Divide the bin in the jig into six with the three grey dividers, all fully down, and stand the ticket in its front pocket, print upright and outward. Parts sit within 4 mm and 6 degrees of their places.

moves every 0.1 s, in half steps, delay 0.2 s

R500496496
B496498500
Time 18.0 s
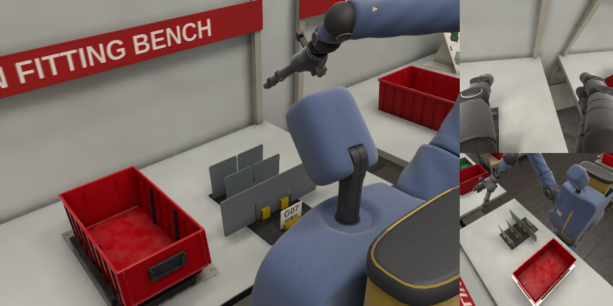C530 R538627591479566573593491535152t500408677i515590678m485590678e660561506

B485494500
B471488500
B458482500
R505494493 B450478500
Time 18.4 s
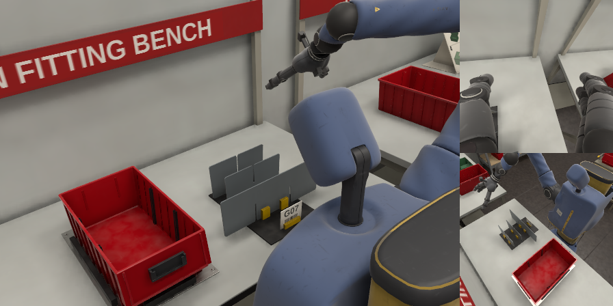C530 R543627588480566572593491535152t500408677i515590678m485590678e667561502

B447477500
B450479500
B457482500
B468487500
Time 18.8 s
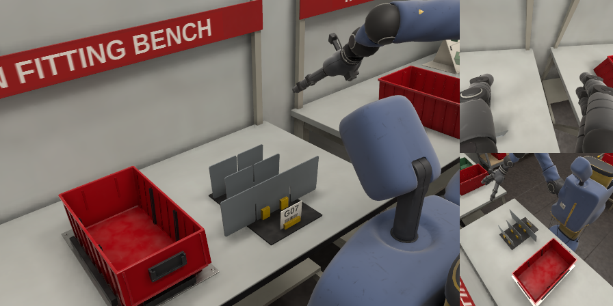C530 R564627575479566572593491535152t500408677i515590678m485590678e685561491

B483493500
hold
hold
hold
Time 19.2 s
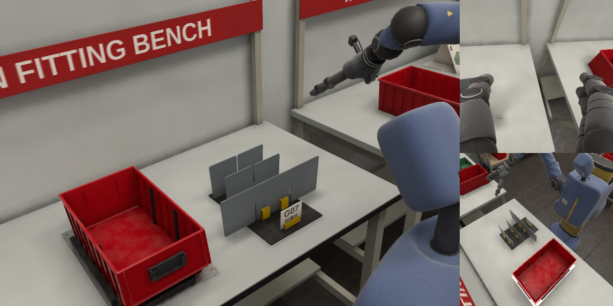C530 R571627570479565573593491535152t500408677i515590678m485590678e693561486

hold
hold
hold
hold
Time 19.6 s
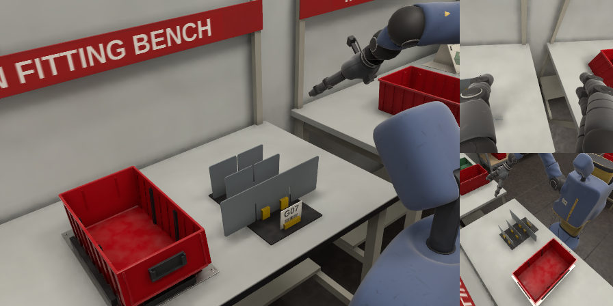C530 R571627571479566572593491535152t500408677i515590678m485590678e693561486

hold
hold
R502496496
R504496498
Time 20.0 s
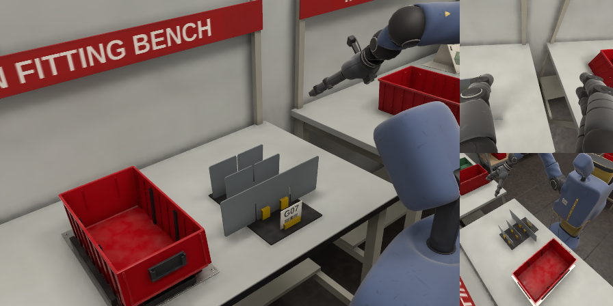C530 R570627571479566572593491535152t500408677i515590678m485590678e693561486

R504496498500502502500
R506494499
R506494499498502504500
R508494501498502504500
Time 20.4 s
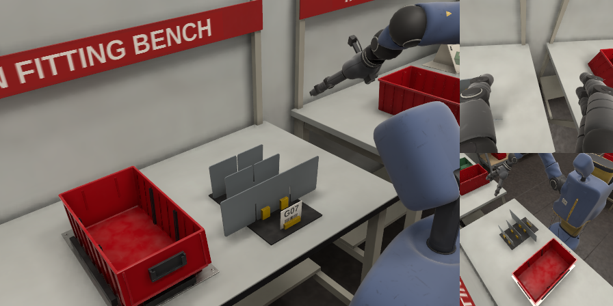C530 R571627571479566573594492534152t500408677i515590678m485590678e694562486

R510494501498504504500e516512496
R512492501498504504500e517510494
R514490500498504504500e520514496
R516492502497504506500e524520499
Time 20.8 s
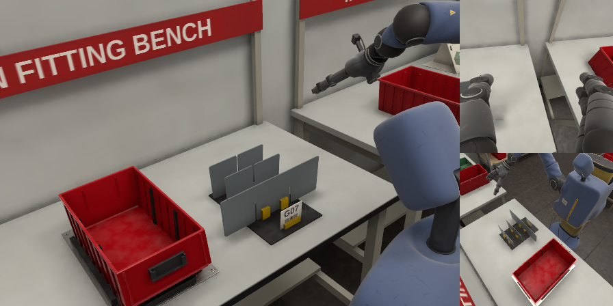C530 R574626572479566572595495532152t500408677i515590678m485590678e696563485

R519492504497506506500e524522497
R519490504497506508500e524522497
R519492504497506508500e526524497
R521492504497506508500e528524497
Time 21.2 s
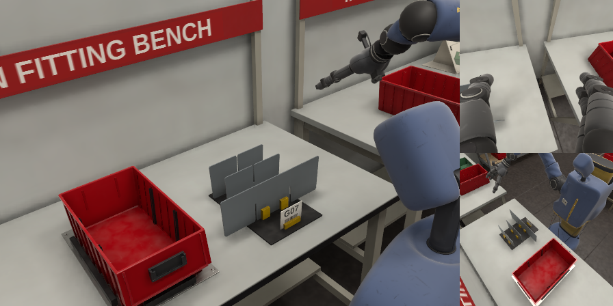C530 R577625573478567571596501529152t500408677i515590678m485590678e700566483

R523492504497506508500e528526497
R525492505497506508500e530526497
R525492505495508511500e530528497
R525492505495508511500e530532497
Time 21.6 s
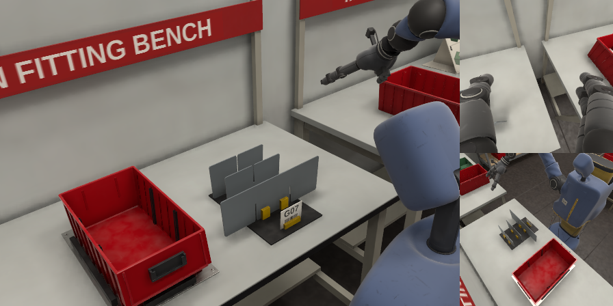C530 R582624575476567570597508525152t500408677i515590678m485590678e705570482

R525492505495508513500e532534495
R527492505495508513500e534534494
R527492505493508513500e534536496
R527494505493508513500e532538499
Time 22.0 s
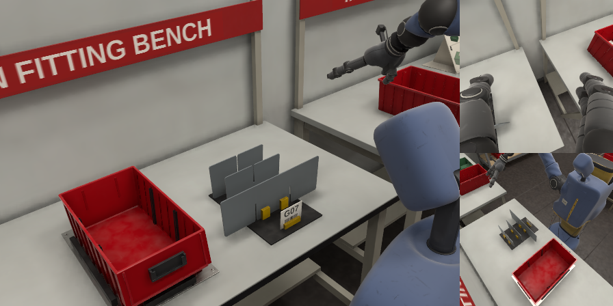C530 R588623577474567569597518519152t500408677i515590678m485590678e711575480

R527496507493508513500e534538496
R527496507494508515500e534542498
R527496505494508515500e534544498
R527496505492506515500e534546498
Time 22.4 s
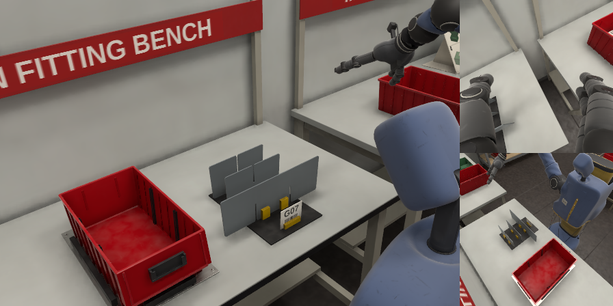C530 R594623578471568567595528512152t500408677i515590678m485590678e716581479

R527498507492506515500e532548501
R525498507492508517500e530550501
R523500506492508517500e530550501
R523500506492506517500e528552503
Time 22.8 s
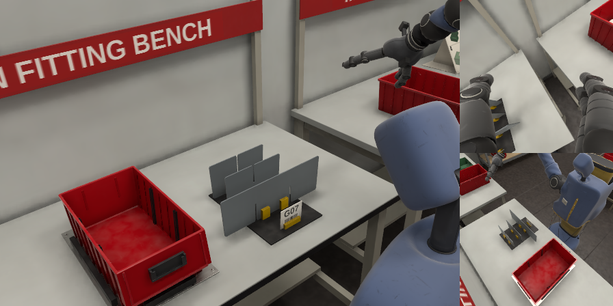C530 R599623580466568565591540506152t500408677i515590678m485590678e722590479

R521500506490506517500e529554505
R521504506490506517500e525556507
R519504508490506517500e525556507
R517502508490506519500e523558510
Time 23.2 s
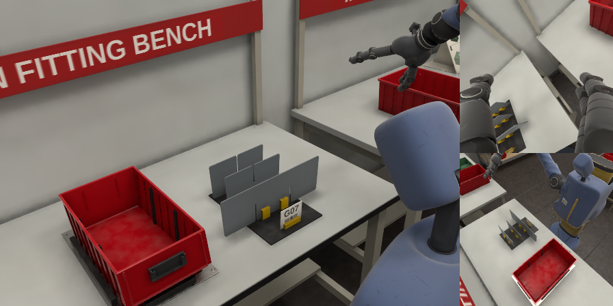C530 R604624582460568562586552499152t500408677i515590678m485590678e728599479

R513504507488504519500e521558512
R511506507488504517500e520558514
R509506507488504517500e516558514
R505506508488504519500e516560514
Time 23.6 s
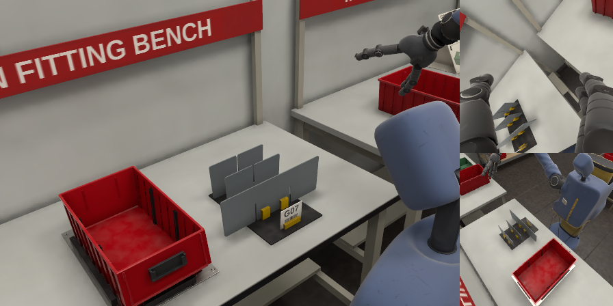C530 R607626584453567557577563491152t500408677i515590678m485590678e732609481

R503504506488502519500
R501504506488502517500
R497506506488500517500
R493504509488500519500
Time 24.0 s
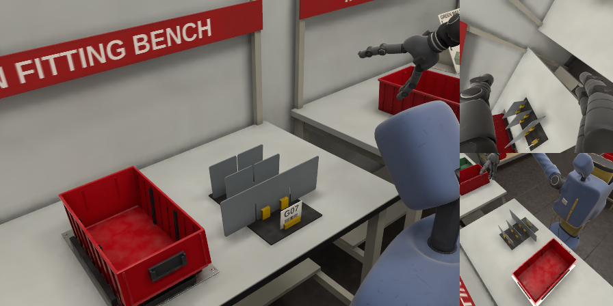C530 R608627586444565552568572484152t500408677i515590678m485590678e734620484

R489504507486500520500
R485502506486500518500e499552526
R483500506488498517500e495554529
R479500506488496517500e495550527
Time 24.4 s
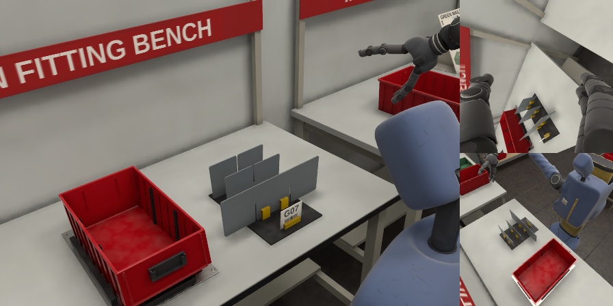C530 R606629588436561546557578476152t500408677i515590678m485590678e734631489

R477500507486496518500e493546527
R474498505486496516500e493542527
R470496503486496516500e489536527
R466492504486496516500e485532530
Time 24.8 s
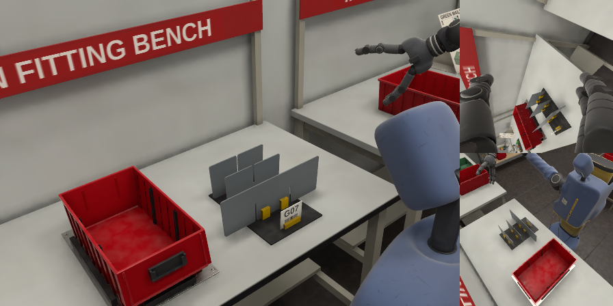C530 R601630589427557539548582470152t500408677i515590678m485590678e732641497

R470494499487494513500e485528526
R483498488489490507500e493518513
R499502476490486501500e502510502
R507502469492484499500e502506500
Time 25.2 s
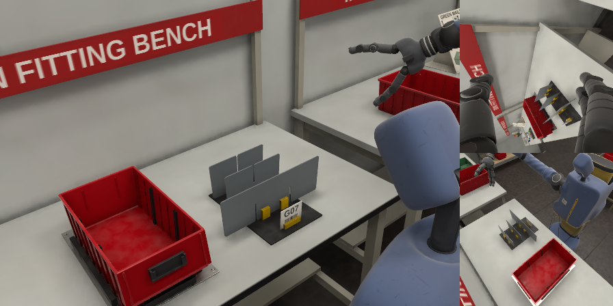C530 R595630589421553530542583464152t500408677i515590678m485590678e728648504

R507500467492484499500e498506502
R505500467492484499500e498508504
R505500467492482499500e497508506
R505496467492482501500e495506509
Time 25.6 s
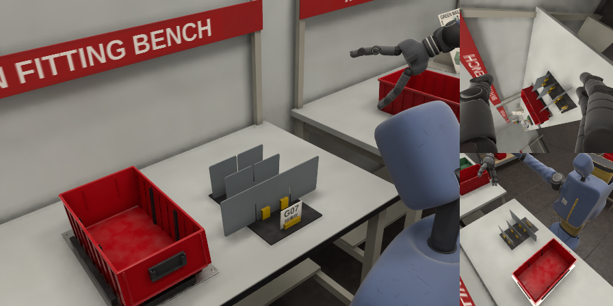C530 R597631583418555518546581464152t500408677i515590678m485590678e728650505

R504496465490482501500e495506509
R504492463490482501500e495506509
R506492463490482501500e493504509
R506488465492484501500
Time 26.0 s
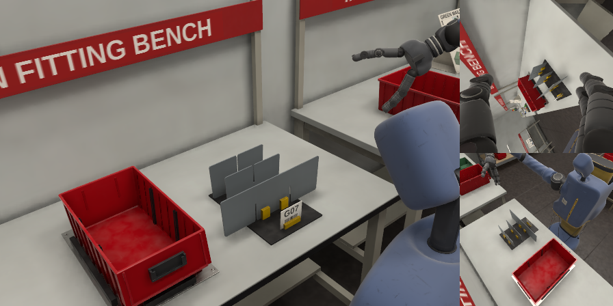C530 R598630576416555504550579465152t500408677i515590678m485590678e726651507

R504486465492484501500
R502486466492482501500
R478492480486484501500
R440502500482490500500e457502549
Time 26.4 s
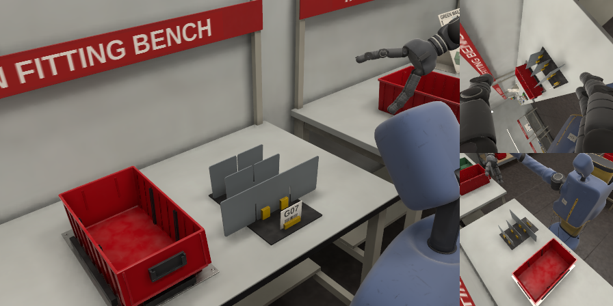C530 R599628569416553492553578466152t500408677i515590678m485590678e725652509

R409512512478492498500e444496562
R403510510477494496500e442490561
R404508506479494494500e444486558
R406504502481496494500
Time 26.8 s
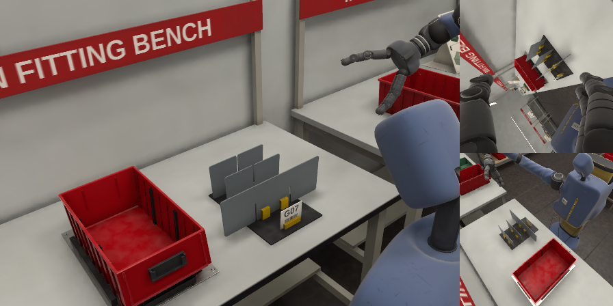C530 R583630571417552478556572458152t500408677i515590678m485590678e714651522

R407504500483496494500e439486553
R407508496483496492500e441482549
R409504494483496492500e438476545
R409502492485498490500e438474543
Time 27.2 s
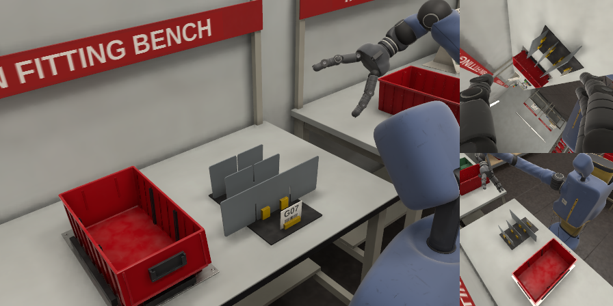C530 R564632571421553468561562451152t500408677i515590678m485590678e700647534

R410504490487498489500e438472539
R414504487487498487500e439466535
R418502485489500487500e439464531
R418502485491500487500e441464528
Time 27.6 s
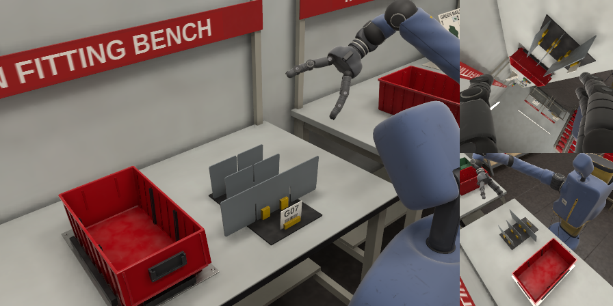C530 R545634570426555460567551446152t500408677i515590678m485590678e686640543

R422502482491500487500e442462524
R424504482490502485500e440462523
R428502482492502485500e440458519
R430502481494502485500e441458516
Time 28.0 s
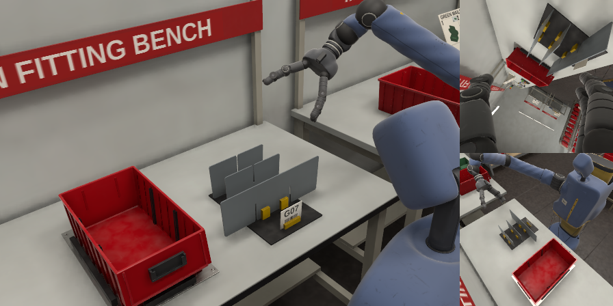C530 R529635567432559456572540443152t500408677i515590678m485590678e673631549

R436502481494502485500e443456512
R438504481496504484500e447460510
R442504482497504486500e447462508
R444502482497504486500e450456503
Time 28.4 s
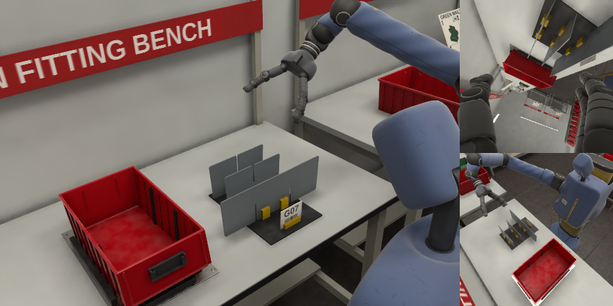C530 R515636564439564454575528440152t500408677i515590678m485590678e660621552

R446502482499504486500e450454501
R450502483500506484500e450456499
R454502485500506484500e451458497
R456502487500506486500e453460495
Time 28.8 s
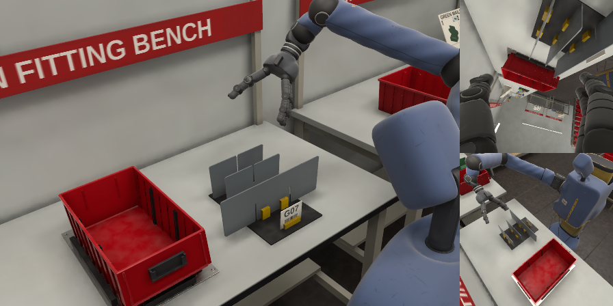C530 R504638561445569454576519438152t500408677i515590678m485590678e648611552

R458500486501506488500e457460495
R462502486501506488500e457460493
R464500488501508488500e459460490
R467502489503508488500e461464490
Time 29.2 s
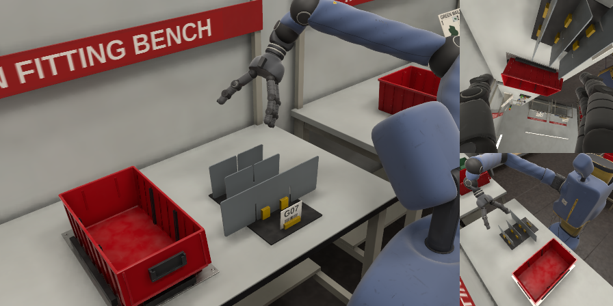C530 R496639559450574456575511435152t500408677i515590678m485590678e639602551

R471500489503506488500e461464490
R473500491503506488500e462464488
R473498493503508490500e464466488
R481500494503508490500e470466485
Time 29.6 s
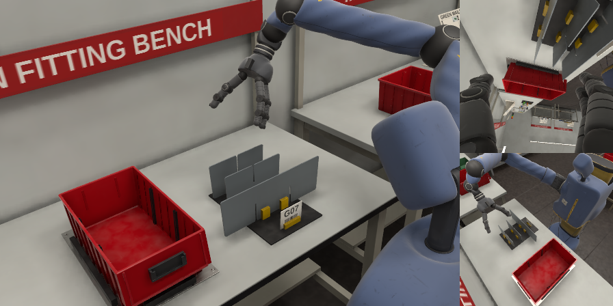C530 R489640558455579459572505431152t500408677i515590678m485590678e630594548

R491498493503506488500e474468485
R499498492503504488500e476468484
R499498494501504488500e478470484
R502498496501506490500
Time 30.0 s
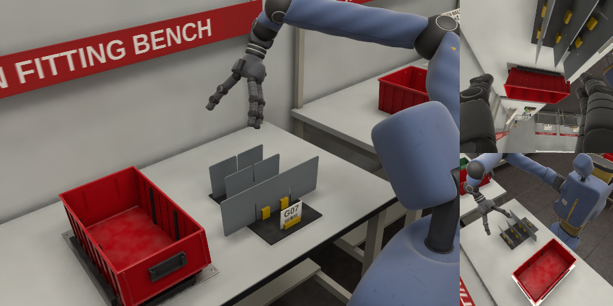C530 R487640557460583461569500428152t500408677i515590678m485590678e625587545

R502496496503506490500e480474484
R504494498503504490500
R502494496501504492500e482472484
R502496496501504492500
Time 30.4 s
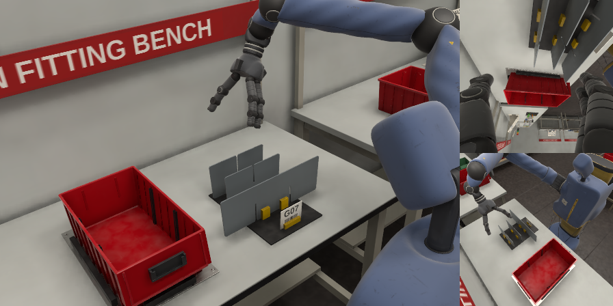C530 R488640557465586463567496425152t500408677i515590678m485590678e621581542

R504496498503504492500
R504496498501504494500
R502496498502504496500e489486489
R502494498502502496500e489484487
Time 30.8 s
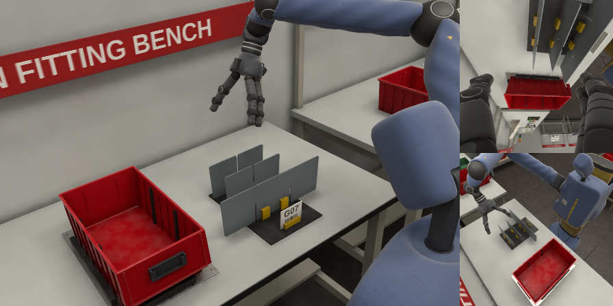C530 R489640557468588465564493423152t500408677i515590678m485590678e619577539

R502494496502502496500e489486489
R502496496502502496500
R502498498
R500496498502502498500
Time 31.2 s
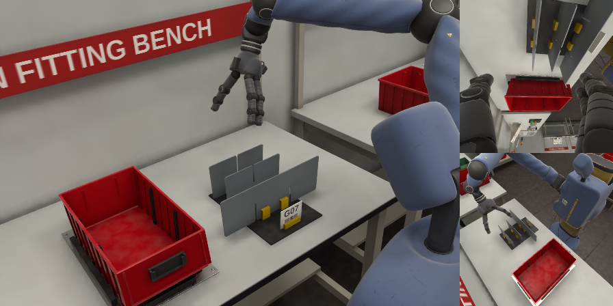C530 R489639557470589466562491422152t500408677i515590678m485590678e618574537

hold
hold
hold
hold
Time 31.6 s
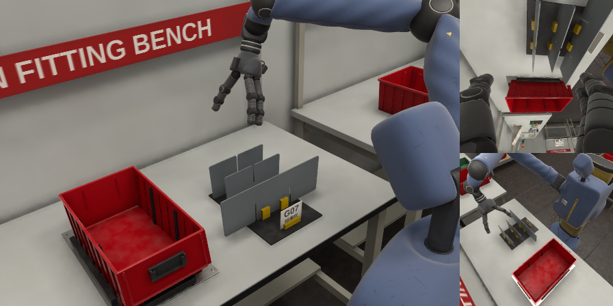C530 R489639557471590467562491422152t500408677i515590678m485590678e617573536

hold
R501494494
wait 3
R498516496t500501500i500499500m500499500
R500534496t500510500i500490500m500490500
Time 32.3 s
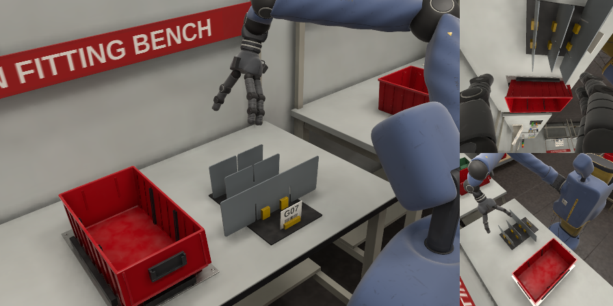C530 R489639557471590467562491422152t500408677i515590678m485590678e618573536

R500550496t500512500i500488500m500488500
R500554498498500500500t500511499i500489499m500489499
R500556498t500508499i500490499m500490499
R500554496t500507500i500489500m500489500
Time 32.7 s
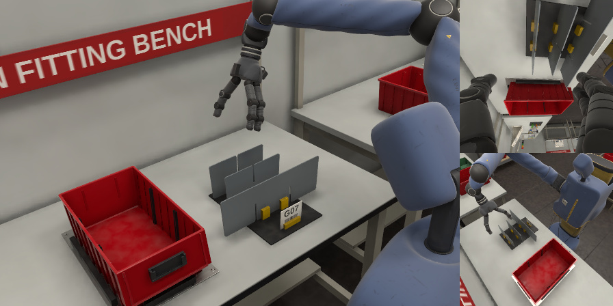C530 R489647557471590467562491422138t500419677i515580679m485580679e619579540

R500554496t500506500i500488500m500488500e508530519
R502554496t500506500i500488500m500488500
R500548496t500507500i500488500m500488500
R500540496t500508500i500488500m500488500
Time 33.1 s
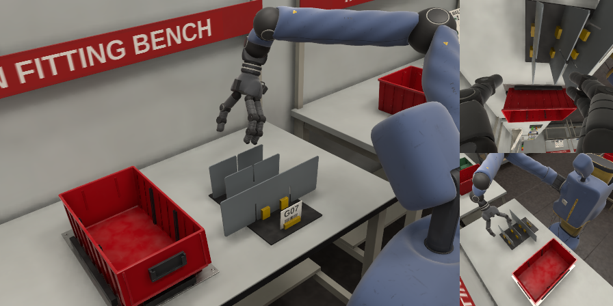C530 R489659557471590466562490422117t500427677i515566678m485566678e621585544

R500524496t500508500i500488500m500488500
Rt500509500i500488500m500488500
R500496498t500509500i500488500m500488500
Rt500510500i500488500m500488500
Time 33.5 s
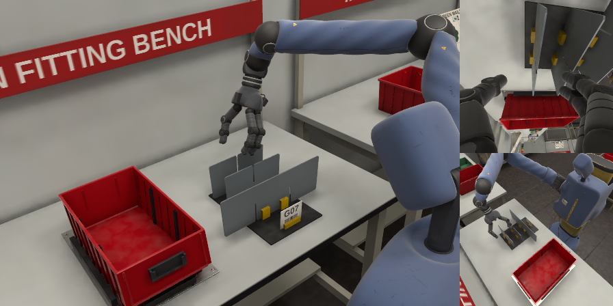C530 R489666557471589466562490422093t500436677i515552678m485552678e622588546

Rt500510500i500488500m500488500
Rt500510500i500488500m500488500
Rt500511500i500488500m500488500
Rt500512500i500495500m500495500
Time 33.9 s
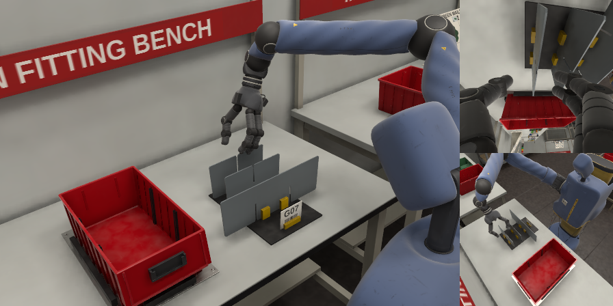C530 R489666557471589466562491422068t500448677i515538678m485538678e621588546

Rt500512500i500495500m500495500
Rt500512500
R500498496t500501500i500498500m500498500
R497512494t500503499i500495499m500495499
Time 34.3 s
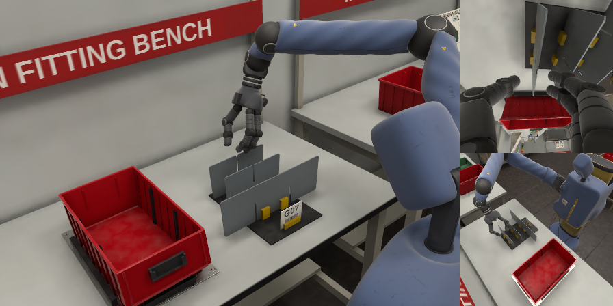C530 R489666557471589466562491422045t500462677i515530678m485530678e621588546

R495528492t500506500i500495500m500495500
R495544492502500498500t500512500
R497552494t500512500i500496500m500496500
R498550496t500505500i500496500m500496500
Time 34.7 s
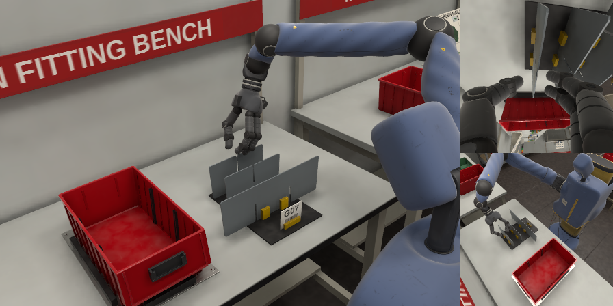C530 R489670556471590466562491422034t500468677i515525678m485525678e621591548

R500542498t500505500i500496500m500496500e503522512
R500526496t500503499i500498500m500498500
R500508496t500501500
R500498496t500502500i500498500m500498500
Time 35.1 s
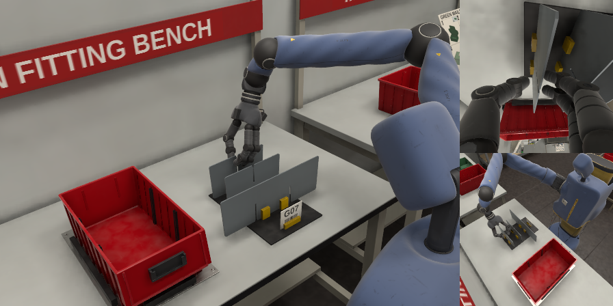C530 R489681556472590467562490422021t500477677i515521678m485521678e621595550

Rt500500501i500499500m500499500
Rt500505501i500497501m500497501
Rt500507499i500495499m500495499
Rt500508498i500494499m500495499
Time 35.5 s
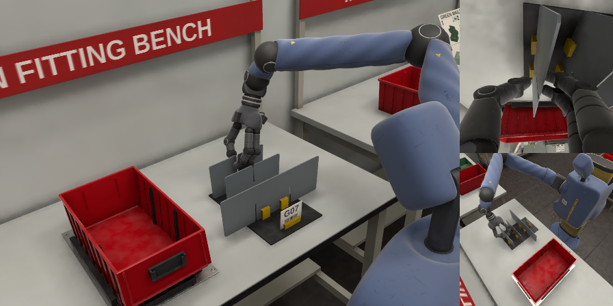C530 R489681556472590467562491422017t500479677i515519678m485519678e621595550

Rt500509497i500494498m500494498
Rt500508498i500494499m500495499
Rt500507498i500495499m500495499
Rt500507498i500495499m500495499
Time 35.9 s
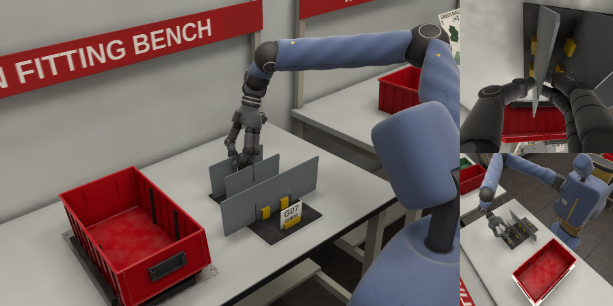C530 R489681556472590467562491422001t500489675i515513677m485513677e621595550

Ri500494498m500495499
Rt500506499i500493498m500494499
Rt500507499i500493497m500493498
Rt500507498i500493497m500492497
Rt500509496
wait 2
R500480496
R500456496
R498424496
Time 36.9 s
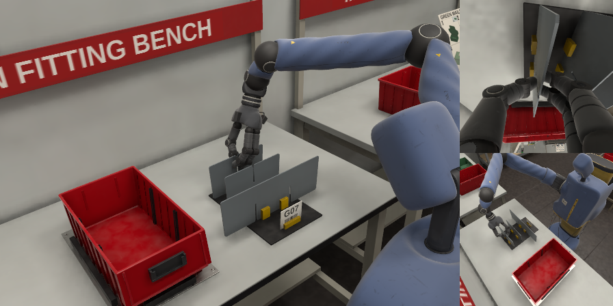C530 R489681556472590467562491422000t500491676i515512677m485512678e621595550

R498404496
R491392491e485450471
R482392486498500500500e479448470
R465398476498500502500e467454473
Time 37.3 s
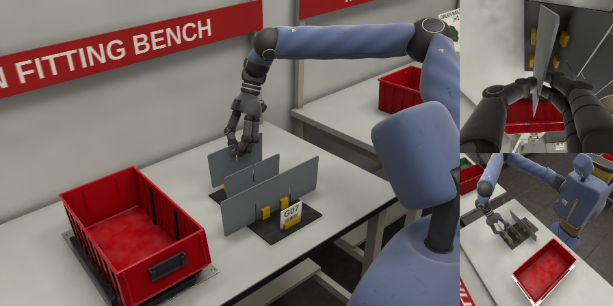C530 R488665556471590467562491422000t500491676i515512677m485512678e620586545

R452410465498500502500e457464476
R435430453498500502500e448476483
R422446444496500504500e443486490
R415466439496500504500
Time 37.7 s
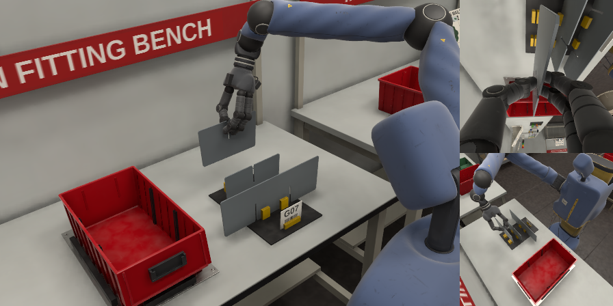C530 R480645551470589466562491422000t500491676i515512677m485512678e612577540

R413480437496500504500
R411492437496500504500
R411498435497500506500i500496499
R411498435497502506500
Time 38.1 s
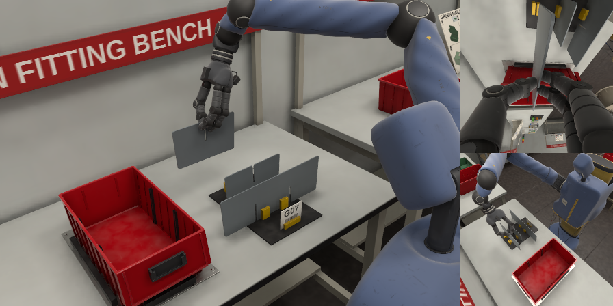C530 R462639539468588464562490422000t500495674i515509676m485508676e598577539

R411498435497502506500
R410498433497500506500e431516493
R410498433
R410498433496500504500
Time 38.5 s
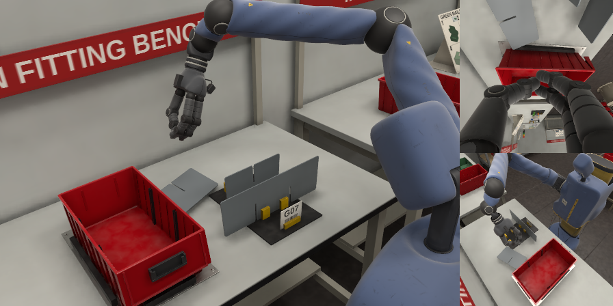C530 R443639526465586462562491422000t500496674i515509676m485508676e584580538

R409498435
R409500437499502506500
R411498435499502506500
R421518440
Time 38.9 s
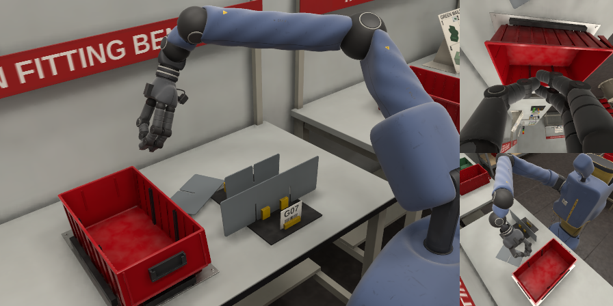C530 R424639513464584460562490422000t500496674i515509676m485508676e567582533

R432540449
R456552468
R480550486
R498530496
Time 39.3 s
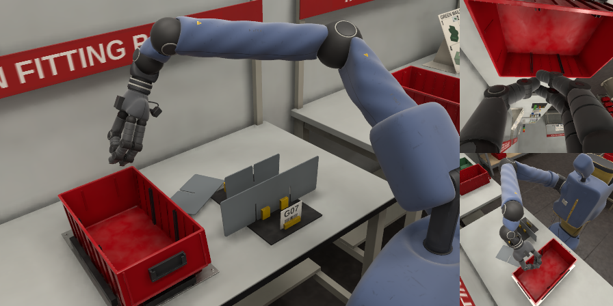C530 R408645502462584460562491422000t500496674i515509676m485508676e554587531

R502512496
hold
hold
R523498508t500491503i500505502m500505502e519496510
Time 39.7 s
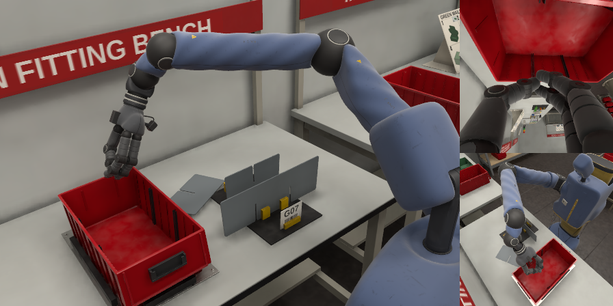C530 R407651501462583460562491422000t500496674i515509676m485508676e554590533

R548500519t500481503i500513502m500514502
R578498532502500498500t500478502i500519502m500520502
R597500538t500482501
R603498541502498496500
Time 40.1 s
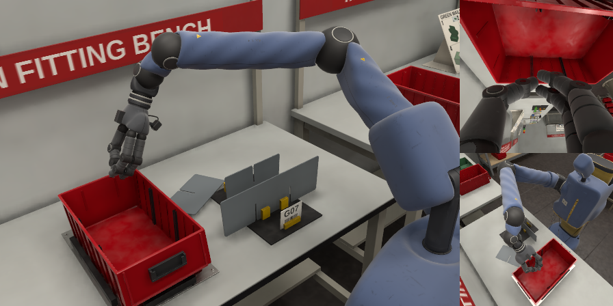C530 R414651504461583460562491422009t500484676i515516678m485515677e563589537

R605500543503498494500
R605502541e586486517
R605500541503500494500e588484513
R607500543503500492500
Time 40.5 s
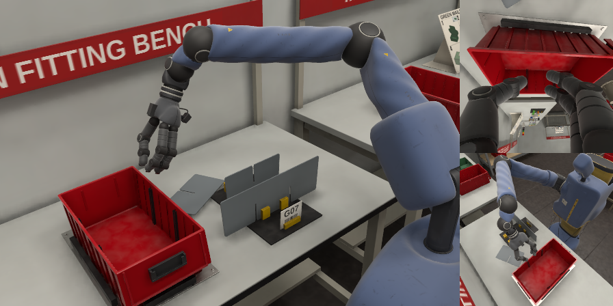C530 R435651513464585462562492422035t500471677i515528679m485528678e583588543

R605500543505498491500
R605500543505498491500
R605500543503500492500
R605500543503500494500
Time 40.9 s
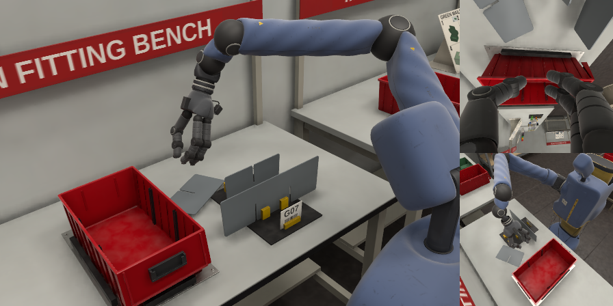C530 R458652522467587464562491422035t500470677i515528679m485528678e602586545

R605502543503498494500e580490495
R605504541503498494500
R603510539503500492500
R593532538503500494500
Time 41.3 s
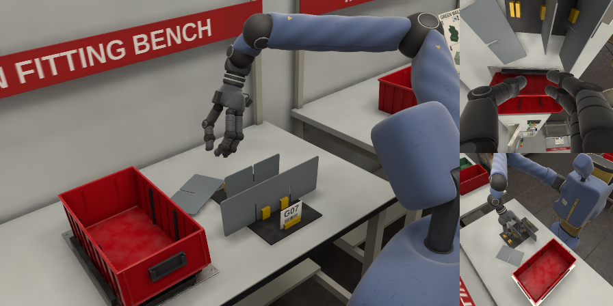C530 R480653532470589466561491422035t500470677i515528679m485528678e620585545

R578552534503500494500
R551560521e537524508
R525552507
R506530497
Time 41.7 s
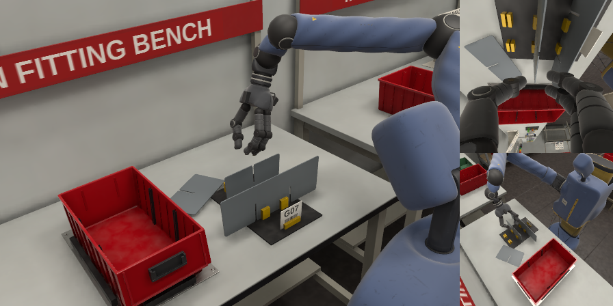C530 R499661539472590468561490421035t500470677i515528679m485528678e633590546

hold
hold
R500496498
hold
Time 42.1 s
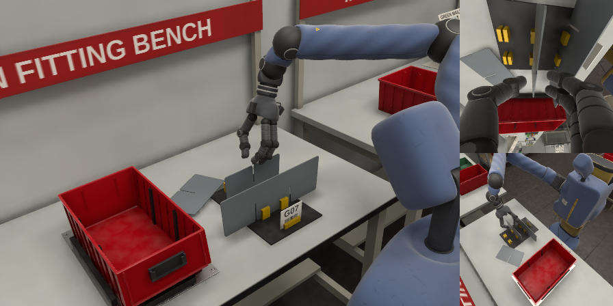C530 R500667540473591468561490421035t500470677i515528679m485528678e634591546

hold
hold
R500498498
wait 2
R498514498t500506500i500494500m500495500
R498532496500498500500
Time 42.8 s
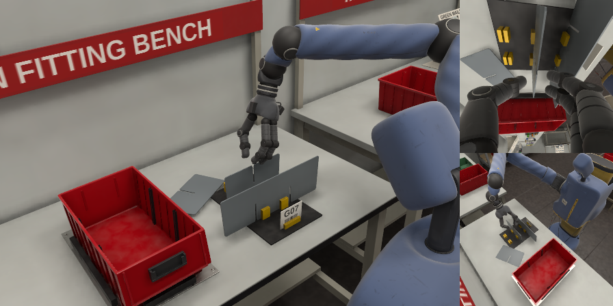C530 R500667540473591468561490421035t500470677i515528679m485528678e634591546

R500546496t500506500i500494500m500495500
R500550498t500505500i500495500m500495500
R500546496t500503499i500497499m500498499
R500538496t500506498i500495498m500496499
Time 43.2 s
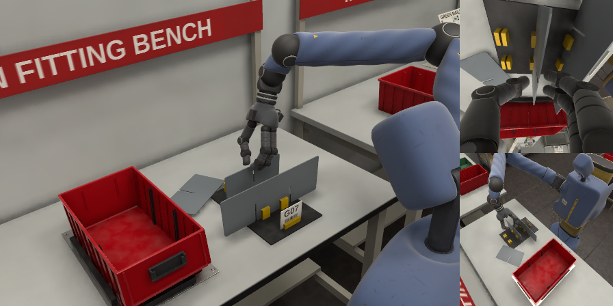C530 R500676540474591467561490422022t500477677i515521679m485523678e634596549

R500520496t500501500i500499500m500498500
hold
hold
hold
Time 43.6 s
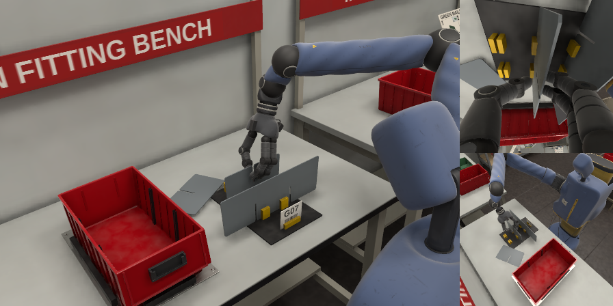C530 R500681540474591467562490422017t500480676i515519678m485520678e634599550

Rt500506500i500496500m500496501
Rt500507499i500494499m500495500
Rt500508499i500494499m500494499
Rt500508498i500493498m500493498
Rt500508498i500494498m500493498
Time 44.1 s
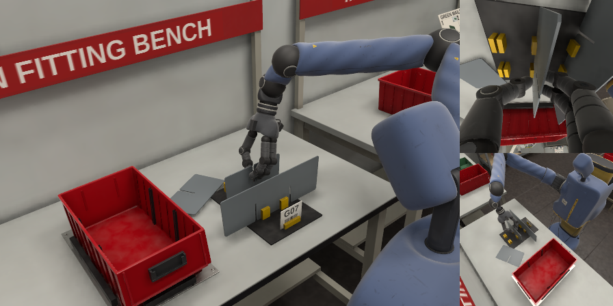C530 R500681540473591467562490422008t500485676i515516678m485516678e634599550

Rt500506498i500494498m500494498
Rt500508497i500493498m500493498
Rt500509496i500493497m500493497
Ri500493497m500493497
Rt500510496m500493497
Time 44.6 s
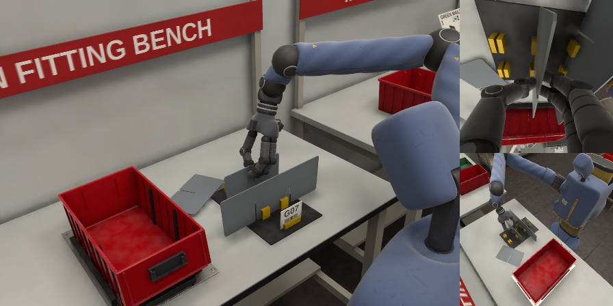C530 R500681540473591467561490422000t500491675i515511677m485511677e634599550

Rt500510495i500493497
hold
R500494498e502494498
R500476498
R500450496
R498420496
R495400494
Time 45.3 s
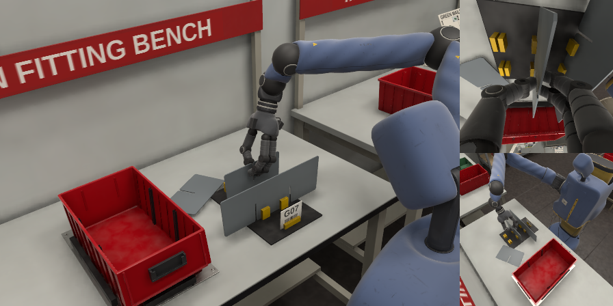C530 R500677540473591467561490422000t500491675i515511677m485511677e634596549

R491390487e491448473
R482392480500500502500e485448471
R466400467498500502500e473456477
R453412455496500502500e460464482
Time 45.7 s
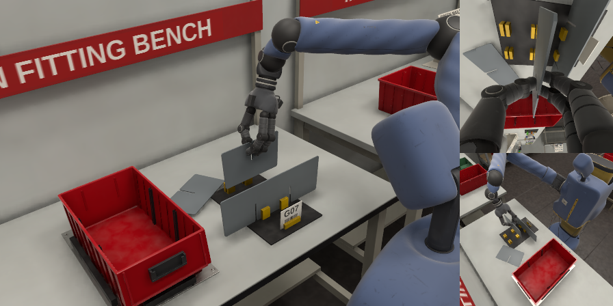C530 R498655538472591468561491422000t500491675i515511677m485511677e632586544

R437432442496498502500
R428450433498498504500
R422472428498500504500
R421484424496502504500
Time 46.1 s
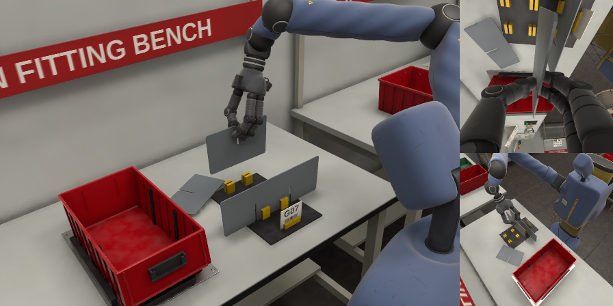C530 R486641528471589466562490422000t500491675i515511677m485511677e622579541

R419494422494500505500e443510508
R419496422495500507500
R419496422497500506500
R419498422497500506500
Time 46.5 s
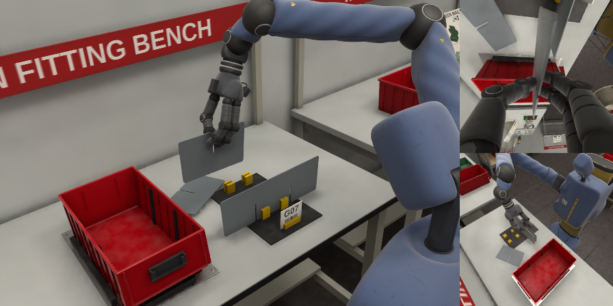C530 R469639512469588464562490422000t500491675i515511677m485511677e608579541

R419498422497500506500
R419500424e429510496
R419498422496500504500e428506490
R419498422496500504500e426508490
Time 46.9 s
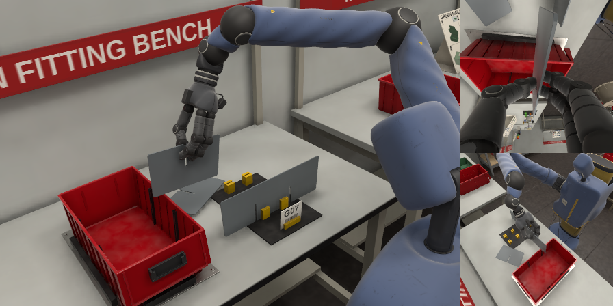C530 R452639497466586462563491423000t500491675i515511677m485511677e593581540

R419498422496502504500e424510488
R419504424498502504500e422510484
R428522431498500504500e428518488
R440542444
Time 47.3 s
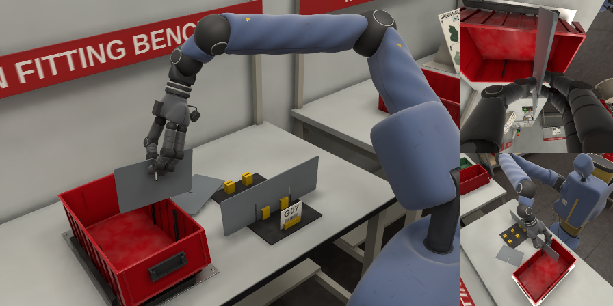C530 R435639481465585461562490423000t500491675i515511677m485511677e576581536

R464554468
R487550487
R502530496
hold
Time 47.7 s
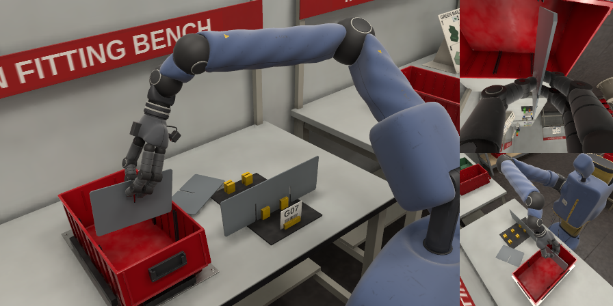C530 R426649474464585460563490423000t500491675i515511677m485511677e566586536

hold
R498498498
hold
hold
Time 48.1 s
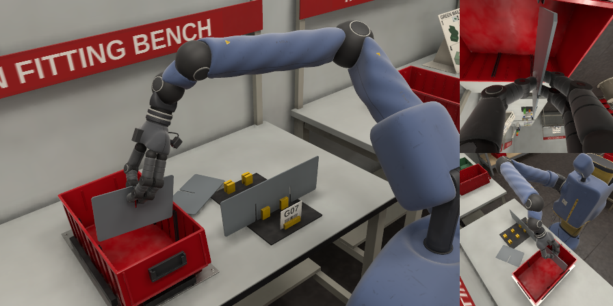C530 R427650474464584460563491423000t500491675i515511677m485511677e566587537

hold
R500498498
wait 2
R502502496502502502500
R504506496
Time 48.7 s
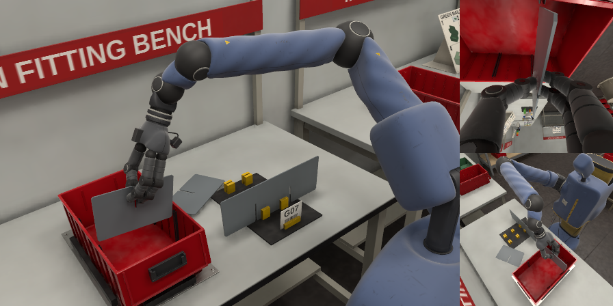C530 R427651474464584460563491423000t500491675i515511677m485511677e566587537

R504514496502500502500
R502520496
R500526498
R500530498
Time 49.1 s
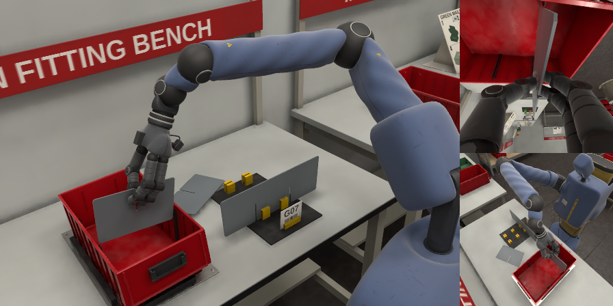C530 R427654474462584462563492422000t500491675i515511677m485511677e567588538

R502532498
R502532496
R497534494504500496500
R493536493507500491500e470492483
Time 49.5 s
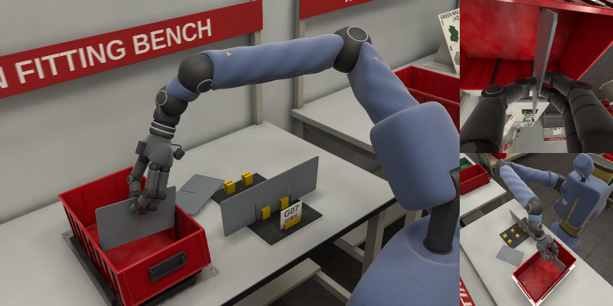C530 R427660474462584462563492422000t500491675i515511677m485511677e566592540

R489538489511500487500e456478466
R489542487512500483500
R491552491511502487500
R496560496
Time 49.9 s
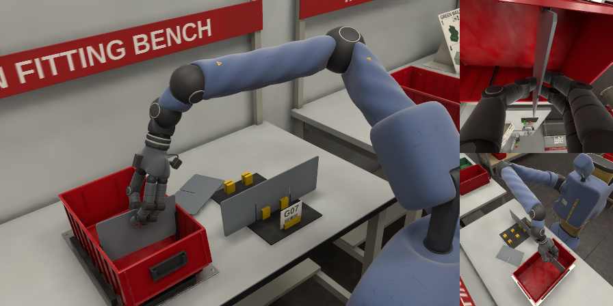C530 R426669473470589467562491422000t500491675i515511677m485511677e558589534

R502556498
R502538498
R500518496
hold
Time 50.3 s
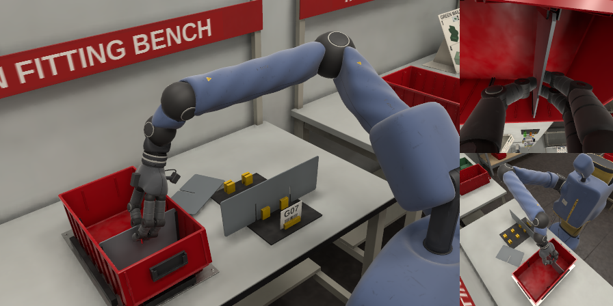C530 R425680473472591469561492421000t500491675i515511677m485511677e554593535

hold
hold
Rt500507497i500495498m500494498
Rt500502499i500498499m500498499
R500502496t500499500i500501500m500501500
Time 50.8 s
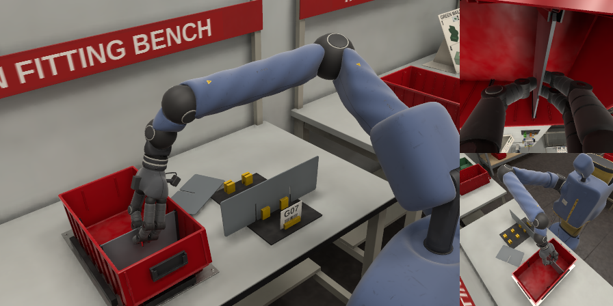C530 R425681472472591469561492421000t500491675i515512677m485512677e554594535

Rt500498500i500502500m500502500
Rt500497500i500503500m500503500
Rt500496500i500504500m500504500
Rt500485501i500513501m500513501
Rt500477501i500521501m500520501
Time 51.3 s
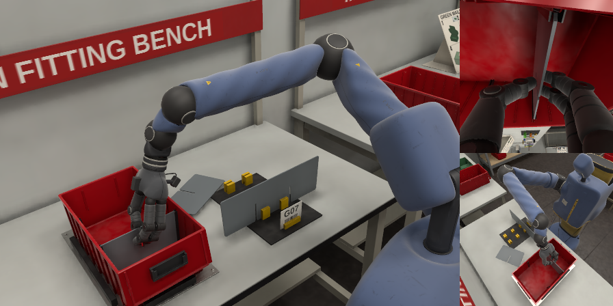C530 R425681472472591469561492421005t500488675i515515677m485515677e554594535

Rt500472501i500527501m500526501
R500498498t500475501i500524500m500524500
hold
Rt500491500
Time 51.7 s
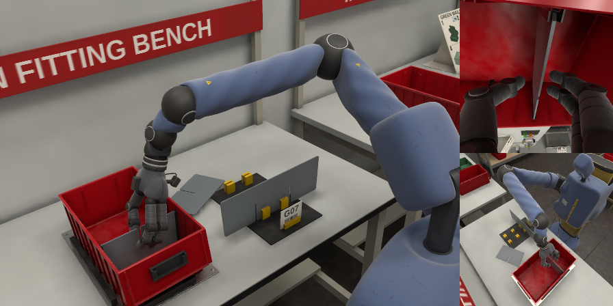C530 R425681472472591469561492421058t500459676i515540678m485540678e554594535

Ri500503500
hold
R500494498
R500474498
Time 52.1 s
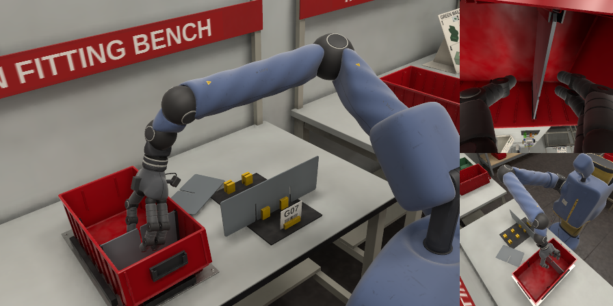C530 R425681472472591469561492421075t500450677i515548678m485548678e554594535

R500450496
R500420496502498500500e508456477
R500400502e511442469
R506394521504496496500
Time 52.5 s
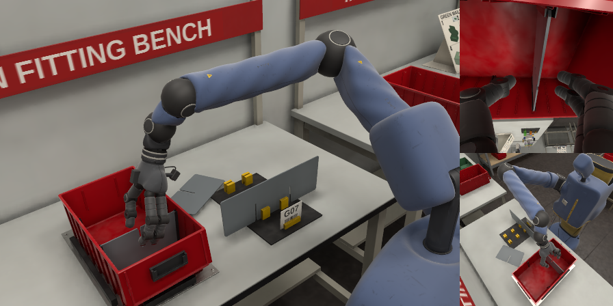C530 R425672473472591469561492421075t500450676i515548678m485548678e556589533

R513408545505492493500
R522436572507490493500
R528466592509488493500
R531488603509486493500
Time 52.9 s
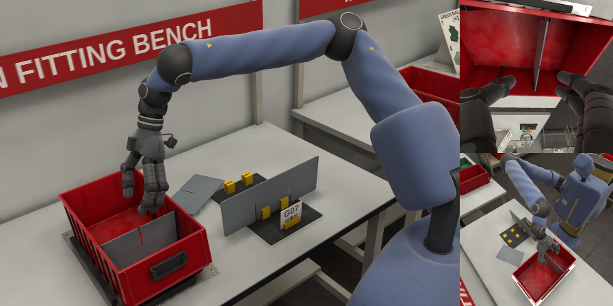C530 R428654481477593471565493424075t500450676i515548678m485548678e560576526

R531496603511486491500e509464471
R533500603513486489500
R533498601515486490500
R533498603515484490500
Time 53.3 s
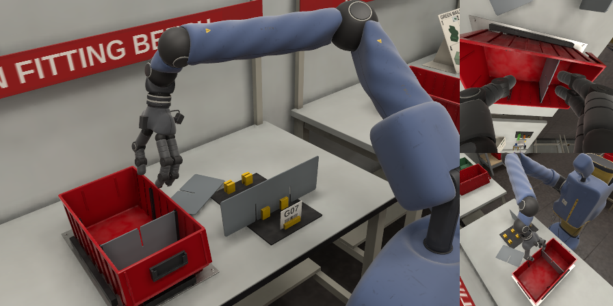C530 R436652503485596475572494431075t500450676i515548678m485548678e563569521

R534500607513484489500
R531500605513484489500
R531504603515484488500
R533514601515484490500
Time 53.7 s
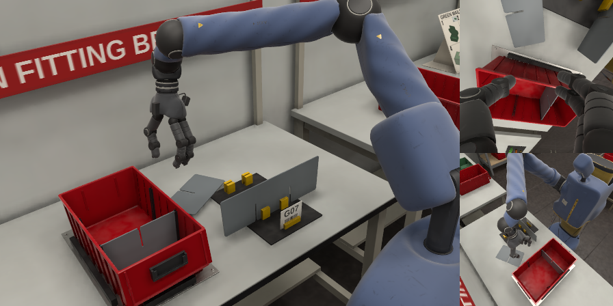C530 R443652526493598481579494439075t500450676i515548678m485548678e561563514

R533530597515486490500
R529556585513486491500
R521578568513486491500e464522504
R513598543513488491500e471540525
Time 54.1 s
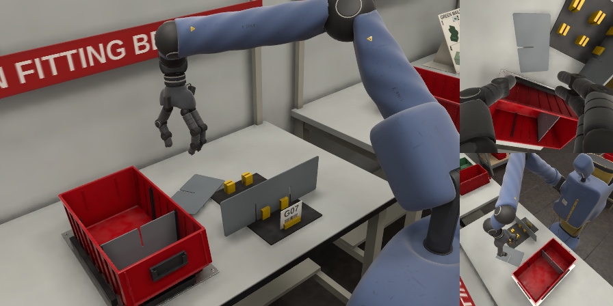C530 R450658546501599489585493447075t500450676i515548678m485548678e555562510

R506606521511490493500e476554541
R503610508510492495500e481560544
R502602500508494495500
R499578494504496498500
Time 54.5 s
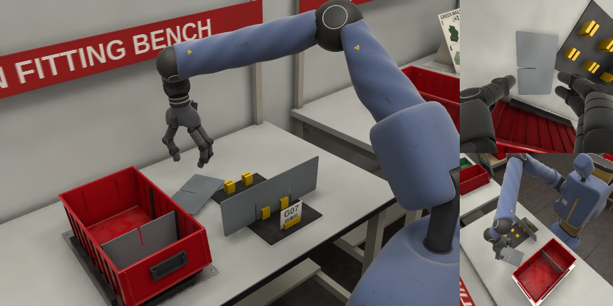C530 R452680553507600496588492453075t500450676i515548678m485548678e551571516

R499552494
R502526496
hold
R500498498
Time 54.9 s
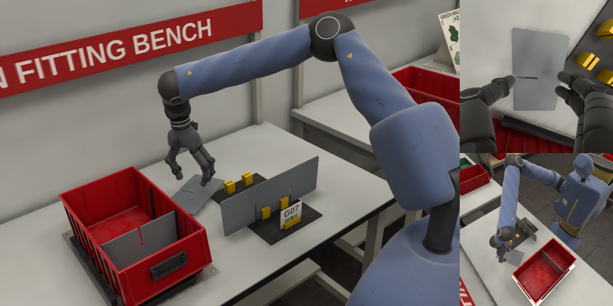C530 R452693553508600497589491455075t500450676i515548678m485548678e550577520

hold
R500502496
R501520492500502502500
R505538489500504504500e516536540
R505542493500502504500e515546547
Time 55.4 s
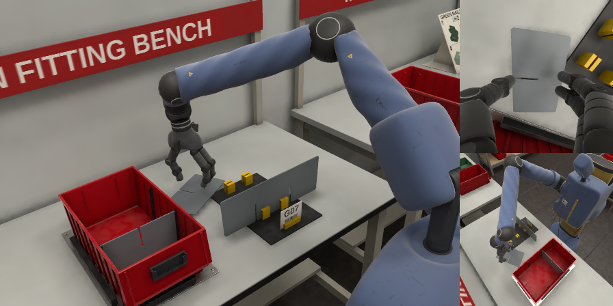C530 R452693553508600498589492455075t500450676i515548678m485548678e551578522

R502532500500502504500e508540535
R496520515502508504500
R491512531503516508500
R497512549505524508500
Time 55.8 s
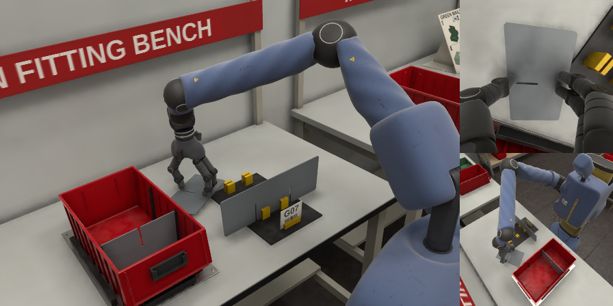C530 R453700552505600497588494452075t500450676i515548678m485548678e553584528

R510514555505530508500i500498501
R525514550505536506500m500497501
R541514544504538504500m500495501
R550514537504536504500i500499501
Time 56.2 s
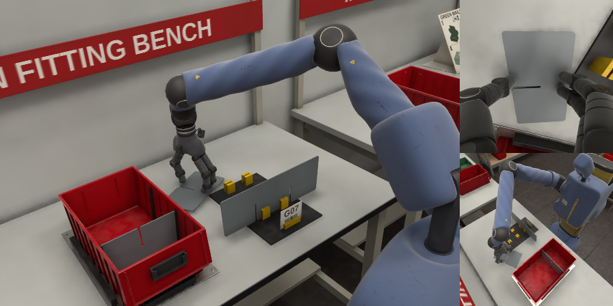C530 R453700562503600498578496437077t500450676i515549677m485551677e556588533

R552514535504532504500m500495501
R550514535506526501500i500502501m500495501
R543514530506520501500i500503501m500495501
R526514517504512502500i500504501m500494502
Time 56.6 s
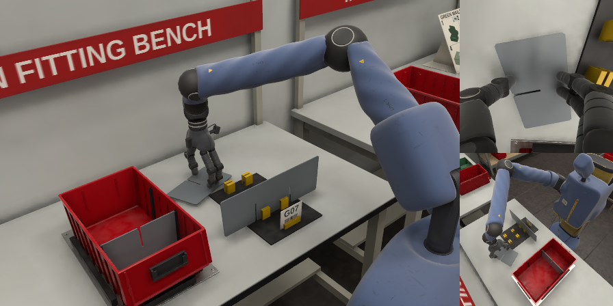C530 R463701569501600497559497420075t500450676i515545678m485550677e566590538

R513510507i500504501
R504490500i500505501e499488494
R500466504504498498500t500501501e485468475
R488448521495494492500i500501500e443472460
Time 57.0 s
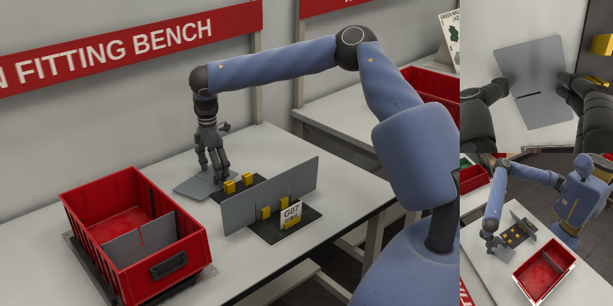C530 R467700572500600496553497415075t500450676i515548679m485548678e570590540

R476444539487492487500i500499499m500502499e394494447
R467458548485494488500i500498499m500503499e367518444
R467474546487494489500t500499499m500504499e362530436
R477482531e400526452
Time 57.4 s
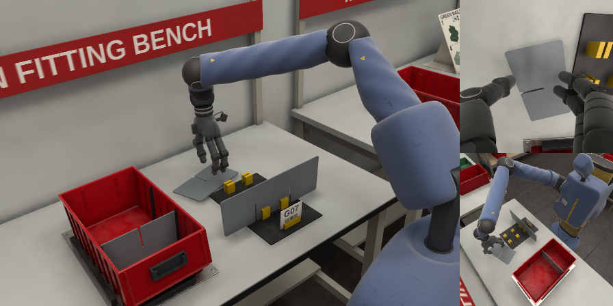C530 R465692579506599490556489418073t500451677i515549678m485545679e553587530

R489488511e449516475
hold
hold
R498498496500500500500
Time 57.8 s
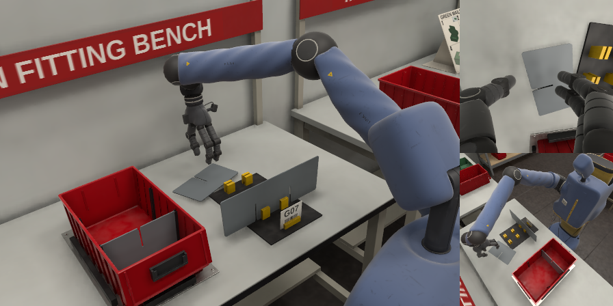C530 R461689584510599486557483420075t500450676i515548678m485548678e542589524

R498498496
R501500490502498500500
R505506471504490502500
R507512449504482504500
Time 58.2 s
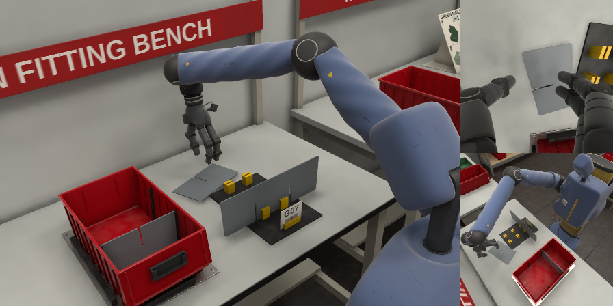C530 R461689584510599486557483420076t500450676i515548678m485548678e542588524

R507518437507474507500
R505524437507468507500
R504538447507470507500
R502544460505478506500
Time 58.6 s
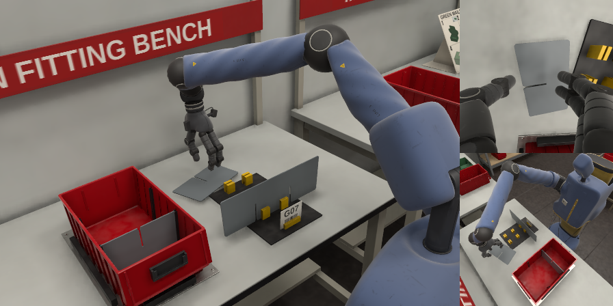C530 R462693574508599492569488429076t500450676i515548678m485548678e554583528

R504538477
R503524490
R502510496
R500510500t500500501
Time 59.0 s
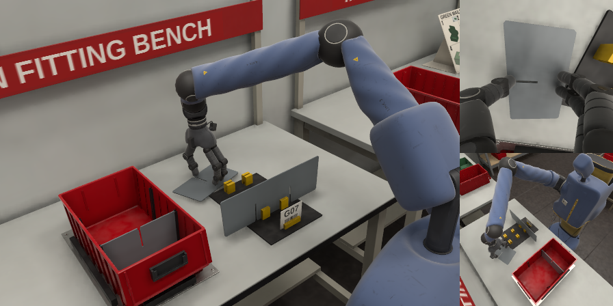C530 R462700568506600496578492438075t500450676i515548678m485548678e559584531

R495510507
R489510513
R488510517m500499500
R490512515500500498500
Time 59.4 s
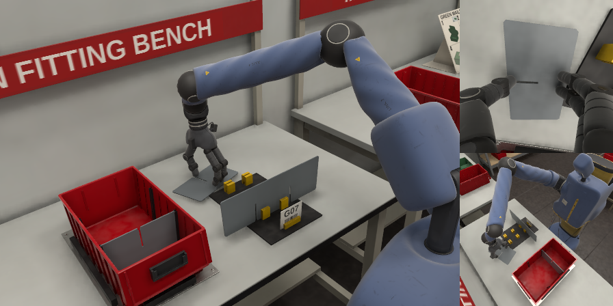C530 R462701569505600496578493438073t500453676i515548678m485549678e558585532

R495512511504500504500t500497501
R503512506507502509500t500496501m500497501e536520532
R513512505507510507500m500496501e545530541
R519514504504518504500t500496500m500495501
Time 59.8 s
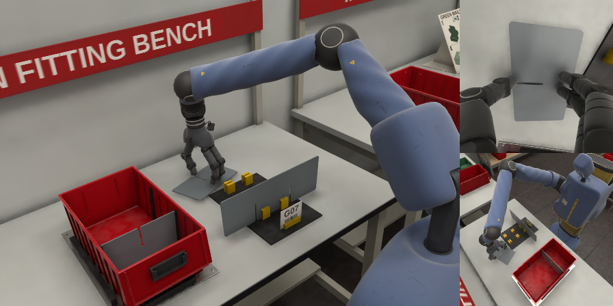C530 R460701572504600497578495438075t500452677i515549678m485551677e559587533

R516514502504522502500
R516514500504522502500i500500501
R518514500504524500500m500497502
R518514500504524500500t500501500i500500501
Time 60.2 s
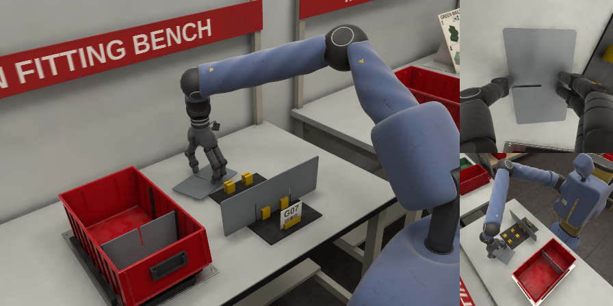C530 R462701572501600497570497429077t500448677i515547678m485548677e564589537

R520514500504524500500t500507500i500497500m500496501
R518514500504520500500t500511499i500494499m500494500
R512514501504512500500t500514499i500492499m500492500
R506506499t500512499i500495500m500493500
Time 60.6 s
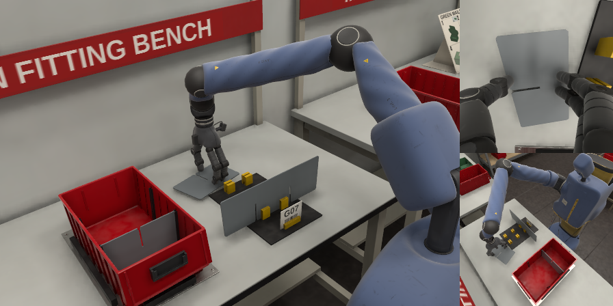C530 R466701572501600497558497418077t500447677i515545678m485547677e568590540

R504484498t500508499i500499500m500495500e501488494
R498464504502500498500t500505500i500503501m500497501e484474478
R486450524493498493500i500504501e435480461
R474452541485496488500t500494501i500508501m500505501e384502446
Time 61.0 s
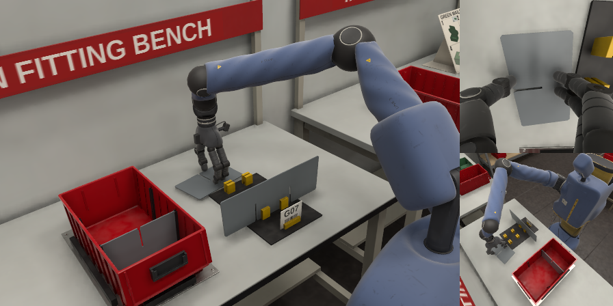C530 R467699573501600497555497417063t500456676i515540677m485543677e568588538

R467466548483496488500t500495500i500506500e361518439
R469480546487496489500e364530434
R481488528e409524455
R493492509e458516480
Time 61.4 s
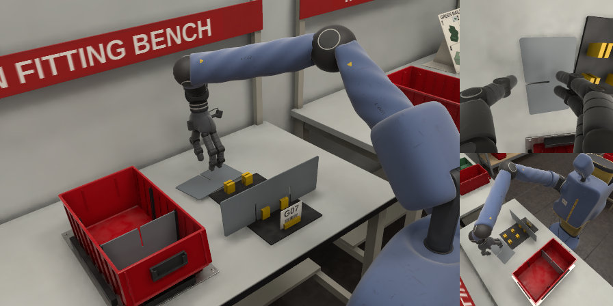C530 R462691581509599487557484419073t500451677i515547678m485547678e544589526

Re487508495
hold
R498500496
hold
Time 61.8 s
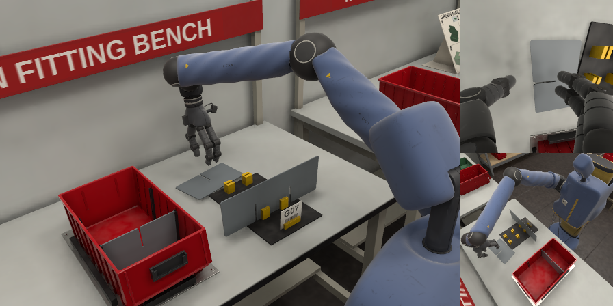C530 R461690584510598485557482420075t500450676i515548678m485548678e541589524

hold
R502496496
hold
R501498494
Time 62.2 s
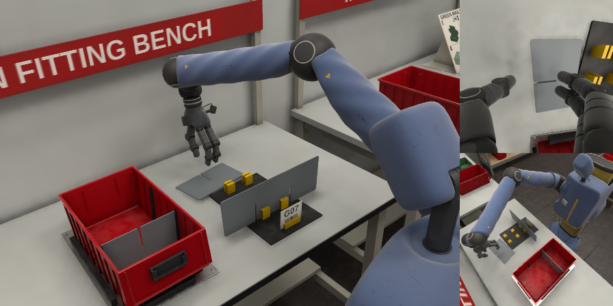C530 R460690584511598486557482420075t500450676i515548678m485548678e540589523

hold
hold
hold
R497496474504498504500
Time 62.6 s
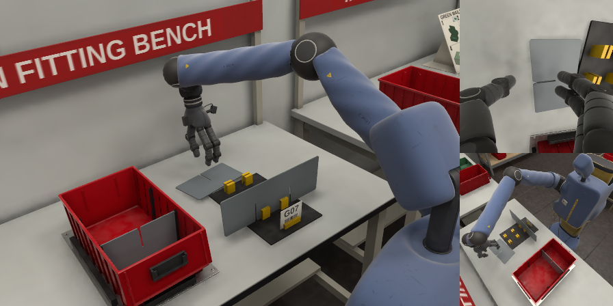C530 R460690584510598486557482420075t500450676i515548678m485548678e541589524

R494494446509496507500
R494490422516492514500
R490490409520488518500
R488492403522486522500
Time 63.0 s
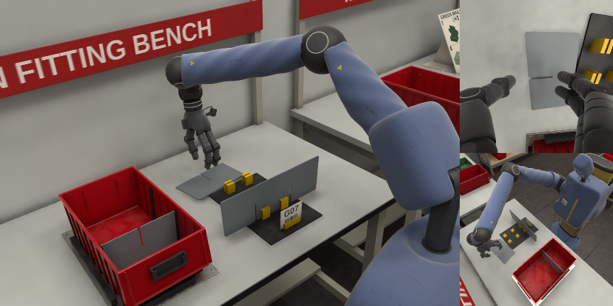C530 R459690575506599492560490421075t500450676i515548678m485548678e553584528

R485492401525484524500
R487494401523484526500
R490498403521486524500e555482510
R491522418516490518500
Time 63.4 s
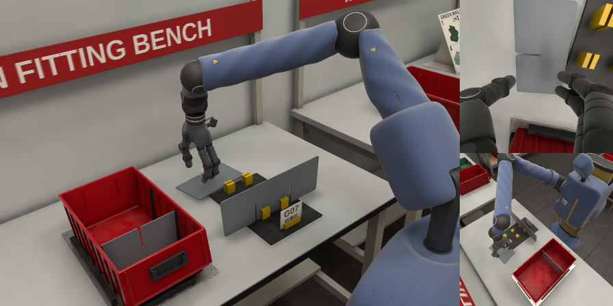C530 R456689556490599510568514428075t500450676i515548678m485548678e571577532

R491542439511492513500
R494548466
R497536490502498502500
R495518507
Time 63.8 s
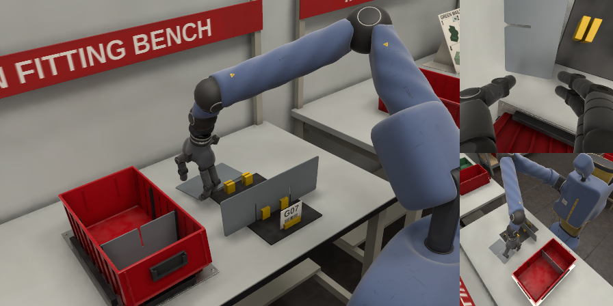C530 R454696543480596519570527434075t500450676i515548678m485548678e575578534

R489504513
R486498516
R484498518
R484498518
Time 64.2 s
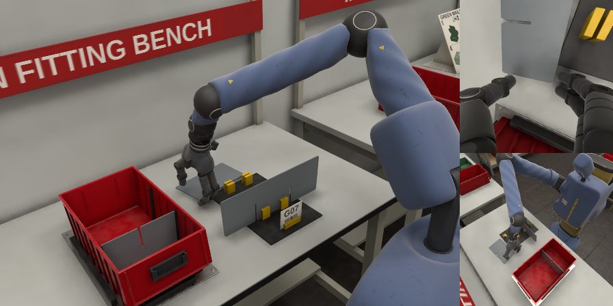C530 R452699546480596519570527434075t500450676i515548678m485548678e573580535

R486498516e490506499
R491498509
R496494502
R500474502498502500500
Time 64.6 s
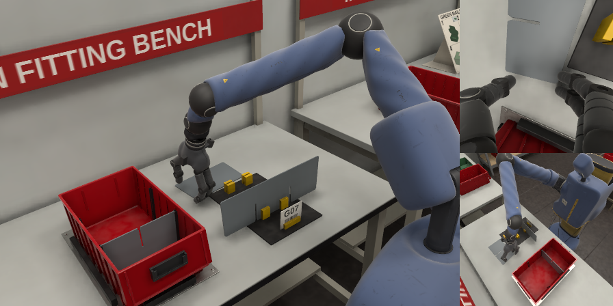C530 R450699549481596518570527434075t500450676i515548678m485548678e571580534

R503454510496504496500
R510452537489506489500
R517466563480510482500
R523486580475514476500
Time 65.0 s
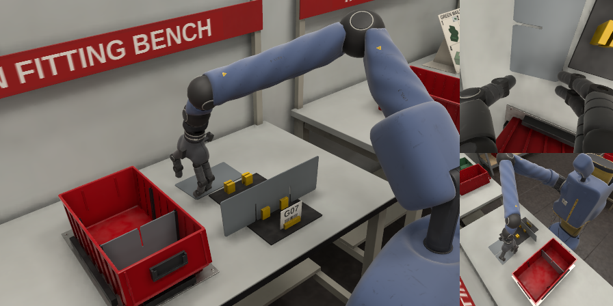C530 R451692553484598515569522432075t500450676i515548678m485548678e571579533

R523496580473516475500e426524484
R523500580473516475500
R523498580475514476500
R520500570482510480500
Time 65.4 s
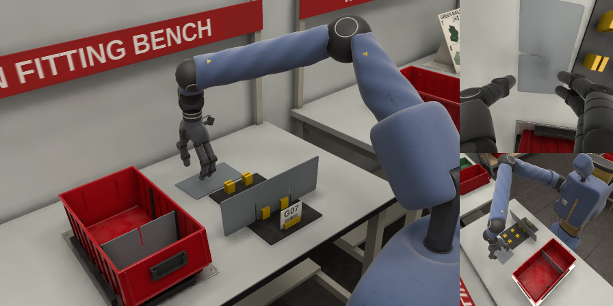C530 R456691569501600496563496423075t500450676i515548678m485548678e558583530

R516498555488508485500
R509496529
hold
hold
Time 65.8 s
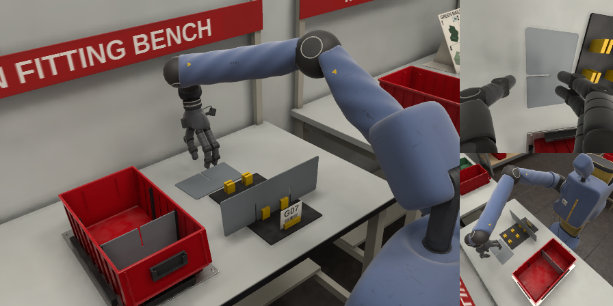C530 R460690581510598485557482420075t500450676i515548678m485548678e542589525

hold
Ri500501500
Rt500494502i500507501m500506501
Rt500481504i500520503m500520503
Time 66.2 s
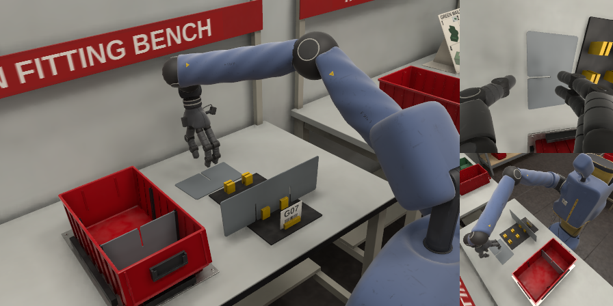C530 R460690581510598486557482420075t500450676i515548678m485548678e542589525

Rt500470503i500528502m500528502
Rt500466499i500535499m500535499
Rt500478497m500525497
Rt500489497m500515497
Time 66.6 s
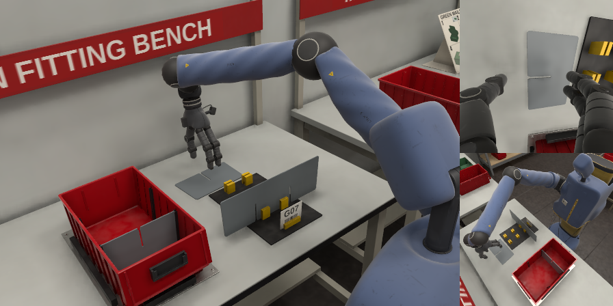C530 R460690581510598486558482420132t500421680i515576681m485576681e542589525

Rt500494498
Rt500495498i500501499
Rt500504500i500496500m500496500
Rt500512500i500489500m500488500
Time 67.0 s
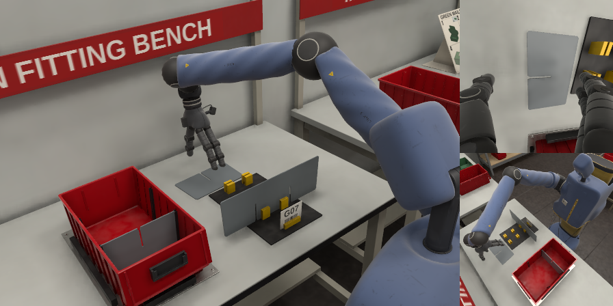C530 R460690581510598486557482420152t500408677i515590679m485590678e542589525

Rt500512500i500489500m500488500
Rt500510499i500490499m500489499
Rt500507499i500490499m500489499
Rt500506500i500490500m500489500
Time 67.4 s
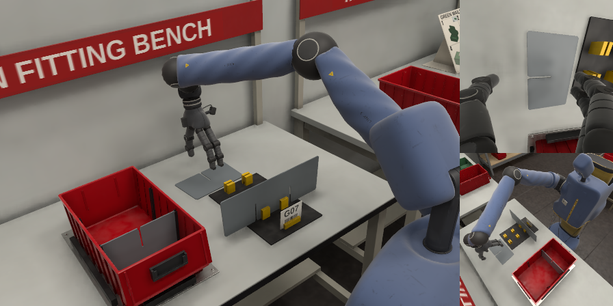C530 R460690581510598486557482420134t500421677i515578679m485577678e542589525

Rt500506500i500488500m500488500
Rt500507500i500488500m500487500
Rt500507500i500489500m500488500
Rt500508500i500488500m500488500
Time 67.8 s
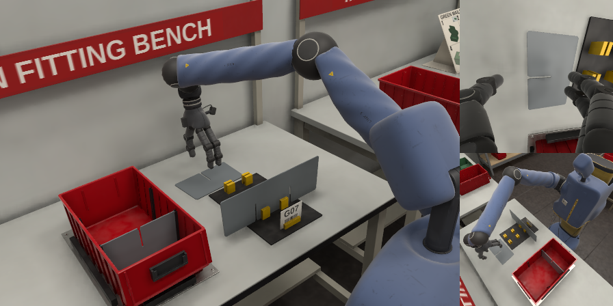C530 R460690581510598486557482420112t500429677i515564678m485563678e542589525

Rt500508500i500488500m500488500
Rt500509500i500488499m500488495
Rt500509500i500488493m500488490
Rt500510500i500488487m500487483
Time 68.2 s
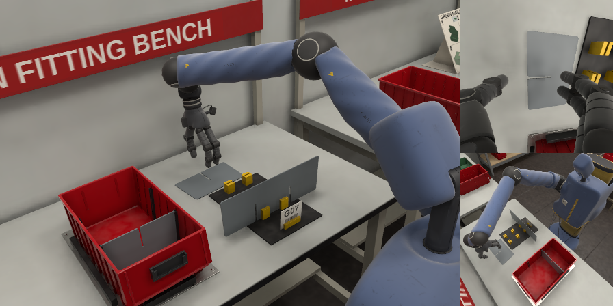C530 R460690581510598486558482420088t500439677i515550678m485548677e542589525

Rt500509500i500488484m500488487
Rt500511495i500489488m500489492
Rt500512490i500490494m500490498
Rt500512485i500490498m500494499
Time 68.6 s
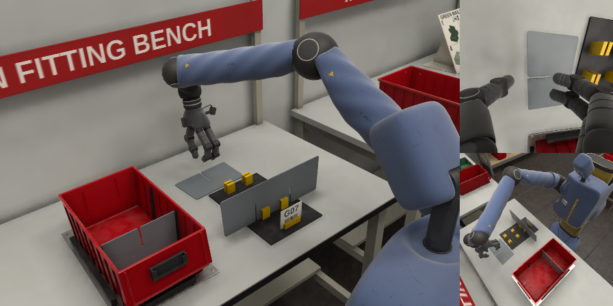C530 R460690581510598486557482420060t500450676i515534662m485532661e542589525

Rt500512486i500495499m500494499
Rt500510491i500495500m500496500
Rt500508496i500497500
Rt500506499i500497500
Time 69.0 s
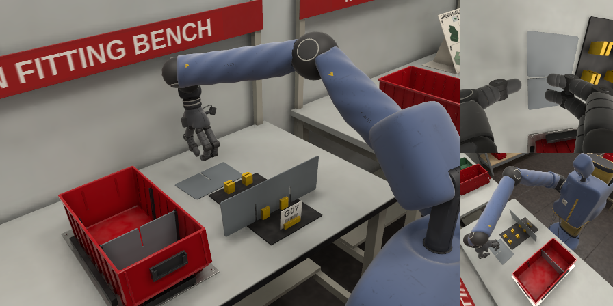C530 R460690581510598486558482420036t500466659i515526660m485524660e542589525

Rt500505500
Ri500501500
Rt500505499i500498499m500497499
Rt500503500i500499500m500500499
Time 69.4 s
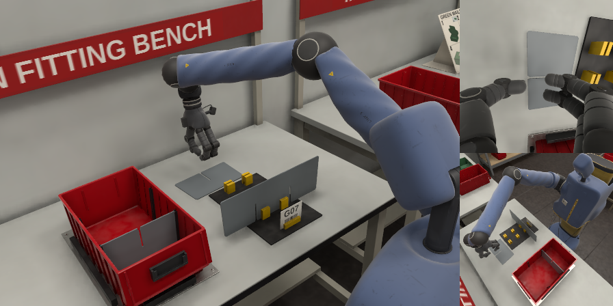C530 R460690581510598486557482420027t500473658i515523660m485523660e542589525

R500500496t500503499i500497499m500497499
R500510498500496500500t500500501i500500501m500501501
R498520498502492500500m500501501
R498524498t500500501
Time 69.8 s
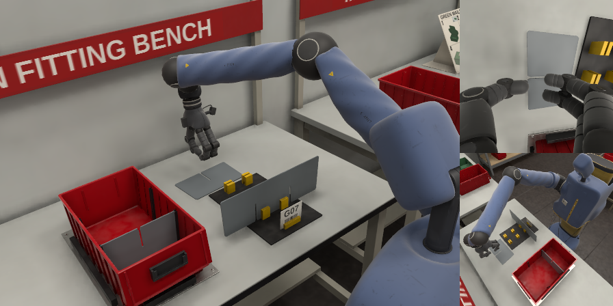C530 R460691581510598486558482421022t500476658i515521659m485521660e542589525

R498522498500496500500m500501500
R500512498
hold
hold
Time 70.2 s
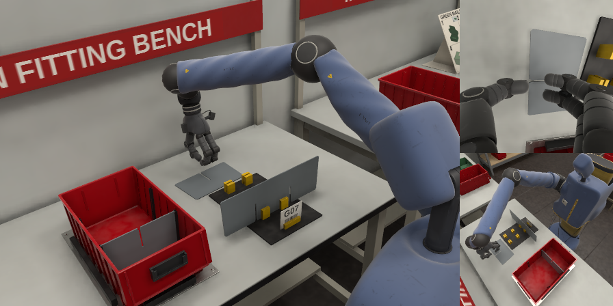C530 R459696582511598486561482423024t500476659i515522660m485522660e541592526

hold
hold
hold
R500516498
R502534498
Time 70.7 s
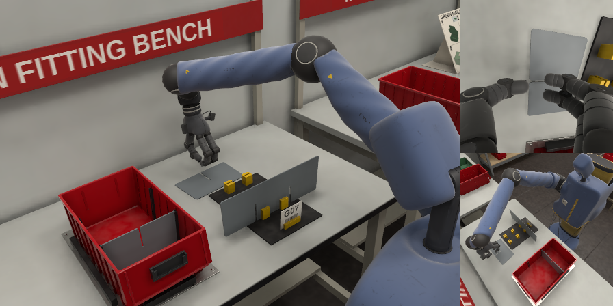C530 R459696582511598486561482423024t500476659i515522660m485522660e541592526

R502542500
R502538498
R500526496502500502500
R501516494
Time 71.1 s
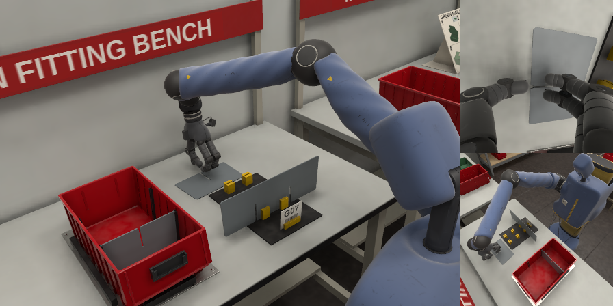C530 R460704582511598486561482423024t500476659i515522660m485522660e542596529

R507506489500504500500
R512504481500506500500
R516504476500506500500t500499501
R516504476500506500500
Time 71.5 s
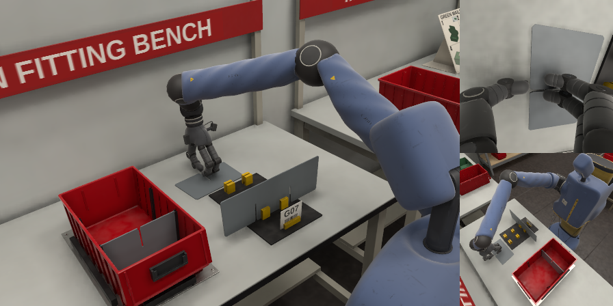C530 R461706580510599487559483421023t500477658i515522660m485522660e546596532

R510502483t500498502
hold
R501504492498500498500
R501504494
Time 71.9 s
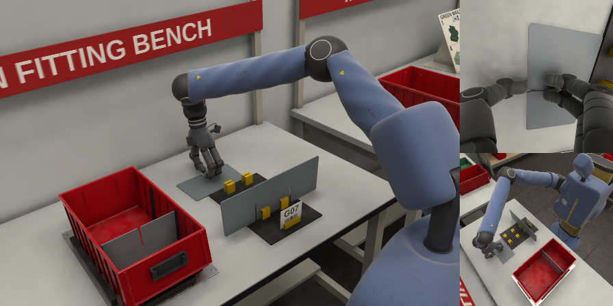C530 R462706578509599487557484420025t500475658i515522660m485522660e551594534

hold
Rt500501502
hold
R503504492
R503500492502500502500t500501502
R503494492504500504500
R505486491509500505500t500502501
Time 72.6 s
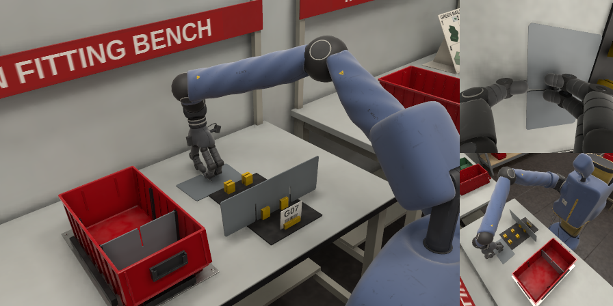C530 R462706578509599487557484419025t500475659i515522660m485522660e552594534

R505476489513500509500
R507464487518500514500t500504499
R508456485522500516500t500505498
R512452481524500518500t500506497
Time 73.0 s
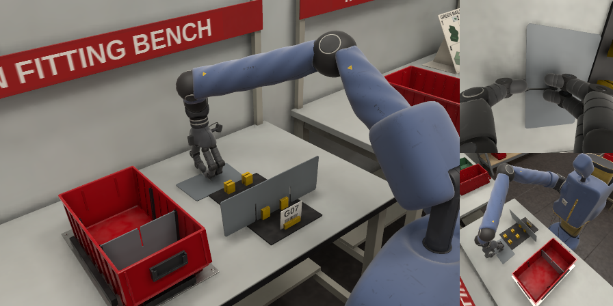C530 R463703577504600495558494419027t500473662i515522660m485522660e562589536

R514452476526500519500t500507496
R519454472528500521500t500508495
R521458468528500521500t500508495e583466501
R524464463526498521500t500509495
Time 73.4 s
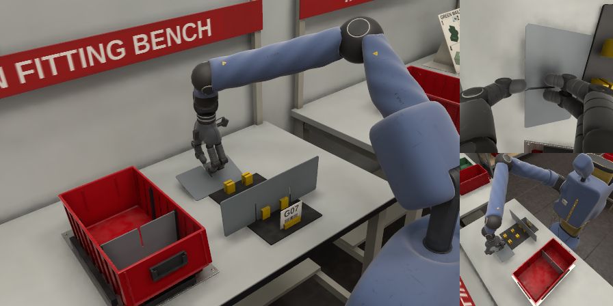C530 R465694575491599514557516419027t500472661i515522660m485523660e580581538

R526468461526498519500t500509495
R528474459526500519500t500510495
R530478457526500519500t500510495
R531484454526500519500t500509495
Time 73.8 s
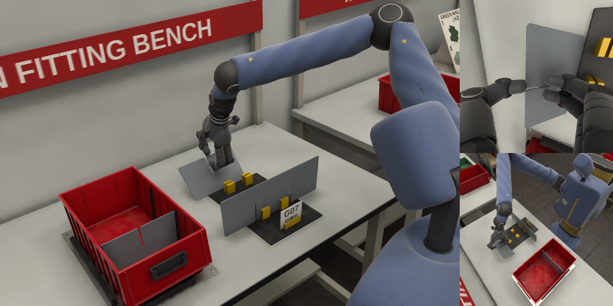C530 R469685569477591533553541426026t500474659i515522660m485523660e595575536

R531490454528500519500t500509496e539484492
R529498455526500517500t500508497e529486491
R530502457524500518500t500507499e519490494
R528506459522498516500e512494497
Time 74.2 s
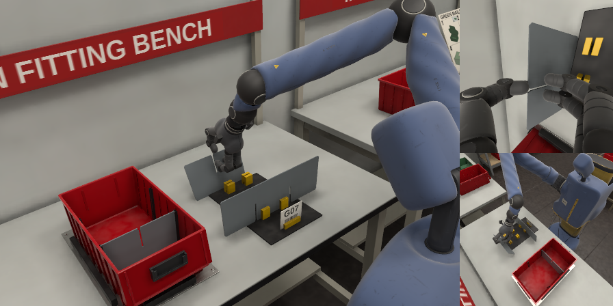C530 R474680561464578551545562436023t500477656i515522660m485523660e604570534

R524508463520498514500t500505501
R517512472515500510500t500503502
R512512481511500507500
R507510489506500501500t500502502
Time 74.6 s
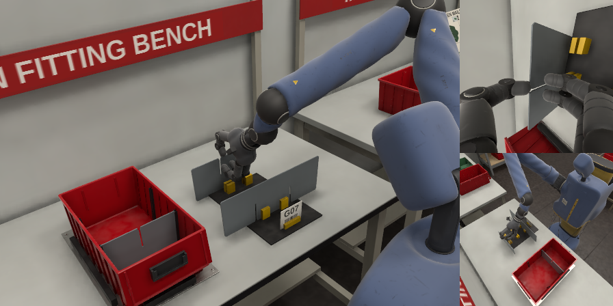C530 R479679554455565562537576447020t500480656i515522660m485523660e605568532

R502510496t500502502
hold
Rt500502501
hold
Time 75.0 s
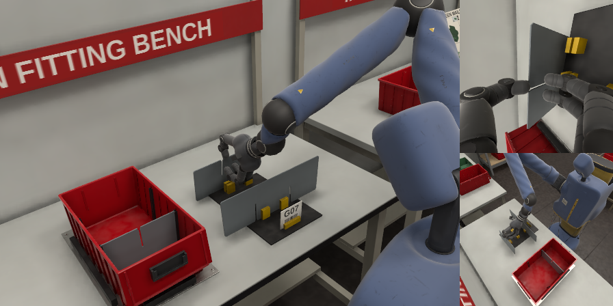C530 R481680552454561565535579451023t500477658i515522660m485523660e604567532

R500506498
R502498496
R503492494
R501494494500500500500t500503499
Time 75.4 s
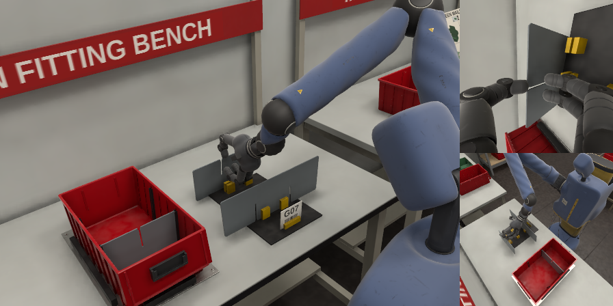C530 R481680552454561565536579450024t500476659i515522660m485523660e604567532

R500496496
Rt500498500
R498496500498500496500t500497500
R493498507489500491500
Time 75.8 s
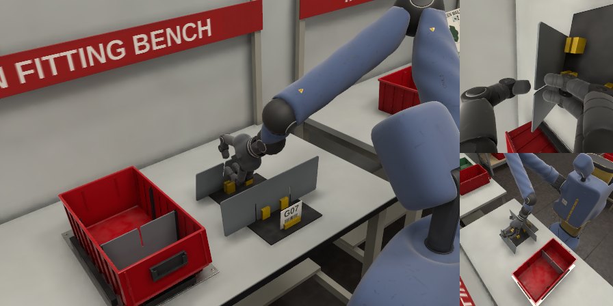C530 R481679552454561564536579450021t500479659i515522660m485523660e604567531

R489500511478500484500
R491502511472500481500e511510507
R493504509469500477500
R492504505469500477500
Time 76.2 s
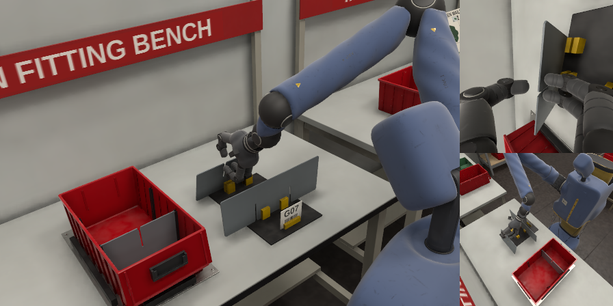C530 R480680554459571558541571442023t500476659i515522660m485523660e606568532

R492506505469500477500
R493506507469500477500
R493506509469500477500
R493508507467500477500e458514506
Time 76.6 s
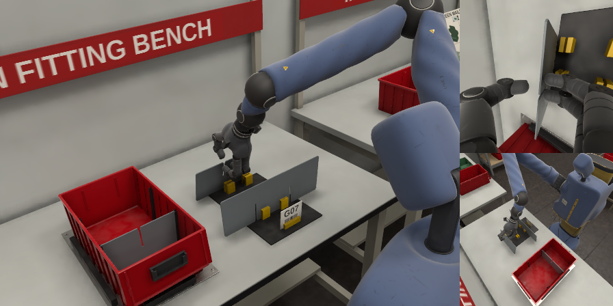C530 R479682555472587540551549429024t500476659i515522660m485523660e603570534

R494508505467500477500
R494508503469500477500
R496508502471500477500
R498508502471500477500
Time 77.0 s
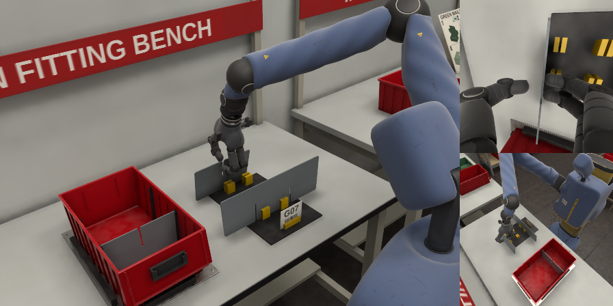C530 R478684556487597518557522421024t500476659i515522660m485523660e594572534

R498504500476500482500
hold
R500498496498500496500
hold
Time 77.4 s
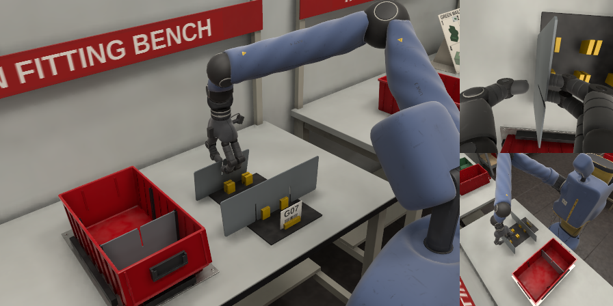C530 R478686556500600499558499419024t500476659i515522660m485523660e584575534

hold
hold
Rt500502503i500497501m500497501
Rt500503503
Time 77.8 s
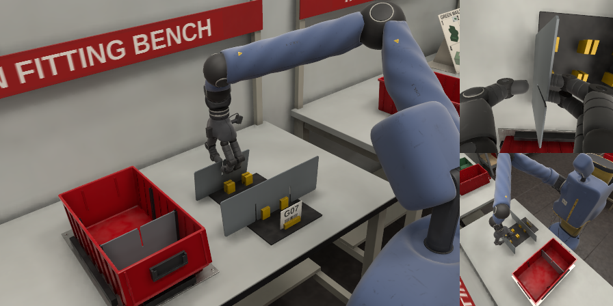C530 R478686556501600499558499419024t500476659i515522660m485523660e583575534

Rt500503503i500497501m500497501
Rt500503503i500497501m500497501
Rt500503503i500497501m500497501
Rt500504502i500497501m500497501
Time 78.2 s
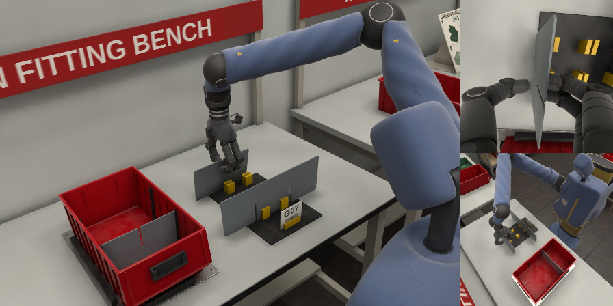C530 R478686556501600499558499419018t500479662i515520661m485520661e583575534

Rt500504501i500497501m500497501
Rt500505501i500497501m500497501
Rt500505501i500497501m500497501
Rt500505500i500497501m500497501
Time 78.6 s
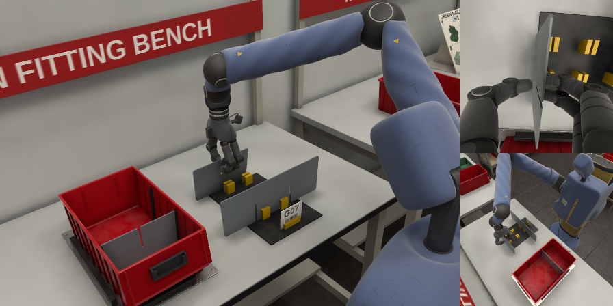C530 R478686556501600499558499419011t500483665i515516663m485516663e583575534

Rt500506500i500497501m500497501
Rt500506500i500497501m500497501
Rt500506500i500497501m500497501
Rt500507499i500497501m500497501
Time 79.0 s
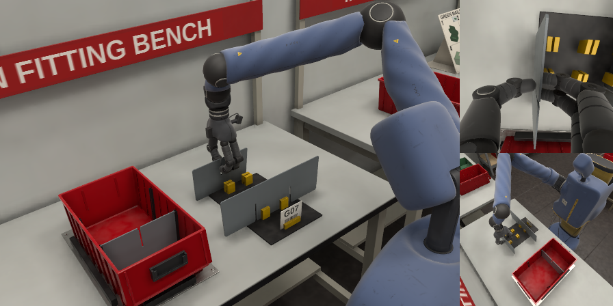C530 R478686556501600499558499419001t500489665i515513664m485513664e583575534

Rt500508497
Rt500508496i500497501m500497501
Rt500508496
Rt500508496i500497501m500497501
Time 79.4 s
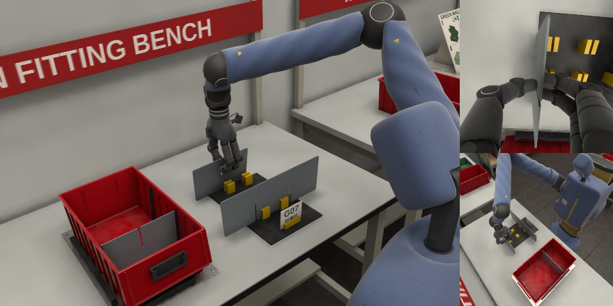C530 R478686556501600499558499419000t500492666i515514666m485514666e583575534

hold
hold
hold
hold
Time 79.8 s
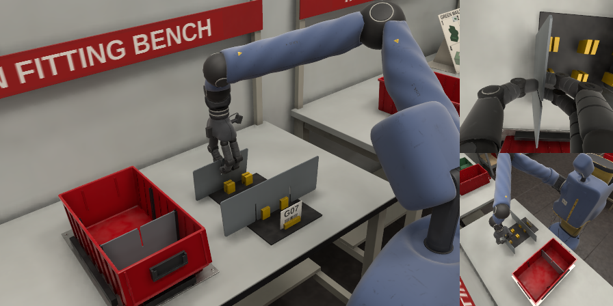C530 R478686556501600499558499419000t500494666i515515669m485515668e583575534

R500474498
R500444498
R500410496e501460468
R500390496e497450456
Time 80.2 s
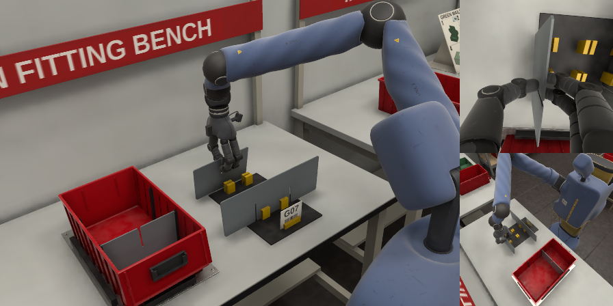C530 R478681556501600499558499419000t500494666i515515669m485515669e584572532

R500378498e493448450
R498380496e483440435
R489386491498502498500e470434423
R476394478496500498500e456446426
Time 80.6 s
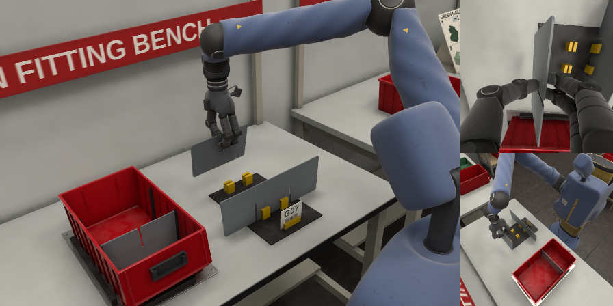C530 R478658556501600499558499419000t500495666i515515669m485516669e584560521

R447430457494500499500e436474445
R423470438492500499500e420488448
R408494427490500499500e413500455
R407496423490498499500
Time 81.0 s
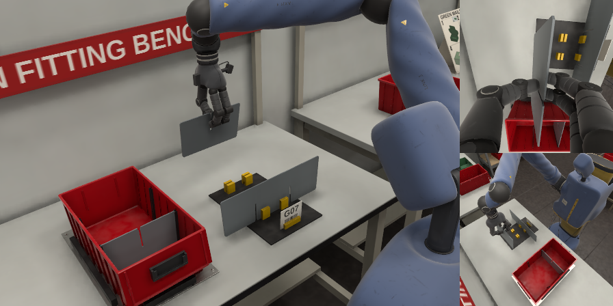C530 R468643549501600495558495419000t500495666i515516669m485516669e572552508

R407498423490498501500
R408498425488500501500
R408500425488500501500
R405500424488500501500
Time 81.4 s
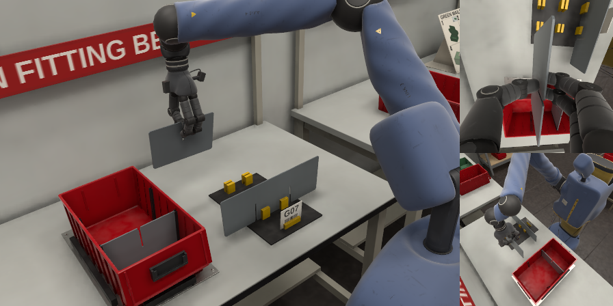C530 R448642533501599487559489420000t500495666i515515669m485516669e555555500

R407498423490500501500
R408498425490500501500e416526449
R408498425490498501500e418528444
R409500425492498501500
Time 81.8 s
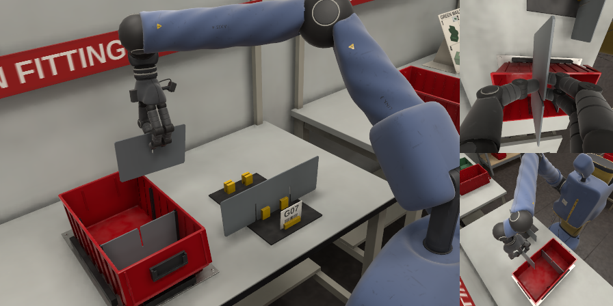C530 R428643518502598479559482421000t500495666i515515669m485516669e536560490

R416520431
R429540439
R456552463498502502500
R482550486
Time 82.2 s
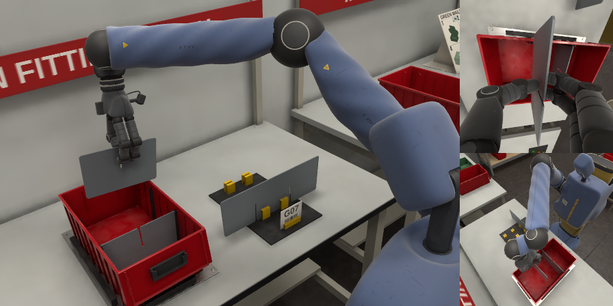C530 R411647504502597476559479422000t500495666i515515669m485516669e521567480

R502532500
hold
hold
hold
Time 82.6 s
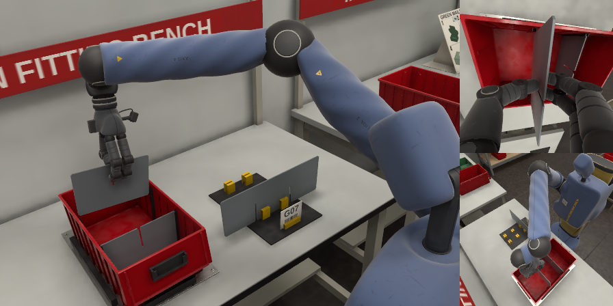C530 R409654502501597475559479422000t500495666i515515669m485516669e520571485

hold
hold
R502500500
R502498502
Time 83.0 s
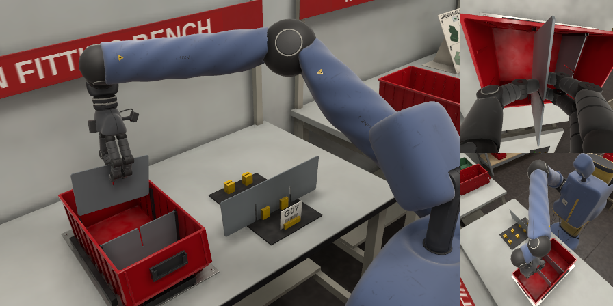C530 R409654502501597475559479422000t500495666i515515669m485516669e520571486

R502498500
hold
hold
hold
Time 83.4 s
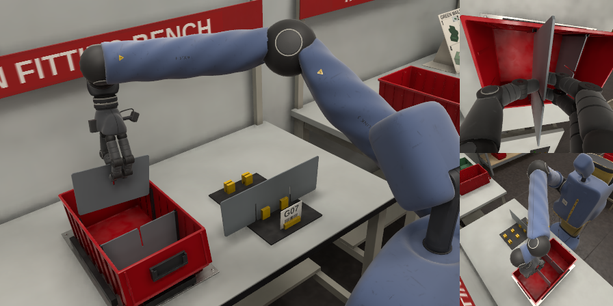C530 R409654503501597475559479422000t500495666i515515669m485516669e521571486

R504500498502498504500
R504504498503498506500
R504510500503500506500
R502516498
R500524498
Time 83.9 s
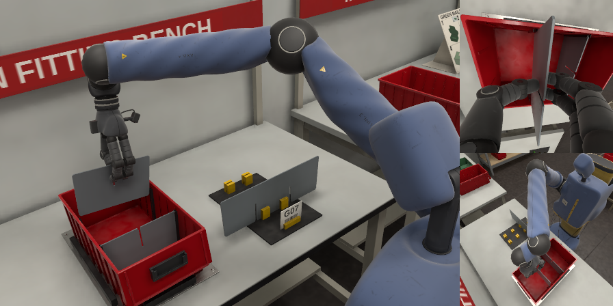C530 R409655503499597477560482422000t500495666i515515669m485516669e524571490

R500530496
R502532498
R502532498
R500532496502500498500
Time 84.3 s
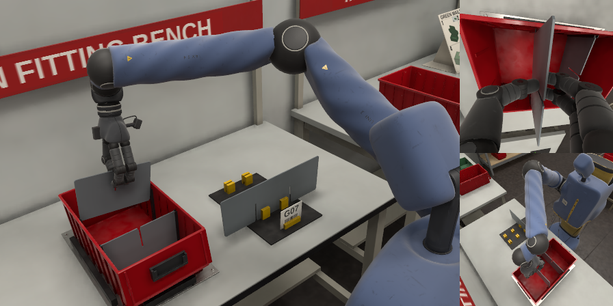C530 R409661503499597477560482422000t500495666i515515669m485516669e524574495

R495536492505500491500
R491538491511500487500
R489544489514500484500
R493552493511500489500
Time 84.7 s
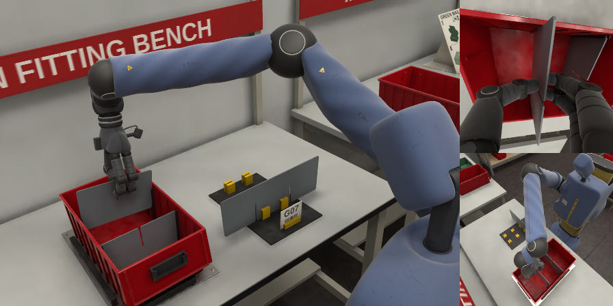C530 R409669502502598479559482422000t500495666i515516669m485516669e519577491

R498560496505500493500
R504552502
R504538498
R502518498
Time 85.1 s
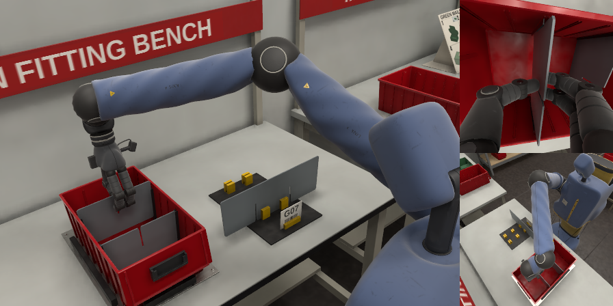C530 R407680502509598485558482420000t500495666i515516669m485516669e512582488

hold
hold
Rt500504498i500497501m500497501
Rt500501499i500499500m500499500
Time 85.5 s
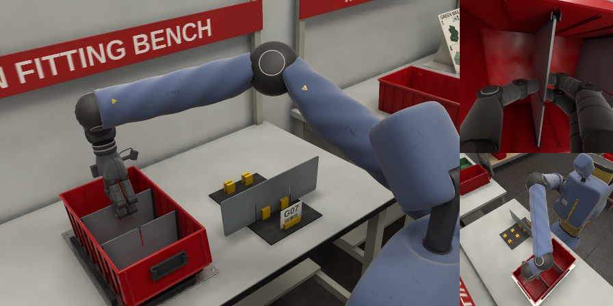C530 R407684502509598485558482421000t500495665i515516669m485516669e512583489

Rt500499500i500501500m500501500
Rt500498500i500502499m500502499
Rt500496500i500503499m500503499
Rt500495500i500504499m500504499
Rt500489498i500505495m500505495
Rt500483496i500510493m500510493
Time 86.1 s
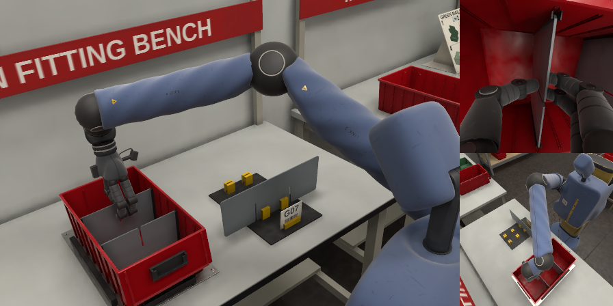C530 R407684502509598485558482421004t500492666i515518670m485518669e512583489

Rt500483496i500508493m500508493
R502498498t500489496
Ri500501498m500501498
Ri500500499m500500499
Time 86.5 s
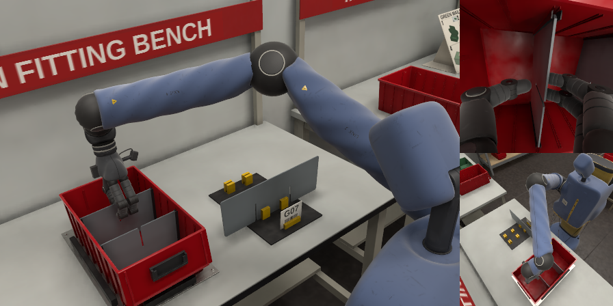C530 R407684502509598485558482421029t500475661i515527662m485527662e512583489

Rt500499499i500499499
hold
R502494498
R502474498
R502448498
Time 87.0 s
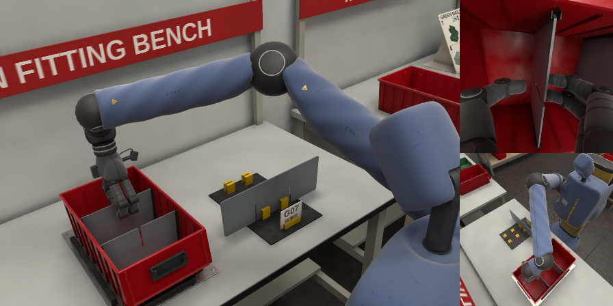C530 R407684502509598485558482421032t500472659i515527660m485527661e512583489

R502418498
R504398498
R518394500498500504500
R535406506497500506500
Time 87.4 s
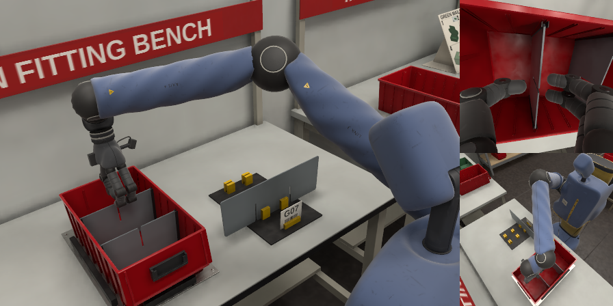C530 R408669502509598485558482421032t500472659i515527660m485527661e513576481

R550438513
R549470511496500502500
R531492505
R512498501
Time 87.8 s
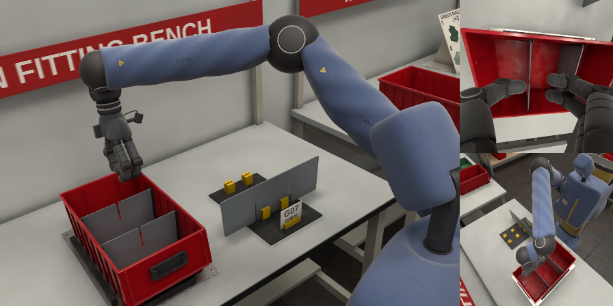C530 R416655503505598483559483421032t500472659i515527660m485527661e524567485

hold
hold
hold
hold
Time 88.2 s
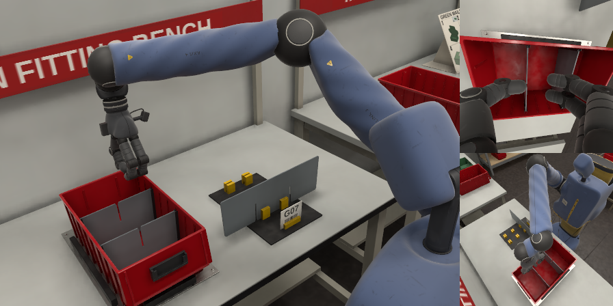C530 R417656504505598482559483421032t500472659i515527660m485527661e526566487

R502496498
R502496496
hold
hold
hold
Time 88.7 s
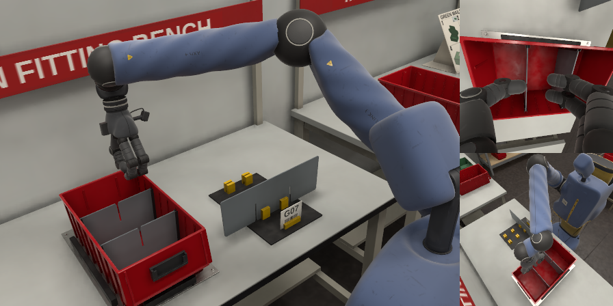C530 R417655503505598482559483421032t500472659i515527660m485527661e526566487

Rt500498502i500502502m500502502
Rt500485512i500516512m500515512
Rt500461520i500539519m500539519
Rt500448516i500549516m500549516
Rt500453506i500543507m500543507
Ri500524500m500524500
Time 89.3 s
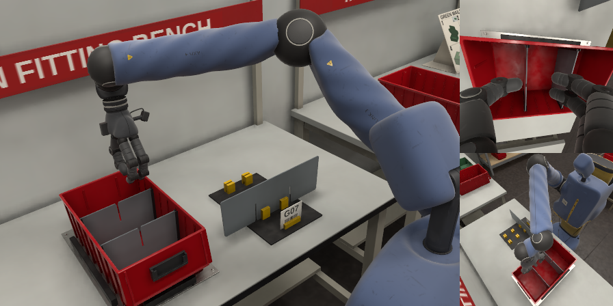C530 R417655503505598482559483421082t500447676i515552677m485552677e526566487

Rt500487497i500515497m500515497
Ri500507498
hold
R514498500500500502500t500508500i500492500m500492500
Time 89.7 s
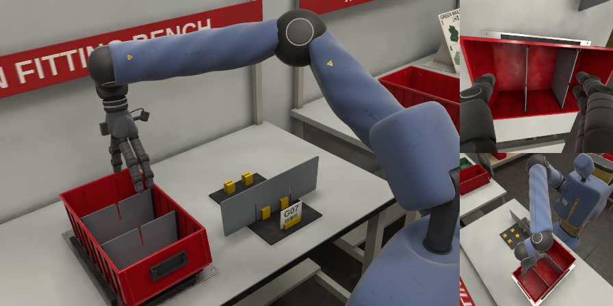C530 R417655503505598482559483421152t500409677i515587679m485587679e526566487

R535498504t500513500i500488500m500488500
R562496511498500504500t500512500i500489500m500488500
R582496515497500506500t500509499i500490499m500490499
R596496518495500509500t500507500i500489500m500489500
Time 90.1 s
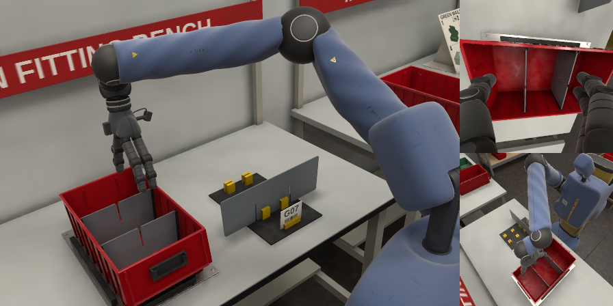C530 R422655504504598483559483421139t500418677i515580679m485580679e534564494

R602498517495500509500t500506500i500489500m500489500
R602496517495502509500t500506500i500488500m500488500e622500583
R605496519493502509500t500507500i500489500m500488500
R607496519493500509500t500507500i500489500m500488500
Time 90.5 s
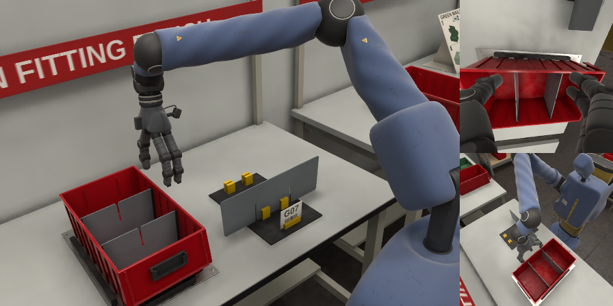C530 R441655508498598480560485421117t500427677i515567678m485567678e561563514

R609498520493500511500t500508500i500488500m500488500
R609498520493500511500t500508500i500488500m500488500
R609498520491500511500t500509500i500488500m500488500e641530555
R609498519491500511500t500509500i500488500m500488500
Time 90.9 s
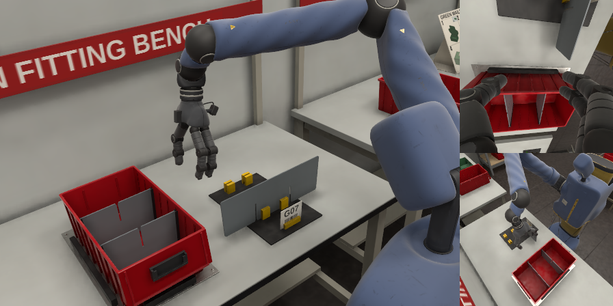C530 R464655512490597476560487421095t500436677i515553678m485553678e590567529

R609496519493500511500t500510500i500488500m500488500
R609498519493500511500t500509500i500488500m500488500
R609502520493500509500t500511500i500488500m500488500e633544522
R607510521493500509500t500512500i500495500m500495500e628544514
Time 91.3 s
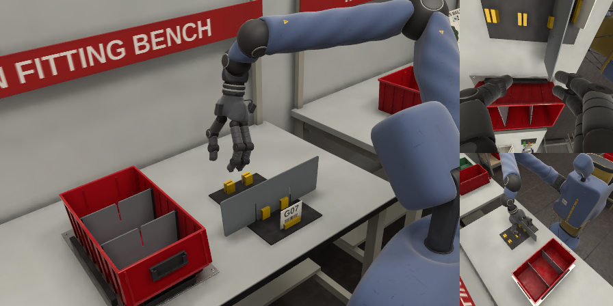C530 R486655517481594472561489422070t500447677i515539678m485539678e620574537

R598526518495500507500t500512500i500495500m500495500
R586540515496500504500t500512500i500497500m500497500
R555548508498500502500t500504500i500499500m500499500
R526542503t500503499i500495499m500496499
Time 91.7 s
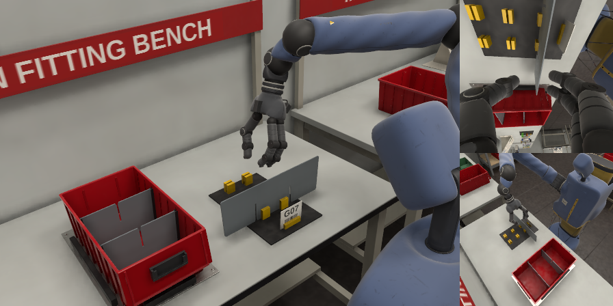C530 R508659521474591468561490422047t500461677i515531678m485530678e645585540

R506524499t500505500i500499500m500499500
Rt500504499i500498499m500498499
R500498496t500507499i500497499m500496499
Rt500501500i500499500m500499500
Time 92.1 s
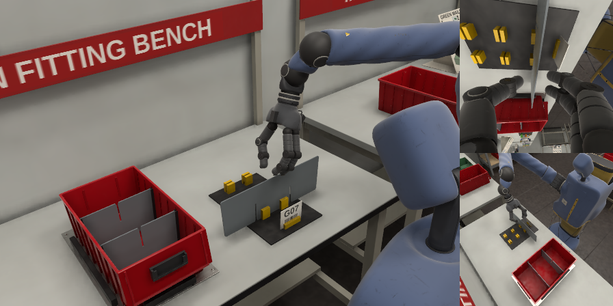C530 R513667522474591468561490422038t500467677i515528678m485528678e649589541

Rt500504499i500497500m500498500
Rt500500501i500502501m500503501
R498496496
hold
R498498496m500501500
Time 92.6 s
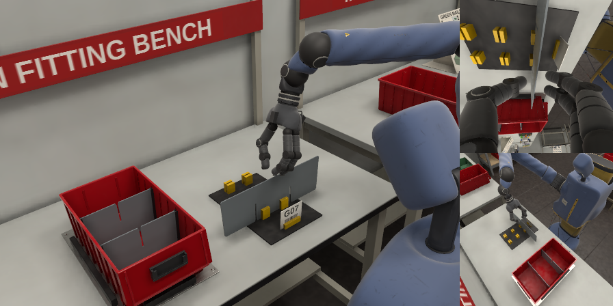C530 R514667522474591468561490422033t500471676i515526678m485527678e649589541

hold
hold
R500500496t500501500i500499500m500499500
R500514496t500506500i500495500m500495500
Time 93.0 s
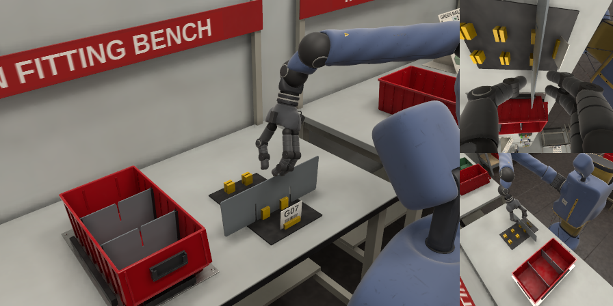C530 R513667522474591468561490422035t500470677i515528678m485528678e648589541

R500530496e505516508
R500546498500500502500t500506500i500495500m500495500e505522510
R500550498t500505500i500495500m500495500
R502546496t500502500i500499500m500499500
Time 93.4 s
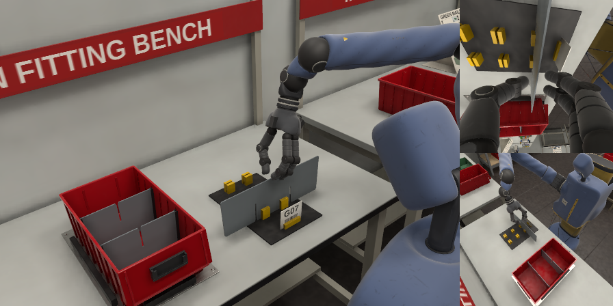C530 R513673522474591468562490422025t500476677i515523678m485524678e648591542

R502538496t500505498i500496499m500497499
R500520496t500502500i500499500m500499500
R500506498t500505498i500496499m500496499
Rt500507498i500494499m500494499
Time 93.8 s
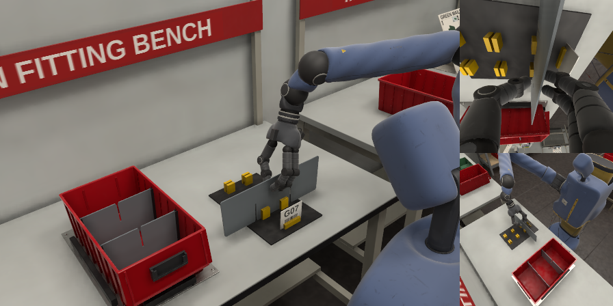C530 R513681522473591468562490422017t500481676i515520678m485521677e648595545

Rt500498500i500500501m500499500
R500498496t500504501i500495500m500496500
Rt500505500i500495499m500496500
Rt500506499
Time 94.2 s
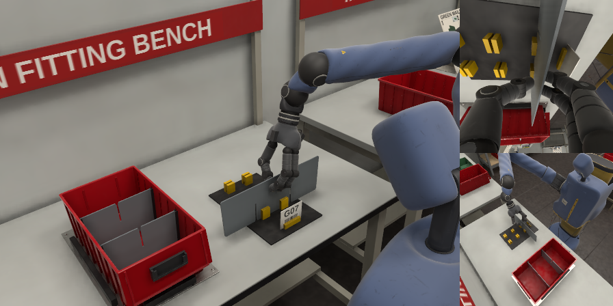C530 R513681522473591468562490422012t500483676i515517678m485517677e649595545

Rt500508498i500494498m500495499
Rt500507498i500494499m500495499
Rm500495499
Rt500507498i500494498m500494498
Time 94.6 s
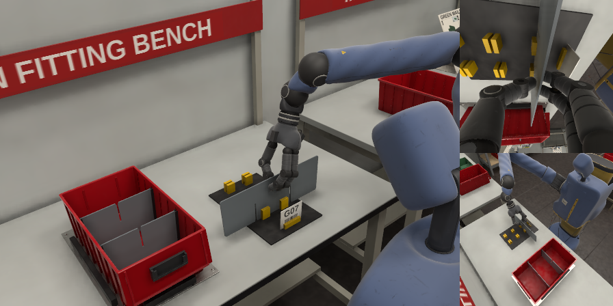C530 R513681522473591468562490422000t500490675i515512677m485512677e649595545

Ri500493497m500494498
Rt500508498m500493498
Rt500509497i500492497m500493497
Rt500510496
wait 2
R500472498
R500444498e506478485
R500412496e506462477
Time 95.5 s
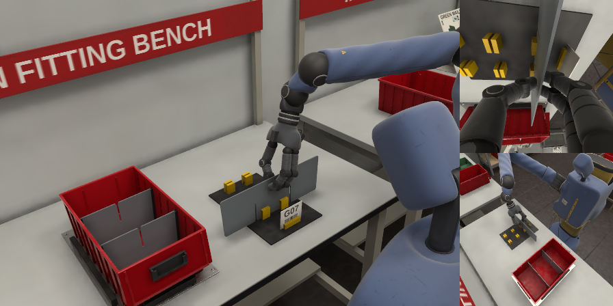C530 R514681522473591468561490422000t500491676i515512677m485512677e649595545

R498390496e505454473
R496378496500502500500e503452472
R491382495500508500500e499454470
R472394485500518498500
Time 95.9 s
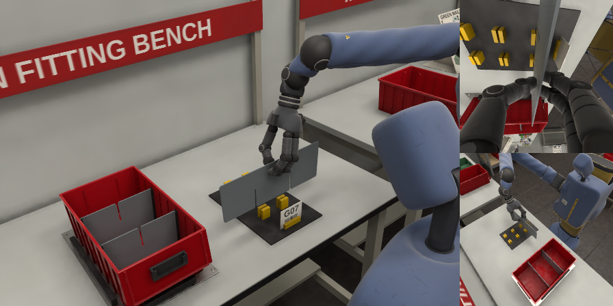C530 R513662522473591468561491422000t500491676i515512677m485512677e650585539

R447408476500530498500
R424440468500536500500
R414470463500538502500e448484502
R413490461500540502500
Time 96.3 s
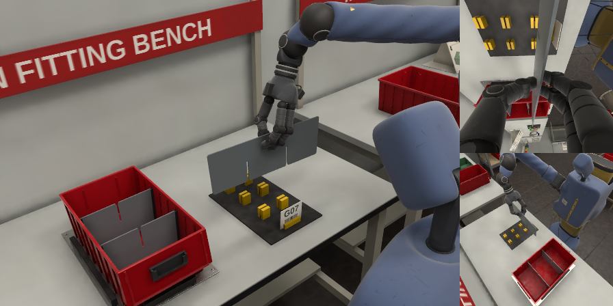C530 R506641519469591473548490413000t500491676i515512677m485512677e643577535

R418496463500542502500
R422498464500542502500
R424498464500540502500e437484497
R426498464500540502500e435478491
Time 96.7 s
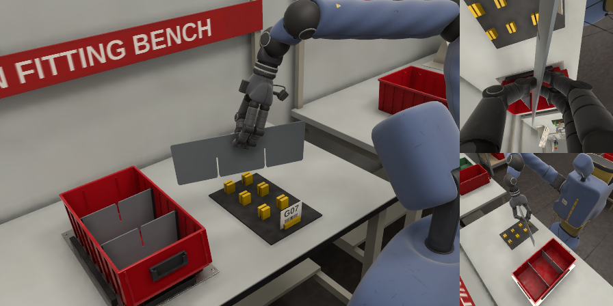C530 R488640512462591483521490403000t500491676i515512677m485512677e630574535

R426498466500540502500e430478487
R428498467500540502500e426478486
R428500467500540502500e421478480
R426498468500542502500e417476475
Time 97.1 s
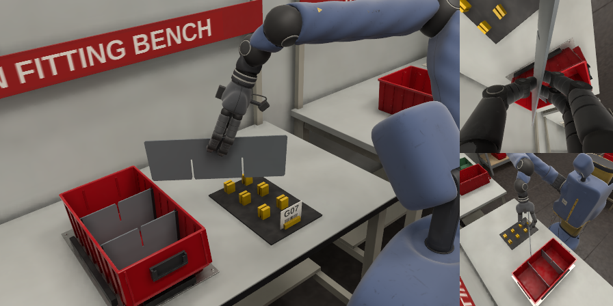C530 R472639506459591494492490401000t500491676i515512677m485512677e614568532

R426500466502542502500e410474467
R424498466502540502500e405474462
R422498464502540502500e401474456
R418498465500540502500e394476449
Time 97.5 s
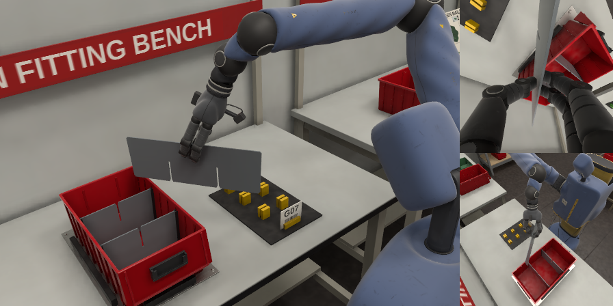C530 R457640500459591507464490407000t500491676i515512677m485512677e595562525

R411498461500540502500
R405498458500540500500
R399500455502540500500e373488421
R395504455502534502500e377496419
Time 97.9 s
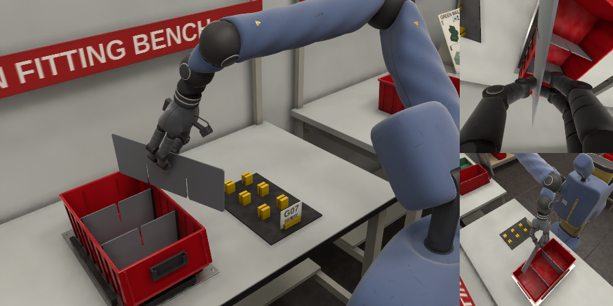C530 R439640494462591518439490422000t500491676i515512677m485512677e571557513

R403512458502526502500e395496417
R435528471502514502500e433494439
R470540485e467500473
R494528497e490506501
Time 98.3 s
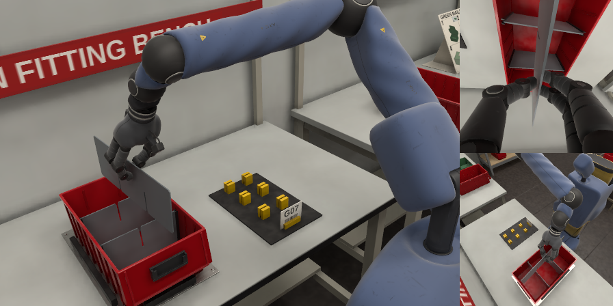C530 R418642486468591526423491437000t500491676i515512677m485512677e549555496

R502510500
hold
hold
hold
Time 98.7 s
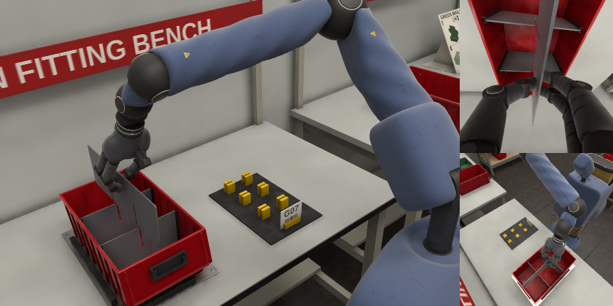C530 R416647485467591527422491438000t500491676i515512677m485512677e548556496

hold
R500498498500502498500
R500498500502506496500
R500502498
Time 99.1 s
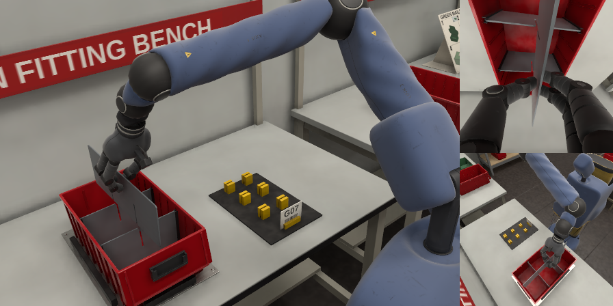C530 R417647485468591527422491438000t500491676i515512677m485512677e548556496

R500508496
R502516496
R502524498
R500532498
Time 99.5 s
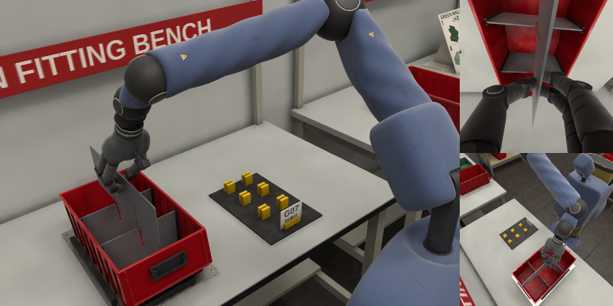C530 R417649485469591528421492440000t500491676i515512677m485512677e546556495

R500540498
R500546496e483520512
R500550496e483520512
R502546496
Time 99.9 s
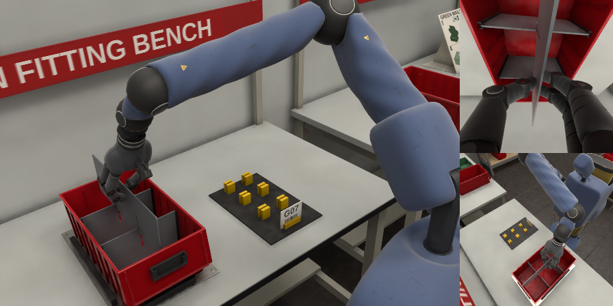C530 R417658485470591528421492440000t500491676i515512677m485512677e544559497

R502540496
R500540498
R500544496
R500550496e481524512
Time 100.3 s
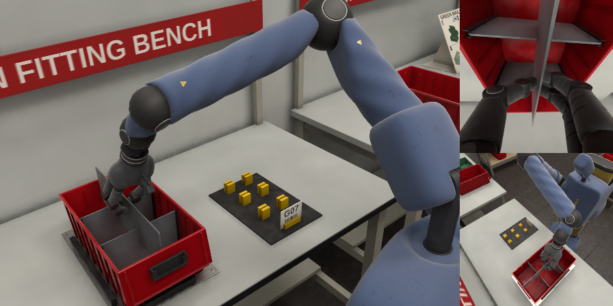C530 R417667485470591528421492440000t500491676i515512677m485512677e541563500

R502552498e481526512
R502546498e483524512
R500534498
R500516496
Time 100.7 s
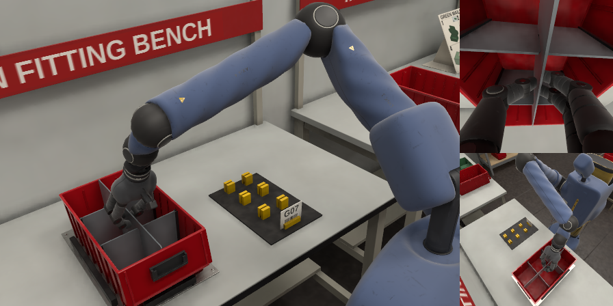C530 R417678485470591529421493440000t500491676i515512677m485512677e538568503

hold
R502500498
hold
R500500498500500498500t500507497i500494498m500495498
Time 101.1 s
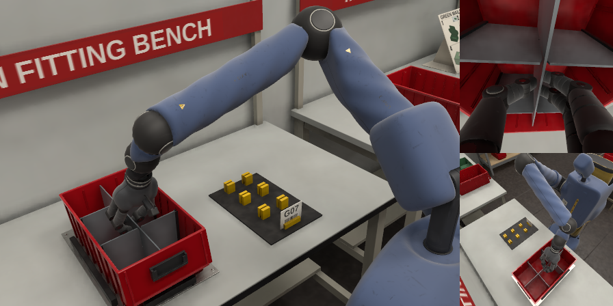C530 R417680485469591528421492440000t500491676i515512677m485512677e537569503

Rt500502499i500498499m500498499
Rt500499500i500501500m500501500
Rt500498500i500502500m500502500
Rt500497500i500503500m500503500
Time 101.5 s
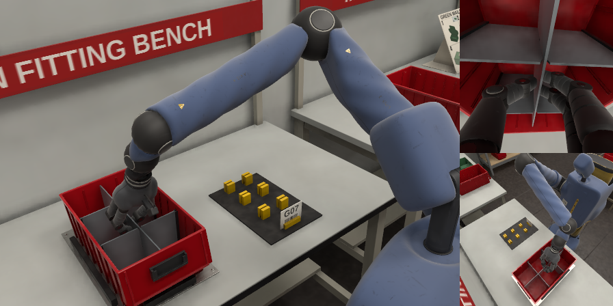C530 R417680485470591528421493440000t500490676i515512677m485513677e537569503

Rt500496500i500504500m500504500
Rt500485500i500512500m500513500
Rt500483501i500513501m500513501
hold
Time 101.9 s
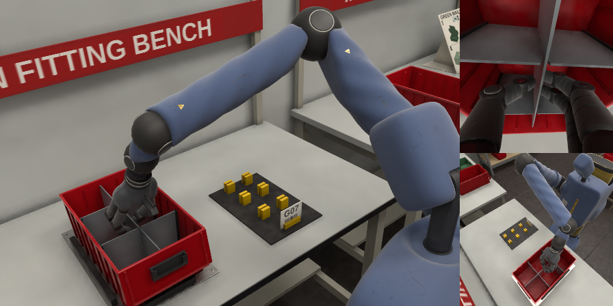C530 R417681485470591528421493440011t500484676i515517678m485518677e537569503

hold
Ri500502500
hold
R500494498
R500472498
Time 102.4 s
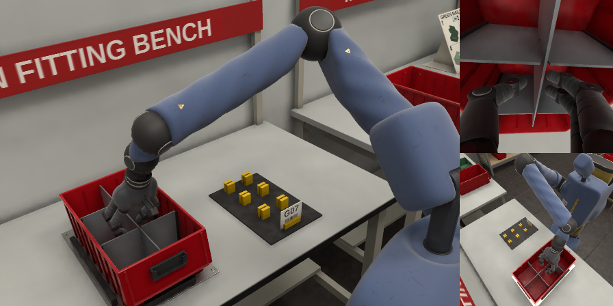C530 R417681485470591528421493440034t500471677i515528678m485528678e537569503

R502446498
R506416499500496500500e531464487
R518400502500490498500e547456489
R549408507500480496500e574458512
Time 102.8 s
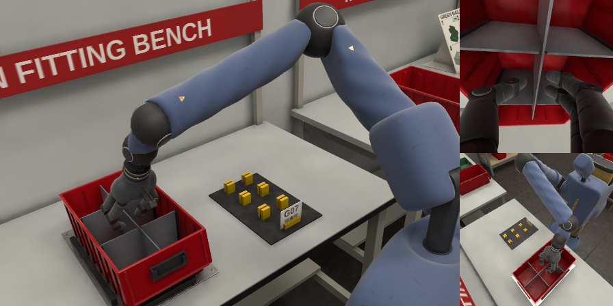C530 R417671485470591528421493439034t500471677i515528678m485528678e541565501

R580434514499470494500e595470538
R599466522499464494500e609482557
R605490523499462492500
R605506521499462492500
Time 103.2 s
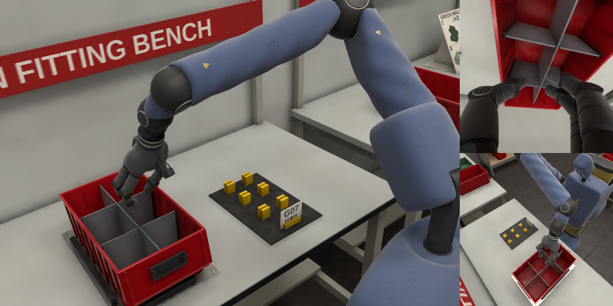C530 R431657488467592522434495425034t500471677i515528678m485528678e560557507

R598508518499460492500e601510558
R592506516499460490500e596510548
R590504516499460490500e591512543
R586506515499460490500e589516541
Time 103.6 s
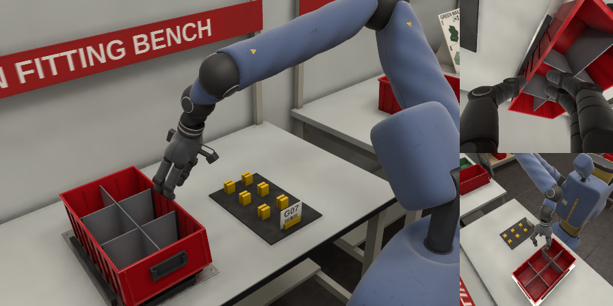C530 R452658492467594513458497409034t500471677i515528678m485528678e582558518

R586506517499460492500e586518537
R584506515499460490500e584518531
R584504515499462490500e581518527
R584506515499460490500e579518524
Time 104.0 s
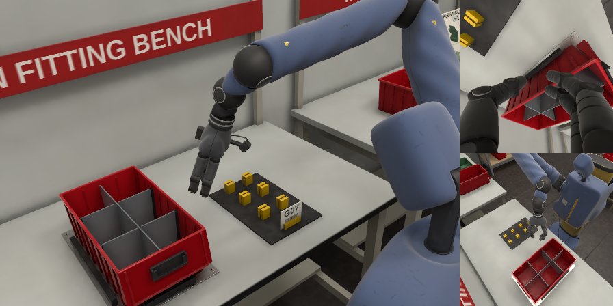C530 R470659495470595503485499401034t500471677i515528678m485528678e601560525

R584506517499460492500e579516520
R586506517499460490500e578516514
R588504517499460490500e575516510
R592506516499460490500e577516506
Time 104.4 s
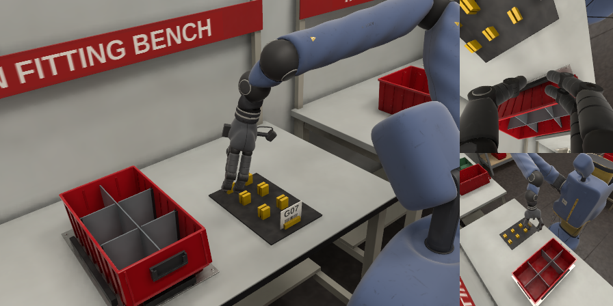C530 R488660499475597495514498401034t500471677i515528678m485528678e617563528

R596508518499462492500e577514504
R601518519501462490500e577518504
R601532519501462490500e571524506
R588556515499466492500e554530512
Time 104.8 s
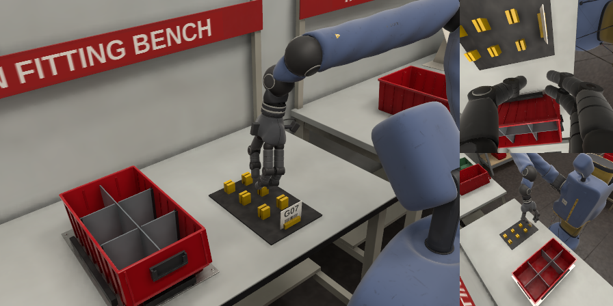C530 R509663503482598489541497409034t500471677i515528678m485528678e634567529

R568574511499470492500e535534522
R541574506499480494500e509532523
R518560502502490496500e498526520
R506532497e495514511
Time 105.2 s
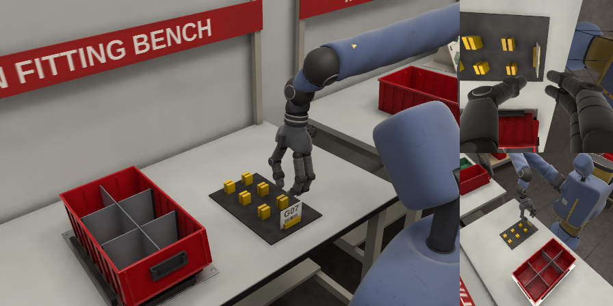C530 R523676505489598485559494419034t500471677i515528678m485528678e642573532

Re498506504
hold
hold
R498516498t500505500i500496500m500496500
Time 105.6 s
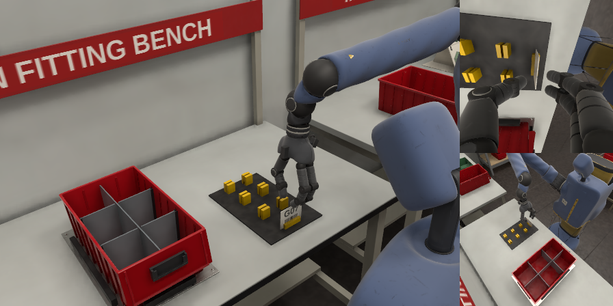C530 R524681505490598485560494420034t500471677i515528678m485528678e641574533

R498534498500502500500t500506500i500495500m500495500
R500544498t500506500i500495500m500495500
R502538498t500505500i500495500m500495500
R502522498502500500500t500502500i500499500m500499500
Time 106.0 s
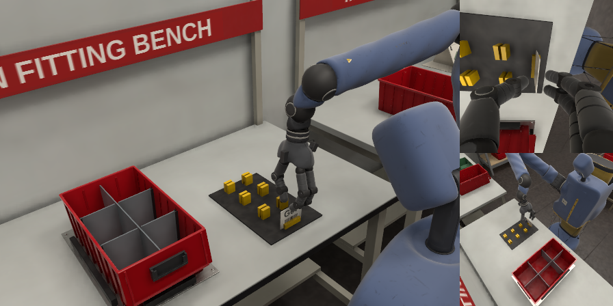C530 R524687506490598485559494420025t500476677i515524678m485524678e640577536

R500506496t500505498i500496499m500497499e500500500
Rt500502500i500499500m500499500
Rt500504499i500497499m500497499
Rt500503501i500497501m500497501
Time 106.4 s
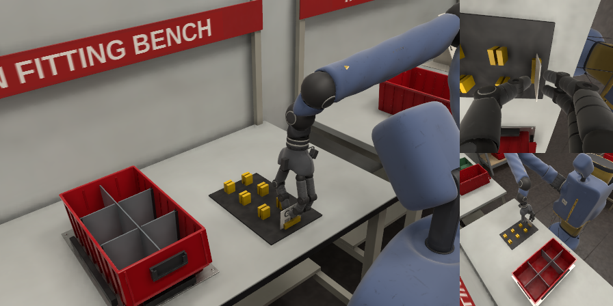C530 R524690505490598486559494420017t500480676i515520678m485521678e639578537

Rt500506499i500496500m500496500
Rt500506499i500496500m500496500
Rt500507498i500495499m500495499
Rt500506499i500495499m500495499
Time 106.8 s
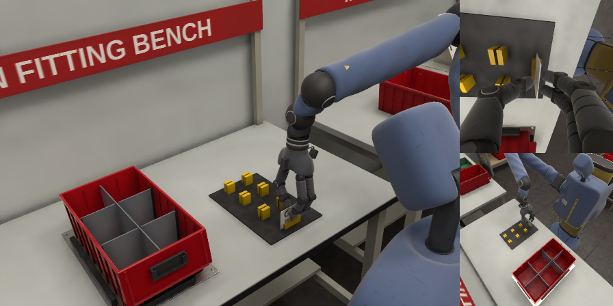C530 R524690506490598486559494420009t500486676i515517678m485517678e639578537

Rt500506499i500495499m500495499
Rt500505499i500495499m500495499
Rt500506498i500494498m500495498
Rt500507497i500494497m500494498
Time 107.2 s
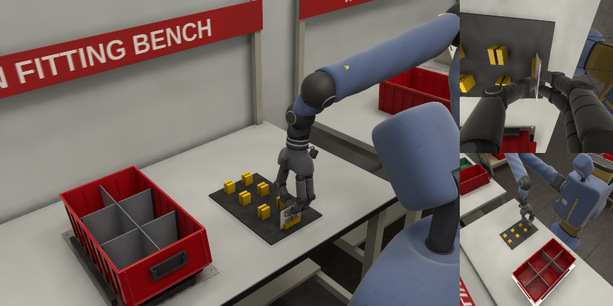C530 R524690506490598486559494420000t500491675i515512677m485513677e639578537

Rt500508497i500494498
Rt500508496i500494497m500494497
Rt500508496
Rt500509495
R500494498
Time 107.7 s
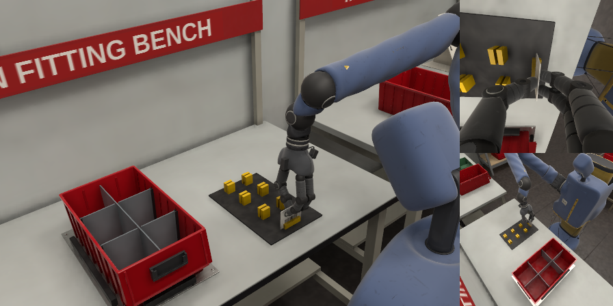C530 R524690506490598486559494420000t500492675i515512677m485512677e639578537

R500474498
R500450496
R495420492e520472476
R491402491500500500500e514462466
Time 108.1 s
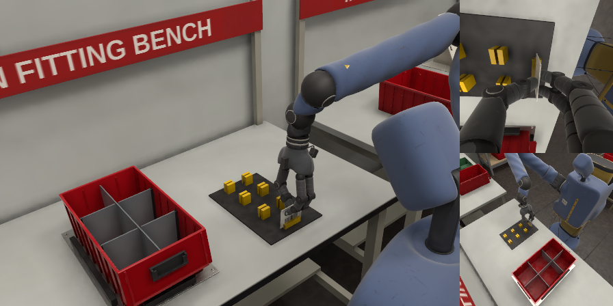C530 R524687506490598486559494420000t500493674i515512677m485513677e640576535

R480394482e504456465
R467398471498500500500e489458469
R452410461496500500500e471460473
R438426450e455464479
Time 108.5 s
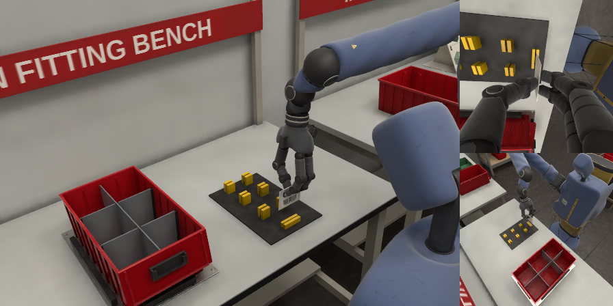C530 R521667503489598486559495420000t500493674i515512677m485513677e641567528

R427446439496500502500e438472487
R420464432496500502500e429480494
R416480429494498503500e424488500
R416490427494498503500e418496503
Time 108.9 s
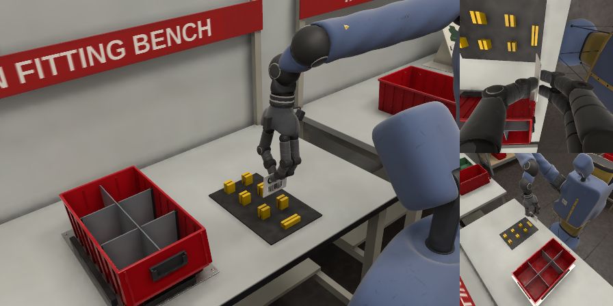C530 R508653493488598483559493420000t500493674i515512677m485513677e628560524

R414496427494500505500e416500503
R414500427e416502501
R414500429494500505500e413502499
R414500427e413504497
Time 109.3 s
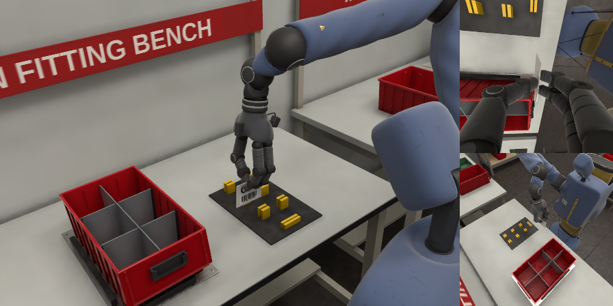C530 R490651478487597481560492420000t500493674i515512677m485513677e609557522

R414498427494500505500e413506493
R414500427e412508489
R414500429496498504500e412506485
R414504429496498504500e412508481
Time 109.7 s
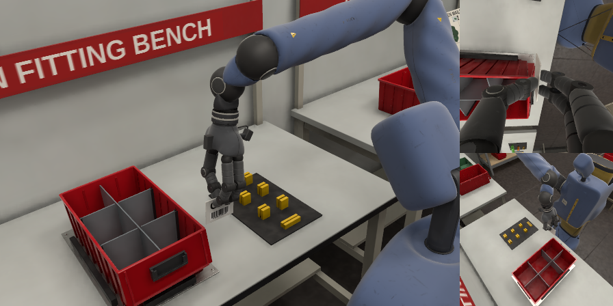C530 R472651464486596478560490421000t500493674i515512677m485513677e589557519

R416510429496500504500e411512479
R422518434e415516479
R440526450e432518489
R462530468498500502500e456520499
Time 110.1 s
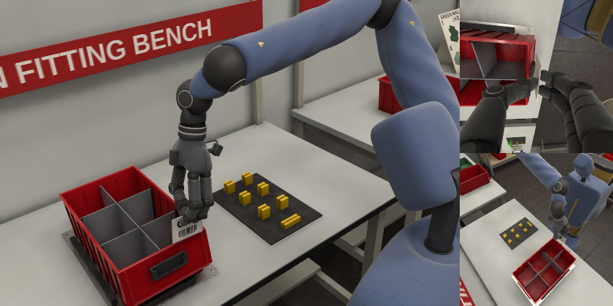C530 R454653450485596476561490421000t500493674i515512677m485513677e570558513

R484520484
hold
hold
R500498498
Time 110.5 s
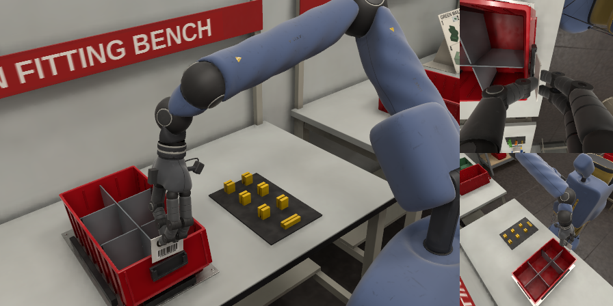C530 R448658444485596475561489421000t500493674i515512677m485513677e564560512

R498500498
R496510498498502500500
R496518498
R498516500
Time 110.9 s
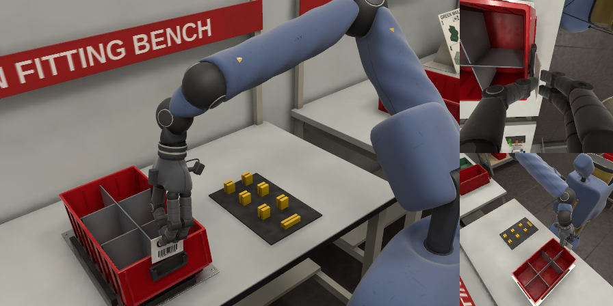C530 R447658444484596475561490421000t500493674i515512677m485513677e564561513

R500508498
R500502500
R498500504
R499500506
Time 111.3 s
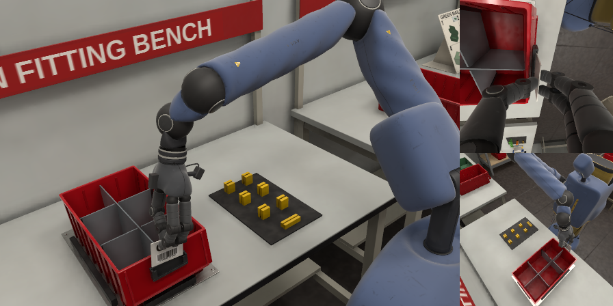C530 R447661444484595474560489421000t500493674i515512677m485513677e563562514

R500502504
R502506500
R502510498
R497512494504502496500
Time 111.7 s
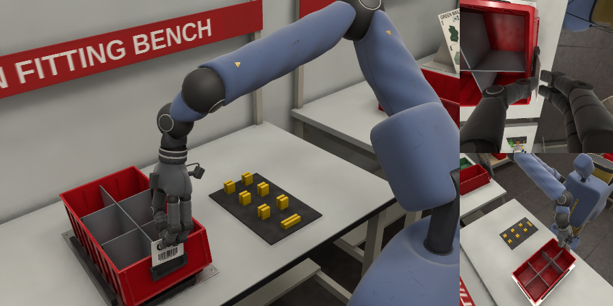C530 R447662446484595474560489421000t500493674i515513677m485513677e563563515

R493512493507502491500
R491514489509500489500
R493514487509500489500
R495508490507500491500
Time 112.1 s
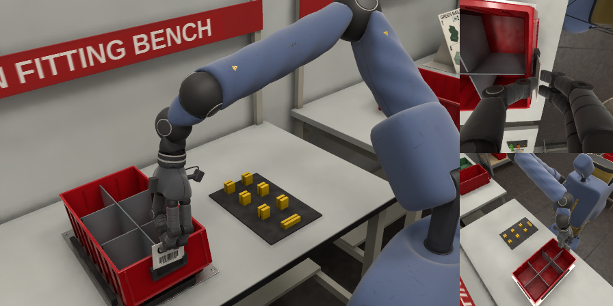C530 R447664445487596477559489420000t500493674i515513677m485513677e558562511

hold
hold
hold
hold
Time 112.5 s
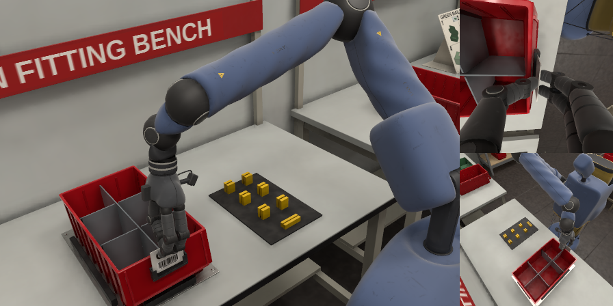C530 R446666444492598480559489420000t500493674i515513677m485513677e555560507

R500500496
hold
R500500496
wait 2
Rt500493502i500503499m500503499
Rt500492503
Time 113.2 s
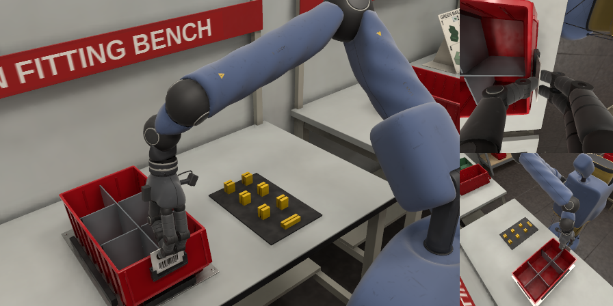C530 R446666444492598480559489420000t500493674i515513677m485513677e555560507

Rt500492503
Rt500491503i500503499m500503499
Rt500491503
Rt500491503i500503499m500503499
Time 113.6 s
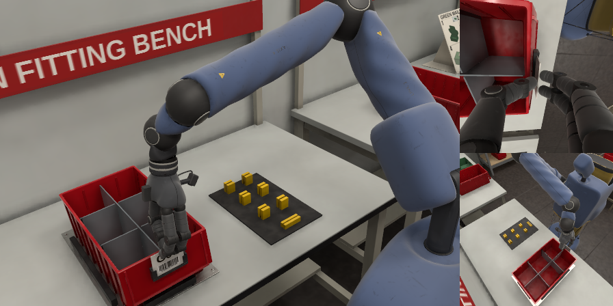C530 R446666444492598480559489420003t500490675i515515676m485516675e555560507

Rt500491503i500504500m500504500
Ri500505501m500504501
Ri500505501m500505501
Ri500505501m500505501
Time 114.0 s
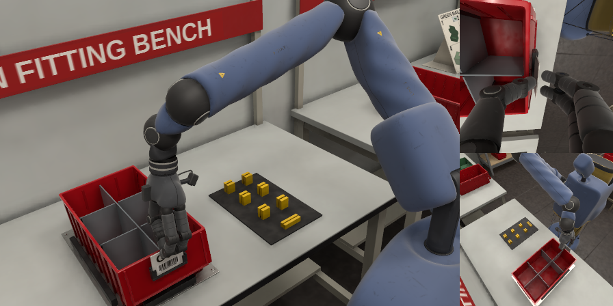C530 R446666444492598480559489420009t500488675i515520675m485520675e555560507

Rt500493503i500505501
Rt500494503i500505501m500504501
R498498500i500505500m500504500
R498478500i500504500m500504500
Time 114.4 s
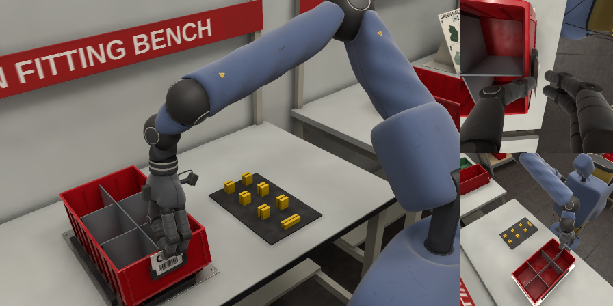C530 R446666444492598480559489420015t500488676i515525676m485524676e555560507

R500452498t500495502i500504500m500504500e517478488
R506420495498500504500t500499500i500505501m500505501e535468486
R515400490497500506500t500503499i500506501m500506501e551468492
R538402482491500511500i500506501m500507501e573482520
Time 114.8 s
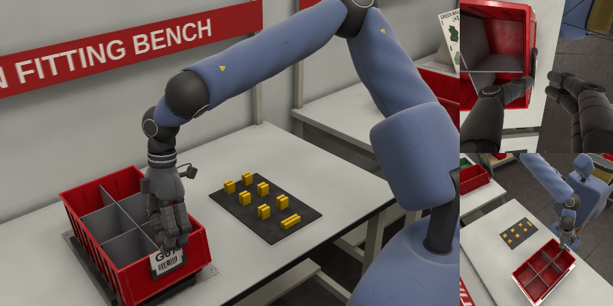C530 R446657444491598480559489420024t500483678i515530677m485529676e559556505

R563418471490500515500i500506501m500507501
R583436463488500517500m500506501
R586452461488500515500
R573466464489500511500i500502500
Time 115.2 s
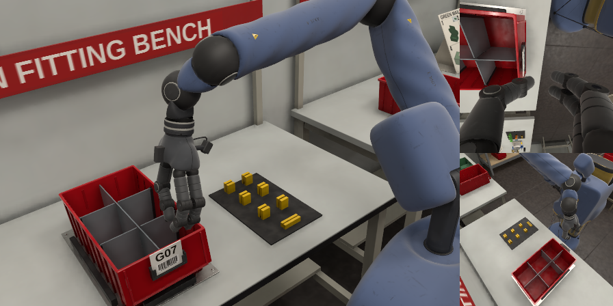C530 R458640439481595474560490420029t500485677i515537678m485537678e577554512

R551476472492498505500
R526486483496498500500
hold
hold
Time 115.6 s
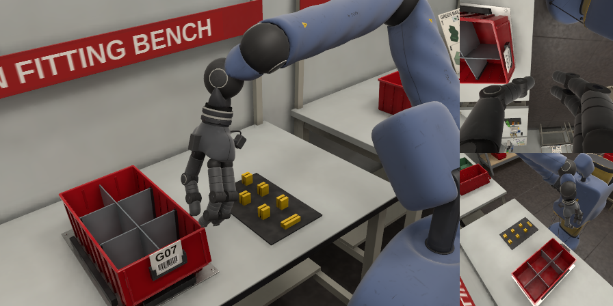C530 R469634434476592469561490421030t500485677i515539678m485538678e588557519

hold
hold
hold
hold
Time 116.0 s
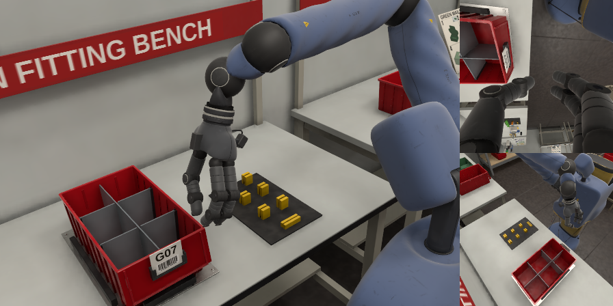C530 R469634434476592469561489421030t500485677i515539678m485538678e588557519

hold
hold
hold
hold
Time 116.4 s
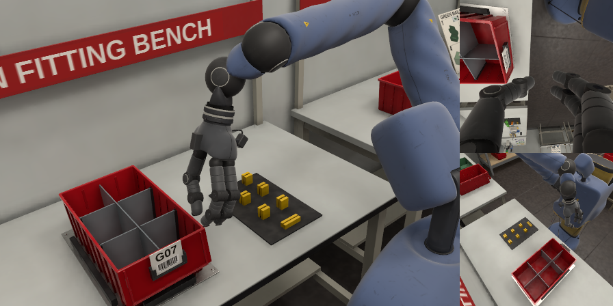C530 R469634434476592469561489421030t500485677i515539678m485538678e588557519

hold
hold
hold
hold
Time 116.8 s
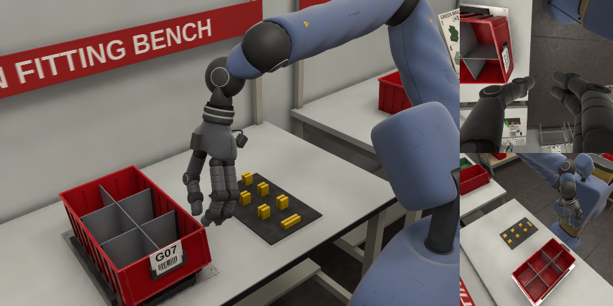C530 R469634434476592469561489421030t500485677i515539678m485538678e588557519

done
